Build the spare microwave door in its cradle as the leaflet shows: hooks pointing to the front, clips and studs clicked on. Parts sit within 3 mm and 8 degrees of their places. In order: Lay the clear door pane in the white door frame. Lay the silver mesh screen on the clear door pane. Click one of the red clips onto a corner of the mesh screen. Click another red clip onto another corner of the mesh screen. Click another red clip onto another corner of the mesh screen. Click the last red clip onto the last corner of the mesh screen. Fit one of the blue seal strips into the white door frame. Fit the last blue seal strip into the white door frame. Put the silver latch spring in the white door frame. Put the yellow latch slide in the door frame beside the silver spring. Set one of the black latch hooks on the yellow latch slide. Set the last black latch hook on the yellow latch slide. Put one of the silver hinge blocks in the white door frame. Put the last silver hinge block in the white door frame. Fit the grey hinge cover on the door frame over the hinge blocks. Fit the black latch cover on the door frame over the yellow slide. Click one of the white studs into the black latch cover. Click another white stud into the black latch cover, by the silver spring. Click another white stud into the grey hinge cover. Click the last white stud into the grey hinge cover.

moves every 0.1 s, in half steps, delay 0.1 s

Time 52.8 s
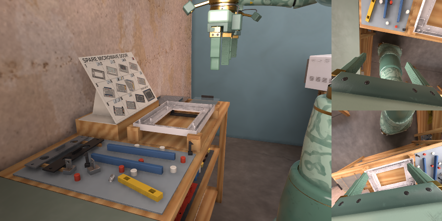C516 R560516484500600500458500409110e628460458 L533516406500600501541499591110e585460355

hold
R500502500 L500502500
R500512500e500512500 L500512500e500512500
R500524500e500526500 L500524500e500526500
R502536500e500538498 L500536498e502538500
R500544500e500542500 L500544500e500542498
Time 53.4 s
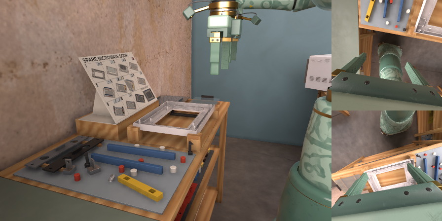C516 R560520484500600500458500409110e628463459 L533520406500600501541499591110e585463355

R500554500e502544504 L502554500e496544496
R500548500e502542504 L500548500e498542498
R500542500e502542500 L500542500e500542500
R500540500e500542500 L500540500e500542500
R502542500e500542500 L500542500e500542500
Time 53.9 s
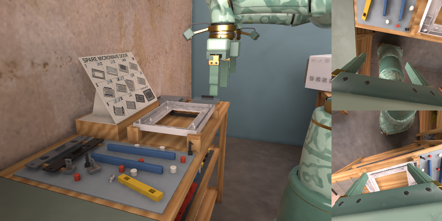C516 R560533484500600500458500409110e629474459 L533532406500600501541499591110e585474355

R502542500e500542500 L500542500e500542500
R500542500e500542500 L500542500e500542500
R500538500e500542500 L502540498e502542500
R500538500e500542500 L502538500e502542500
R500542500e500542500 L500542500e500542500
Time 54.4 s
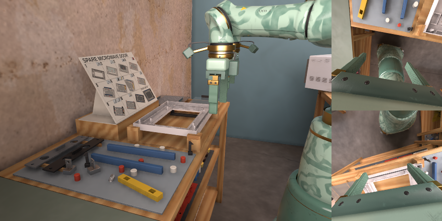C516 R560544484500600500458500409110e629485459 L533544406500600501541499591110e585485355

R500542500e500542500 L500540500e498542500
R500540500e500542498 L500540500e500542500
R500540498e500542498 L500540500e500542500
R500540498e500542500 L500540500e500542500
R500536500e500542498 L500536500e502542500
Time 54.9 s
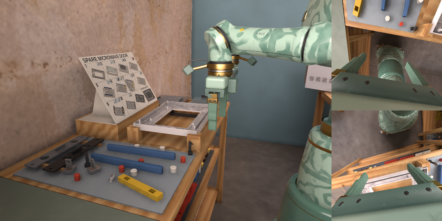C516 R560556484500600500458500409110e628496459 L533555406500600501541499591110e585497355

R500526500e498542496 L500526500e504542504
R502514500e500526496 L502514500e504526502
hold
hold
L500502498
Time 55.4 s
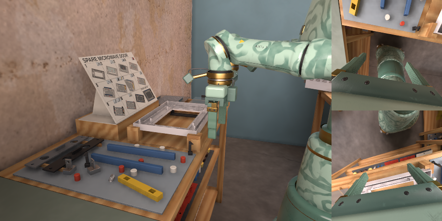C516 R560560484500600500458500409110e629504458 L533559406500600501541499591110e585505355

hold
hold
L500500500
Le487500487
hold
hold
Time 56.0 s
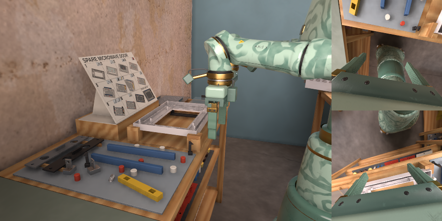C516 R560560484500600500458500409110e628504458 L533560406500600501541499591110e584504354

hold
R500500500
B501497498
B505488495
B510477490
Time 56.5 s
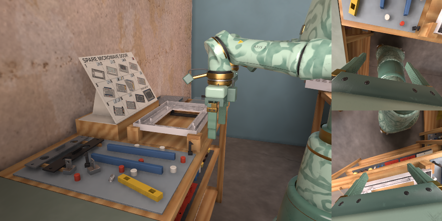C516 R561560485500600501457500410110e629504459 L533560407500600501542499591110e584504354

B515466484
B519457479
B522449476
B524443474
B525441473
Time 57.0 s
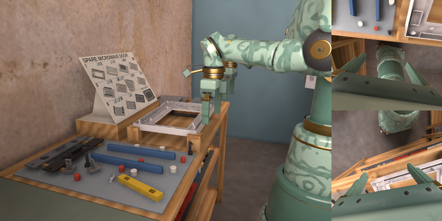C516 R568560513500600500451500413110e633504479 L534560437500600501548499588110e581504377

B525441472
B524442473
B523447476
B520455479
B516463483
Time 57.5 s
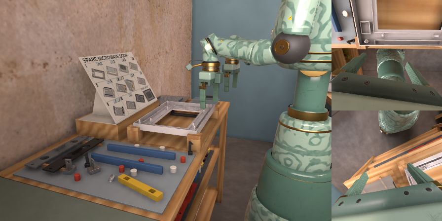C516 R581561550500600500443500418110e643504511 L540560478500600500556500583110e581504414

B511474488
B506486493
hold
hold
hold
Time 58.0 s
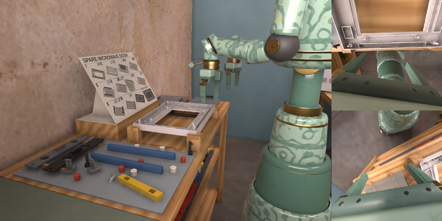C516 R586560561500600500440500420110e647504523 L543560491500600501559499581110e582504429

hold
hold
R497500516500498500460 L501500518500498500460
R492498532500496500460 L500500538500496500460
R487498555500494500460 L502500566500494500460e479490553
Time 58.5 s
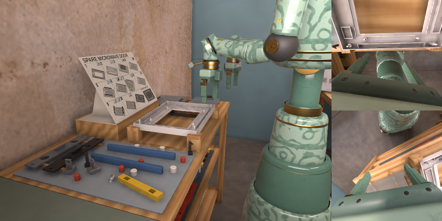C516 R585560563500600500441500419078e647504523 L543560493500600501558499581078e582504430

R481498577500492500460 L503498588500492500460e458484562
R479498589500490500471 L502498600500490500471e444476571
R478498595500490500500 L502500602500490500500e439466578
R478498593500490500500 L502500604500490500500e449454587
R479496589500490500500 L502498602500490500500e456444594
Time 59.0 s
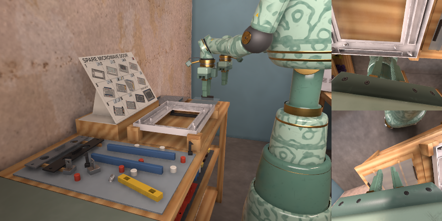C516 R579560585500600500448500415024e639500540 L543560517500600500552500586024e571499447

R481496579500492502500 L502496592502492500500e461438590
R486496563500494502500 L501498576502494500500e467434578
R489496541502496500500 L501498552502496500500e480446561
R494498526502496500500 L500498530502496500500e492462540
R497498512 L501498514e497482518
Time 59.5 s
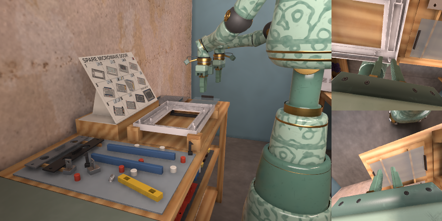C516 R575560601500600499453500412024e630490555 L544560537500600499546501589024e561483470

L500498504
hold
hold
hold
L500498500
Re502514498 Le498518494
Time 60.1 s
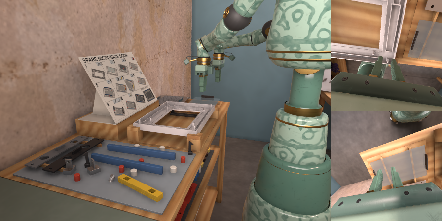C516 R575560602500600500454500411024e629489556 L543560538500600500546500589024e561480472

R500498500e504526496 Le497532488
Re504534494 Le497542486
Re504538494 L500496500e497542488
R500498498e502542494 Le499546490
Re500544496 Le498550492
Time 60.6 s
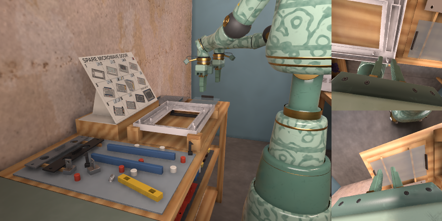C516 R575560602500600500454500411024e630495555 L543559538500600500546500589024e560488469

Re498546496 Le500550494
Re494546496 L500500500e500548496
R500500500e492544496 Le500546498
Re492538496 Le502540500
Re490532495 Le502534502
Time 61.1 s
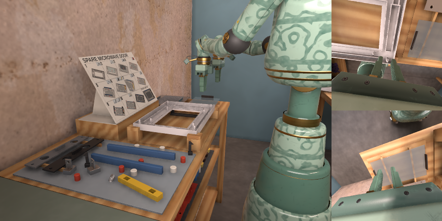C516 R575559602500600500454500411024e629508554 L543559538500600500546500589024e560502467

R500500500e492526496 L500500500e502528504
Re494520498 L500502500e502520504
Le502512502
hold
hold
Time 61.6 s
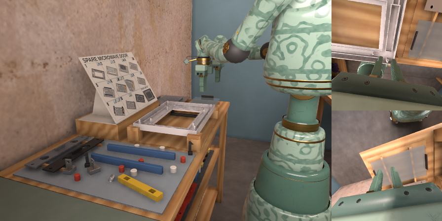C516 R575560602500600500454500411024e627514553 L543559538500600500546500589024e561508467

hold
hold
Re498510498 Le502510502
hold
hold
hold
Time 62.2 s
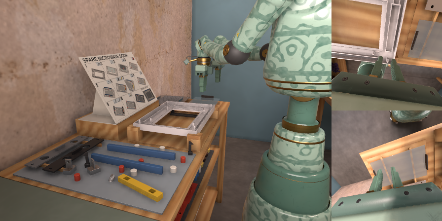C516 R575560602500600500454500411024e627515553 L543560538500600500546500589024e561510468

hold
hold
Le494504500
Le472500494
Le452490491
Le442480491
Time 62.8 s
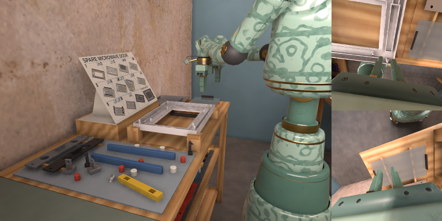C516 R575560602500600500454500411024e627516553 L543560538499600500546500589024e559510467

Le440472492
Le442468495
Le446462499
Le448458503
Le452454505
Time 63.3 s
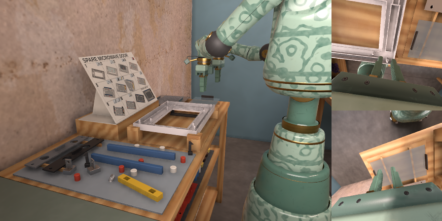C516 R575560602500600500454500411024e627516553 L544560538499600500546501589024e544503465

Le457454507
hold
Le488486503
hold
hold
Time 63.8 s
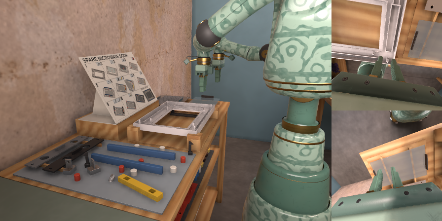C516 R575560602500600500454500411024e627516553 L543560538499600500546501589024e536494467

hold
L500498500
hold
R500498500e494512496 L500496500e494508500
Re488524493 Le488516499
Re483532491 Le482522499
R500496500e479534491 Le482522501
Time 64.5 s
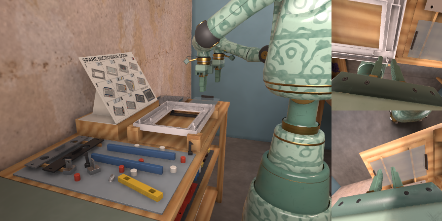C516 R575560602500600500454500411024e625519552 L544559538500600500546500589024e534495466

Re475536488 Le480524501
Re471534488 Le480522503
Re467532486 Le482522503
R500500500e467528486 L500500500e484520503
Re471522488 Le488516503
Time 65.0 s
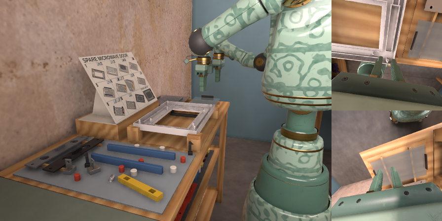C516 R575559602500600500454500411024e619528549 L543559538500600500546500589024e529502467

R500500500e477514491 Le490512503
R500502498e486508493
hold
hold
hold
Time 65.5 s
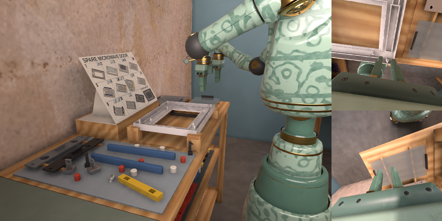C516 R575560602500600500454500411024e613531547 L543559538500600500546500589024e527504467

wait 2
R498498500
R492494500502498502500
R478486501504494504500
R458478501504488508500
R440470500505484510500e496486530
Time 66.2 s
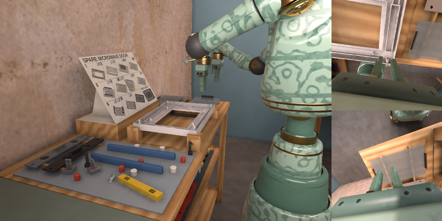C516 R573559602499600501456500410024e613531548 L543559538500600500546500589024e527504467

R428464498507480512500e500482538
R420460491505476512500e499476544
R417460485505472512500e499470550
R419464481505470510500e501466552
R429472478504472508500e503460554
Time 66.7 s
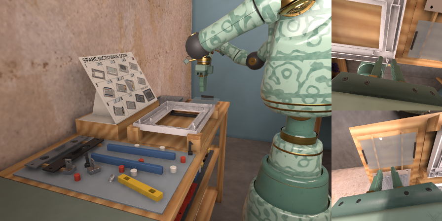C516 R553549601489599505474502403024e612525558 L543559538500600500546500589024e527504467

R443484477500474504500e507456557
R459498480498478500500e510454559
R477510491496484496500e512452559
R496522504494490494500e517448557
R515528519494496492500e523448555
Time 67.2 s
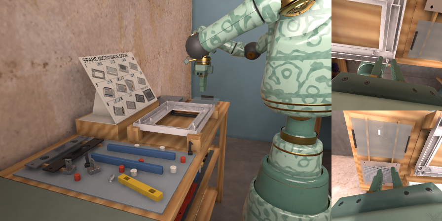C516 R539547596487599503496502400024e612513572 L543559538500600500546500589024e527504467

R532532534495504490500e527448552
R545534549495512490500e529450548
R554532561494518492500e529452544
R560526570496522492500e532454538
R564520572498524494500e530458532
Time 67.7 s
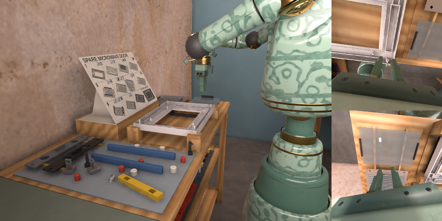C516 R547555606496600499490499400024e619499585 L543559538500600500546500589024e527504467

R562514572500524496500e530464526
R560510566500522498500e529468524
R553508557502520498500e525476518
R543504547502518498500e519480513
R530500532502512500500e513486509
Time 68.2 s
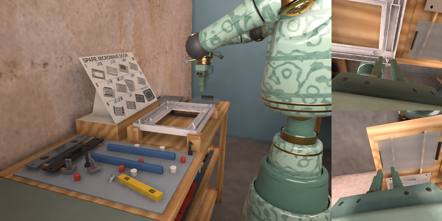C516 R563560624500600499470499405024e626490592 L543559538500600500546500589024e527504467

R517498519502506500500e508492504
hold
R502500500
hold
hold
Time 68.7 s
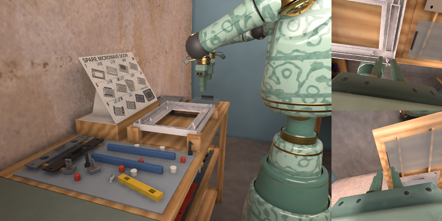C516 R567560629500600500464500407024e628488594 L543560538500600500546500589024e527504467

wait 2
R500498498
Re502502502 Le496502502
hold
R500498500e506508506 Le492508502
Re508510508 Le490510503
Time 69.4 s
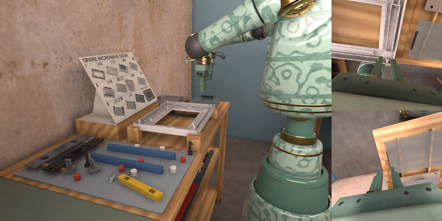C516 R567560629500600500464500407024e629489594 L543559538500600500546500589024e526505467

Re509512511 Le488512503
Re509510511 L500496500e488510505
Re509514511 Le488512505
Re509516511 Le486514505
Re509518513 L500498500e484514507
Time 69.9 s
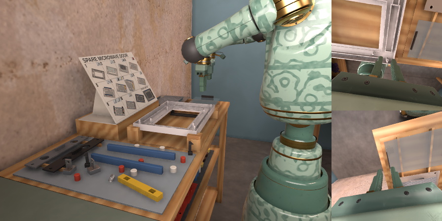C516 R567560629500600500464500407024e631492597 L543559538500600500546500589024e523508468

Re509520513 L500498500e481514509
R502496500e509520515 Le481514509
Re509522515 Le479514509
Re507524514 Le479514511
Re505524514 L502498500e479514511
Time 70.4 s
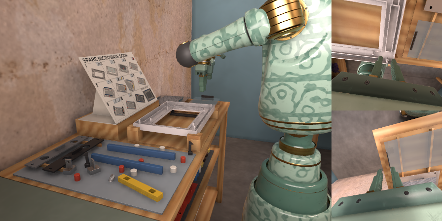C516 R567559629500600500464500407024e633497600 L543559538500600500546500589024e518512470

Re505524512 Le479512511
Re505524512 Le481510511
Re503524512 Le481510511
R500498500500502500500e503524512 L500498500e481510511
Re501524512 Le481510511
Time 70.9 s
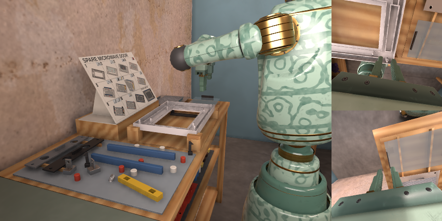C516 R567559629500600500464500407024e635504604 L544559538499600500546500589024e513515473

Re501524512 Le481508511
Re501524512 Le481508511
R500500498e501526512 Le481508511
Re499526512 Le483508511
Re499524510 Le483508511
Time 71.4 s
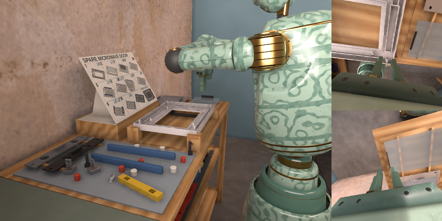C516 R567560629500600501463501407024e636510607 L543559538499600500546500589024e508517476

Re497524510 Le485508511
Re497522510 Le485508511
R500500500e497522510 Le485508511
Re497524510 L502500500e485508511
Re498522508 Le489506509
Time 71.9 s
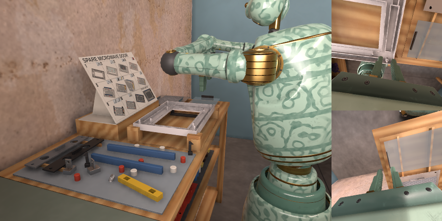C516 R567560629500600501464501407024e636517610 L543559538499600500546501589024e504519479

Re496516506 Le492504506
Re496512506 Le494504506
R500502498e496512504 L500502498e494506504
Re498510504 Le494504502
hold
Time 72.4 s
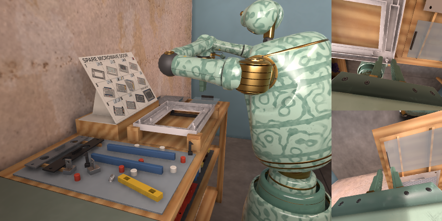C516 R567560629500600501464500407024e635521612 L543559538499600500546501589024e502521481

Re498506502 Le496504502
hold
hold
hold
hold
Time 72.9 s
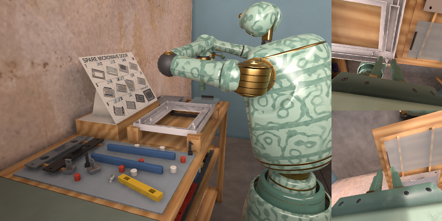C516 R567560629500600500464500407024e635522612 L543559538499600499546501589024e501521481

hold
R500510500 L501508518500498498500e506496506
R502520498 L502516538500496498500e515496519
R502534500498500500500 L502526564500494500500
R502544500 L501534584502492500500
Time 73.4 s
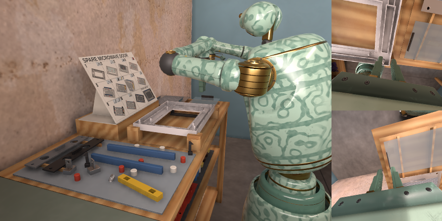C516 R567564629500600500464500407024e636524612 L543563546500600499544501590024e505521486

R500552500 L500540594502490500500
R500552498 L500544594502490500500
R502544498 L501546580502492500500
R502534500 L502548560e548544537
R500522498 L502540532504498502500
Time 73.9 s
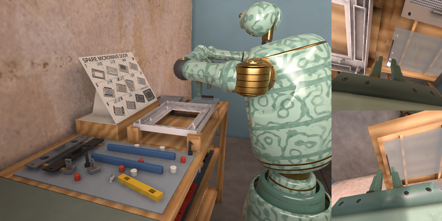C516 R567576629500600499464500407024e637529612 L543573566501600499537501593024e517528498

R500512498 L501528510
L500514500
hold
R500500500
L500500500
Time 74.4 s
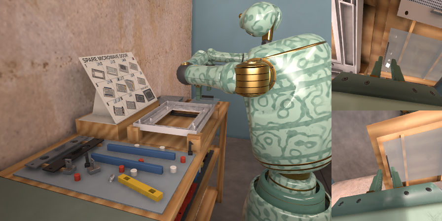C516 R567578629500600500464500407024e637531612 L543578569500600500537500593024e520533501

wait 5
R502498498
hold
hold
hold
R492510496 L496514496
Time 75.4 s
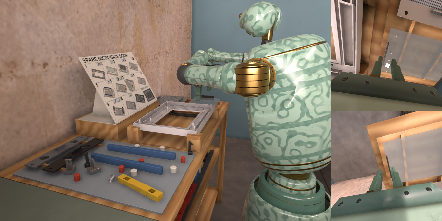C516 R567578629500600500464500407024e637531612 L543578569500600500537500593024e520533501

R484522493 L492528494
R486534493 L494538494
R494540496 L498540498
R500536498 L502534498
R502526500 L502524498
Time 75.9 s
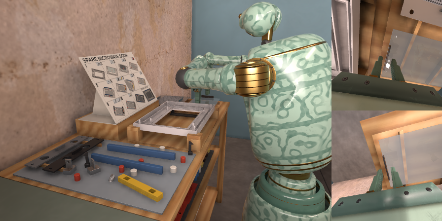C516 R565585628500600499463500407024e635534612 L542586568500600500537500593024e519538499

L500512498
R502502498
hold
R500500498500500500476 L500500500500500500476
hold
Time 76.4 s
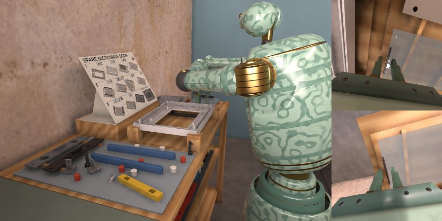C516 R565589628500600500463500407024e635535612 L542589568500600500537500593024e519540499

R500498500
L502498498
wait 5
L502496500
hold
hold
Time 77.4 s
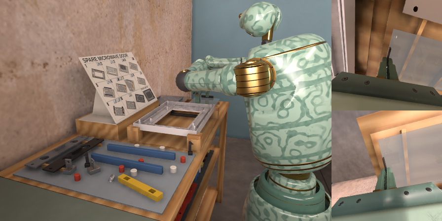C516 R565589628500600499464500407004e635535612 L542589568500600500537500593004e519540499

hold
R500480498 L502480498
R500460496 L500460496
R495436486 L495434486
R488422471 L488422471
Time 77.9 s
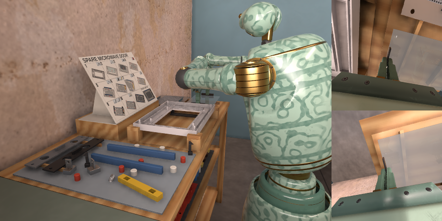C516 R565583628500600499464499407004e635534612 L542584568500600500537500593004e519538499

R475430446 L475430446
R467450424 L467448424e435474440
R459472407 L459470409
R458486403 L458486405
R456494401 L458492401
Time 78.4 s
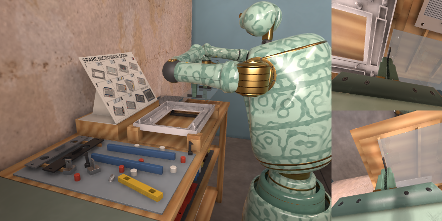C516 R557570610500600500463500407004e629526612 L534570550499600501537499593004e505528487

R456492401 L458492401e443500410
R458494401 L458494401e451506409
R458494401500500502500 L458494401e458504403
R456494401 L458494401
R456494403 L458494403
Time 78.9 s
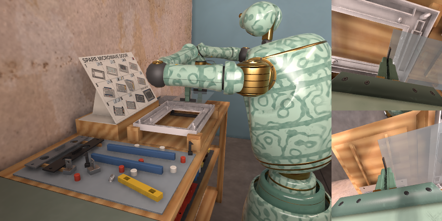C516 R546569584501600500463500407004e615522609 L523569525499600501537499593004e491528463

R456494403 L458494403
R458494403 L460494403e485508391
R458494401 L460494401
R458494403500502502500 L458496403
R458494403 L460496403
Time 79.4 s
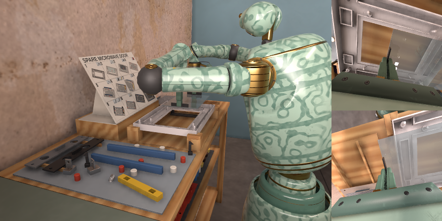C516 R534568558501600500463500407004e596517600 L511568499499600501537500593004e487528435

R459500407e433496446 L462500406
R465510422e443512452 L469510420
R473520442e460516466 L476520440498502498500
R488524469 L488524469
R497520490 L499520490
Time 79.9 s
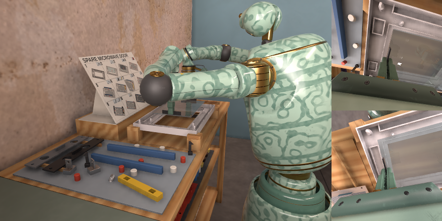C516 R525571538501600500463500407004e580517587 L502571479500600500537500593004e491530409

R500510500 L504512498500500498500
R500504502
R500500500
L502500500
hold
hold
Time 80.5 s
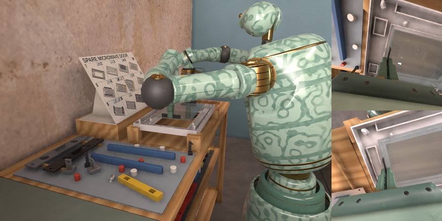C516 R525573538501600499463500407004e579519586 L502573478500600500537500593004e492532407

hold
hold
hold
L504498500
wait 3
R494500498 L494500500
R490502497 L488500501
R494506498 L492506502
R502510498 L502510500
R504512496 L506512498
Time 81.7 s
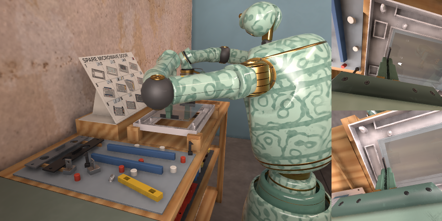C516 R524574538501600499463500407004e578520586 L500574479500600500537500593004e492533407

R504514496 L506514498
R502520498 L504518498
R502524498 L504522500e502522500
R502520498 L504520500
R502514498 L504514500
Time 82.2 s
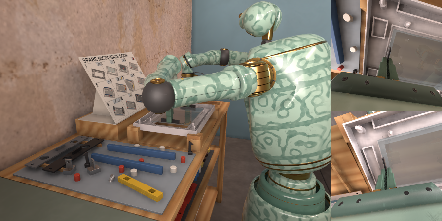C516 R525579537501600499463500407004e578523586 L501579478500600500537500593004e493536407

R502506502 L504506502
R500506504 L502502506
R498504506 L498500508
R494504506 L494500508
R492504506 L492500508
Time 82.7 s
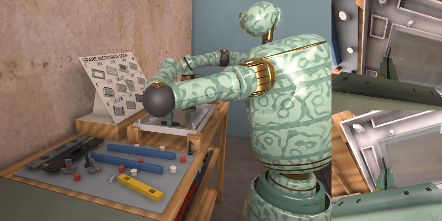C516 R525581538501600499463500407004e578524586 L501581479501600500537500593004e493538407

R490504503 L492500506
R492504502 L492500504
R496504498 L496498500
R496502496 L498498496
R498504492 L498500494
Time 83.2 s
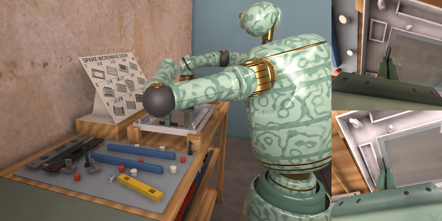C516 R523581538500600500463500407004e578525586 L499582479500600500537500593004e493538408

R502504492 L502500494
R506504492 L506498494
R510504495 L510498497
R510504497 L510500499
R506504500 L506500502
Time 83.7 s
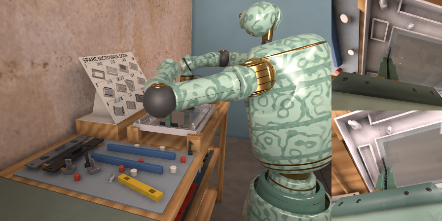C516 R523581537499600500463500407004e577525586 L500582478500600500537500593004e493538406

R502504504 L502498506
R502502504
hold
hold
hold
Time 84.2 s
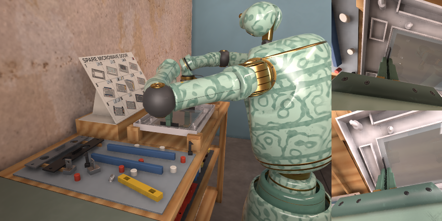C516 R524581538499600500463500407004e578525586 L500582479500600500537500593004e493538407

hold
R500502500500500498512 L502498500500500498518
hold
L500498500500500500500
hold
R502488500 L502496500
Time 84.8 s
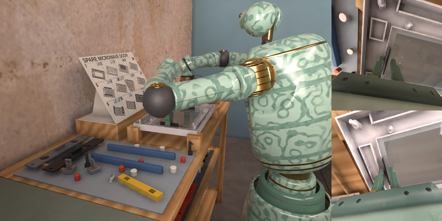C516 R524582538500600500463500407016e577525586 L500582479501600500537499593022e493538407

R502472500 L502488500
R503460516500492502500 L502478500
R501460546500474504500 L500468500
R501470576500456506500 L500460492
R500484594502446506500e544532543 L499454480
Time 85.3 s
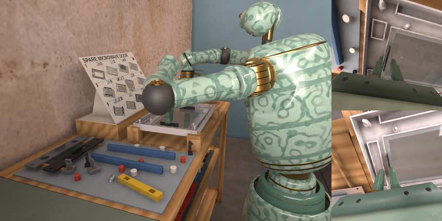C516 R524575542499600500471499404016e580521588 L500578479500600500537499593022e492536407

R500492600502442506507 L500452470
R500498602500440508500 L500454462
R502498604500440508500 L499454458
R502498602500440508500 L499454456
R500498602498440508500 L499456456
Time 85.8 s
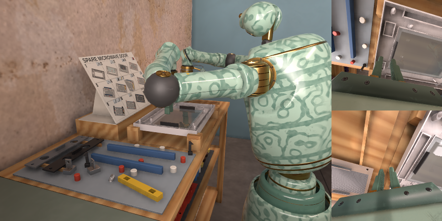C516 R523572569492600497523499403016e593531599 L500565471500600501537499593022e495529400

R500500602498440508500 L499458456
R502498602498440508500 L499458456500498500540
R502498600496438506500 L499458456500498500540
R502500592496444506500 L500464462498500500540e522474469
R501508578496452506500e494504494 L500472472498500498540e524466475
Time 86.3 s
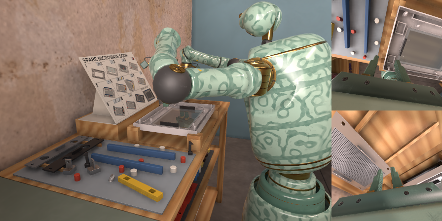C516 R523572596490599488572499430023e598538602 L499554459500600501536499593060e502524390

R502512568498458504500e479510487 L499478478500500498540e523464477
R501524556498466502500 L499482482500500500519e523468481
R499540542498474502500 L499482482e523470483
R502542526500484502500 L501484484500500500500e521474485
R499536510 Le513486489
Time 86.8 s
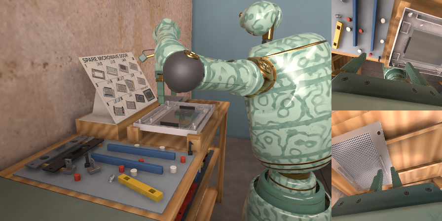C516 R524577614493598480592499460023e593540598 L499548453500600500537500593110e508515384

R498518502 L500496496
R500506498
R500502498
hold
hold
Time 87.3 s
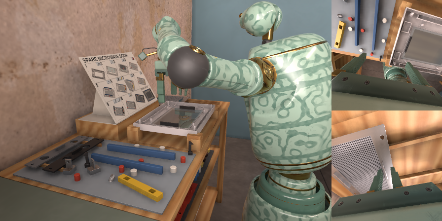C516 R524583615493598480593499463023e593543598 L499547451500600500536500593110e510514383

L500498500
hold
hold
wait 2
R494514500500498500500
R488528501
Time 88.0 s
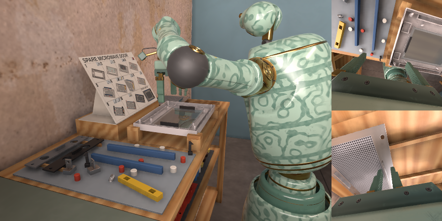C516 R523583615493598480593499463023e593543598 L499547452500600500536500593110e510513383

R490532501
R496526502
R500514500
R502504500
hold
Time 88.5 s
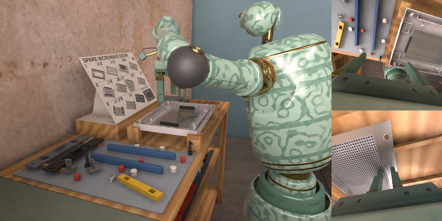C516 R521590615493598480593499464023e590545595 L499547452500600500536500593110e510513383

R502500500502500500477
hold
hold
hold
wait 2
R500480500
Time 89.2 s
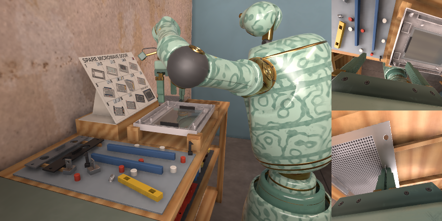C516 R522590616493598481593500463003e591545596 L499547452500600500536500593110e510513383

R502458498
R514430493
R531416488500500502500
R557426477
R580450467
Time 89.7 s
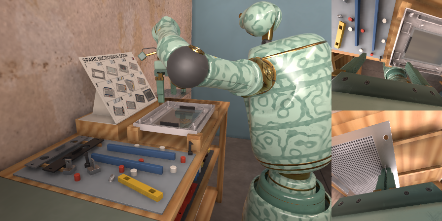C516 R528574613493598482593500463003e598540601 L499547452501600500536500593110e510513383

R591474451
R586488435
R563494416
R536494400
R510494392
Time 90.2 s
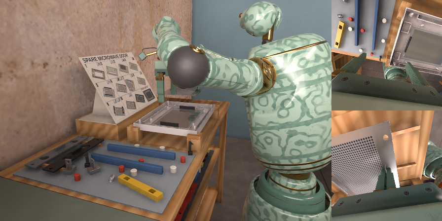C516 R546571595493598482593500463003e618541609 L499547452501600500536500593110e510513383

R493494391498500502500
R483492389
R481494389
R481494391
R480492393e439502476
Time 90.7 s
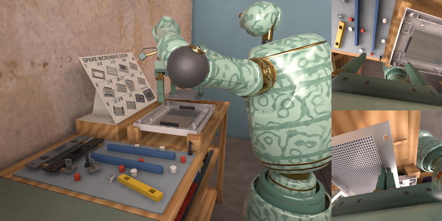C516 R543570569493598482593500463003e611540607 L499547452500600500536500593110e510513383

R481492391
R479494391500498504500
R481494391
R481494391
R480494393
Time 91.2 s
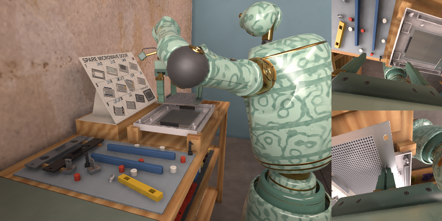C516 R538569540492598482593501464003e593538599 L499547452500600500536500593110e510513383

R480494393e429494442
R480494393
R480498395
R483508409500500504500
R488518431
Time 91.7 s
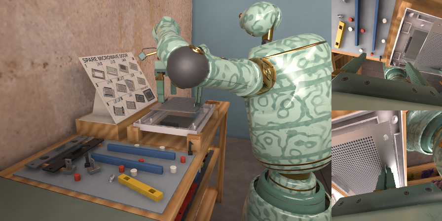C516 R533568512492598482593501464003e575534583 L499547452500600500536500593110e510513383

R494522462
R499520488
R500512500
R500506500
Re500510498
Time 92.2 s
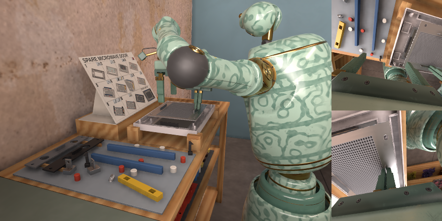C516 R532574505491598482593502464003e571537576 L499547452500600500536500593110e510514383

hold
hold
hold
R502498500
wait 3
R500498500500502502500
R498502502
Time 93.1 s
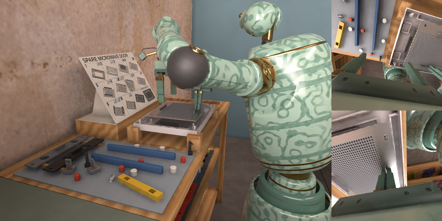C516 R532574505491598482593502464003e571539576 L499547452500600500536500593110e510514383

R500510502
R500518500
R500518500
R500512500
R504506502
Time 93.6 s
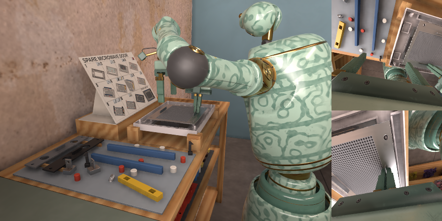C516 R531578505491598482593502463003e571541576 L499547452501600500536500593110e510514383

R504502506
R498500504
R494500500
R496498494
R501498490
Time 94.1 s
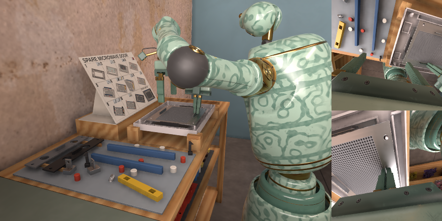C516 R531579506491598481593502463003e572543576 L499547452500600500536500593110e510514383

R506500494
R510500499
R506502502
R502506502
R500508502
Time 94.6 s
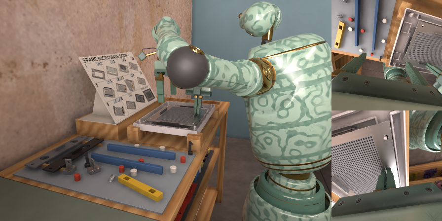C516 R532580505490598482593503463003e572543576 L499547452500600500536500593110e510514383

R500508500
R500504500
hold
hold
R500498500500500500510 L502500500500500500490
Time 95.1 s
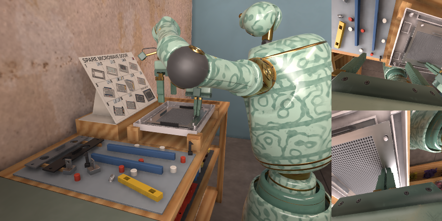C516 R532581505491598481593502463003e572544576 L499547452500600500536500593110e510514383

hold
hold
R502500500 L500498498
R502490500 L496500494
R502472500 L487504487500502500500
R511458513 L473510476500504500500
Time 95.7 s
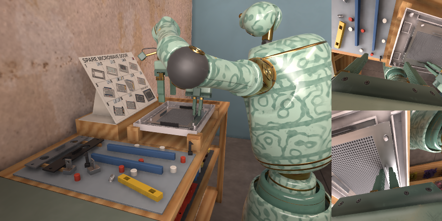C516 R531580505491598481593502463013e572544576 L499547451501600500536500593100e510514383

R530454536502500498500e518464533 L458520467500504500500
R549460559504500498500e535466552 L446528461500506500500
R562470572504500496500e550472563 L439532454500508502500
R569478580506500496500e564476568 L435532452500508502500
R569482582506500496500 L433532452498506502500
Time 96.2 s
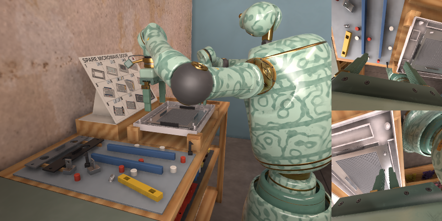C516 R540570516491598484593502463013e578535587 L487553442501600501541499591100e512523379

R569484582506500494500 L433534450498506502500
R571484582504500494500 L433534450500508502500
R571484584506500494500e589484553 L433534452500508502500
R571484584 L433534452498508502500
R571484584506500494500 L431534452498508502500
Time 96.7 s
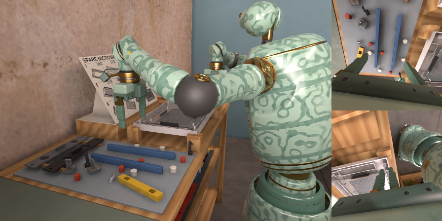C516 R558566538494599488593502463013e600530603 L469562429501600501547499588100e514528377

R569484582506500494500 L433532452500508502500
R571484582506500496500 L433532450500506502500
R571484582506500496500 L433532452500506502500
R569484582506500494500 L433532452500508504500
R569484582506500494500 L431534452500508504500
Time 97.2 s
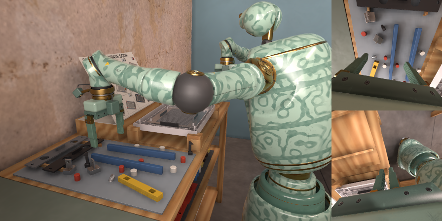C516 R576562561496600493593501463013e630526612 L451571416502600501553498585100e512526379

R571484582506500494500 L433534452498508504500
R571484584 L437536454498508504500
R565484578504500496500 L448536463
R556486567506500496500 L463538476500504502500
R543490551 L479534487500502502460e489516515
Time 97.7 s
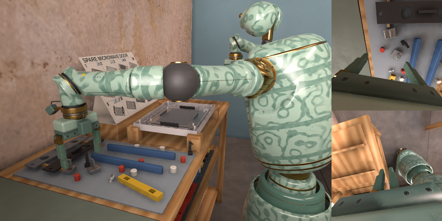C516 R594558582499600497593500463013e659525609 L435581405502600500558499581100e504522387

R528494534 L490524495500502502460e498518504
R517498519502500498500 L498514496498500502460
R506498506 L498516496498500502472
hold
R498498500
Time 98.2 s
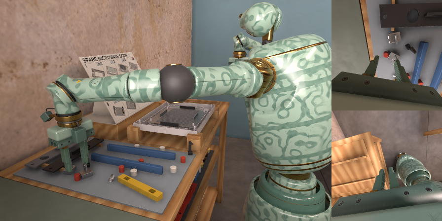C516 R601556591500600499593500463013e667526606 L432585404501600502560498580038e502524389

hold
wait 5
R494498498
hold
hold
hold
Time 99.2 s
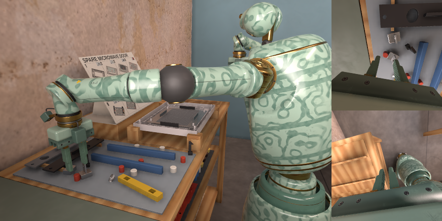C516 R601556591500600500593500463013e667526606 L432585404501600502560498580038e502524389

L502502496496504502493
L512488501496514502500
R498498498 L535482512498536502500
L559484522500558500500
L571494524500570500500
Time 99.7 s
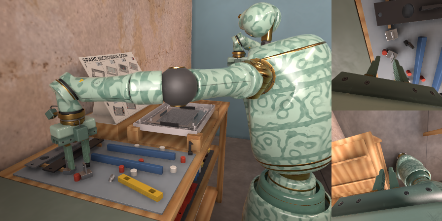C516 R600556590500600500593500463013e666526606 L435583404500600500569500572037e506525385

L573502524500574498500
L575506525500576498500
L575510525502574498500
L567518522502566498500
L553524517500552498500
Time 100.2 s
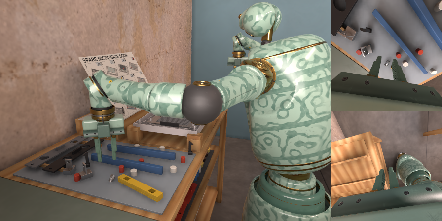C516 R600556590500600500593500463013e666526606 L454583411499600499599501514031e518532374

L531528512500530498500
L512526505
L502516500500502498500
L500506500
hold
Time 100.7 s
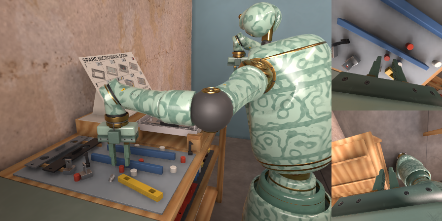C516 R600556590500600500593500463013e666526606 L461589413500600499599500489031e521535371

hold
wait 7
L500510500
L500520502
L502522502
L502516502
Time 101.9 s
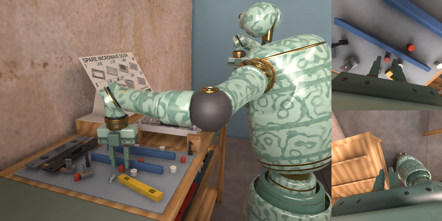C516 R600556590500600500593500463013e666526606 L461592413500600499599500489031e521535372

L502508500
L500502500
hold
L500500500500500500469
hold
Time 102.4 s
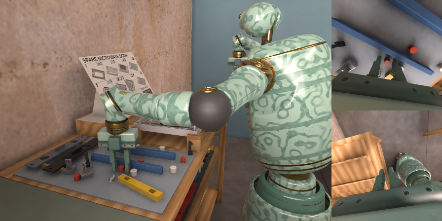C516 R600556590500600500593500463013e666526606 L461594414500600499599500489031e521535372

hold
hold
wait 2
L502478498
L502454500
L503428510500504500500
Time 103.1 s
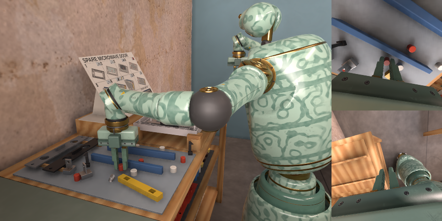C516 R600556590500600500593500463013e666526606 L461591414500600499599500489016e521535372

L507414524500512498500
L517422555500524498500
L525442584500534500500
L530466600500542500500
L534484608500546498500e454466539
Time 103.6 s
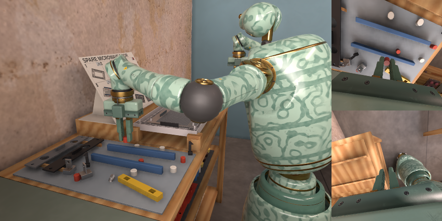C516 R600556590500600500593500463013e666526606 L465573427500600499595500469016e516531375

L533494610500546498500e451462547
L536496608502546500500e451462553
L535496610502546500500e450462561
L533494610502546500500e452462569
L533494610502546500500
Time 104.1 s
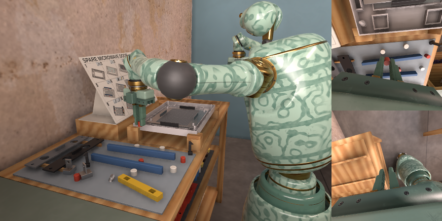C516 R600556590500600500593500463013e667525606 L474572456500600498574499433016e504521388

L533494610502546500500
L533494610502546500500
L533496610502546500500
L533496610502546500500
L533494610502546500500
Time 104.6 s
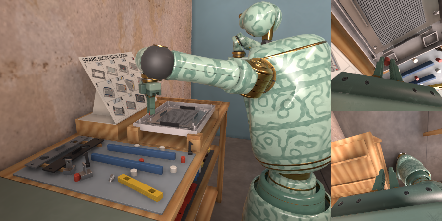C516 R600556590500600500593500463013e666525606 L483570485499600498540499408016e492513411

L533494610502546500500
L533496610502546500500
L533496610502546500500e499498608
L533496610502546500500e507498609
L533496610502546500500
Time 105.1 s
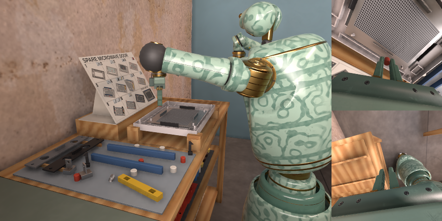C516 R600556590500600500593500463013e666525606 L491569515499600498499498400016e488511440

L534500608502546500500
L530508596502540500500
L523518576502532502500
L513524543502518502500
L503524514
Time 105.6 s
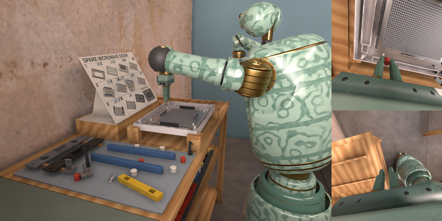C516 R600556591500600500593500463013e666526606 L499572539499600498464498407016e493515466

L498516502
L500506500502500500500
hold
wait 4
L500500500
L502502502
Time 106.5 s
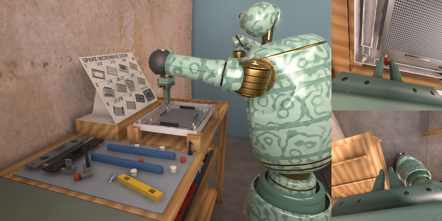C516 R600556590500600500593500463013e666526606 L499575540499600500463499407016e494518467

L502508502
L502512500
L502514498
L500514498
L500512500
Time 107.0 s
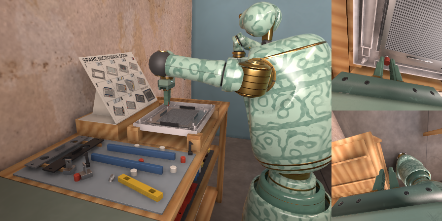C516 R600556590500600500593500463013e666526606 L499577540499600500463499407016e493519467

L500512500
L500514498
L500512498
L500506498
hold
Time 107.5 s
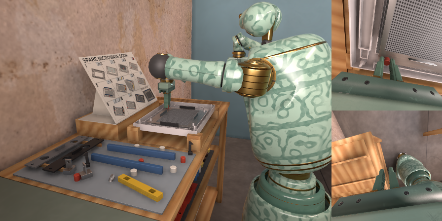C516 R600556590500600500593500463013e666526606 L499580540499600500463499407016e493522468

hold
L500510498
L500514498
L500520498
L500522498
L500520498
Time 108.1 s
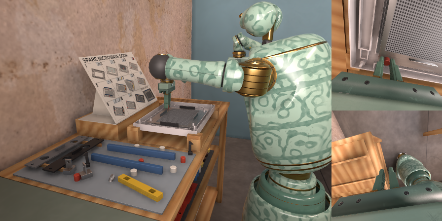C516 R600556590500600500593500463013e666525606 L499581540498600500463500407017e493522467

L500516498
L500506498
L500496498
L500492498
L500488498
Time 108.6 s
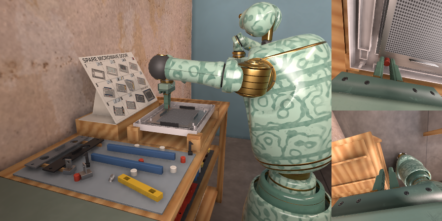C516 R600556591500600500593500463013e666526606 L499581540499600500463499407016e493522468

R502498498 L500486498
hold
hold
hold
L500500498
L500506498500500500510
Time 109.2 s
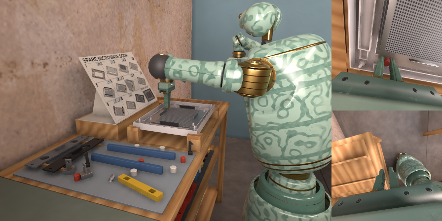C516 R600556591500600500593500463013e667526606 L499580540499600500463499407016e493522467

L500504498500500500508
L502500498
hold
L502498500
L500480498
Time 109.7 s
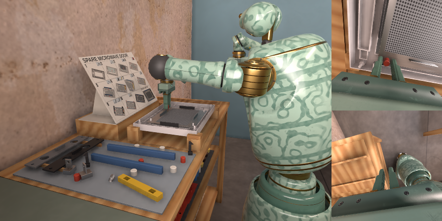C516 R600556590500600500593500463013e667525606 L499581540498600500464499407024e493522467

L500458494
L497440478500492500500
L493432455498482500500
L484452425498470500500e484456427
L480480401500462498513e480468405
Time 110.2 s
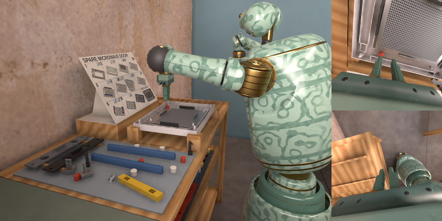C516 R600556591500600500593500463013e667526606 L498569533498600500472499404024e492515463

L479500389500458498500
L479508387498456498500
L479510387498456500500
L479510387498456500500
L479508387498456498500
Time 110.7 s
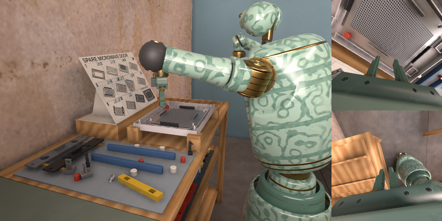C516 R600556591500600500593500463013e667525606 L492569505499600500510500401037e489511435

L479510387498458498500
L479510387498458500500
L479510387498456500500
L479510387498456498500
L479510387498456498500
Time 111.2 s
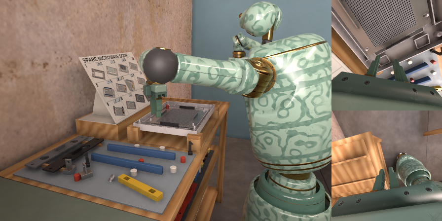C516 R600556590500600500593500463013e667525606 L486571475499600500548500412037e494515405

L479510389498456500500
L479510387498456500500
L479512387498456500500
L477512386498456500500
L479518389498458500500
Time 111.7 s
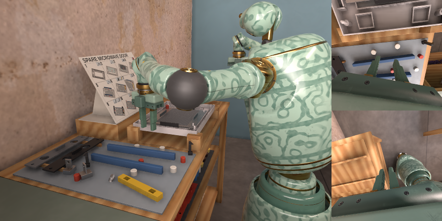C516 R600556590500600500593500463013e667525606 L481574446500600500578500438037e509525381

L480526393498460500500e563546454
L485542417498468500500e550540467
L489554445498478500500
L496548472
L499532488498496500500
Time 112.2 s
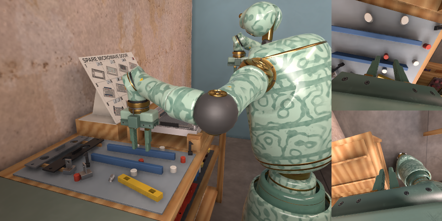C516 R600556590500600500593500463013e667525606 L476584424500600500593500462037e524536370

L500516496
L500506498
hold
hold
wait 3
L498516502
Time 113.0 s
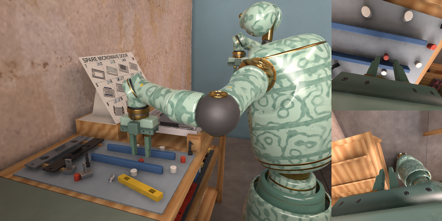C516 R600556590500600500593500463013e667525606 L476587424501600500593499463037e524536370

L498532502
L498534500
L500526500
L500514500
hold
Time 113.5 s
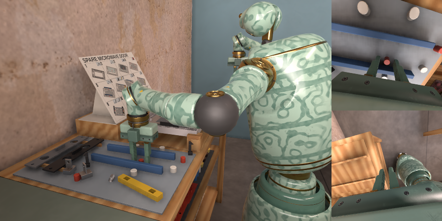C516 R600556590500600500593500463013e667525606 L476594424501600499593499463037e524536370

hold
L502498498500500502463
hold
L500498500500500500500
hold
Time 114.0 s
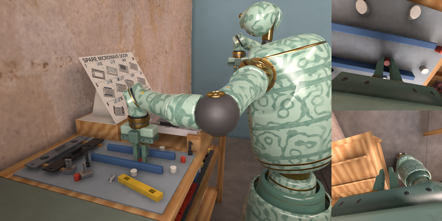C516 R600556590500600500593500463013e667525606 L476594424500600499593500463016e524536370

hold
hold
L502478500
L504456504500502500500
L513434519500508500500e492496506
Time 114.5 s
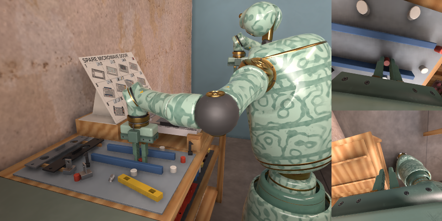C516 R600556590500600500593500463013e667525606 L476593424500600500593500463016e524536370

L524420536500516500500e481490511
L541430559500528500500
L555452579500536498500
L563472590500542498500
L566482594500544498500
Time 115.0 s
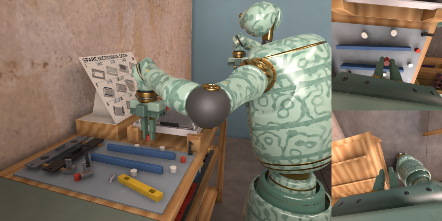C516 R600556590500600500593500463013e667525606 L484576436499600499584500446016e519532373

L568484594500542498500
L568486594500542498500e438448566
L566486594502544498500e439444576
L566486594502544498500e445442589
L566486594502544498500e448448601
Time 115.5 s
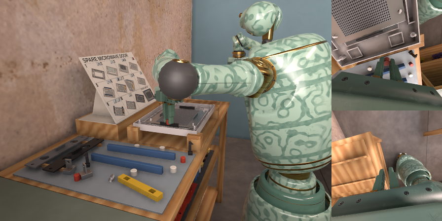C516 R600556590500600500593500463013e667525606 L501572461499600498557499418016e503519389

L566486594502544498500e455452612
L566486594502544498500e465454618
L568486594502544498500e472462625
L568486596502542498500e482468625
L566486596502542498500
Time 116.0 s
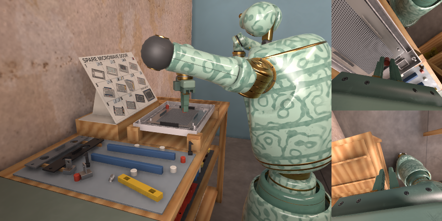C516 R600556590500600500593500463013e666525606 L518568486499600498520498402016e492506419

L566486596502544500500
L566488594502544500500
L568492594502544498500
L565500590502542498500
L552522575502534498500
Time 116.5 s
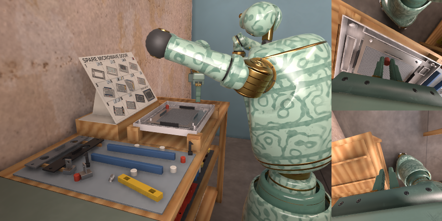C516 R600556590500600500593500463013e666525606 L537565513499600498477498403016e495502459

L537544552502524498500
L521544525
L508530508502504500500
L502516500
L500508500
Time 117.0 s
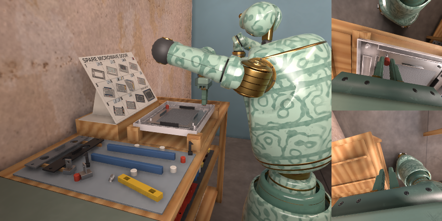C516 R600556590500600500593500463013e667525606 L543573523499600499463499407016e497508469

hold
hold
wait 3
L500500498
L498504496
L498510498
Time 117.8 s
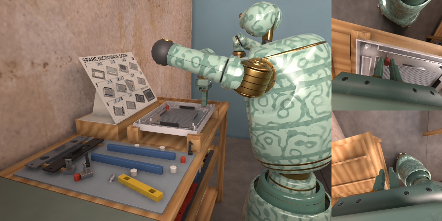C516 R600556590500600500593500463013e667525606 L543575523499600499463499407016e496509469

L500514498
L502516500
L502514500
L500512498
L500512498
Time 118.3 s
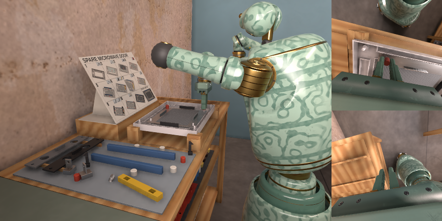C516 R600556590500600500593500463013e667525606 L543578523499600499463499407016e496512469

L500512500
L502512500
hold
L500504498
hold
hold
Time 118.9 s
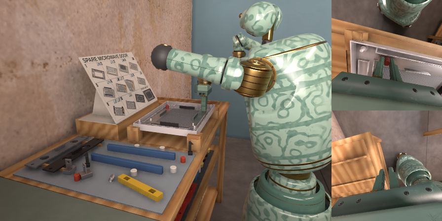C516 R600556590500600500593500463013e667525606 L543581523499600499463499407016e496514470

L500510498
L500514498
L500520498
L500522498
hold
L500514498
L500504498
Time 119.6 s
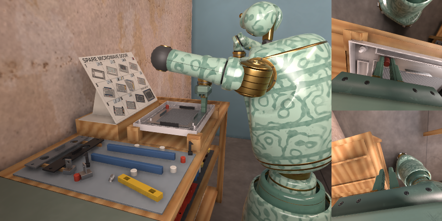C516 R600556590500600500593500463013e667525606 L543582523499600500463500407017e495515469

L500494498
L500488498
L500486498
L500488498
hold
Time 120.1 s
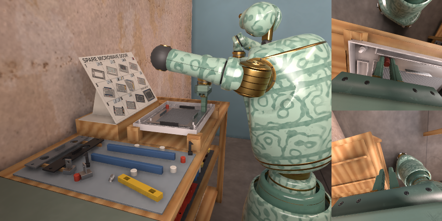C516 R600556591500600500593500463013e667525606 L543581523500600499463499407016e495514469

hold
hold
L502502500
L502510500500500502510
L502506498500500500508
L500502498
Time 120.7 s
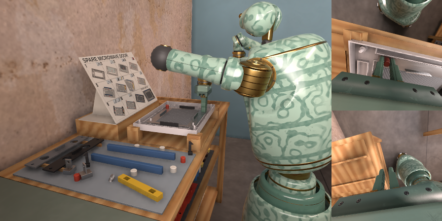C516 R600556590500600500593500463013e667525606 L543582523499600499463499407026e495514470

L500500498
L500498498
L502482500
L498464496
L489450477500504502500
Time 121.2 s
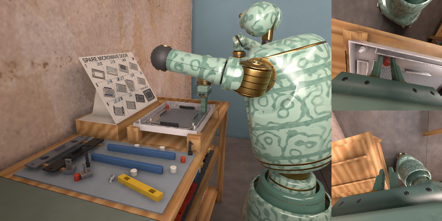C516 R600556590500600500593500463013e667525606 L543581523500600499463499407024e495514469

L479450457500506500500
L471464442500508500500
L470484440500510500513
L477494453500508500500
L486498469
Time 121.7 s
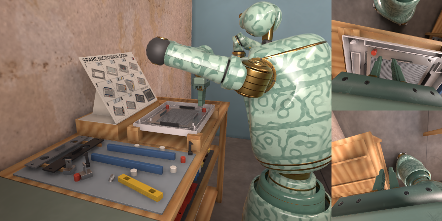C516 R600556590500600500593500463013e667525606 L537571512499600500458499409037e492508456

L495498486498502500500
L498500494
hold
hold
hold
B498506503
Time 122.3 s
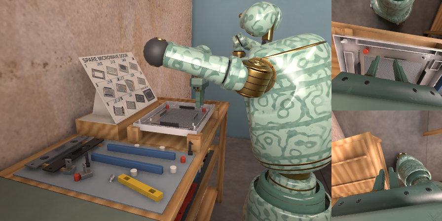C516 R600556590500600500593500463013e667525606 L535571508499600499456499410037e491508451

B495516508
B492528513
B489539518
B487546522
B485551525
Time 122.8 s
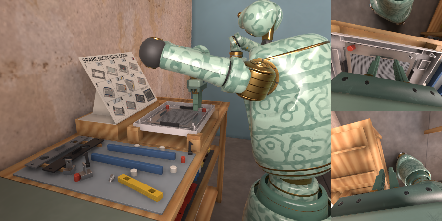C516 R592556579500600500594500466013e658525596 L530571494499600499459499409037e488508435

B484554526
B484553525
B485550524
B487544521
B490536517
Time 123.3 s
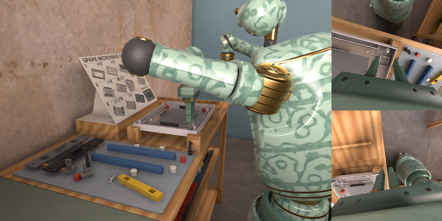C516 R573556548500600500597500475013e637525572 L519571457499600499468499405037e482508396

B494524512
B497512506
hold
R502500504500500500500
hold
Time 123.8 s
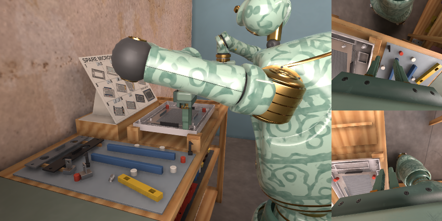C516 R566556535500600500598500479013e629525561 L515571443499600499471499404037e481508380

hold
R502500498
hold
hold
hold
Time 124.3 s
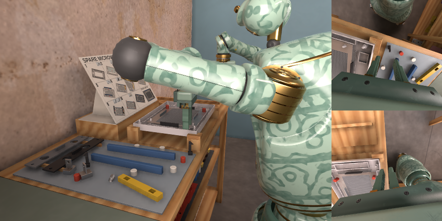C516 R566556535500600500598500479013e629525561 L515571443499600499471499404037e481508380

L495506482500502500500
L488514463500506500500
L480528439502508500500
L476540426502510498500
L482554437500508498500
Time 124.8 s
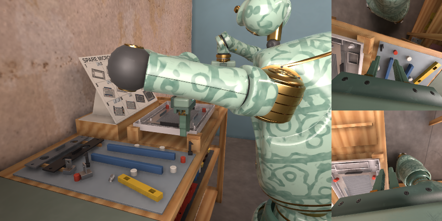C516 R566556535500600500598500479013e629525561 L512575433499600500467500406037e480512371

L488560459
L495548482500502502500
L498530494500502502500
L500514498
hold
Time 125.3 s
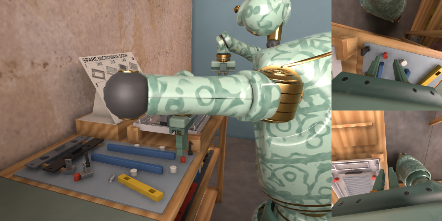C516 R566556535500600500598500478013e629525561 L510587426500600500463500407037e480523360

hold
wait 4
L504510502
L508520506
L506526504
L502528502
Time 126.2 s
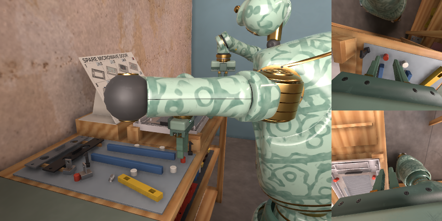C516 R566556535500600500598500478013e629525561 L511589427500600500463500407037e479525362

L502524500
L502516500
hold
hold
hold
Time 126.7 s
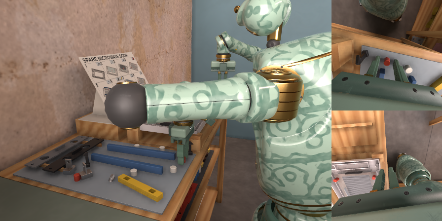C516 R566556535500600500598500479013e629525561 L511595427500600500463500407037e479529362

L500498498500500500463
hold
hold
L502500500
hold
hold
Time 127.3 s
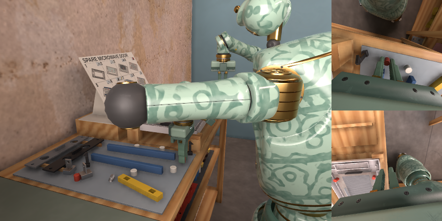C516 R566556535500600500598500478013e629525561 L511595427500600500463500407016e479529362

hold
L500482500
L500460502
L495438514
L486426529
L475428553
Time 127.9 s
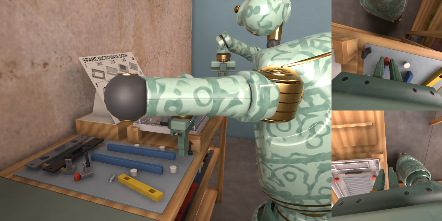C516 R566556535500600500598500478013e629525561 L510587428500600500463500407016e479523363

L468442572
L461460584
L459472590
L456478594
L456480594
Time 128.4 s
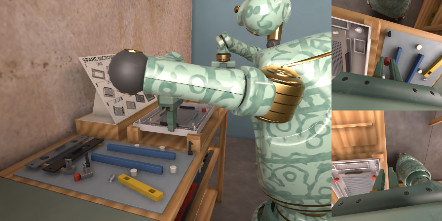C516 R566556535500600500598500478013e629525561 L501573447500600499463499407016e479514378

L456480594
L456480592
L456480594
L456482594
L456490592
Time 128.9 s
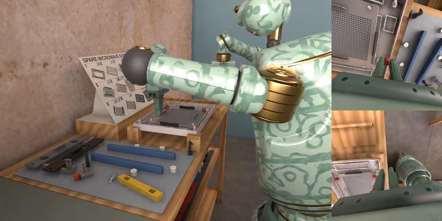C516 R566556535500600500598500478013e629525561 L490568472501600499463499407016e483514400

L457500588
L466522568
L479542543
L489542517
L496530504
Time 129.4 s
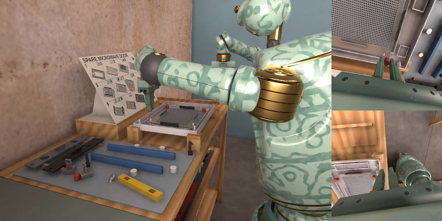C516 R566556535500600500598500479013e629525561 L481570492501600499463500407016e491519420

L500514498
L500506498
hold
hold
hold
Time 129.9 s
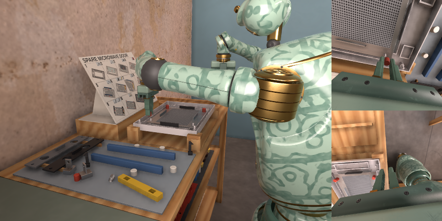C516 R566556535500600500598500478013e629525561 L480575492500600500463500407016e491522420

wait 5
L502500498
hold
hold
hold
L506500502
L510500507
L508504506
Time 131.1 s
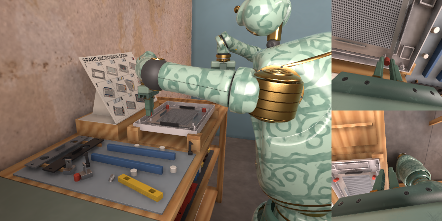C516 R566556535500600500598500478013e629525561 L481575493500600500463500407016e491522420

L504506502
L502506500
L500506498
L500510498
L500512498
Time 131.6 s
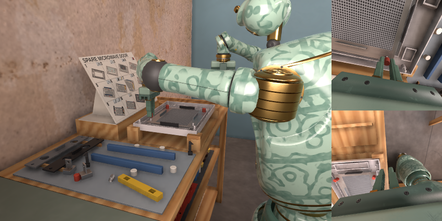C516 R566556535500600500598500479013e629525561 L481577493500600500463500407016e492523421

L500512500
L502512500
L502514498
L500512498
hold
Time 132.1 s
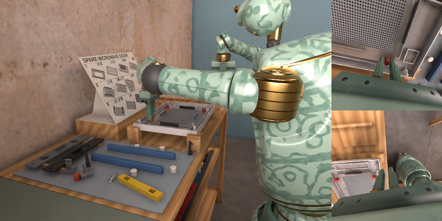C516 R566556535500600500598500479013e629525561 L481580493500600500463500407016e491525421

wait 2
L500510498
L500514498
L500518498
L500522498
hold
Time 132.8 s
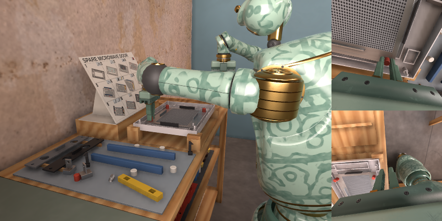C516 R566556535500600500598500478013e629525561 L481581494499600501463500407016e491526421

L502516498
L502506498
L500496498
L500490498
L500486498
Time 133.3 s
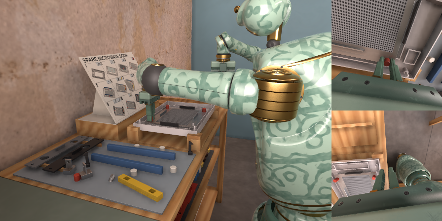C516 R566557535500600500598500479013e629526561 L481581494500600500463500407016e491526421

Le502484500
hold
hold
hold
L502500498
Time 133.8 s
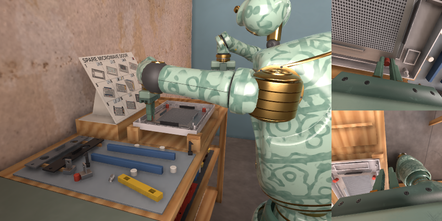C516 R566556535500600500598500478013e629525561 L481580494500600500463500407016e491524421

L502504498500500500510
L502504498500500500508
hold
hold
L500496500
L500480498
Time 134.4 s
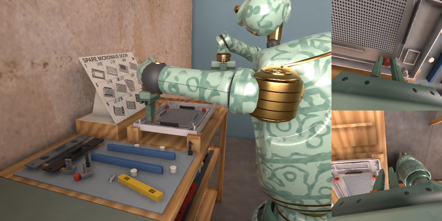C516 R566556535500600500598500479013e629525561 L481581493500600500463500407024e491525421

L498460496500498500500
L491440481500492500500
L478432461500486500500
L464452432500478500500
L453482411500472500513
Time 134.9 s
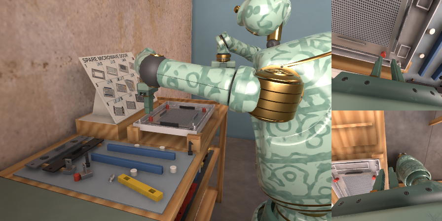C516 R566556535500600500598500479013e629525561 L478568488499600500470500404024e488517413

L448502403500470498500
L448510401498468498500
L448512401498466498500e475496412
L448510401498468500500e483492411
L448510401500468500500
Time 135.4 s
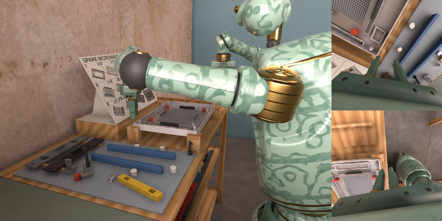C516 R566556535500600500598500478013e629526561 L465569465500600500496500400037e480516393

L446510401500468500500
L446512401498468498500
L448510403498468498500
L450510403498468500500
L450510403498468500500
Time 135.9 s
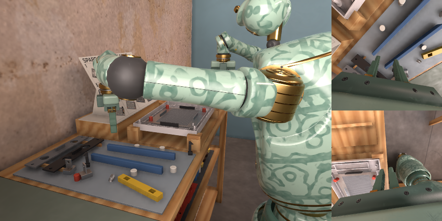C516 R566556535500600500598500479013e629525561 L451572439500600500526500403037e479517371

L448510403500468500500
L446512403500468500500
L448518405498468502500e511508453
L451526409498470502500e511510459
L462540430500476500500e508518470
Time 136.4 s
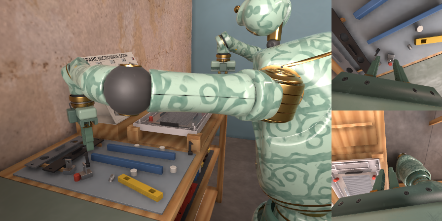C516 R566556535500600500598500478013e629525561 L437576413500600500553500415037e482520355

L477552455500484500500
L489546479
L498530494
L500514500
hold
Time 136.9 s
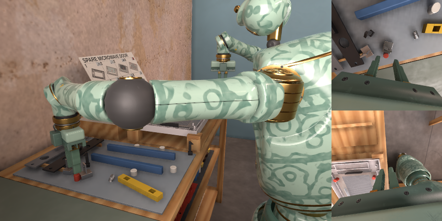C516 R566556535500600500598500478013e629525561 L431587402500600500563500422037e483525351

hold
L502498500
hold
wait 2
L498514502
L498530506
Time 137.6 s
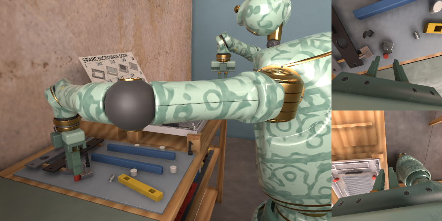C516 R566556535500600500598500479013e629525561 L431587402500600500563500422037e483525351

L498534504
L500526500
L502514500
hold
hold
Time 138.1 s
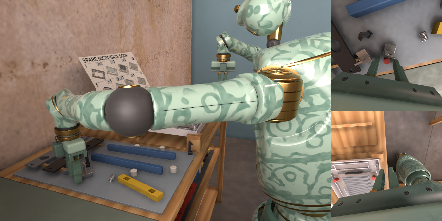C516 R566556535500600500598500479013e629525561 L431594403500600500563500422037e482529352

L500498500500502500463
hold
hold
hold
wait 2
L502478500
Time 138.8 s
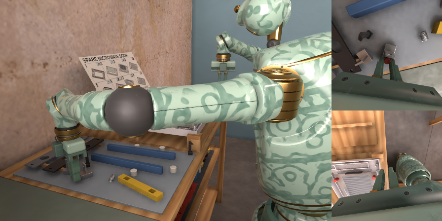C516 R566556535500600500598500478013e629525561 L431594403500600500562500422016e482529352

L502454500
L510428507500502500500
L521412515500504500500
L546420535500510500500e504456498
L569442552500516498500e504460502
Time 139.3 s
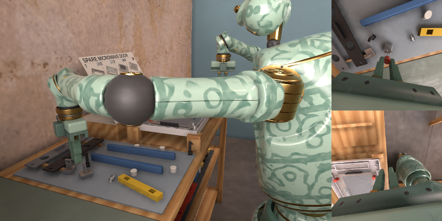C516 R566556535500600500598500478013e629525561 L434578405499600500561501420016e483523351

L584466563500520498500
L590484568500522498500
L592492570500522498500
L592494572500522498500
L592494572500522498500
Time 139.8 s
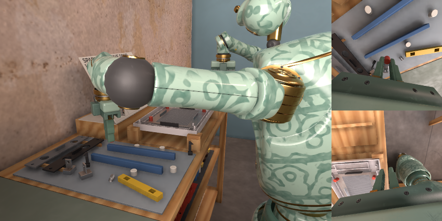C516 R566556535500600500598500478013e629525561 L456572422499600500545500411016e483516354

L594494572500522498500
L592494570500522498500
L592494570500522500500
L592494572502522500500
L592494570502522498500e500482572
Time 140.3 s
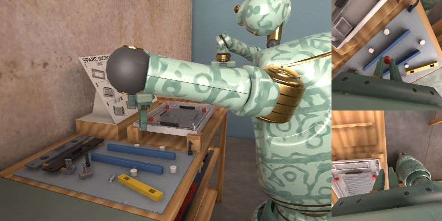C516 R566556535500600500598500479013e629525561 L480571442499600499526499403016e480513367

L590494570500522498500e503482578
L590494570500522500500e509482585
L592494570502522500500
L590494570502520498500
L592496570500520498500
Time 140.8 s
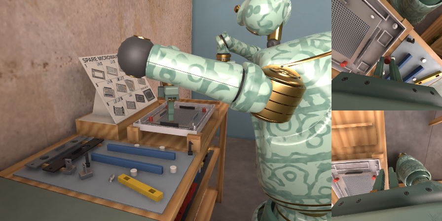C516 R566556535500600500598500479013e629525561 L504569460499600500506500400016e482508389

L590498570500522500500
L578508561502520500500
L561518548502514498500
L534522526502508498500
L511522509
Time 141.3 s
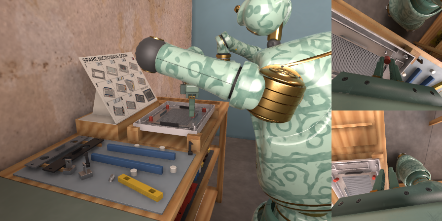C516 R566556535500600500598500479013e629525561 L524572476500600499489499401016e489509413

L500516498
hold
L500500500
hold
hold
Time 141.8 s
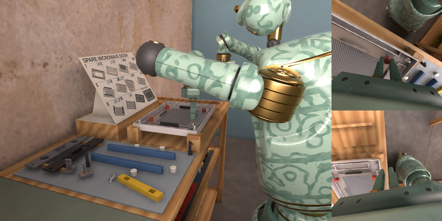C516 R566556535500600500598500479013e629525561 L525575476500600500489500401016e489511413

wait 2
L498500498
L496502498
L498508498
L500514498
L502516498
L502514498
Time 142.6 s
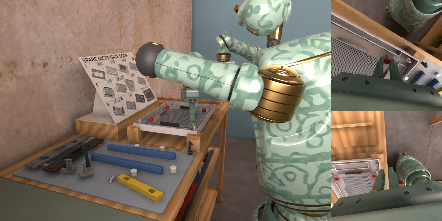C516 R566556535500600500598500478013e629525561 L524576476500600500489500401016e489512413

L500512500
L500512500
L500512500
L500512498
L500508498
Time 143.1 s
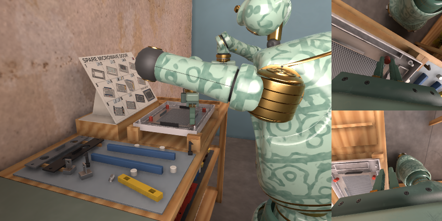C516 R566556535500600500598500478013e629525561 L524580476500600500489500401016e488515413

hold
hold
L500510498
L500514498
L500518498
L500520498
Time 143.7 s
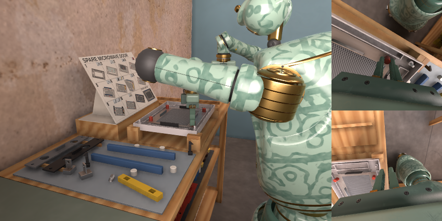C516 R566556535500600500598500478013e629525561 L524581476500600500489500401017e488515413

L500520498
L500514498
L500504498
L500494498
L500488498
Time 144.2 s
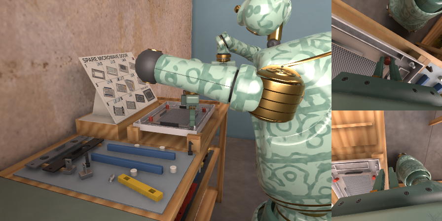C516 R566556535500600500598500479013e629525561 L524582476500600500489500401016e488516413

L500484500
hold
hold
hold
L500502498
L500508498502500502510
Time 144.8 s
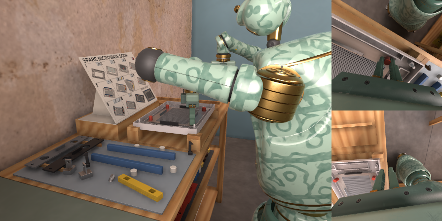C516 R566556535500600500598500479013e629525561 L524580476501600499489500401016e488515413

L502506498500500502508
hold
L500500500
L500498500
L500482498
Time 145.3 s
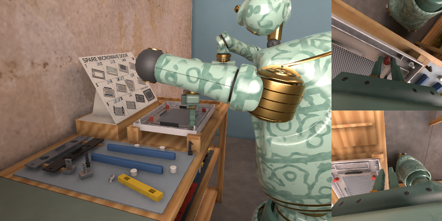C516 R566556535500600500598500478013e629525561 L524582476500600500489500401024e488515414

L498462496
L477452487500502500500
L452456471500504498500
L426474457500508498500
L413490449500510500510
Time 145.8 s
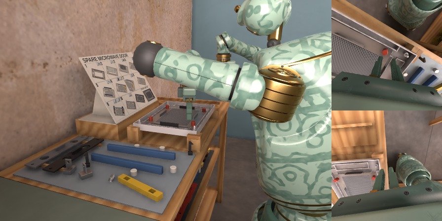C516 R566556535500600500598500479013e629525561 L519573473500600500487500401024e487510408

L407502444500510500500
L405504444500508500500
L405504444500508502500
L405504444498508502500
L405504444498510502500
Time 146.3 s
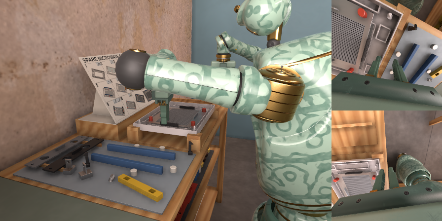C516 R566556535500600500598500479013e629525561 L494572459500600501479501402034e480515387

L405504444500510500500
L407504444500508500500
L407504444500508502500
L407504446500510502500
L405506446500510502500
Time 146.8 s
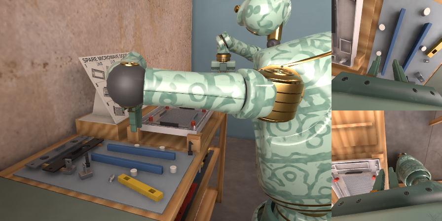C516 R566556535500600500598500478013e629525561 L469573444500600500471500404034e478521372

L407512446500508502500
L413522449500508502500
L432538460500506502500
L459550476500504500500
L481544489
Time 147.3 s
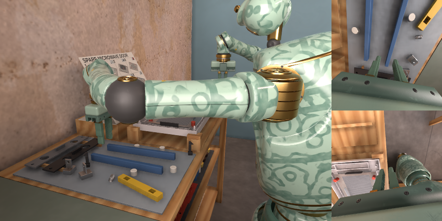C516 R566556535500600500598500478013e629525561 L446579431500600500463500407034e479528366

L494528498500500502500
L502512500
L504504500
hold
L500500500
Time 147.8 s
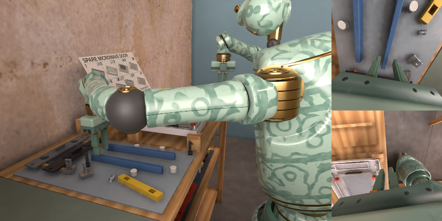C516 R566556535500600500598500478013e629525561 L443586429500600500462500407034e479532365

hold
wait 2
L512510499
L522520495
L518526495
L508524498e500504496
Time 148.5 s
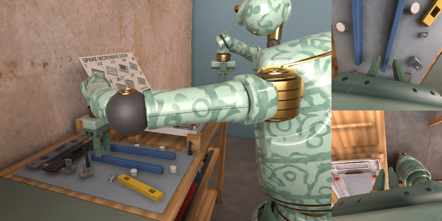C516 R566556535500600500598500479013e629525561 L445588429500600500463500407034e479534364

L502514500
hold
hold
L502498498500500500466
hold
hold
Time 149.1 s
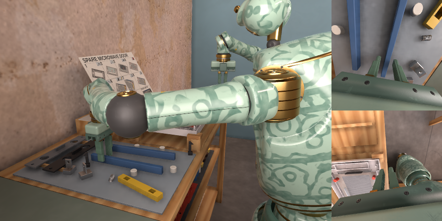C516 R566556535500600500598500478013e629525561 L446592429500600500463500407034e479534363

hold
hold
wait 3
L500480500
L500456500
L506428502500496500500
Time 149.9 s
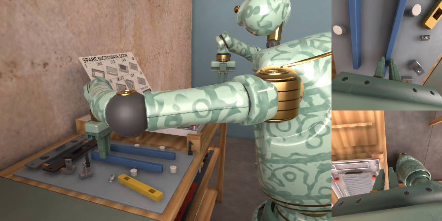C516 R566556535500600500598500479013e629525561 L446589429500600500462500407013e479534363

L516410507500492500500
L537410520500482500500
L560424536498470498500
L579450547498460498500
L591474554500454498500
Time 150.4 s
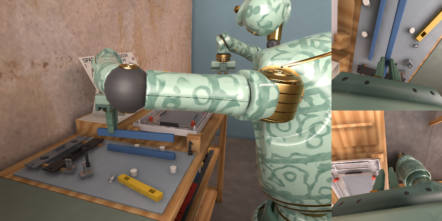C516 R566556535500600500598500478013e629525561 L456568434499600500479500402013e479521365

L599488556500450500500
L601492556500448500500
L601494556500450498500
L601496556500450498500
L599496556500450498500e514454563
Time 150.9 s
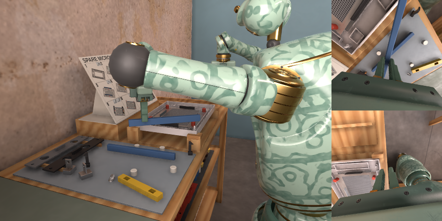C516 R566556535501600500598500478013e629525561 L484566450499600500529500404013e480509378

L599494556500450498500e520450565
L599494556500450498500
L599496556500450500500
L599496556502450500500
L601494558502450498500
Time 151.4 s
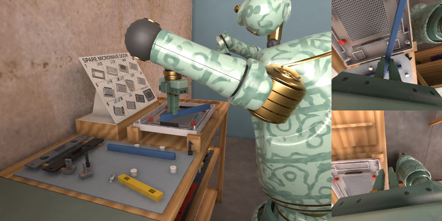C516 R566556535501600500598500479013e629525561 L507565464499600499566500425013e486499393

L599496556502450498500
L597500556502452498500
L583510549502458498500
L566518538500468498500
L537522520500482498500
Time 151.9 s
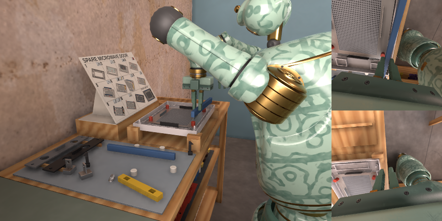C516 R566556535500600500598500478013e629525561 L530567478500600499591500459013e499490414

L512520507502494500500
L502514500
L500506500
hold
hold
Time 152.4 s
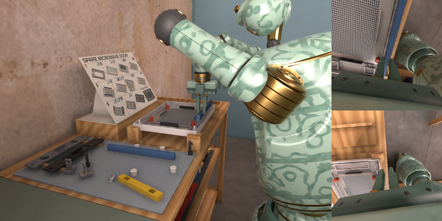C516 R566556535500600500598500479013e629525561 L533571480500600500593500464013e502491419

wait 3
L500500498
L496504498
L498512498
L500518498
L502518498
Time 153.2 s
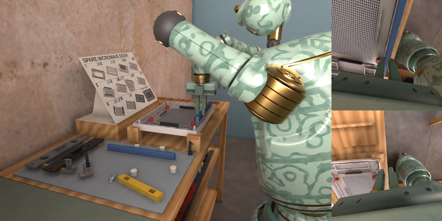C516 R566556535500600500598500478013e629525561 L533572479500600500593500464013e501492419

L502514500
L504510498
L506506496
L506506496
L504506498
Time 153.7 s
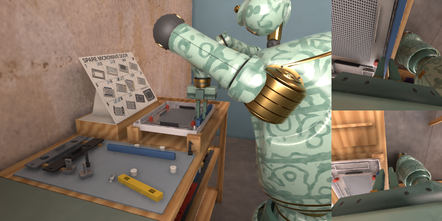C516 R566556535500600500598500479013e629525561 L533576479500600500593500463013e501494420

L504506502500500498500
L504506502
L502506496e502500502
L499504490
L500502494
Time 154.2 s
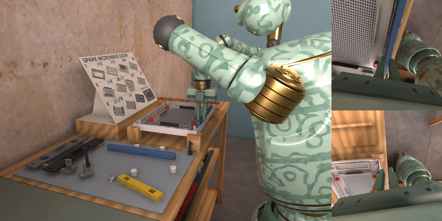C516 R566556535500600500598500479013e629525561 L534578479500600500593500463013e501494421

L502502500
L502504500
L500504500
hold
hold
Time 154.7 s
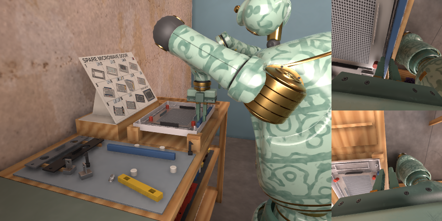C516 R566556535500600500598500479013e629525561 L533579479500600500593500463013e501495421

hold
L500498500500500500510
L500498500500500500508
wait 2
L502490498
L502470498
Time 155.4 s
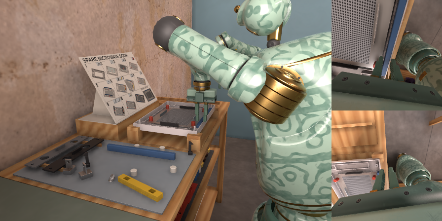C516 R566556535500600500598500479013e629525561 L533578479500600500593500463021e501495421

L491454481500492500500
L471450452500480500500
L454464427500468500500
L447486411500460500500
L444502402498458500513
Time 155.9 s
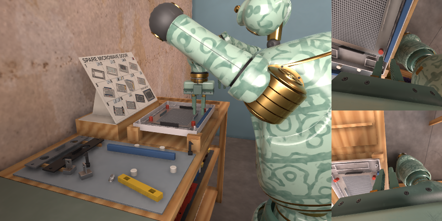C516 R566556535500600500598500479013e629525561 L528569470500600500597500476021e498487409

L442510400498456500500e480482403
L442512400498456500500e484484397
L442512400498456500500e480504395
L442512400498456500500e475524384
L442512400498456500500e477542380
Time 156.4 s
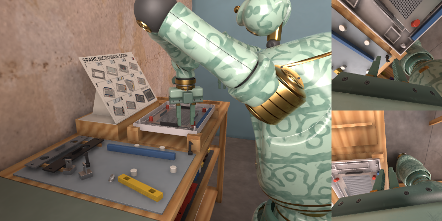C516 R566556535500600500598500478013e629525561 L513571444500600501599500516034e492484382

L442512400498456500500e485552377
L444512398498456500500e499556380
L448514397496456502500e507566376
L452514395498456502500e524570375
L458514391498456500500e537580378
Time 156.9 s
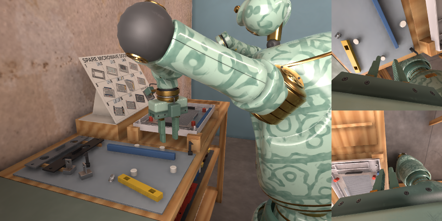C516 R566556535500600500598500479013e629525561 L498574418501600501585499553034e490498348

L465512390496456500500e549584383
L471512388496456500500e562584396
L473512386498456502500e576582404
L475514386498456502500e583582417
L477514386496456500500e586578433
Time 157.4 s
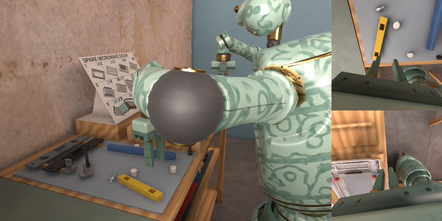C516 R566556535500600500598500479013e629525561 L489577389500600501557499582034e506520318

L477512386496456500500e583572449
L475512388496456500500e581558459
L475512384496456500500e578550469
L475512386498456500500e569540478
L476512392498458500500e557530485
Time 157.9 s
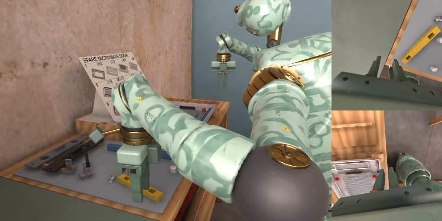C516 R566556535500600500598500478013e629526561 L482580360500600501521499598034e529538305

L482510403496464500500e545524491
L486508425496472500500
L489506451498480500500
L494502472498490500500
L499500488498496500500
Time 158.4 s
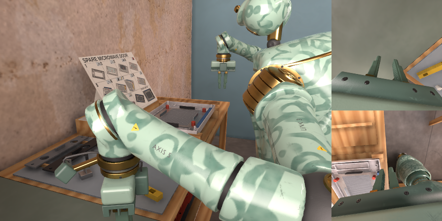C516 R566556535500600500598500478013e629525561 L478582338500600501491499600034e539544302

hold
hold
hold
B499494493
B497484480
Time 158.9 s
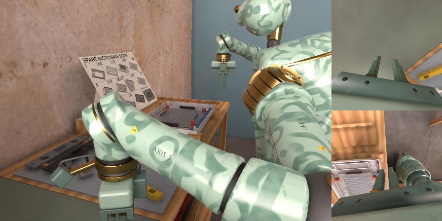C516 R566556535500600500598500478013e629525561 L477583337501600500490500599034e539544302

B494473467
B491464455
B490457445
B488451438
B487447434
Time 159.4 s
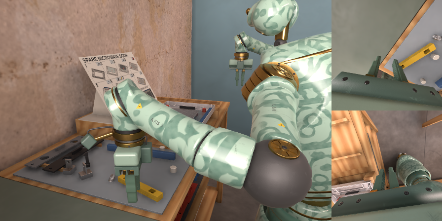C516 R597556554501600500593500463013e658525570 L478583372501600500505500600034e535544325

B487447434
B488450437
B489455445
B491462453
B494472464
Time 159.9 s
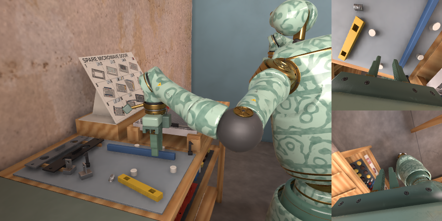C516 R647556574500600500583500444013e711525575 L491582423501600500527500596034e535544365

B496482478
hold
hold
hold
hold
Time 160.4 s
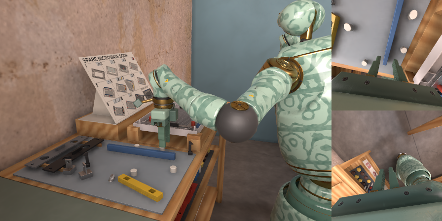C516 R659556577500600500579500439013e727525574 L495583434501600500533500594034e537544377

hold
hold
L498508506
L495516512500502502500
L496516508
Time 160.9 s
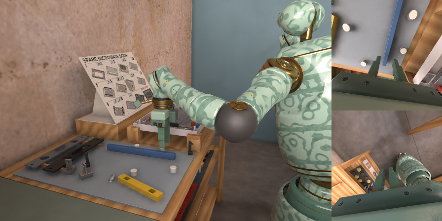C516 R659556577500600500579500439013e727525574 L495584435501600500533500594034e537544377

L500512502
L500508500
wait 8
L502500500
hold
L502500500
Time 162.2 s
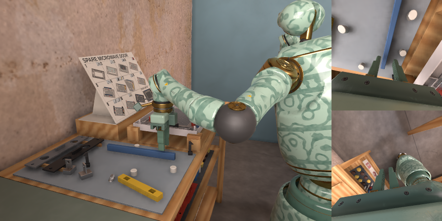C516 R659556577500600500579500439013e727525574 L494586436500600500533500594034e536544377

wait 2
L486508499
L474516498
L480522499
L494522500e500512504
L500514500
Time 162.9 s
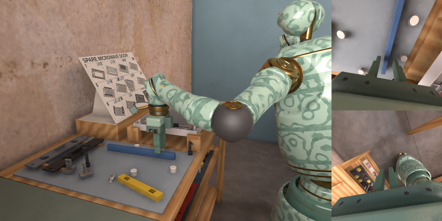C516 R659556577500600500579500439013e727525574 L491589436500600500533500594034e535544378

L500504500502498500500
hold
L500498498500500500466
hold
hold
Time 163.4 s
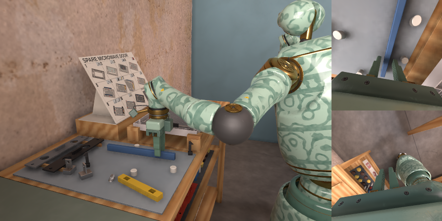C516 R659556577500600500579500439013e727525574 L491591436500600500533500594017e535546378

hold
L502500500
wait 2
L500482500
L500458500
L502432504500502500500e488480505
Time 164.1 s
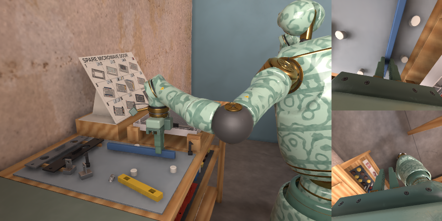C516 R659556577500600500579500439013e727525574 L491589436500600500533500594013e535545378

L503414510500508500500e481472509
L508410533500522500500e467460522
L515420557500538500500e456456535
L519446581500552500500
L522472598500564500500
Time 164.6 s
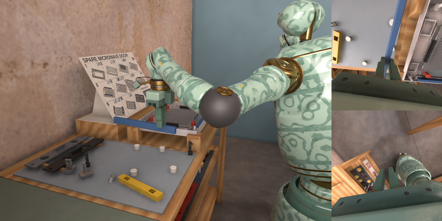C516 R659556577500600500579500439013e727525574 L493568445500600500552500586013e529537383

L514490601500568500500
L500494602502570500500
L484496601502570500500
L472496602502570500500
L460496600502570500500e465456590
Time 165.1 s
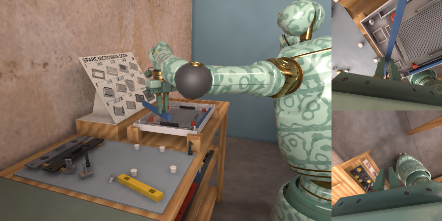C516 R659556577500600500579500439013e727525574 L493566472500600499593500538013e515524401

L454496597504570500500
L448496595504568502500
L450502593504566502500
L457510578502556502500
L468520558502542502500
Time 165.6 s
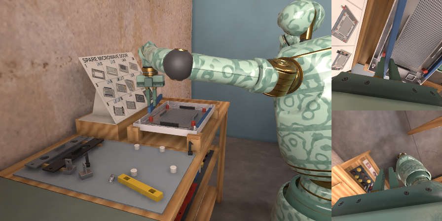C516 R659556577500600500579500439013e727525574 L481566497502600499597498476013e507516427

L482524531502524504500
L491522510
L496512498
L498504498
hold
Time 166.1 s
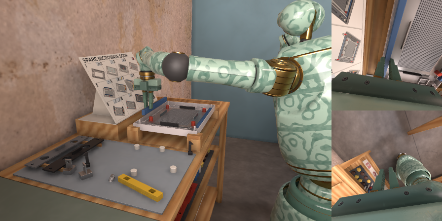C516 R659556577500600500579500439013e727525574 L478571503500600499593500462013e506519436

hold
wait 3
L498500492
L499502486502498498500
L499504488
L500506496
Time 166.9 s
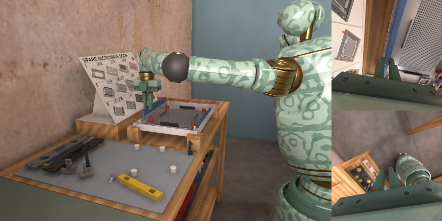C516 R659556577500600500579500439013e727525574 L478571502500600500593500463013e506519435

L500506500
L502508500
L502510498
L500510498
L496508500
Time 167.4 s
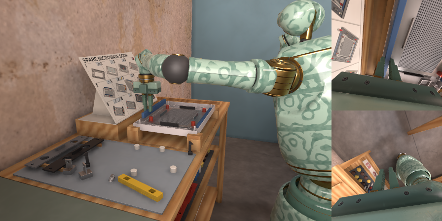C516 R659556577500600500579500439013e727525574 L478574501501600500593500463013e506520434

L494506502
L496506502
L498506500500500502500
L500506502
L502506504
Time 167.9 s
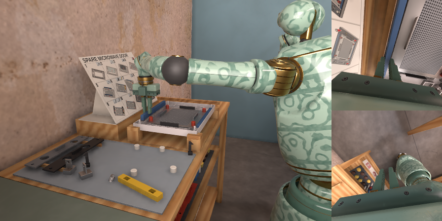C516 R659556577500600500579500439013e727525574 L477576502500600500593500463013e506522435

L500504498
L496502492
L498502494
L500502498
L502504500
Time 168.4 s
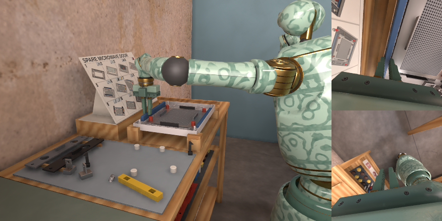C516 R659556577500600500579500439013e727525574 L477577502500600500593500463013e506522435

L502504500
hold
hold
hold
L500500498500500500510
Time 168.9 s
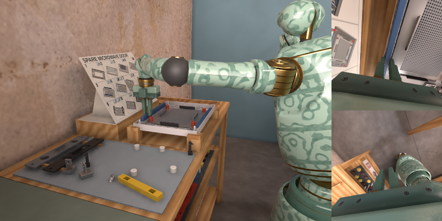C516 R659556577500600500579500439013e727525574 L477578502500600500593500463013e506522435

L500500498500500500508
hold
L502498500
L502488500
L500468498
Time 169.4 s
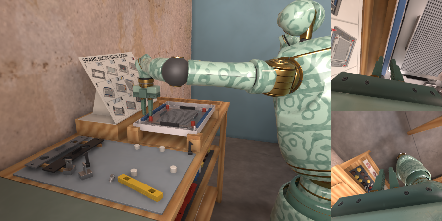C516 R659556577500600500579500439013e727525574 L477578502500600500593500463021e506522435

L495454480500498500500
L489452445500496500500
L483468413500494500500
L480492395500492498500
L479510391500492498503
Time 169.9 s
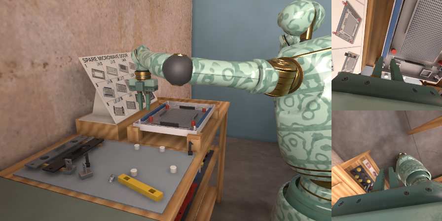C516 R659556577500600500579500439013e727525574 L474568489500600500594501466021e507520426

L477516388500492500500
L479516389498492500500
L479516389498492500500
L479518389500492500500
L479518389500492500500
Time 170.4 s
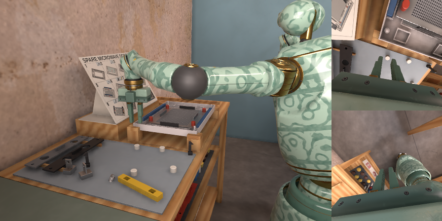C516 R659556577500600500579500439013e727525574 L468573459500600500596500473024e513525404

L477516388498492500500
L477516388498490500500
L479516389500490500500
L479516389500492500500e528516464
Re498504500 L479516389498492500500e524518469
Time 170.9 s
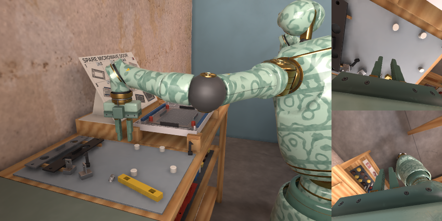C516 R659556577500600500579500439013e727525574 L462578429500600501598500481024e522529390

L478518393498492500500e521514479
L480522401500492502500e517508485
L483532415500494502500e513508489
L489534443498496502500e506508494
L495528476
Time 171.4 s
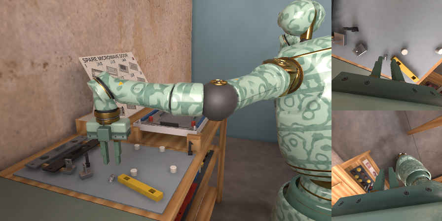C516 R659556577500600500579500439013e727525574 L457584403500600501599500488024e527533384

L498518496
L500510500500500500500
hold
hold
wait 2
L500500500
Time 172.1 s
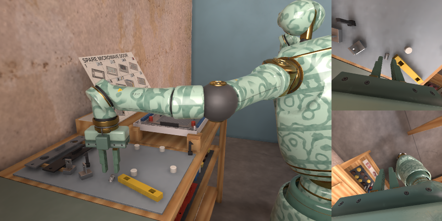C516 R659556577500600500579500439013e727525574 L457588402500600500599500488024e527533384

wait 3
L499504512500496500500
L497510522500494500500
L497516518
L502520506
L502520498
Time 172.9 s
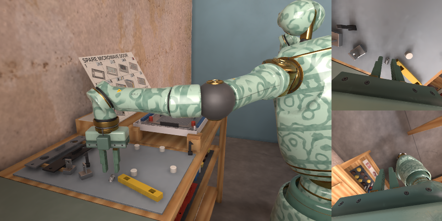C516 R659556577500600500579500439013e727525574 L456590405500600500600500491024e526533385

L500516494
L499510488
L499504484
L501502488
L500500494
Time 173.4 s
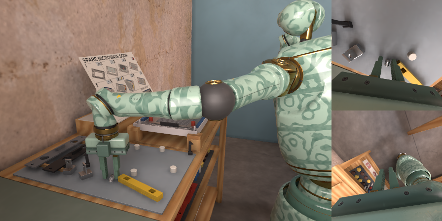C516 R659556577500600500579500439013e727525574 L456594403500600500600500491024e526533385

hold
L500498500500500500476
hold
hold
hold
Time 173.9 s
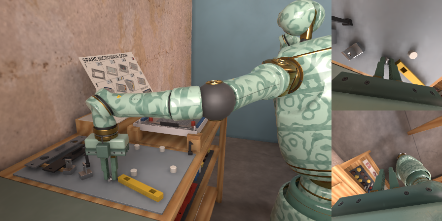C516 R659556577500600500579500439013e727525574 L456594403500600500600500491013e526533385

hold
hold
L500480500
L502458500
L505432510500498500500
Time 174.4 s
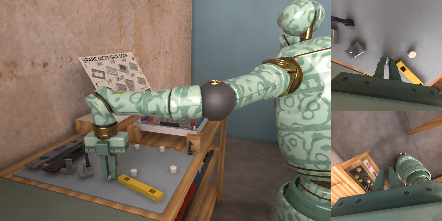C516 R659556577500600500579500439013e727525574 L456591403500600500600500491013e526533385

L509416525500494500500
L517424553500486500500
L527444580500480498500
L532466598500478498500
L536482604500476498500
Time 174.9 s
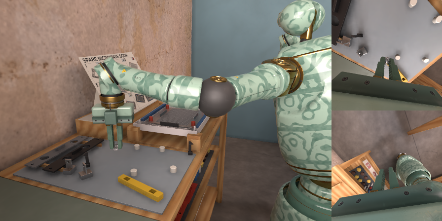C516 R659556577500600500579500439013e727525574 L460574416499600500600501502013e526531385

L536492606500474498500
L538494608500474498500
L536494606500474500500
L536492606502474500500
L538494606502474498500
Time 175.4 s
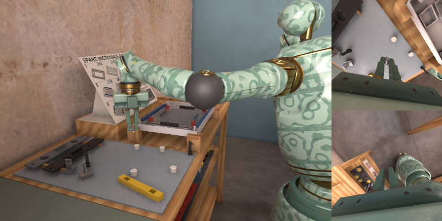C516 R659556577500600500579500439013e727525574 L469572444499600499597501525013e521528391

L536494606502476498500
L536494604500476500500e469484556
L536492604500474500500e470478560
L536490604502474500500e474478565
L536492604502474500500e476480571
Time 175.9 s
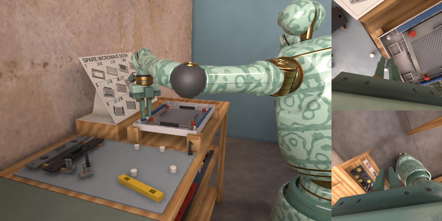C516 R659556577500600500579500439013e727525574 L479570472500600499588500548013e512525406

L536494604500474500500e479476577
L536492604500476500500e483476583
L534492604502476500500
L534492604502474500500
L534492602502474500500
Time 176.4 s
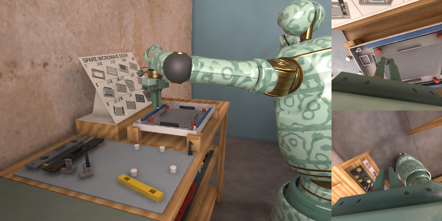C516 R659556577500600500579500439013e727525574 L488568500500600499574500567013e507519428

L536492604502476500500
L536494604502476500500
L536494604502474502500
L534492604502474502500
L534492604502476500500
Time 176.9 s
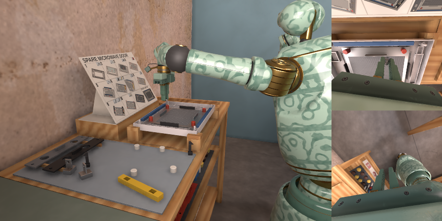C516 R659556577501600500579500439013e727525574 L497567528500600499556500583013e509514454

L534500604502476500500
L534510600502476500500
L525530578502480502500
L515546549502488502500
L505542522502494502500
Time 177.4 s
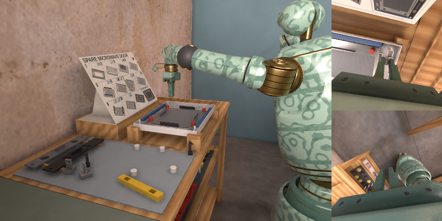C516 R659556577500600500579500439013e727525574 L505571553500600499539500592013e520515480

L502530506
L500516500
hold
L498500498
hold
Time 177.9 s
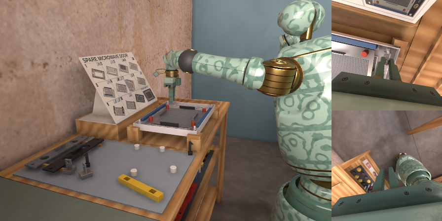C516 R659556577500600500579500439013e727525574 L506576555500600500537500593013e521519483

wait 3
L500500500
L500502500
L502510500
L502518498
L500518498
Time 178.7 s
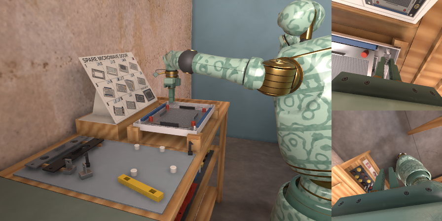C516 R659556577500600500579500439013e727525574 L506577555500600500537500593013e521520483

L500514498
L502508502
L502502504
L498500502
L494500498
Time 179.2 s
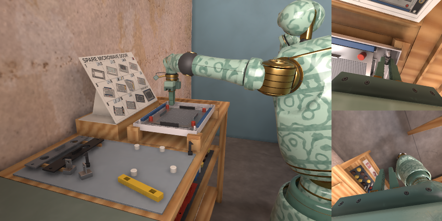C516 R659556577500600500579500439013e727525574 L506581555500600500537500593013e521521484

L496500492
L501500490
L506500494
L508500498
L504502502
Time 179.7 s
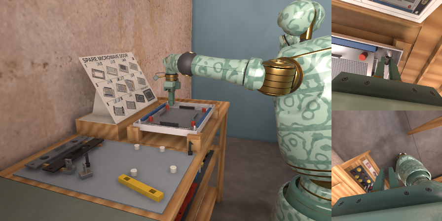C516 R659556577500600500579500439013e727525574 L506581554500600501537500593013e520521482

L500504502
hold
hold
hold
L500500500500500500510
L500500500500500500508
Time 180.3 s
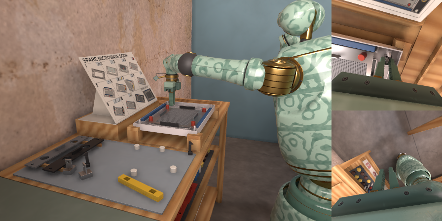C516 R659556577500600500579500439013e727525574 L506582554500600500537500593013e520522483

hold
hold
L500488498
L500470498
L499448486
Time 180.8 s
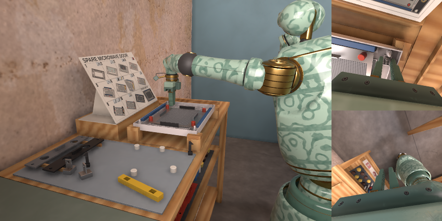C516 R659556577500600500579500439013e727525574 L506581554500600500537500593021e521522483

L494432464500502500500e482456463
L490440433500504498500e466456432
L488468405500506498500
L485492389498506500521
L485502385498506500500
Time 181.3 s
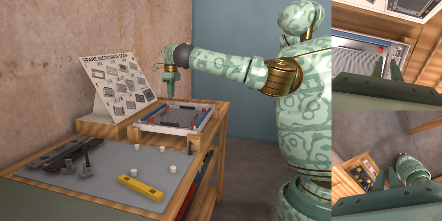C516 R659556577500600500579500439013e727526574 L504568542500600501539499592021e514513469

L485504383498504498500
L485506383498504498500
L485506385498506498500
L485506385498506498500
L485506385498506500500
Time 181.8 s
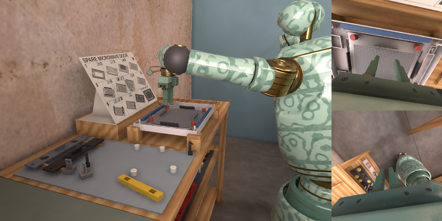C516 R659556577500600500579500439013e727526574 L500569511500600501544499590042e507514438

L485508383498506500500
L485508385498506498500
L485506385498506498500
L485506385498506500500
L485508383498506500500
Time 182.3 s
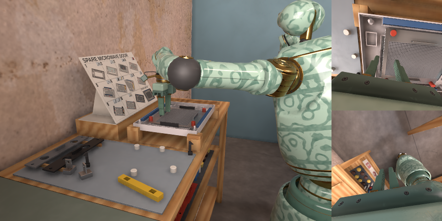C516 R659556577500600500579500439013e727526574 L495571481500600501549499587042e511522410

L483508385498506500500
L483506385498506500500
L485506385498506500500
L485506385498506500500e558542437
L483508383498506500500e558544443
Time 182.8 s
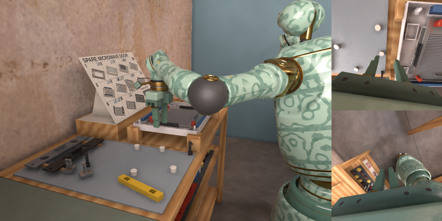C516 R659556577500600500579500439013e727525574 L491573448500600501554500584042e527534384

L483508385498506500500e557538451
L485508385498506500500e555528457
L485506383498506500500e554520461
L485506383498506500500e550508465
L485506385498506500500e546504471
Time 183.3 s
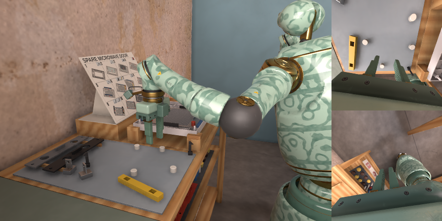C516 R659556577500600500579500439013e727526574 L487575421500600501558500581042e540541374

L485510385498506500500e539506476
L483516385498506500500e533510484
L486530401
L490548427498502500500
L495552456498502500500
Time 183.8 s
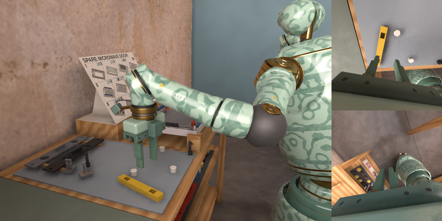C516 R659556577500600500579500439013e727525574 L483579392500600501562499578042e549544369

L497540480
L500524496e504520504
L502510500500500502500
L500504498
L500500498
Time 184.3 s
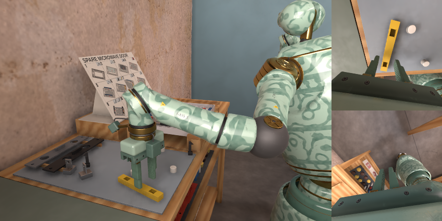C516 R659556577500600500579500439013e727525574 L482588387500600500563500578042e551550370

hold
hold
hold
hold
L494510506
L487522511500498500500
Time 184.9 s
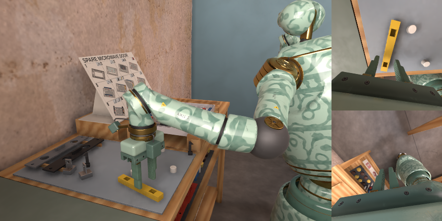C516 R659556577500600500579500439013e727525574 L482588386500600500563500578042e551550370

L489526509
L498522504
L502512500
hold
hold
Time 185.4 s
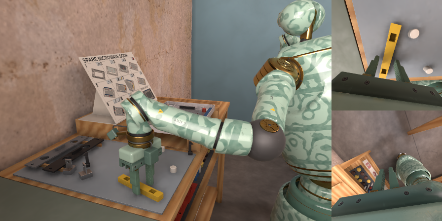C516 R659556577500600500579500439013e727525574 L481593388500600500562500578042e550552371

L500500500500500500460
L500500500500500500460
L500498500500500500460
hold
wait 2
L500480498e496494500
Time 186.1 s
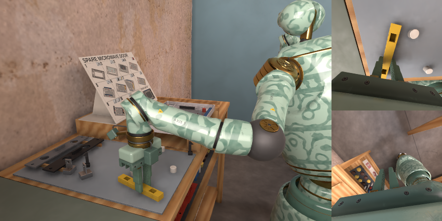C516 R659556577500600500579500439013e727525574 L481593388500600500562500578021e550552371

L502458502e492482498
L507434518500498500500e490464493
L514422539e489450491
L522432567500496500500e489450491
L529454590500494498500e484456501
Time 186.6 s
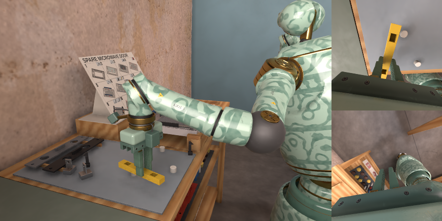C516 R659556577500600500579500439013e727525574 L482581392499600500561500579021e549546370

L532474600500494498500e478464507
L534486606500496498500e473470510
L536490608502496500500e469476516
L536490606502494500500e463478522
L536492608502494498500e456478527
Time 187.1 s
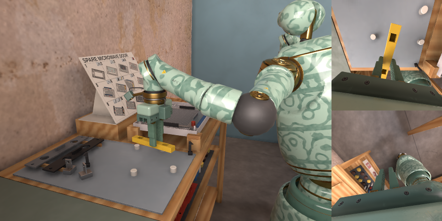C516 R659556577500600500579500439013e727525574 L490574418499600499558501582021e543537371

L536492608502494498500e448476539
L536490606502494500500e445480545
L536490606502494500500
L536490606502494498500
L536490606502494498500
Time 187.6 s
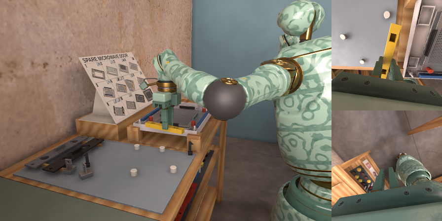C516 R659556577500600500579500439013e727526574 L499571447499600500553501585021e529531382

L536492608500494500500
L536492608500496500500
L536490608502496500500e448478593
L534490608502494500500
L534488606502494500500
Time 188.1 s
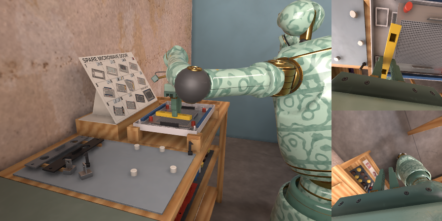C516 R659556577501600500579500439013e727526574 L508569475500600499549501587021e513526404

L536492606502494500500
L534490606502494500500
L534490606502494500500
L536490606502494500500
L534490606502494502500
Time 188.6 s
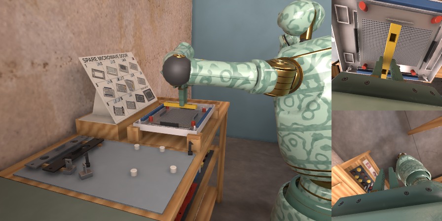C516 R659556577501600500579500439013e727525574 L517567504500600499544501590021e506520432

L534490606502494502500
L534492606502494500500
L534498606
L532506602502496500500
L525526580
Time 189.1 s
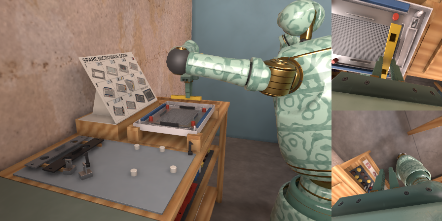C516 R659556577501600500579500439013e727525574 L526565532500600499540501592021e510516462

L517544553504496502500
L508542527
L502528508
L500514500
L498506498
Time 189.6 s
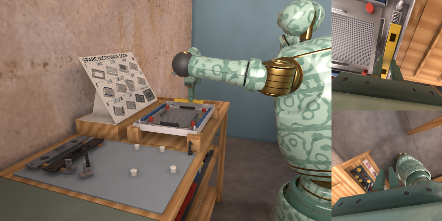C516 R659556577500600500579500439013e727525574 L530574545500600500537500593021e515521473

hold
hold
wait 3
L502500500
L502502500
L502510500
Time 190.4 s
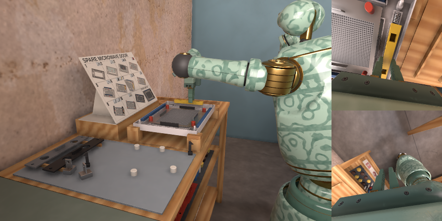C516 R659556577500600500579500439013e727525574 L530575545500600500537500593021e515522473

L502516500
L502516500
L500512500
L502508502
hold
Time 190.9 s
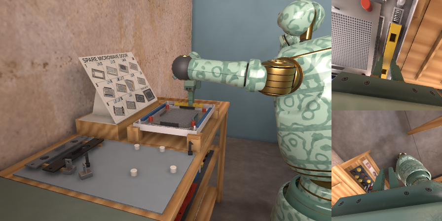C516 R659556577500600500579500439013e727525574 L530579545500600500537500593021e514524474

L498500502
L494500500
L496500494
L501500490
L506500494
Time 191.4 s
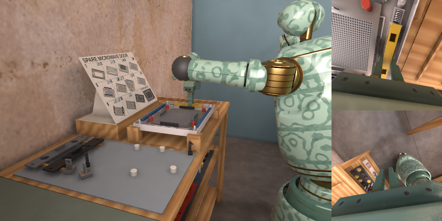C516 R659556577500600500579500439013e727525574 L530580545500600500537500593021e514524473

L508502498
L504504500
L500508502
hold
hold
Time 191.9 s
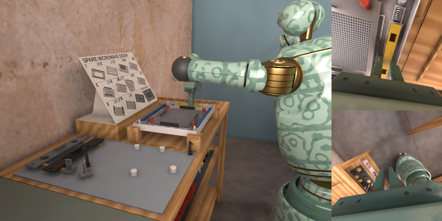C516 R659556577500600500579500439013e727525574 L531581545500600500537500593021e514525474

hold
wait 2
L500498498500500500510
L500498498500500500506
hold
L500500500
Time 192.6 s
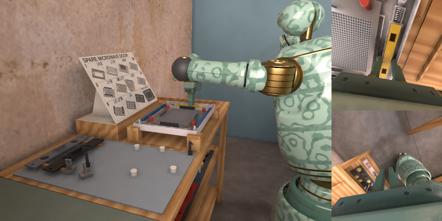C516 R659556577500600500579500439013e727525574 L530581545500600500537500593027e514525473

L500490500
L500472500
L499458484500498500500e495482486
L495454456500496500500
L488464425500492500500
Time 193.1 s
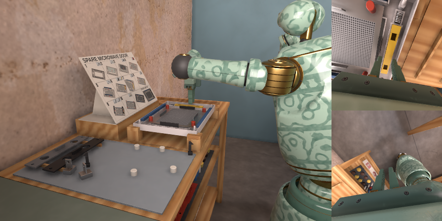C516 R659556577500600500579500439013e727525574 L530575543500600500536500593027e514523472

L484482403500490500500
L482494395498490498500
L482500393498490498500
L485500391498490500500
L485502389498490500500
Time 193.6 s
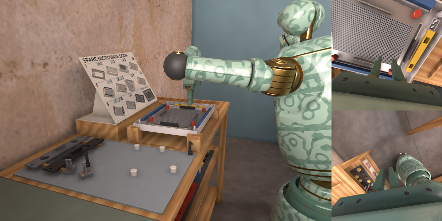C516 R659556577500600500579500439013e727525574 L526571517500600501528499596027e507519449

L483502391498488500500
L482502393498488498500
L485500391498490498500
L485500391498490500500
L483502391498490500500
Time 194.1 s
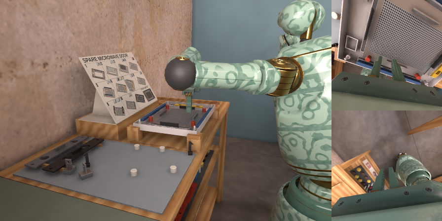C516 R659556577500600500579500439013e727525574 L521572488500600501519499598027e508522419

L483502391496490500500
L485500391498490500500
L487500391498488500500
L489502391498488500500
L495502389498490500500
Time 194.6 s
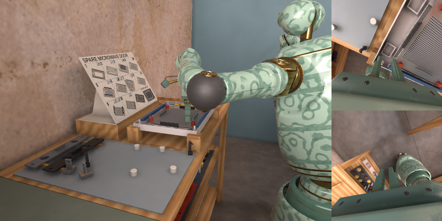C516 R659556577500600500579500439013e727525574 L517572460500600501509499600027e521529390

L502508402498490500500e579534427
L509522424498492500500
L507530452
L503526476498498498500
L502518492
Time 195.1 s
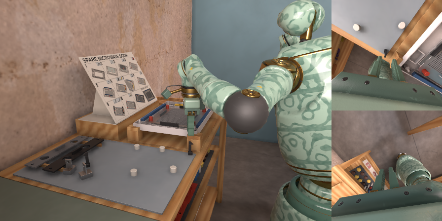C516 R659556577500600500579500439013e727526574 L518577440500600501503499600027e540537373

L500510498
L500504500
L500500500
hold
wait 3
L498514498
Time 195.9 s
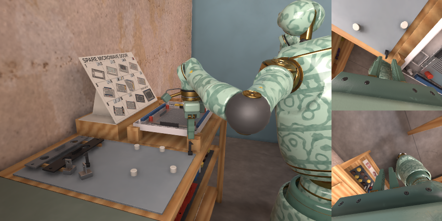C516 R659556577500600500579500439013e727526574 L518579440500600500502500600027e541537372

L498530498500498500500
Re498500500 L498542500e506520498
L500542500e504520498
L500536500e504514498
L502526498e504508498
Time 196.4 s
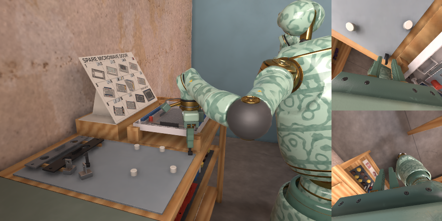C516 R659556577500600500579500439013e727526574 L517588440501600500501500600027e542540372

L500512498e506508500
hold
L500500500
L502500500500500502473
hold
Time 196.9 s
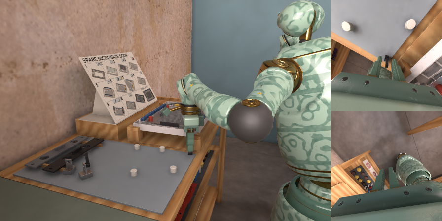C516 R659556577500600500579500439013e727526574 L517590440500600500501500600025e543542372

L500498500500500500500
hold
hold
hold
L500480498
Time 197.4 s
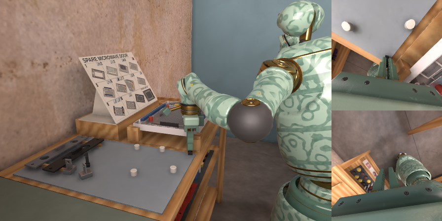C516 R659556577500600500579500439013e727526574 L517590440500600500501500600006e543541372

L500458500
L502432506
L501412514e471468514
L500412540498504500500e444466539
L498426566500506500500
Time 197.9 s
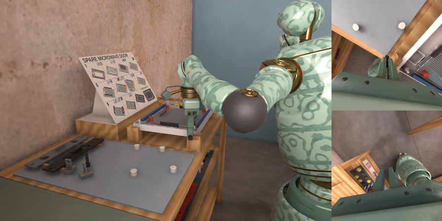C516 R659556577500600500579500439013e727526574 L517574442499600500502500600006e540536373

L499454590500508498500
L500476604500510498500
L499490610500512500500
L499496610502512500500
L499498610502510500500
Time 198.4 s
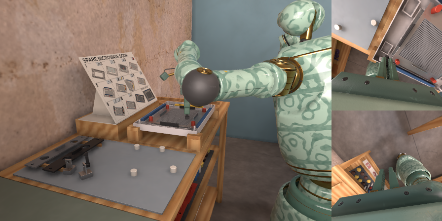C516 R659556577500600500579500439013e727526574 L517565468500600499511501599006e519527394

L499498610502510502500
L497498612502510502500
L497498612502510500500e475480611
L499498612502510500500
L499498610502512502500
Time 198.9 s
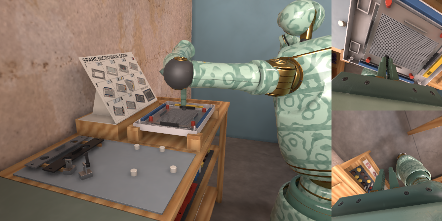C516 R659556577500600500579500439013e727525574 L516565497501600499520501598006e507522423

L499500610502512502500
L497498612502510500500
L497498612504510500500
L497498610504510502500
L499500608502510502500
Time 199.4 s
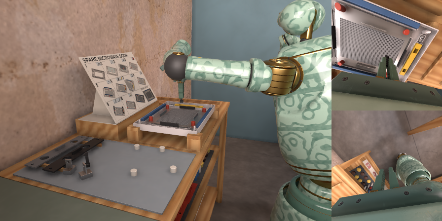C516 R659556577500600500579500439013e727525574 L516565527501600499529500596006e508520452

L498504606502510502500
L498514592502510502500
L498522572
L498524540502504502500
L499522512
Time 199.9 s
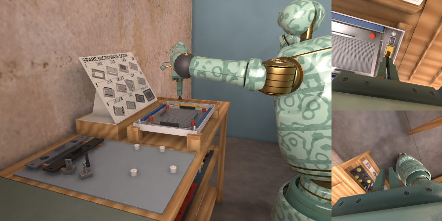C516 R659556577500600500579500439013e727525574 L516568550501600499536500593006e517522477

L500514500502500502500
hold
L500500500
hold
L500500498
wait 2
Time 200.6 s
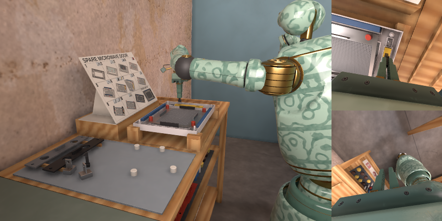C516 R659556577500600500579500439013e727525574 L516571551500600500537500593006e517524478

hold
L500500498
L500502498
L500508498
L500514498
L500516498
L502512500
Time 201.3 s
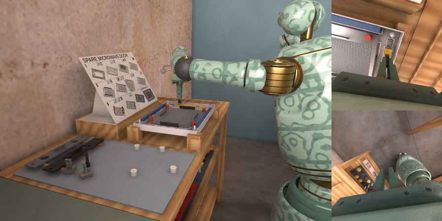C516 R659556577500600500579500439013e727525574 L515572551500600500537500593006e517525478

L502506502
L502504504
L498502502
L494500498
L496500492
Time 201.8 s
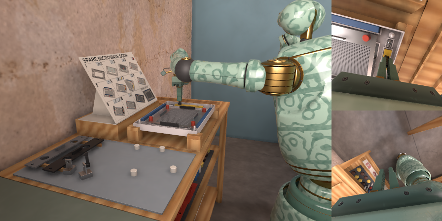C516 R659556577500600500579500439013e727525574 L515575551500600500537500593006e517527479

L501500490
L506500494
L508500498
L504504500
L500506502
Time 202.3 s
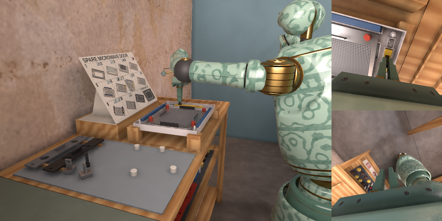C516 R659556577500600500579500439013e727525574 L516575550500600500537500593006e517527477

L498506502
L500506500
hold
hold
hold
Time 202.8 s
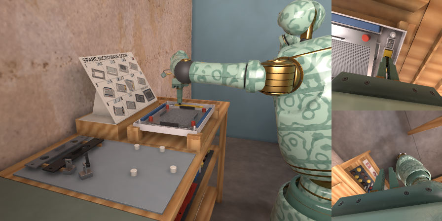C516 R659556577500600500579500439013e727525574 L516577551500600500537500593006e517528478

L500498500500500500510
L500498500500500500507
hold
L500498498
L500488498
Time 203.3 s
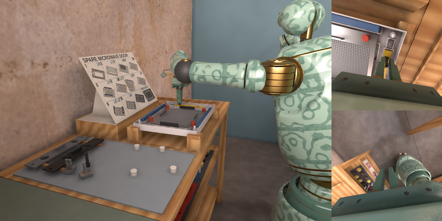C516 R659556577500600500579500439013e727525574 L516577551500600500537500593013e517528478

L500470498
L498452492
L493438478500496500500
L483446451500490500500e477476455
L471474420500484500500
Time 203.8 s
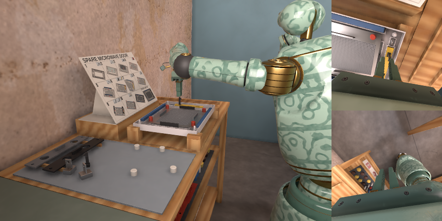C516 R659556577500600500579500439013e727525574 L515566547500600500535500594013e516522476

L462500404500482500513
L462508396500480500500
L464510396498480498500
L462512396498480498500
L462514396498480500500
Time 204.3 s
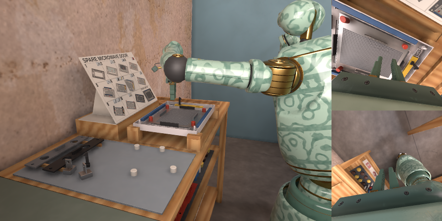C516 R659556577500600500579500439013e727525574 L505566522500600501519499598026e507522452

L462514394498480500500
L462512394498480498500
L462512396498480498500
L464512398498480500500
L464512396498480500500
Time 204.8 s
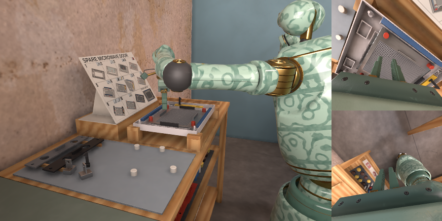C516 R659556577500600500579500439013e727525574 L495569495500600500500500600026e507524425

L462512396500480500500
L462512398500480500500
L462510398498480500500
L462510398498480500500
L466510404498482500500
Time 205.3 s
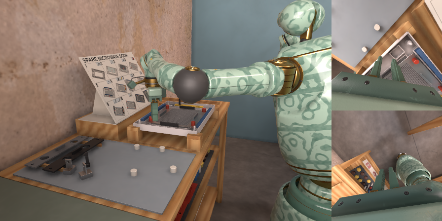C516 R659556577500600500579500439013e727525574 L485573467500600500482500598026e514527403

L471510416498484500500
L478506437500488500500
L484504459500492500500
L491502477
hold
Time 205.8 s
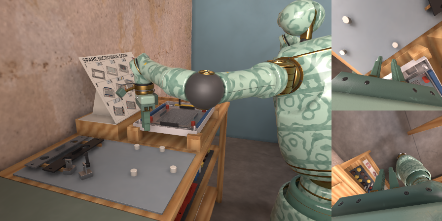C516 R659556577500600500579500439013e727525574 L479575450500600500471500596026e521528391

hold
hold
hold
hold
B499505499
B498514497
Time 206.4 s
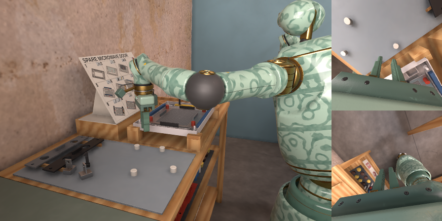C516 R659556577500600500579500439013e727525574 L478575449500600500471500596026e521528391

L498500496500498500500 B497524495
B496533493
B496541491
B495547490
B494552490
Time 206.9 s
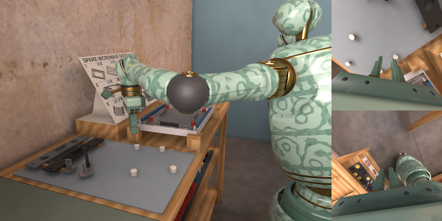C516 R651556565500600500578500437013e720525562 L467575442500600500472500596026e510528383

B494555489
L500500498 B494555489
B494553489
B494551490
B495545491
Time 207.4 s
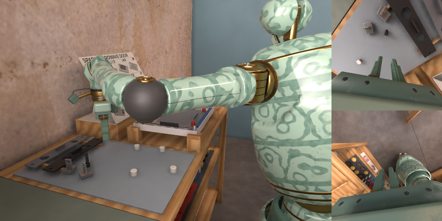C516 R635556545500600500575500434013e704525540 L446575429500600500476500597026e487528369

B496537493
B497528494
B498518496
B499509498
hold
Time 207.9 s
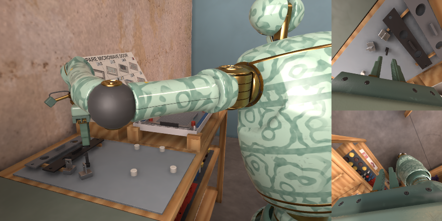C516 R625556534501600500574500433013e693525526 L434575423500600500478500598026e472528361

hold
hold
hold
hold
hold
L494508498
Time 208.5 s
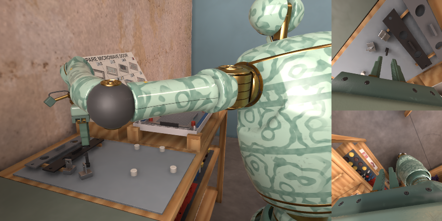C516 R625556534500600500574500433013e693525525 L434575423500600500478500598026e471528361

L490516495
L492516498
L498512498
L500506500
hold
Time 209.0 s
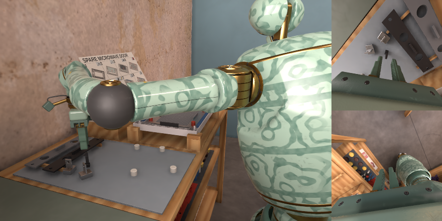C516 R625556534500600500574500433013e693525525 L433578422500600500478500598026e471528361

L500500500
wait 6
L500498498
hold
hold
L500500498
hold
L500502498500502500500
L502514500500504500500
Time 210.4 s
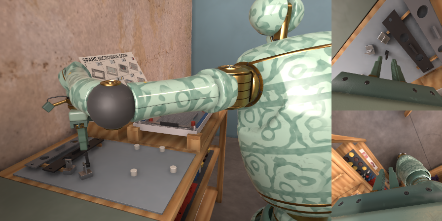C516 R625556534500600500574500433013e693525525 L433579422500600500478500598026e472528361

L502530498500506500500
L502540498
L502542498
L502536500
L500526500
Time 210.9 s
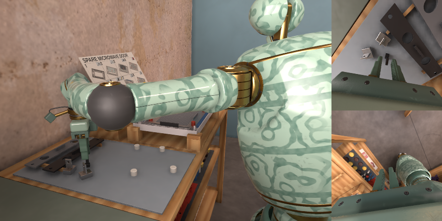C516 R625556534500600500574500433013e693525525 L433588422500600500482500598026e472529360

L500514498
hold
hold
L500498500500500500474
hold
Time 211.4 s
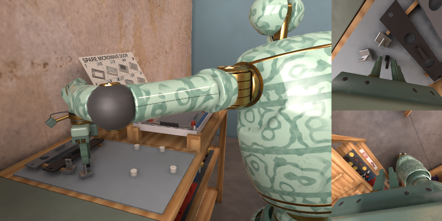C516 R625556534500600500574500433013e693525525 L433590422500600500482500598026e472529360

hold
hold
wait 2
L502480500
L504458502502502500500
L513434515500514500500
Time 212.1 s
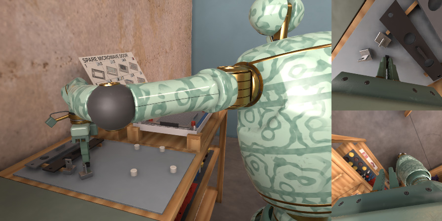C516 R625556534500600500574500433013e693525525 L433589422500600500481500598006e472529360

L526424530500528500500
L547434553500546500500
L562452570500562500500
L569472578498570500500
L571486578500572498500
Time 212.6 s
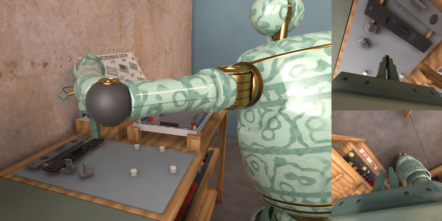C516 R625556534500600500574500433013e693525525 L442573432499600501514500599006e469528365

L573490581500574498500
L573490581500572498500e476490567
L573490581500572500500
L573488581502572500500
L573490581502572498500
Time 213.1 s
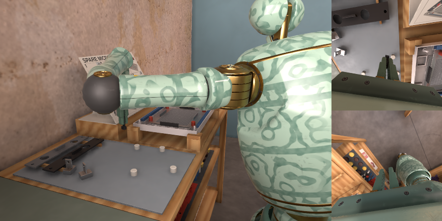C516 R625556534500600500574500433013e693525525 L461570454500600500572501569006e462526382

L571490578500572498500
L571490578500572498500
L571490578502570500500
L571490580502572500500
L571490580502572500500
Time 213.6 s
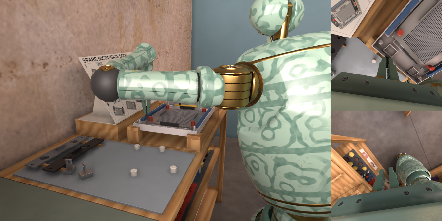C516 R625556534500600500574500433013e693525525 L480567476500600500600500509006e460526407

L571490580500572498500
L571490580500572500500
L571490578502570500500
L573490581502572500500e546518597
L571490580502572498500
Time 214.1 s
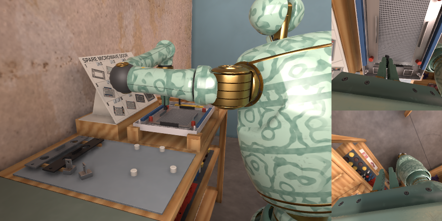C516 R625556534501600500574500433013e693525525 L499565497500600499583500445006e467526434

L569490580502572500500
L571490578502572500500
L571490578502570500500
L569490580504570500500e582502575
L569490580504572500500e586494567
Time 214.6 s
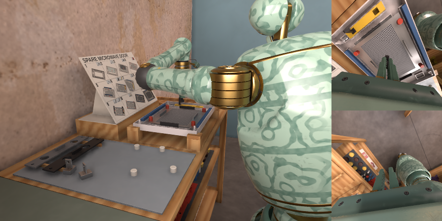C516 R625556534501600500574500433013e693525525 L519562519500600498530498405006e485529459

L569496582504572500500e598500564
L567506578502568500500e605506554
L553528559502552500500e584516537
L534544538504536500500
L513542519504518500500
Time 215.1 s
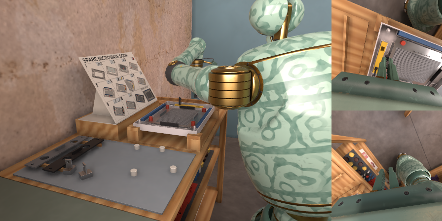C516 R626556534500600500574500433013e693525525 L536564539500600498470498405006e510530475

L502530506
L498514500
L498506498
hold
L498500500
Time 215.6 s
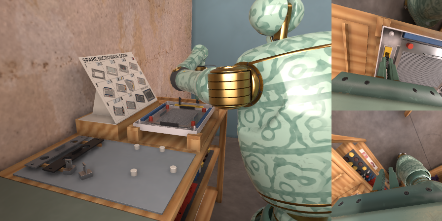C516 R625556534500600500574500433013e693525525 L538571541500600500462500408006e513535476

hold
hold
hold
L502500498
L502502496500498500500
L502508496
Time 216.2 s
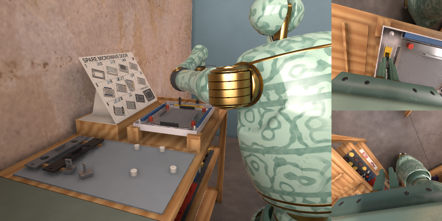C516 R625556534500600500574500433013e693525525 L538571541500600500462500407006e513535476

L500514498
L500516500
L500512500
L502508502
L502504504
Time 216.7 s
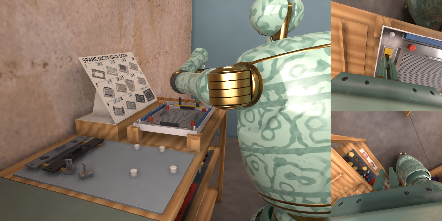C516 R625556534500600500574500433013e693525525 L538574541500600500463500407006e513537476

L498504502
L494504498
L494504492
L499506490
L504506494
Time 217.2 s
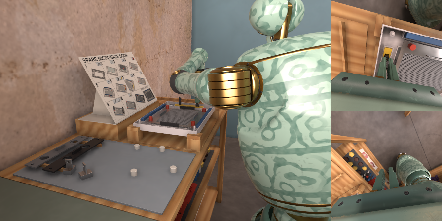C516 R625556534500600500574500433013e693525525 L538574541500600501463500407006e512538475

L508506498
L506510502
L502512502
L498516502
L498518502
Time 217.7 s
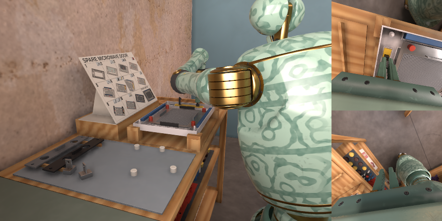C516 R625556534500600500574500433013e693525525 L538574541499600500463500407006e513537475

hold
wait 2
L500504502
L500490502
L500482500
L500476498
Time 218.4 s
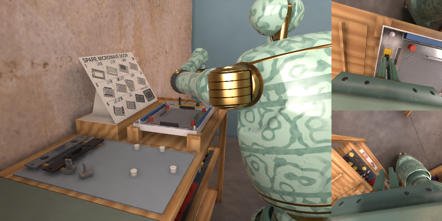C516 R625557534500600500574499433013e693526525 L538574542500600500463500407006e513537476

L500484498
L500492500
hold
hold
hold
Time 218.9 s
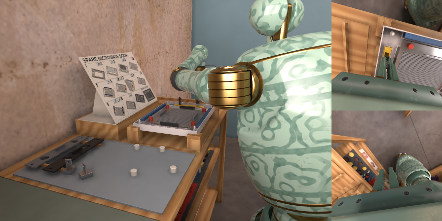C516 R625556534500600500574500433013e693525525 L538571541500600500463500407006e513535476

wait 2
L502500498
L502502498
L502508498
L500514498
L500516500
L500514500
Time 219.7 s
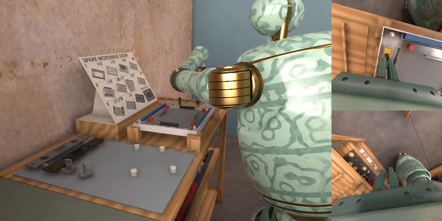C516 R625556534500600500574500433013e693525525 L539573541500600500463500407006e513536476

L502508502
L502504504
L500500504
L498500502
L496500498
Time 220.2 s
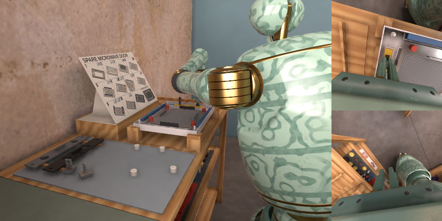C516 R625556534500600500574500433013e693525525 L539575542500600499463499407006e514537476

L496500496
L496500494
L498500492
L500500492
L504498494
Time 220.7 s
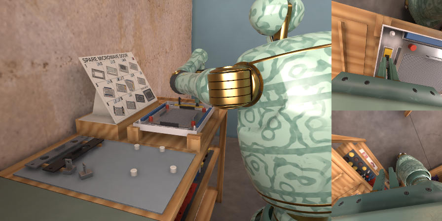C516 R625556534500600500574500433013e693525525 L538575541500600500463500407006e512538475

L506500494
L506500496
L506500498
L506500502
L506500504
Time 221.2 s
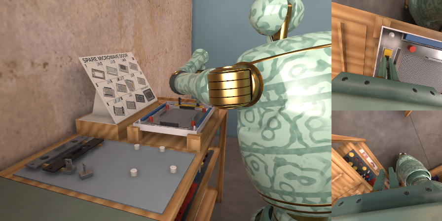C516 R625556534500600500574500433013e693525525 L539575541500600500463500407006e512538475

L504498504
L500500500
L496504498
L496508496
L498506498
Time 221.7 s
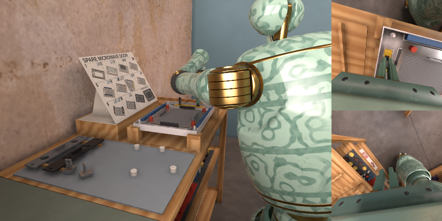C516 R625556534500600500574500433013e693525525 L539576541500600500463500407006e513538475

hold
L500500498
hold
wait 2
L500498500500500500510
L500498500500500500507
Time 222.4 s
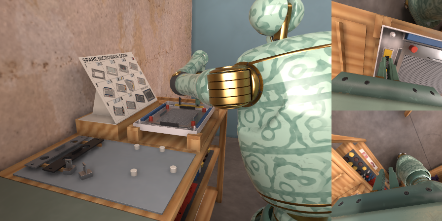C516 R625556534500600500574500433013e693525525 L539577541500600500463500407006e513539475

hold
hold
L500490498
L500472498
L494452494
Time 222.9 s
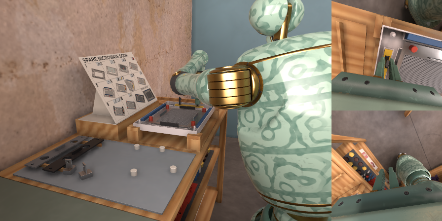C516 R625556534500600500574500433013e693525525 L539576541500600500463500407013e513538475

L485434483500498500500
L466442464
L444470438500498500500
L430496424500496500511
L427506417
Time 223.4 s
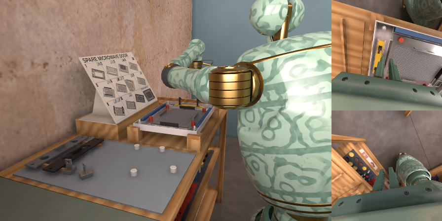C516 R625556534500600500574500433013e693525525 L532564534499600501464500407013e501531471

L425506417
L425506417496498498500
L427508417496496498500
L427508417
L427506417498496500500
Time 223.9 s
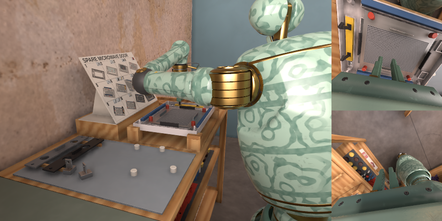C516 R625556534500600500574500433013e693525525 L512566513500600501467501406024e478533452

L425506417
L425506417498496500500
L427508417
L427508417498498500500
L425506417498498500500
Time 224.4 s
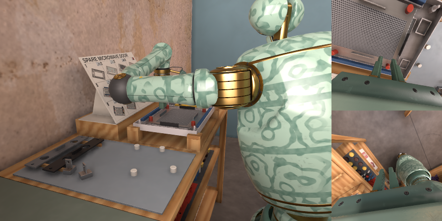C516 R625556534500600500574500433013e693525525 L492567491500600501469501405024e464534427

L425506417498496500500
L425506417
L427508419498496500500
L427506419
L427506419500496502500e507504412
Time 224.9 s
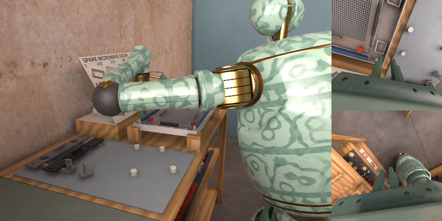C516 R625556534500600500574500433013e693525525 L473569470501600500472500404024e460535401

L425506417
L425506417498498502500
L427506419498496500500
L427506421
L427504421500498502500
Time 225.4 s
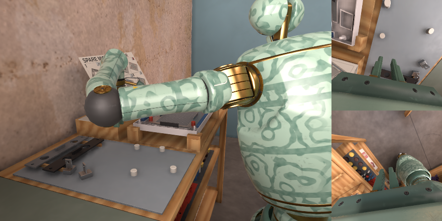C516 R625556534500600500574500433013e693525525 L453571448500600500475500403024e464534378

L429504420500496502500
L427504419
L427506419
L429508422500498500500
L434514428500496502500
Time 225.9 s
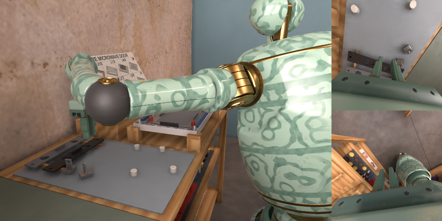C516 R625556534500600500574500433013e693525525 L433573427500600500477500403024e469527364

L447524443
L466528462
L485526483
L496518496
hold
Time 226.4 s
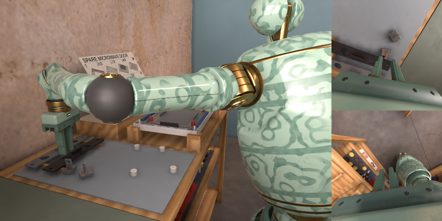C516 R625556534500600500574500433013e693525525 L422579414500600500479500402024e472525361

L502502500500498500500
hold
hold
hold
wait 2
L502512500
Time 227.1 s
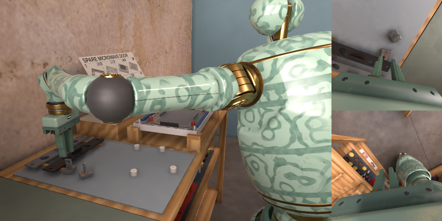C516 R625556534500600500574500433013e693525525 L422581414500600500480500402024e472525361

L504524502
L502534502
L500536500
L500528498
L502520498
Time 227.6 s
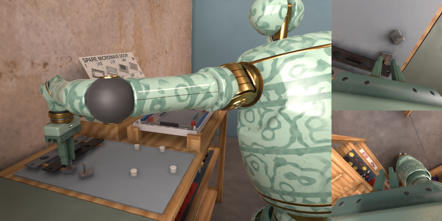C516 R625556534500600500574500433013e693525525 L422588414500600500480500402024e471526361

hold
L500502500
hold
L500500500500500500476
hold
hold
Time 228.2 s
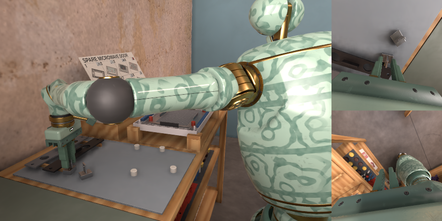C516 R625556534500600500574500433013e693525525 L422590414500600500480500402013e471526361

hold
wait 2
L502480500
L506462502500498500500
L525450512500488500500
L549448525500478500500
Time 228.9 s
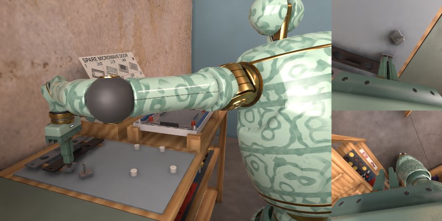C516 R625556534500600500574500433013e693525525 L422586415500600500480500402004e471525361

L572458536500470500500
L587474545500464498500
L593482550500460498500
L595484550500458498500
L597484550500458498500
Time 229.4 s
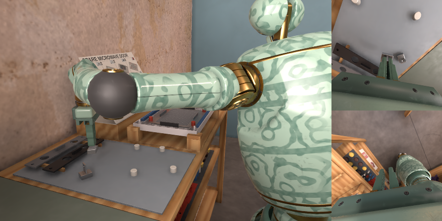C516 R625556534500600500574500433013e693525525 L441577425499600500508500400004e473523359

L595484550500458498500
L595486550500458498500
L595486550500460498500
L595484550500460498500
L597484552500458500500e470542572
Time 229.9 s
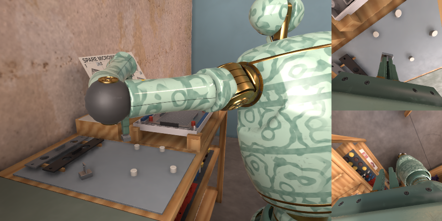C516 R625556534500600500574500433013e693525525 L466573438500600500545500411004e469529366

L597486550500458500500
L595484550500460498500
L595484550500460498500
L595484550500460498500
L597484550500460498500e489474610
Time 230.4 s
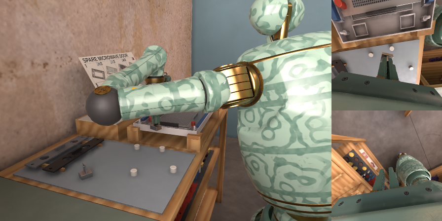C516 R625556534501600500574500433013e693525525 L491569451499600500575500434004e461536389

L593488548500460498500e498468606
L578502541500466498500
L560514532502474498500
L535520516502486498500
L514518505
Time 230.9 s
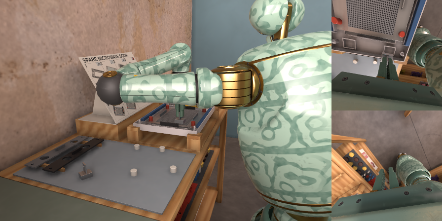C516 R625556534500600500574500433013e693525525 L512568463499600499592500461004e461531414

L502512500
L500506500
hold
hold
hold
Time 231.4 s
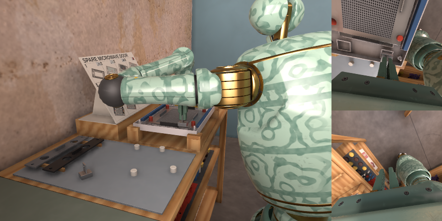C516 R625556534500600500574500433013e693525525 L514571464500600500593500462004e461533416

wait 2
L500502496492500498500
L500508496484498495500
L500512498484498497500
L500516500490500497500
L502514500
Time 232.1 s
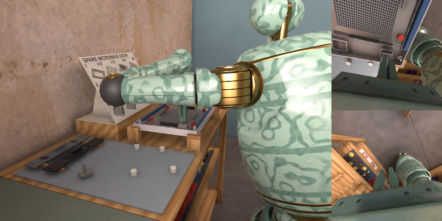C516 R625556534500600500574500433013e693525525 L513573463503600491593494463004e462533417

L500512500
L498506504
L498504508
L495504510
L496502508
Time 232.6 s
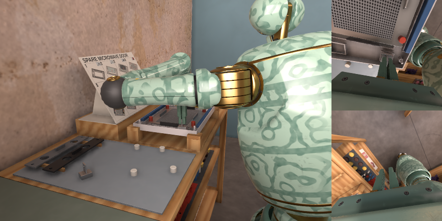C516 R625556534500600500574500433013e693525525 L513576465503599490593493463004e462535418

L498502504508500502500
L502506498516500507500
L502506492516500505500
L503506490512500503500
hold
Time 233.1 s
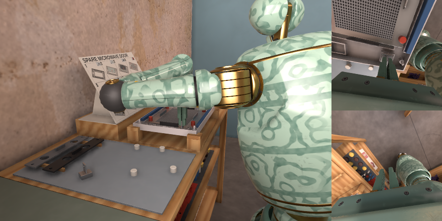C516 R625556534500600500574500433013e693525525 L513577464501600498593499463004e462537416

hold
hold
L500500498500500500510
L500500498500500500509
hold
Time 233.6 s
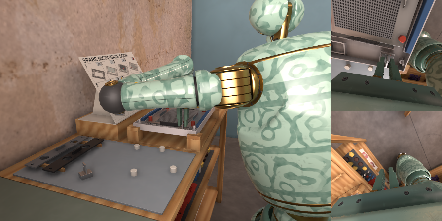C516 R625556534500600500574500433013e693525525 L513578464500600500593500463014e461537414

hold
L502488500
L502470498
L489458491500494500500e495472488
L465454476500486500500e491470453
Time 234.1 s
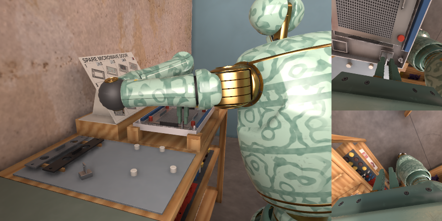C516 R625556534500600500574500433013e693525525 L513574463500600500593500463013e461535415

L442466458500478500500e491476417
L423484443500470500500e497486386
L416500437500466500511e507498376
L412508435498466502500
L412510437498466502500
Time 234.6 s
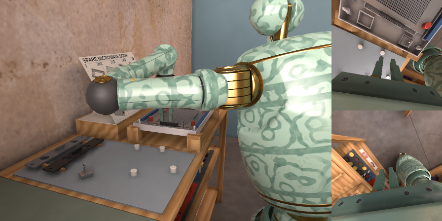C516 R625556534500600500574500433013e693525525 L495568451501600501599499487024e461531391

L410508434500466502500
L410508434500464502500
L412508437498464502500
L412508437498466500500
L410508434500466500500
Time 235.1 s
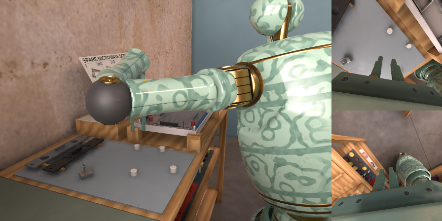C516 R625556534500600500574500433013e693525525 L472571434501600500598499519024e470527364

L412508435500466502500
L410508434500466502500
L412510437500466502500e522498473
L412512439500464502500
L419516443498468502500
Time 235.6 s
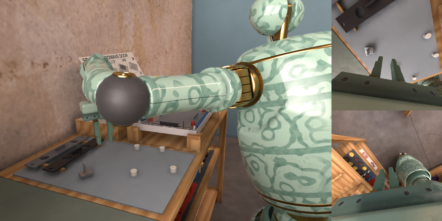C516 R625556534500600500574500433013e693525525 L448573417501600501587499549024e479523351

L435526452498474502500
L458530469500484502500
L481526487500492502500
L496518498
L502510502
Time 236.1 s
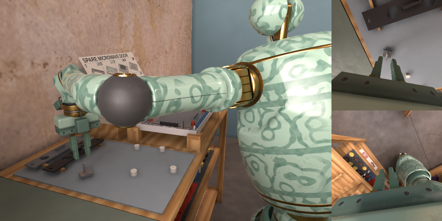C516 R625556534500600500574500433013e693526525 L436580408501600500578499563024e480523350

L502504502
hold
L500500500
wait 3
L502510498500504500500
L504524498500506500500
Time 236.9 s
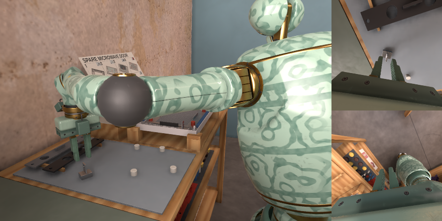C516 R625556534500600500574500433013e693525525 L436581408500600500578500563024e480523350

L504534498
L502534498
L500528498
L500518500
L500510500
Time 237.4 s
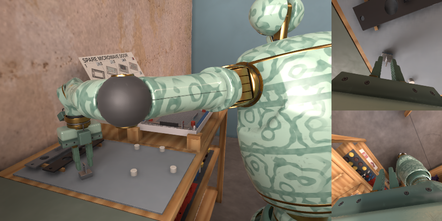C516 R625556534500600500574500433013e693525525 L436589408500600500579500561024e480524350

hold
hold
L502498500500500500476
hold
hold
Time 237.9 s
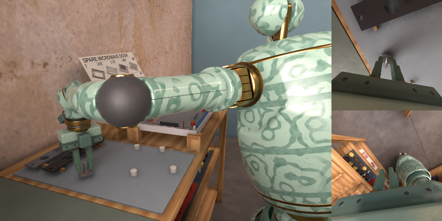C516 R625556534500600500574500433013e693525525 L436590408500600500579500561010e479524350

hold
L500498498
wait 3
L500480500
L504462506500502500500e502506496
L519448525500512500500
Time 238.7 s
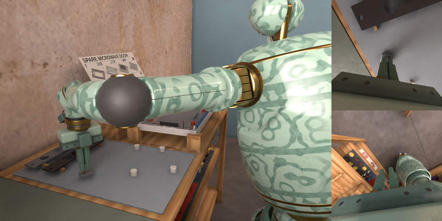C516 R625556534500600500574500433013e693526525 L436589408500600500579500561004e480524350

L533444550500522500500
L546454571500530500500
L553468581500536498500
L559476586500538498500
L561480588500538500500
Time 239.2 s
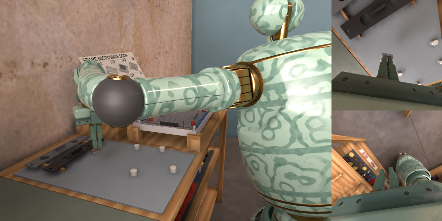C516 R625556534500600500574500433013e693525525 L445576422500600500590500543004e475525355

L559482588500538500500
L559482588500538498500
L557480588500538498500
L557480588502538500500
L559480590502538500500e474506597
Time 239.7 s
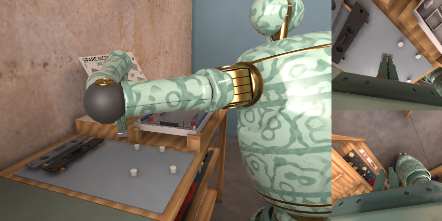C516 R625556534500600500574500433013e693525525 L461571445500600500600500509004e465530374

L559482588500538500500e480500601
L559482588500538500500e486498603
L557488584502536498500
L548498573502530498500
L537510554502524500500
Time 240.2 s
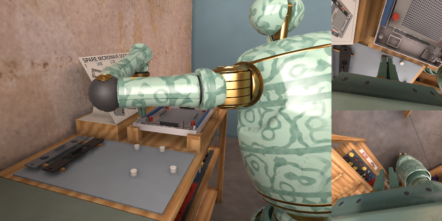C516 R625556534501600500574499433013e693525525 L476567469500600499596500474004e460531401

L520518527502514500500
L508520508
L500512498500500500500
L498506498
hold
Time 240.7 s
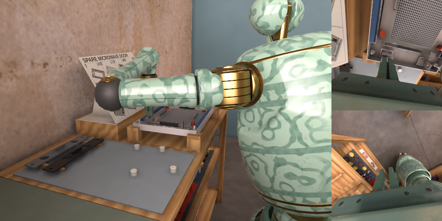C516 R625556534500600500574500433013e693525525 L481571477500600500593500463004e460533409

hold
hold
hold
hold
L502502500492500498500
L502506500486500495500
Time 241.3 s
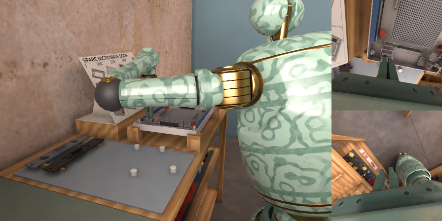C516 R625556534500600500574500433013e693525525 L481571477500600499593500463004e460534409

L502510502486500497500
L500512500490498497500
L500512500
L500512500498500500500
L500506504
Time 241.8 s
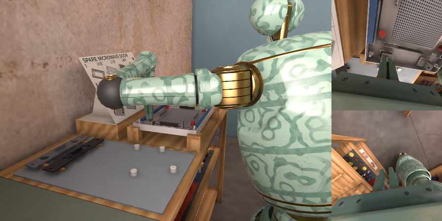C516 R625556534500600500574500433013e693525525 L481574477503599490593493464004e461533413

L498502508
L495502510
L496502508502500500500
L498502502510500503500
L500506498516500505500
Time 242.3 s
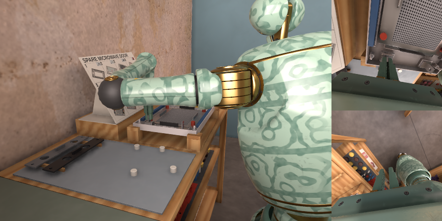C516 R625556534500600500574500433013e693525525 L480575478504599490593493463004e461534415

L502508494516500505500
L502506492512500505500
L502502494
hold
hold
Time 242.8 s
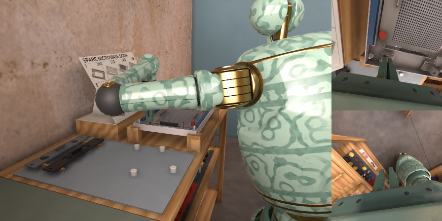C516 R625556534500600500574500433013e693525525 L481577477500600500593500463004e461537409

L500500498500500500510
L500498498500500500509
hold
hold
L502496500
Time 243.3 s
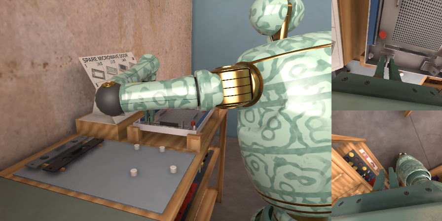C516 R625556534500600500574500433013e693525525 L481577477500600500593500463013e461537409

L502482500
L498466496
L481456483
L460458466
L439476448
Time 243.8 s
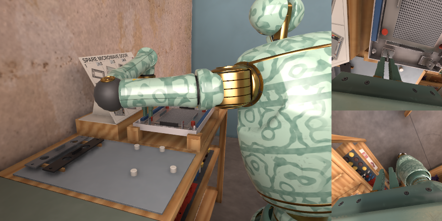C516 R625556534500600500574500433013e693525525 L478570475500600500593500463013e460533408

L426498437500500500513e500508428
L418510435
L414512437
L411512445
L407512450
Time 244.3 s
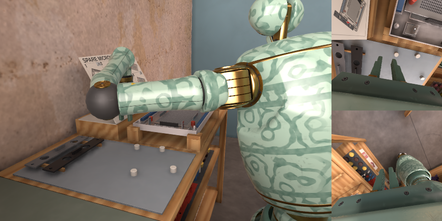C516 R625556534500600500574500433013e693526525 L457570459500600500593500463026e461533390

L404512458
L402514466
L397514474
L397512478
L399512480
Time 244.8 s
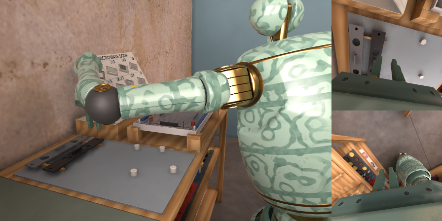C516 R625556534500600500574500433013e693526525 L431574449501600500593499463026e462535385

L397512480
L397514480
L401518482
L419526485
L441530488
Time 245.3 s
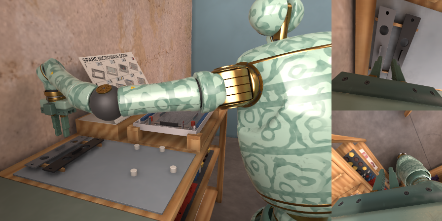C516 R625556534500600500574500433013e693526525 L404578444502600500593498463026e460537398

L468528494
L488522501
L498514504
hold
hold
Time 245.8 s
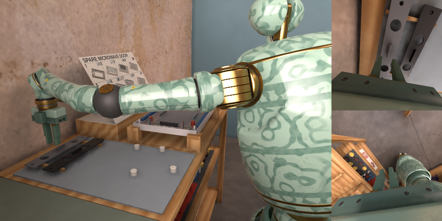C516 R625556534500600500574500433013e693526525 L398584443500600500593500463026e460538406

hold
hold
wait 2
L506506506
L511516513
L511524511
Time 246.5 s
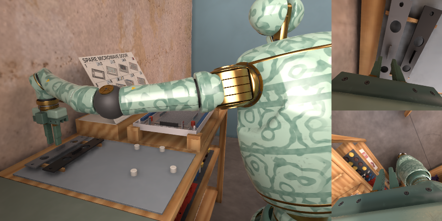C516 R625556534500600500574500433013e693526525 L399585444500600500593500463026e460538406

L506528506
L502524502
L502516500
hold
L500502498
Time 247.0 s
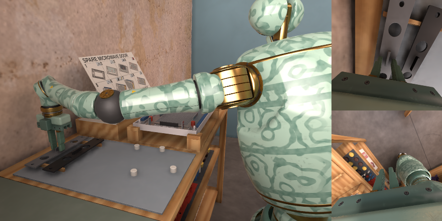C516 R625556534500600500574500433013e693526525 L400592445500600500593500463026e461541405

hold
L500498500500500500474
hold
hold
hold
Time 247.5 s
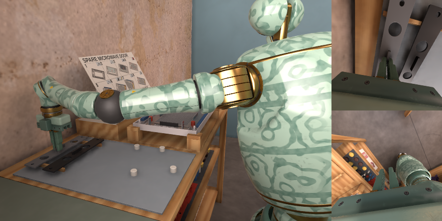C516 R625556534500600500574500433013e693526525 L400592445500600500593500463005e461542405

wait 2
L502482498
L508464496500504500500
L535456486500516500500
L564460474500530500500
L586466465500540498500
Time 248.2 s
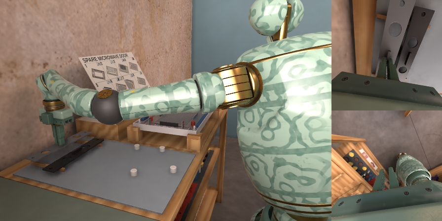C516 R625556534500600500574500433013e693526525 L405585443499600500590501456005e461540400

L598470466500544496500
L604474476500546496500
L605476490498548496500
L604476510498548496500
L601476526500548496500
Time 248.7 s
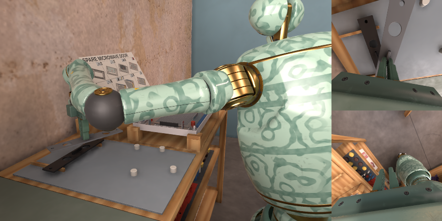C516 R625556534500600500574500433013e693526525 L431578438499600500564501423005e465535375

L598476540500548496500
L593478548500546498500
L591478552500544498500
L593478552500544498500
L593478552500544498500
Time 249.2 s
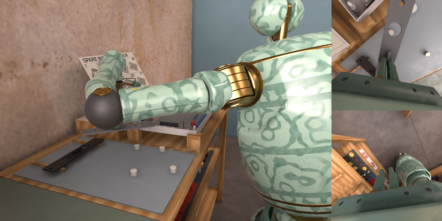C516 R625556534501600500574500433013e693526525 L456572450499600500527500404005e464535378

L591478552500544498500
L591476552500544498500e488492567
L591476552500544498500e490482572
L591478552500546498500e493476576
L589484549500544498500e497476576
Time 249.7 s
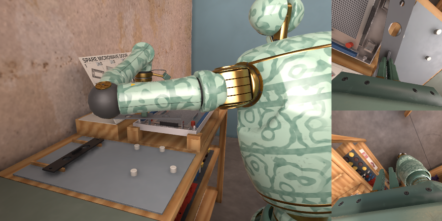C516 R625556534500600500574500433013e693526525 L480566463500600499487499401005e460535395

L576496541502536498500e502482566
L558508532502528498500
L531516518
L512518507500504500500
L502512498
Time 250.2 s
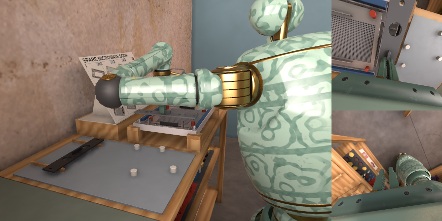C516 R625556534500600500574500433013e693526525 L495567472500600500463500407005e460532410

L500506498
hold
hold
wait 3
L500500498504500504500
L500502498507500510500
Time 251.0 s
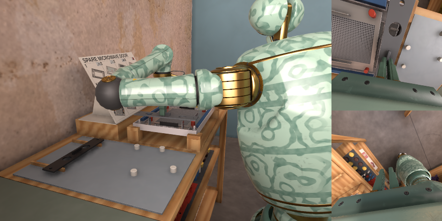C516 R625556534500600500574500433013e693526525 L495569472500600500463500407005e460533411

L500504498
L500506498
L500508498
L500510498
L500514498
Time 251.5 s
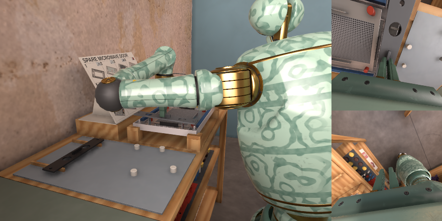C516 R625556534500600500574500433013e693526525 L494570471495600503463501407005e460534410

L500516500
L502516500
L502512500
L502508502
L502502504
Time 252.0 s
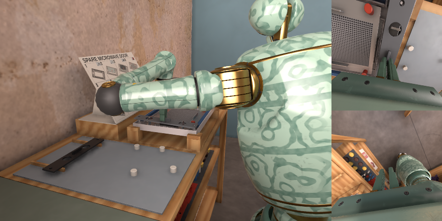C516 R625556534500600500574500433013e693526525 L495574471495600503463501407005e461537409

L498500502
L492500496
L494500492
L496500492
L502500496
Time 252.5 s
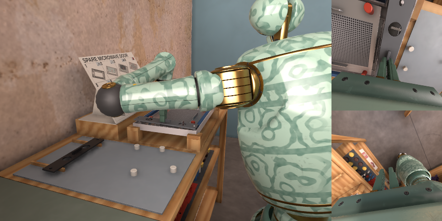C516 R626556534500600500574500433013e693526525 L494575471496600503463501407005e461538409

L506502500
L504506502
L498508502
L498510500
L500510498
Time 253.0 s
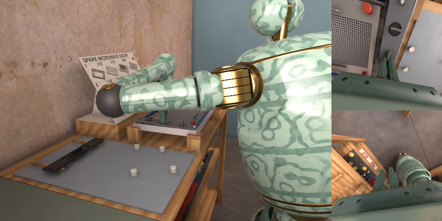C516 R625556534500600500574500433013e693526525 L495576471495600503463501407005e461539409

L500506498
hold
hold
L500500500500500504510
L500500500500500504508
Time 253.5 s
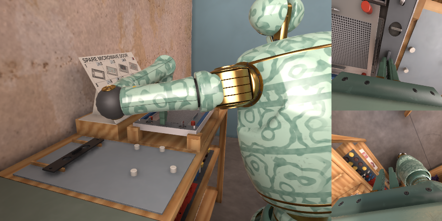C516 R625556534500600500574500433013e693526525 L495578471496600503463501407005e461539409

hold
hold
L500496498
L500480498
L496462498500498500500
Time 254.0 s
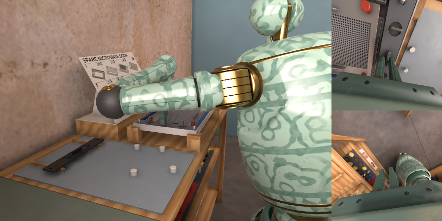C516 R625556534500600500574500433013e693526525 L495578471495600502463500407013e461539409

L475448490500486498500
L449446479500470498500
L424466467500456498500
L408494460500446498513
L402512456498442498500
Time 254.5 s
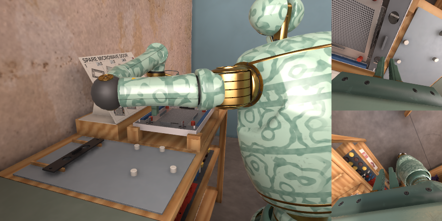C516 R625556534500600500574500433013e693525525 L484567467495600502482501402013e460531401

L398516456498440500500
L400516458500440500500
L400516458500442500500
L400516458500442500500
L400518458500442500500
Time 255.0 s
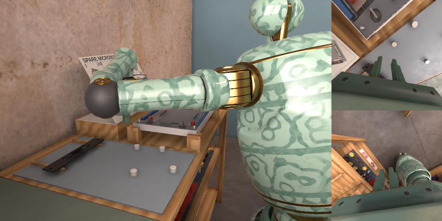C516 R625556534500600500574500433013e693526525 L458571456498600499536500407026e462531385

L400518458500442500500
L398518458500442500500
L400518458502442500500
L404522460502444502500
L418528467502452502500
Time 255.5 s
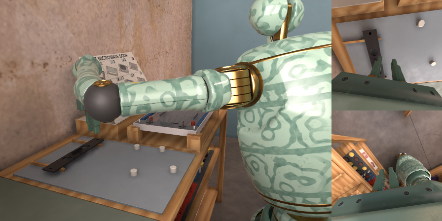C516 R625556534500600500574500433013e693526525 L431576445501600499579499438026e463532380

L439532476500464502500
L465530488500480502500
L488524497
L500514502
L502506502
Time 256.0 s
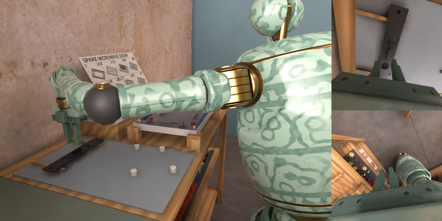C516 R625556534500600500574500433013e693526525 L417583439501600500593499462026e462534382

L502502500500500500500
hold
hold
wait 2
L502516498500498500500
L504530498
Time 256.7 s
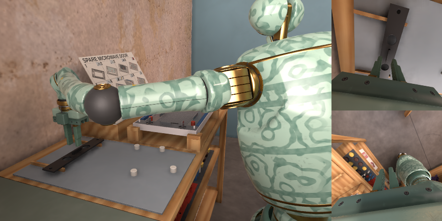C516 R625556534500600500574500433013e693526525 L418584439500600500592500462026e463534382

L504532498
L502526498
L502514498
hold
L500500500
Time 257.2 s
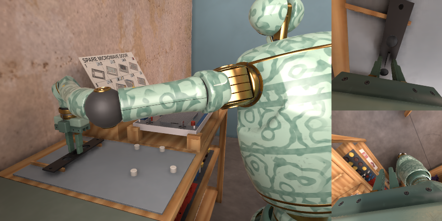C516 R625556534500600500574500433013e693526525 L418591439501600500593499463026e463536382

L500500500500500500474
hold
hold
hold
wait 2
L500478500
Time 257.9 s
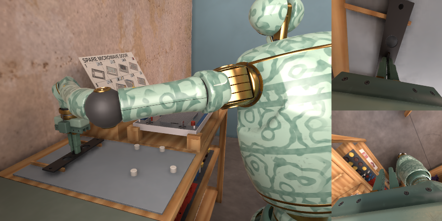C516 R625556534500600500574500433013e693526525 L418592439501600500593499463005e463536382

L502454500
L506424498
L516406501500504500500
L540406502500512500500
L568420504500518500500
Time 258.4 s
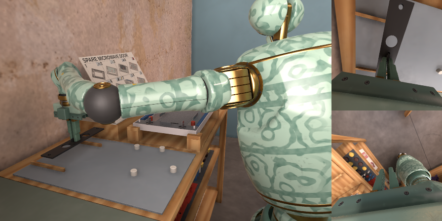C516 R625556534500600500574500433013e693526525 L420577439500600500592500462005e463532381

L592446506500524498500
L606472508500528498500
L614488511498532498500
L615492515498532498500
L611494527500532496500
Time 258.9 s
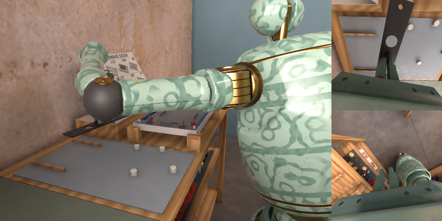C516 R625556534500600500574500433013e693526525 L443565442499600500581501442005e465529374

L606494542500534496500
L594494562500536498500
L583494579500534498500
L575496591500532498500
L566496596500532498500
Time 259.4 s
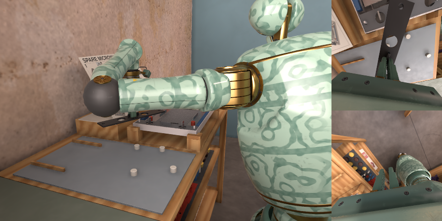C516 R625556534500600500574500433013e693526525 L469563455500600500560500420005e462529385

L562494596500532500500
L562494598502532500500
L560494598502532500500
L560494598502530498500
L560494598502530498500
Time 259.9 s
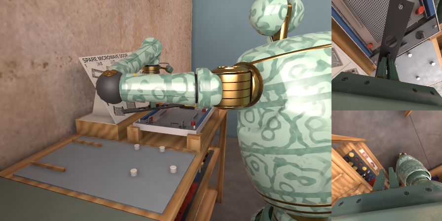C516 R625556534501600500574500433013e693526525 L486562481500600499534499406005e461529416

L560496598502532500500e538494602
L560496598502532500500e546488599
L562494598502530500500
L560494598502530500500
L560494598504532500500
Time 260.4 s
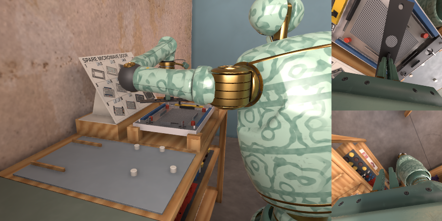C516 R625556534500600500574500433013e693525525 L502561507500600498507498400005e472527444

L560494598504532500500
L560494600504530500500
L560496600504530500500
L560500596504530500500
L551510583502526500500
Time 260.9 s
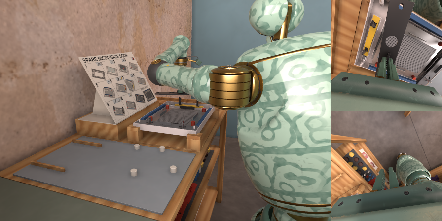C516 R625556534501600500574500433013e693525525 L517560533500600499478499402005e495527468

L540518565502522500500
L524524536
L507524512504504502500
L498516502
L498508500
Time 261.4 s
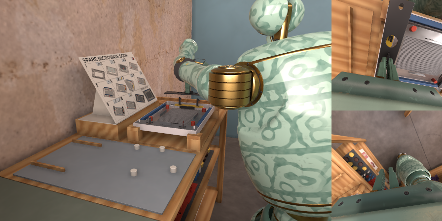C516 R625556534500600500574500433013e693525525 L526564547500600500464500407005e516527477

hold
hold
L500498498
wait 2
L502500496500502500500
L502502496
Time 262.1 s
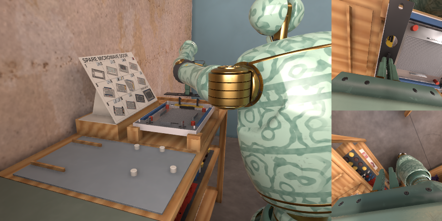C516 R625556534500600500574500433013e693525525 L526565547500600500463500407005e516528477

L500510496
L500518498
L500522498
L500522498
L500522498
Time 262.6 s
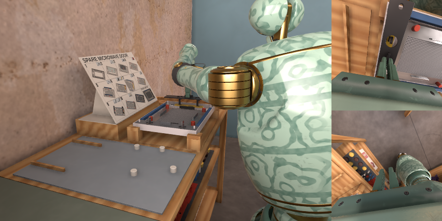C516 R625556534500600500574500433013e693525525 L526570546500600500463500407005e515531477

L502522498
L500518500
L500512500
L502506502
L504502504
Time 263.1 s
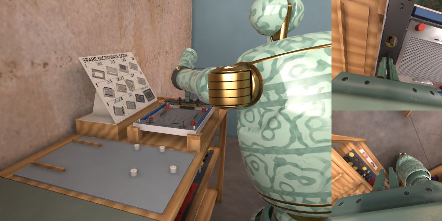C516 R625556534500600500574500433013e693525525 L526575547500600500463500407005e514534476

L498500502
L494500496
L496502492
L501500490
L504500494
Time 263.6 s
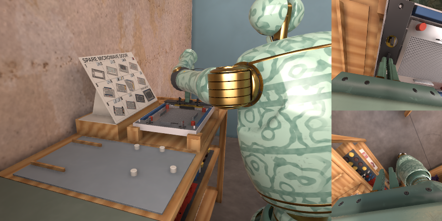C516 R625556534500600500574500433013e693525525 L526575546500600500463500407005e513535476

L506500498
L504504500
L500508502
L498510502
L498508500
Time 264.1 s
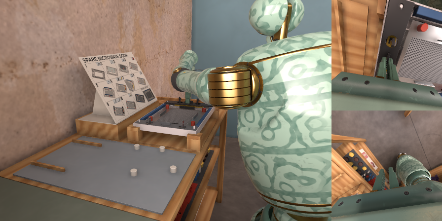C516 R625556534500600500574500433013e693525525 L526577546500600500463500407005e514536476

L500506498
hold
hold
hold
L500498498500500500510
L502498498500500500508
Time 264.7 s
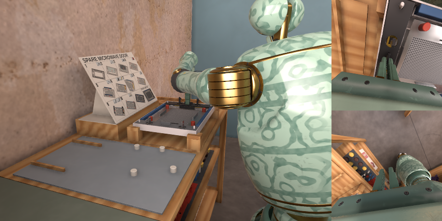C516 R625556534500600500574500433013e693525525 L526578546500600500463500407005e514536476

hold
hold
L500488500
L500470500
L496444492500498500500
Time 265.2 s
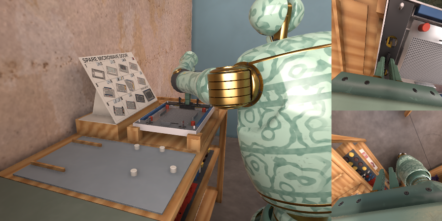C516 R625556534500600500574500433013e693525525 L526577546500600500463500407013e514536476

L489418481500494500500
L472420460500488498500
L456444433500482500500
L443474410498476500527e382486437
L440498402498472500500
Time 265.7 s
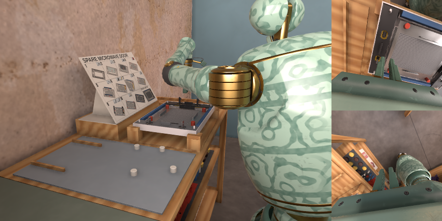C516 R625556534500600500574500433013e693525525 L521561538500600501470501405013e502529471

L440510400496472498500
L440514398496472498500
L442512400496472498500
L440512400496472500500
L440512400496472500500
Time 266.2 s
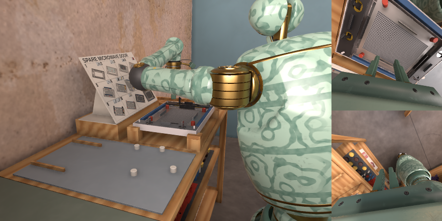C516 R625556534500600500574500433013e693526525 L505562513500600501495501400040e475528449

L440512400498472500500e448508401
L440512400498472498500
L440514400498472498500
L442512402498472500500
L440512402498472500500
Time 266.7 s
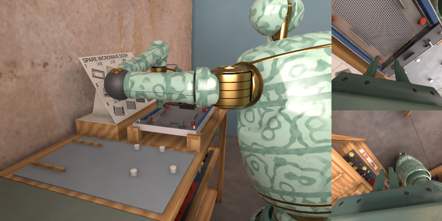C516 R625556534500600500574500433013e693525525 L490565487500600501521501402040e462530422

L440512400496472500500
L440512400498472500500
L440512400498472500500
L440512400498472500500
L442512404498472500500
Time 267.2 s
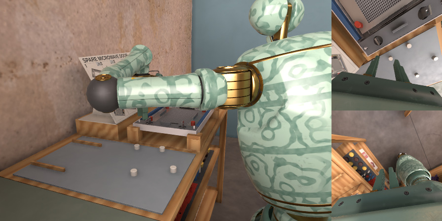C516 R625556534500600500574500433013e693525525 L474569461500600501545501411040e461530391

L442512402498472500500
L442512404498472500500
L440510402498472500500
L440510402500472502500
L442510402500472502500
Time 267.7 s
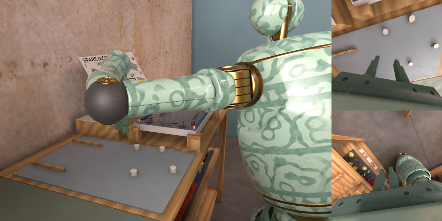C516 R625556534500600500574500433013e693525525 L458572436501600500566499425040e469528365

L442512402498472500500
L440512404498472500500
L440512404500472500500
L442510404500474502500e534500462
L442510404500474502500
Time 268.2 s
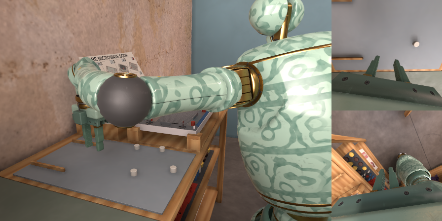C516 R625556534500600500574500433013e693525525 L442576410501600500583499445040e481523349

L442510404500472502500
L442512404498472502500
L442512406498472500500
L445514413500474500500e502506498
L453518423500478502500e496510502
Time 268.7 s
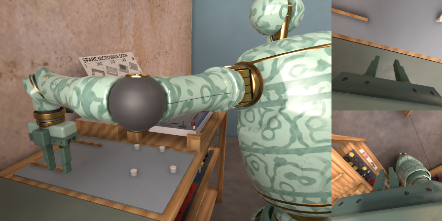C516 R625556534500600500574500433013e693525525 L426579385501600500595499467040e486523344

L463520444498484502500e496510504
L478520467498492502500
L491516487500496502500
hold
L500500500
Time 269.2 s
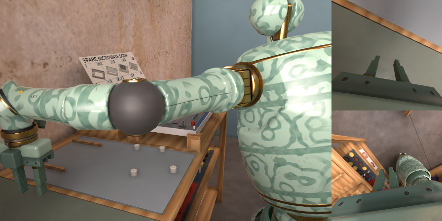C516 R625556534500600500574500433013e693525525 L418584371501600500598500480040e485525344

hold
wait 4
L500500502
hold
hold
hold
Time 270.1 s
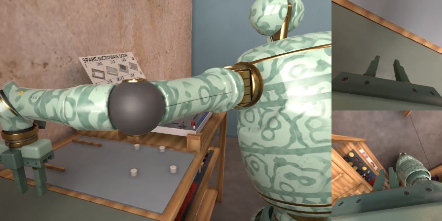C516 R625556534500600500574500433013e693525525 L418584372500600500598500480040e485525344

B500498500
B502490502
B505478504
B507466505
B508456506
B510448508
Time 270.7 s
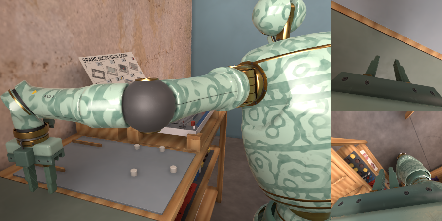C516 R630556540501600500575500433013e698525532 L424584376500600500598500481040e492525349

B512441509
B513436509
B513434510
B513435510
B512439509
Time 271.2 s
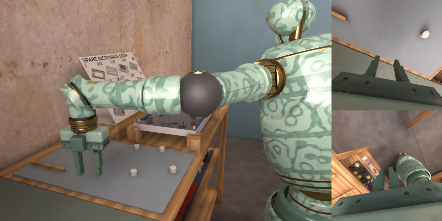C516 R649556564500600500577500436013e716525558 L448584393500600500599500484040e517525368

B511443508
B510450507
B508460506
B506470505
B503481503
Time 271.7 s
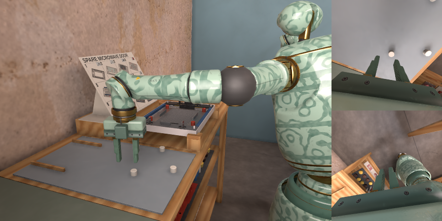C516 R665557586500600500578500438013e732525581 L469584409500600500599500487040e538525386

hold
hold
hold
hold
hold
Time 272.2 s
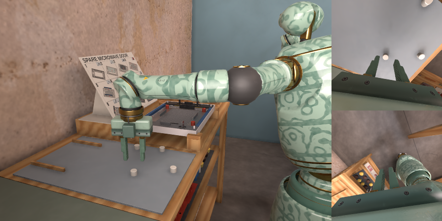C516 R667556589500600500579500438013e735525585 L472584411500600500599500487040e542525389

hold
hold
hold
L498506492
L497514486500498500500
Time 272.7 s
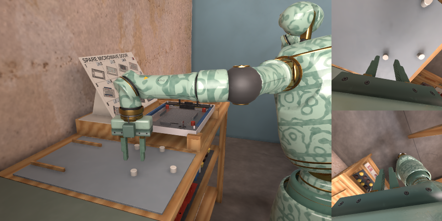C516 R667556589500600500579500438013e735525585 L473584411500600500599500487040e542525389

L497516490
L500514498
L500508500
hold
hold
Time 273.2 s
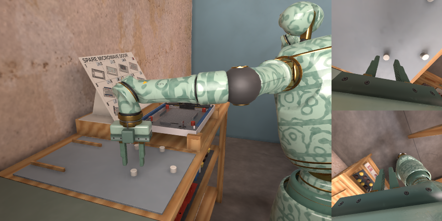C516 R667556589500600500579500438013e735525585 L472588410500600500599500488040e542525389

hold
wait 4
L500516500
L500532500
L500536500
L500528500
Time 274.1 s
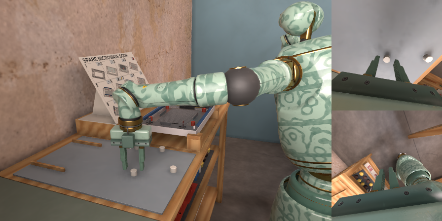C516 R667556589500600500579500438013e735525585 L472592410500600500599500488040e541526389

L502514500
hold
hold
L500498500500500500460
hold
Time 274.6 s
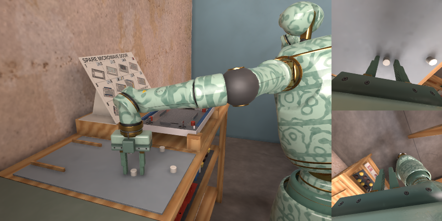C516 R667556589500600500579500438013e735525585 L472595410500600500599500488040e541526390

hold
hold
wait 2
L500482500
L500460500
L504432502
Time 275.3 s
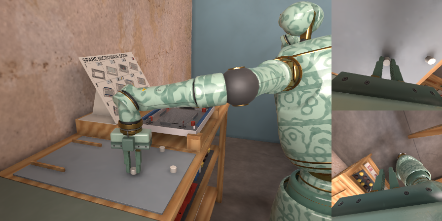C516 R667556589500600500579500438013e735525585 L472592410500600500599500488019e541526390

L509414511e506494494
L520412529
L533420550
L546444569
L555466583
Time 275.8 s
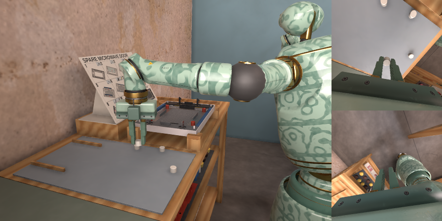C516 R667556589500600500579500438013e735525585 L478571420499600500599501488019e544522388

L559484590
L561492592e496496504
L563492592e490502507
L563492592
L563494592
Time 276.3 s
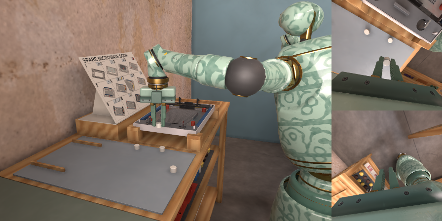C516 R667556589500600500579500438013e735525585 L492568441499600500599501488019e543520388

L563494592
L561492592
L561492592
L563494592
L563494592
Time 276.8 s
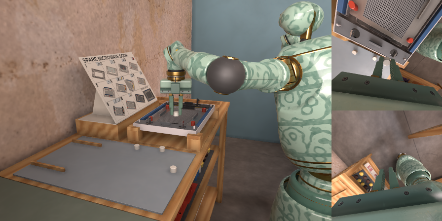C516 R667556589500600500579500438013e735525585 L508566465500600500599500488019e534520396

L561492592
L559492590
L561494590e446542601
L561494590e455524608
L559492590e464506606
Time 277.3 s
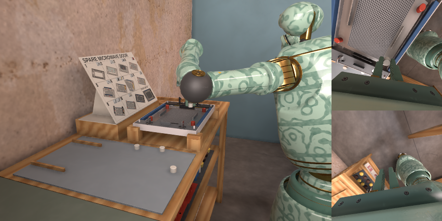C516 R667556589501600500579500438013e735526585 L524564490500600500599500488019e519531418

L561492588e474490607
L561492588e482482607
L561490590
L561492590
L559494590
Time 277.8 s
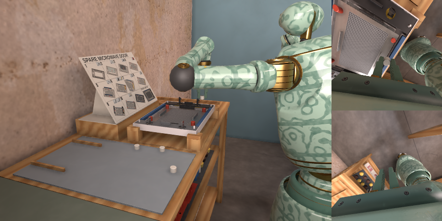C516 R667556589501600500579500438013e735525585 L540562514500600499599500488019e512529447

L559502590
L557512584e522510602
L544530565
L528546540
L513544519
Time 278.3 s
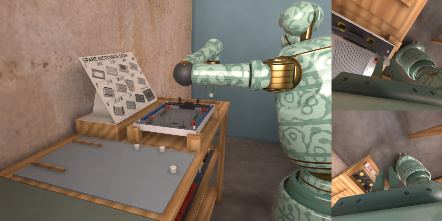C516 R667556589500600500579500438013e735525585 L554565534500600499599500488019e516529474

L504530504
L500516500
hold
hold
hold
L500500498
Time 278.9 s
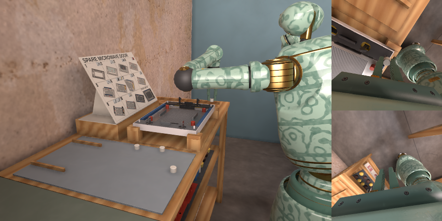C516 R667556589500600500579500438013e735525585 L554571536500600500599500488019e517535476

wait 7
L502498498
hold
hold
hold
L498500498
L496504498
L496510498
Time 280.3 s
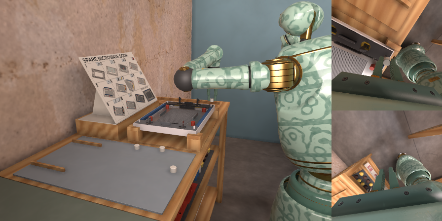C516 R667556589500600500579500438013e735525585 L554571536500600500599500488019e516535476

L498514498
L500514498
L500512498
L500510500
L500512500
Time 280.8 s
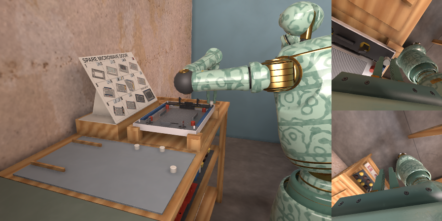C516 R667556589500600500579500438013e735525585 L554575535500600500599500488019e516538475

L502512498
L502510498e502516500
hold
L500504498
hold
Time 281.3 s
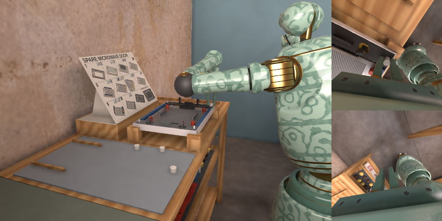C516 R667556589500600500579500438013e735525585 L554577535500600501599500488019e517540475

hold
L500510498
L502514498
L500520498
L500522498
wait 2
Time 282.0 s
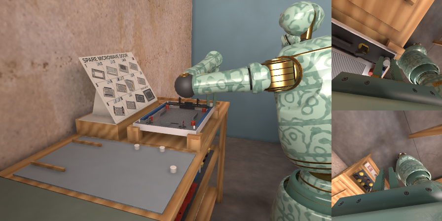C516 R667556589500600500579500438013e735525585 L554578536500600501599500488019e517541475

L502506498
L502496498
L502490498
L502486498
hold
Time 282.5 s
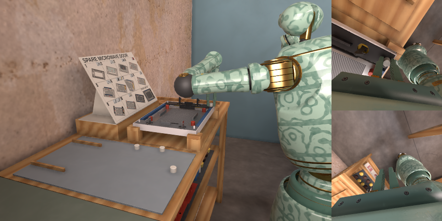C516 R667556589501600500579499438013e735526585 L554578536500600500599500488019e517541475

hold
hold
L500500498
L500506498500500500510
L500504498500500500508
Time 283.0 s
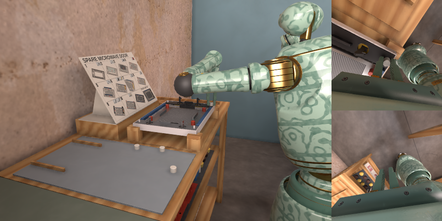C516 R667556589500600500579500438013e735525585 L554578535500600500599500488019e517540475

hold
hold
L500496500
L500480500
L500462496
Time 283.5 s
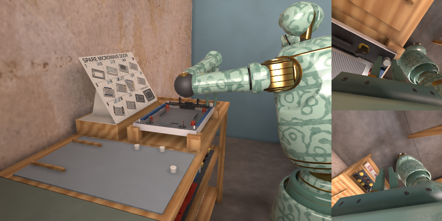C516 R667556589500600500579500438013e735525585 L554577535501600500599499488027e517540475

L495442482
L484432461e488450469
L472448432e482466435
L461476410500500500513e480486405
L456494399e485498389
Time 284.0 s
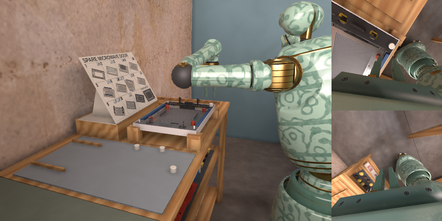C516 R667556589500600500579500438013e735525585 L550564525500600501599500488027e514530467

L456502399
L458506397
L456508395
L456506395
L456506397
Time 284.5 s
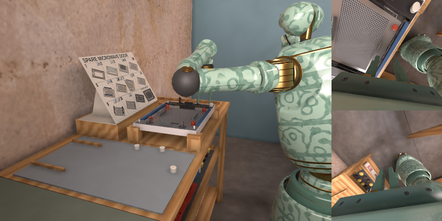C516 R667556589500600500579500438013e735525585 L538565498500600501599500488040e513530435

L456506397
L456506397
L456506397
L458506397
L456506397498500502500
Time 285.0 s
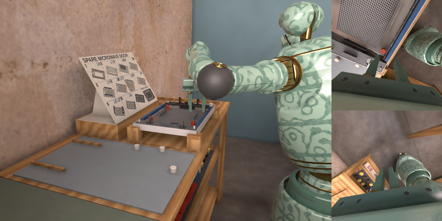C516 R667556589500600500579500438013e735525585 L526567471501600501599500488040e529525402

L456504397e582488429
L458504399e576500442
L458506399e571504452
L456506397e562506464
L456506399e554512471
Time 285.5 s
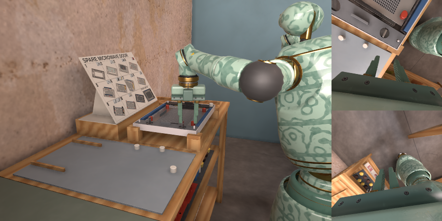C516 R667556589500600500579500438013e735525585 L515568444500600501599500488040e551522383

L456508399e545518477
L458514401e537522482
L459532407e527532488
L465552420e518540493
L477566447e512542497
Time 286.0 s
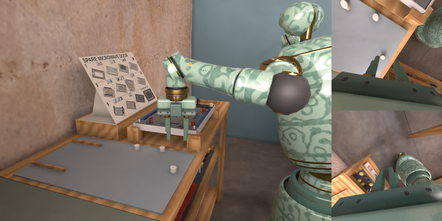C516 R667556589500600500579500438013e735525585 L504574418500600501599500488040e563527377

L488568473e508540498
L494552492e504532500
L498530498
L500514500
L500506500500500500500
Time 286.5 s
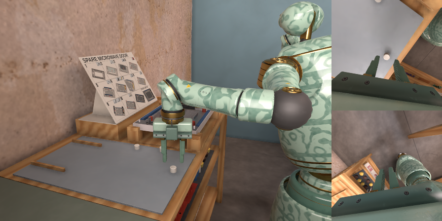C516 R667556589500600500579500438013e735526585 L502587413500600500599500488040e565536377

hold
hold
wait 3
L500516502
L500530502
L500532502
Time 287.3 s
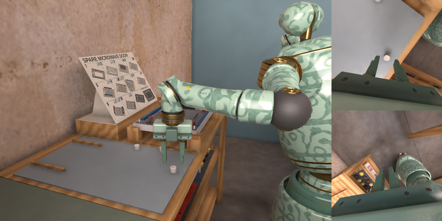C516 R667556589500600500579500438013e735526585 L502589413500600500599500488040e565537377

L500526500
L500514500
hold
hold
L502498500500500500460
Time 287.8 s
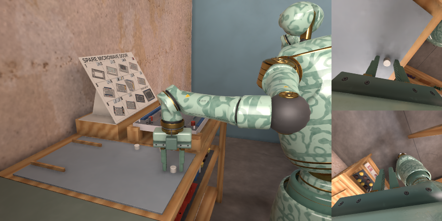C516 R667556589500600500579500438013e735526585 L501595413500600500599500488040e565539377

hold
hold
L500500498
hold
hold
L500500500
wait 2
L500482500e500498500
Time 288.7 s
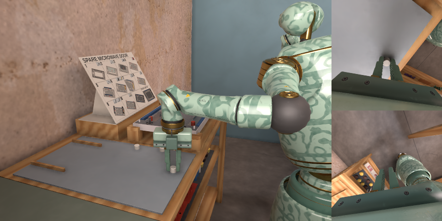C516 R667556589500600500579500438013e735526585 L501595413500600500599500488019e565539377

L500458500e500488498
L500432504e496472498
L501412514500502500500e484456503
L500412538500506500500e476452507
L498422564500510500500e459454516
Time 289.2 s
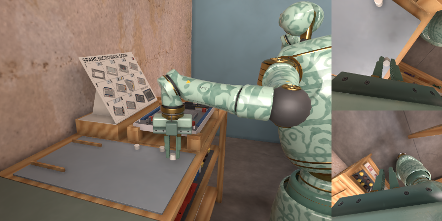C516 R667556589500600500579500438013e735526585 L501582415499600500599501488019e564533377

L499448586500514498500e444468525
L500472602500518498500e434480534
L499488608500518500500e429488542
L501494610500518500500e427496548
L501494608502516500500
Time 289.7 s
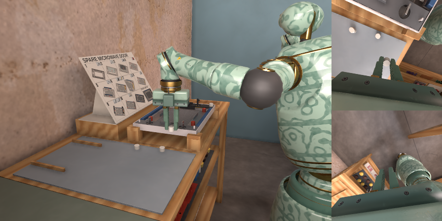C516 R667556589501600500579500438013e735526585 L501569438500600499597500475019e549526384

L499494608502516500500
L499496608502518500500
L499496608502518500500
L499496608500516500500
L499496608500516500500
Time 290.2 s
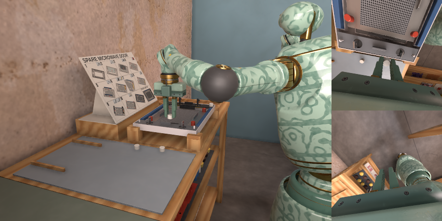C516 R667556589500600500579500438013e735526585 L501568467500600500592500460019e530526401

L499496608502518500500
L501494608502518502500e456506594
L501494608502516502500
L499494610502516502500
L497496608502518500500
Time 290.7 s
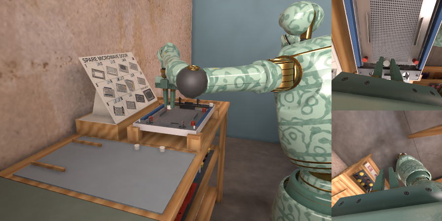C516 R667556589500600500579500438013e735525585 L501567496500600500584500446019e516529426

L497494608502518500500
L499494608502518502500
L500494606502516502500
L500494606502516502500
L498496606502516502500
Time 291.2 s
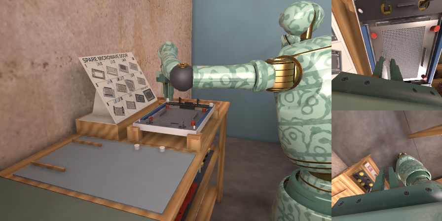C516 R667556589500600500579500438013e735525585 L501566525501600500575499433019e512530456

L497496608502518502500
L498498604502518502500
L499510588502514502500
L498520568502510502500
L496524536
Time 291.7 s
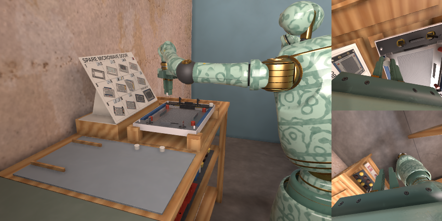C516 R667556589500600500579500438013e735525585 L501566553501600499564499423019e520529485

L497520510
L496512498502500502500
hold
hold
L500500498
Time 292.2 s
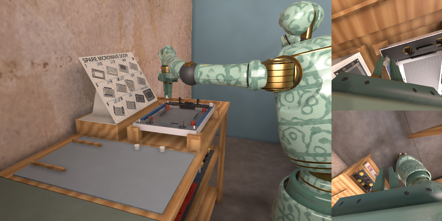C516 R667556589500600500579500438013e735525585 L500571557500600500562500422019e523532490

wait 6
L502502500
L502510500
L502516498
L500514498
L500512498
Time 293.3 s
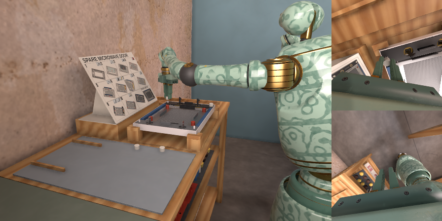C516 R667556589500600500579500438013e735525585 L501574557500600500562500422019e523533489

L502512500
L500512500
L500510498
L500510498
hold
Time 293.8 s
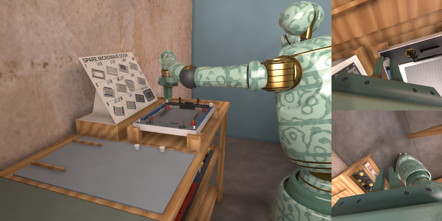C516 R667556589500600500579500438013e735525585 L501577557500600500562500422019e523535489

hold
hold
L500508500
L500514498
L500518498
L500522498
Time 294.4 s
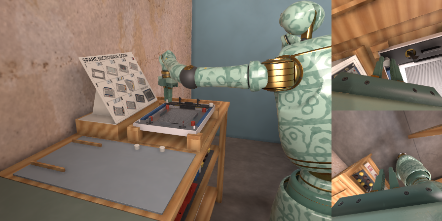C516 R667556589500600500579500438013e735525585 L501577557500600501562501422019e523535489

hold
L500518498
L500508498
L500498498
L500492498
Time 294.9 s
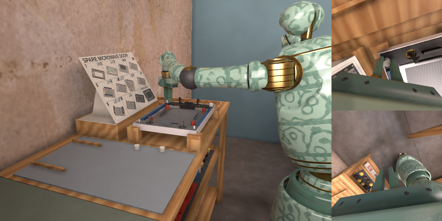C516 R667556589500600500579500438013e735525585 L501578557500600500562500422019e523536489

L500488498
hold
hold
hold
hold
L502498498
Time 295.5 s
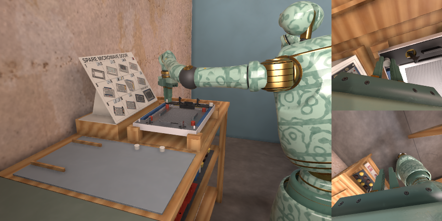C516 R667556589500600500579500438013e735525585 L500577557500600500562500422019e522535489

L502502498500500500510
L502500498500500500508
L500496498
L500484498
L498468494
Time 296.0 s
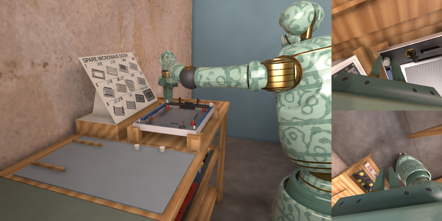C516 R667556589500600500579500438013e735525585 L500577557500600500562500422027e523535489

L488458471500494500500
L473464442500488500500
L461478417500482500500
L454490405498480500513
L452498401498478498500
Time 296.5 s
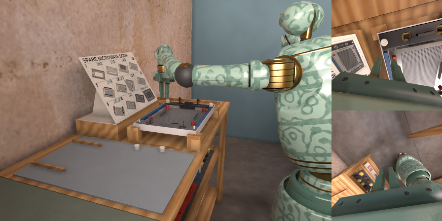C516 R667556589500600500579500438013e735525585 L493569542499600500571501429040e516531474

L454502401500478498500
L454502401500478500500
L454500401498478500500
L454500403498478498500
L454502401500478500500
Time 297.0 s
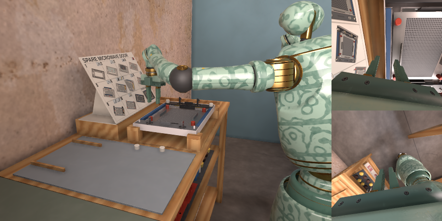C516 R667556589500600500579500438013e735525585 L482569518500600500583500444040e512532456

L454502403500478500500
L454500401500478500500
L460500401498478500500
L466500398498478500500
L474500396500478500500
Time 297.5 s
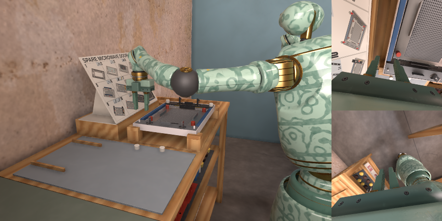C516 R667556589500600500579500438013e735525585 L470570492500600500592500462040e513531437

L484500393500478500500
L498502394500478500500
L506508394500478500500
L510528404498480500500
L509550416498484500500
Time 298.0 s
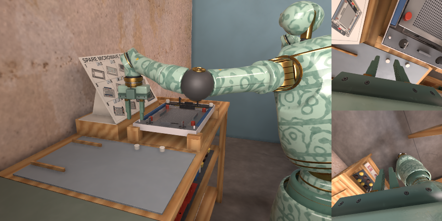C516 R667556589500600500579500438013e735525585 L468572464500600501598501481040e520529417

L507564446500490500500
L504566474
L500550492500498500500
L500528496
L502512498
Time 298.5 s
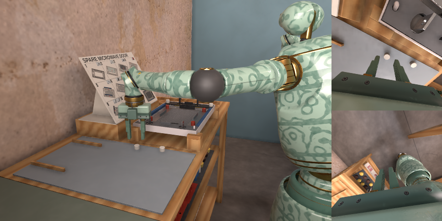C516 R667556589500600500579500438013e735525585 L469587454500600500599500488040e525528407

L502506500
hold
L500500500
hold
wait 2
L500514498
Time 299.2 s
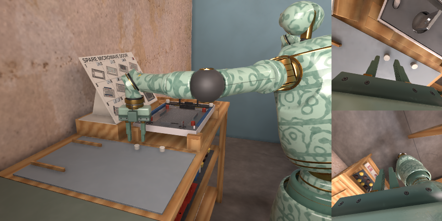C516 R667556589500600500579500438013e735525585 L469588454500600500599500488040e525528407

L500530498
L500534500
L500526500
hold
hold
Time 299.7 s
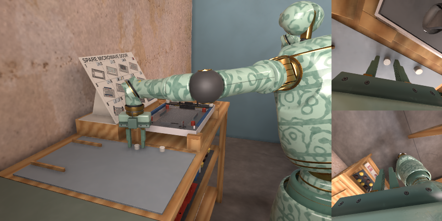C516 R667556589500600500579500438013e735525585 L469595454500600500599500488040e525529408

L502500500
L502500500500500500460
hold
hold
hold
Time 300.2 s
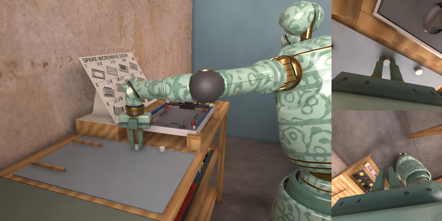C516 R667556589500600500579500438013e735525585 L469595454500600500599500488019e525529408

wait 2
L504482498
L512464495500504500500
L539454488500514500500
L569452482500526500500e537476450
L588452475500534498500e550474441
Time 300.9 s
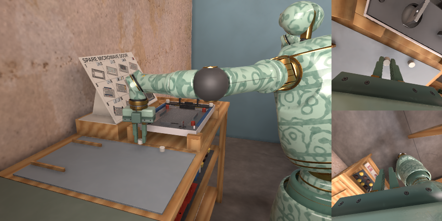C516 R667556589500600500579500438013e735525585 L475588453499600500598501481019e527527404

L596456474500536498500e556476441
L600460478500538496500
L601460484500540496500
L598458500500540498500
L597456516500540498500
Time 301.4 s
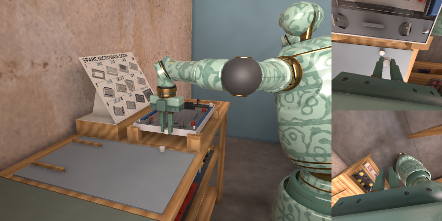C516 R667556589500600500579500438013e735525585 L500576448499600500586501449019e542520389

L592458536500540498500e510494495
L583464549500538496500e487502509
L569482550500532496500
L554500541500524498500
L531512524500514498500
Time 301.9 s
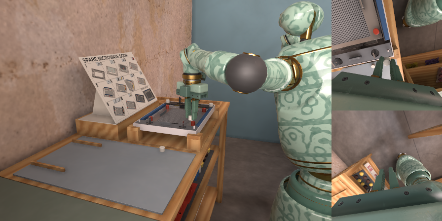C516 R667556589500600500579500438013e735525585 L521568458499600500565500424019e544518388

L511518509
L502514500
hold
hold
L500500500
hold
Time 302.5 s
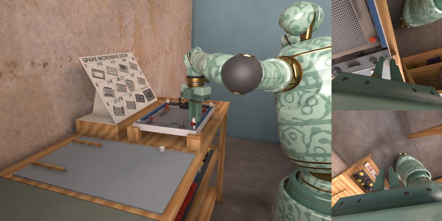C516 R667556589500600500579500438013e735525585 L524571460500600500562500421019e542519389

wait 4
L500500498
L498504496
L498510496
L498514498
L500514500
L500512500
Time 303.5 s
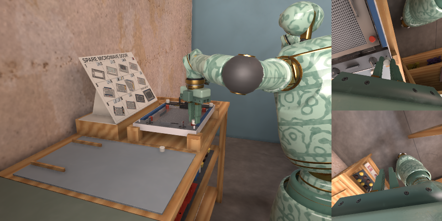C516 R667556589500600500579500438013e735525585 L523573460500600500562500421019e542519389

L500512498
L502512498
L500512500
L500510500
L500506498
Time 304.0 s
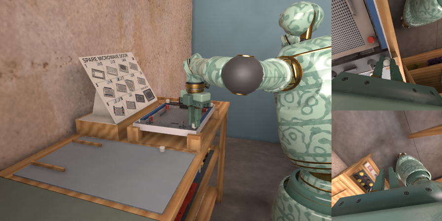C516 R667556589500600500579500438013e735525585 L523577460500600500562500421019e542519389

hold
hold
L500508498
L500514498
L500518498500500500500
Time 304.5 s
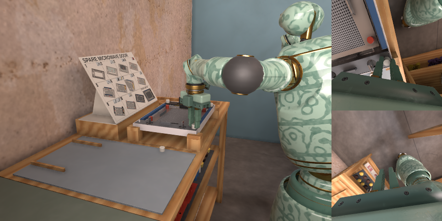C516 R667556589500600500579500438013e735525585 L523577460500600501562500421019e542519389

L500520498
L500520498
L500516498
L500504498
L500496498e500506500
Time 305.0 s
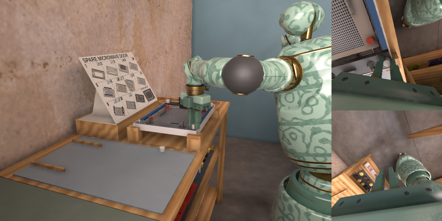C516 R667556589500600500579500438013e735525585 L523578460500600501562501421019e542519389

L500490498
L500486498
hold
hold
hold
L500500498
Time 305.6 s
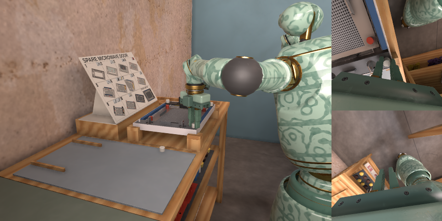C516 R667556589500600500579500438013e735526585 L523578460500600500562500421019e542520389

L500506498500500502510
L500504498500500502508
hold
hold
L500498500
L500484500
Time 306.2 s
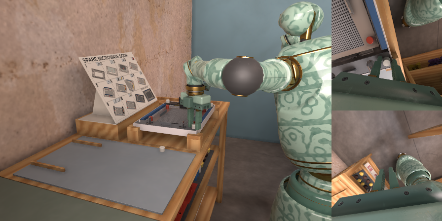C516 R667556589500600500579500438013e735526585 L523578460500600500562501421027e542520389

L498468498
L490448495500494500500
L475440490500488500500e500494500
L447466481500474500500e498498502
L423500473500462498513e494502506
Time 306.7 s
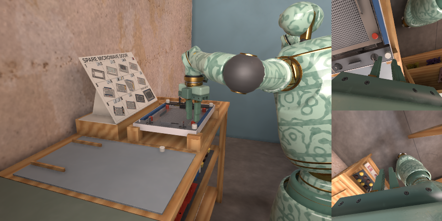C516 R667556589500600500579500438013e735526585 L521569459499600500565501424027e543518389

L414526469498458498500e492504506
L414538469498458500500e487508509
L422548471500462502500
L431556474500466502500
L453560481500478502500
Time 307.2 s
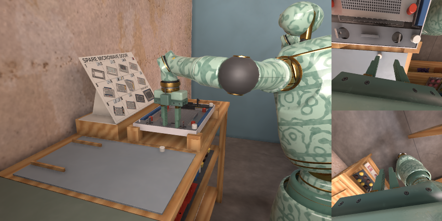C516 R667556589500600500579500438013e735525585 L500575451501600500588499452040e540520391

L473558490500488504500
L488542495
L498526498500498502500
L502512500
hold
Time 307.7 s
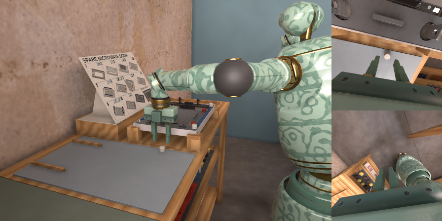C516 R667556589500600500579500438013e735525585 L493587449500600500593500462040e538521392

L500502500
hold
hold
hold
hold
L502514500
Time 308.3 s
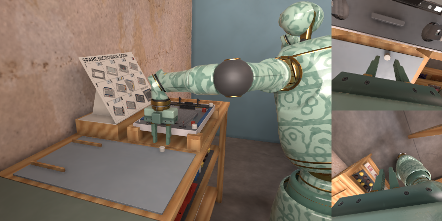C516 R667556589500600500579500438013e735525585 L493588449500600500593500463040e538521393

L504530500
L502532500
L500524500
L502514500
hold
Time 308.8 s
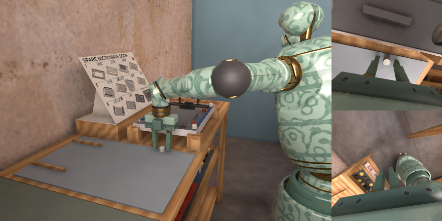C516 R667556589500600500579500438013e735525585 L493595449500600500593500462040e537522393

hold
L500498500500498500460
hold
hold
hold
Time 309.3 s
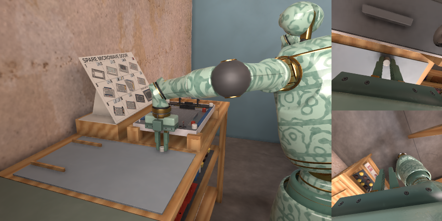C516 R667556589500600500579500438013e735525585 L493595449500600500593500463019e537522393

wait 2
L498482500
L490464503
L467452514500494500500
L442448529500490500500
L426448538500486500500
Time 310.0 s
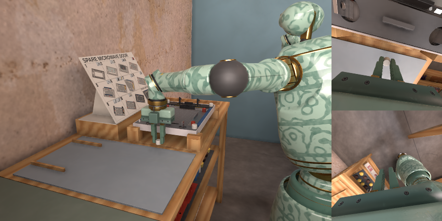C516 R667556589500600500579500438013e735525585 L488587451500600500594500466019e536522395

L423448545500486500500
L432448558500484502500
L448448571498484502500
L467448582498484502500e453518585
L485454587500484502500e463508580
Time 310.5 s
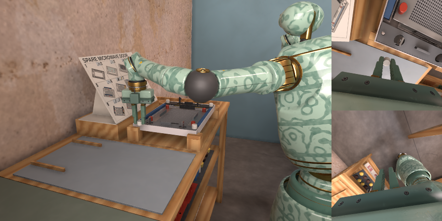C516 R667556589500600500579500438013e735525585 L471573466501600500598499479019e522529412

L495470580500486502500e474502567
L498494562500490502500
L500510534
L499516510
L500512500
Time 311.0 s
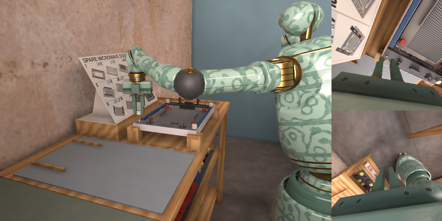C516 R667556589500600500579500438013e735525585 L470570482500600500599500488019e515531427

L500506498
hold
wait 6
L502500498
L504502496
L502508496
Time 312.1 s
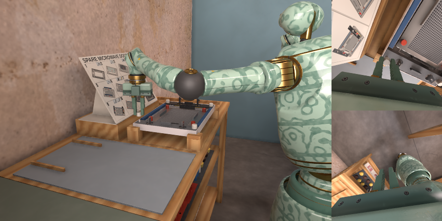C516 R667556589500600500579500438013e735525585 L470571482500600500599500488019e516531427

L502514498
L500514500
L500512500
L500512500
L502512498
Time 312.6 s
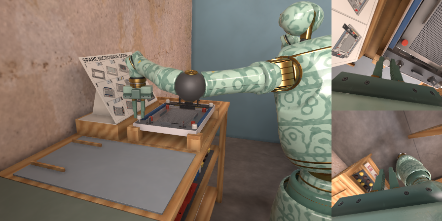C516 R667556589500600500579500438013e735525585 L470575481500600500599500488019e516532426

L502510498
L500510498
L500506498
hold
hold
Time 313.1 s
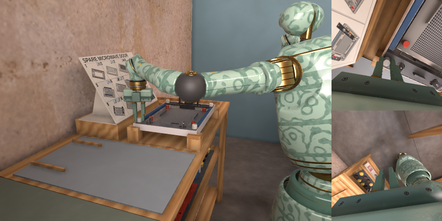C516 R667556589500600500579500438013e735525585 L470577481500600500599500488019e516533426

L500508500
L500514500
L500518498
L500522498
hold
L500520498498500498500
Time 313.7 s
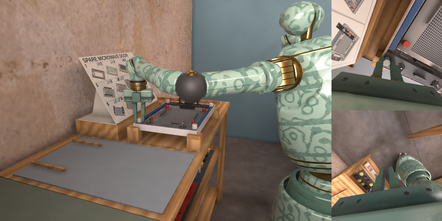C516 R667556589500600500579500438013e735525585 L470578481499600501599501488019e516533425

L502510498
L502500498
L502496498
L502492498
hold
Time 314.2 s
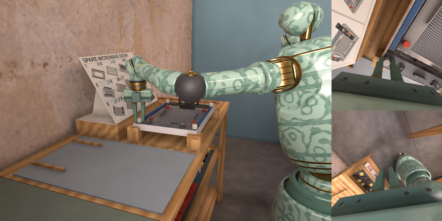C516 R667556589500600500579500438013e735526585 L470578481500600500599500488019e516533426

hold
hold
L500496498
L500502498500500500510
L500502498500500500508
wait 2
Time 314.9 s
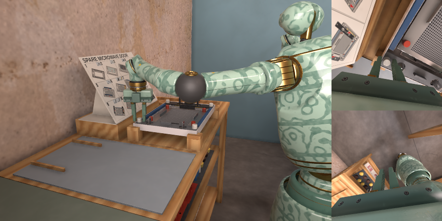C516 R667556589500600500579500438013e735525585 L470578481500600500599500488027e516533425

L502496500
L502482500
L504462500
L518440501
L538426502
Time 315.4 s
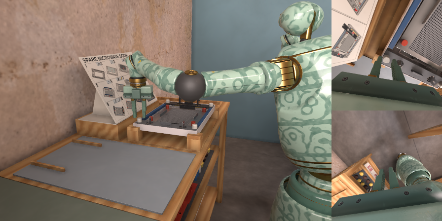C516 R667556589500600500579500438013e735525585 L471573481500600500599500488027e516532426

L558424501
L572428502
L580430501
L582432503
L572442502e505470488
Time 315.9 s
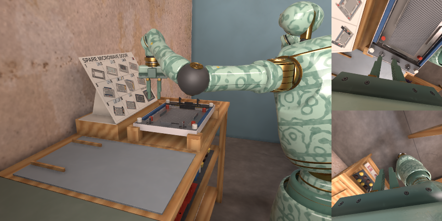C516 R667556589500600500579500438013e735525585 L488553482499600500599501488027e517526422

Re502496500 L558456501e506468492
L538480500e502484492
L518504499e500498494
L506510500e500500496
hold
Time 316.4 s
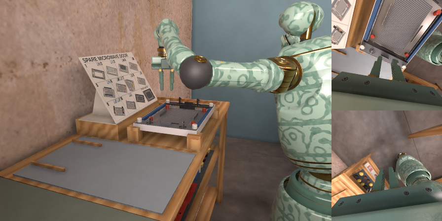C516 R667556589500600500579499438013e735525585 L498547483499600500599501488027e519521419

hold
hold
hold
hold
hold
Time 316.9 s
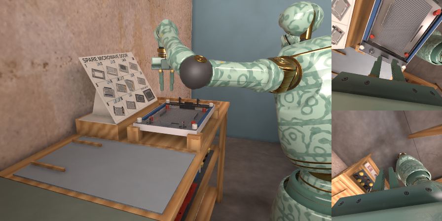C516 R667556589500600500579500438013e735525585 L498547483499600500599500488027e519521419

hold
hold
hold
hold
hold
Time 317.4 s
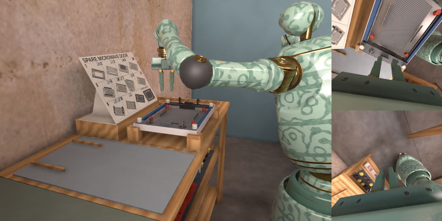C516 R667556589500600500579500438013e735525585 L498547483499600500599500488027e519521419

done
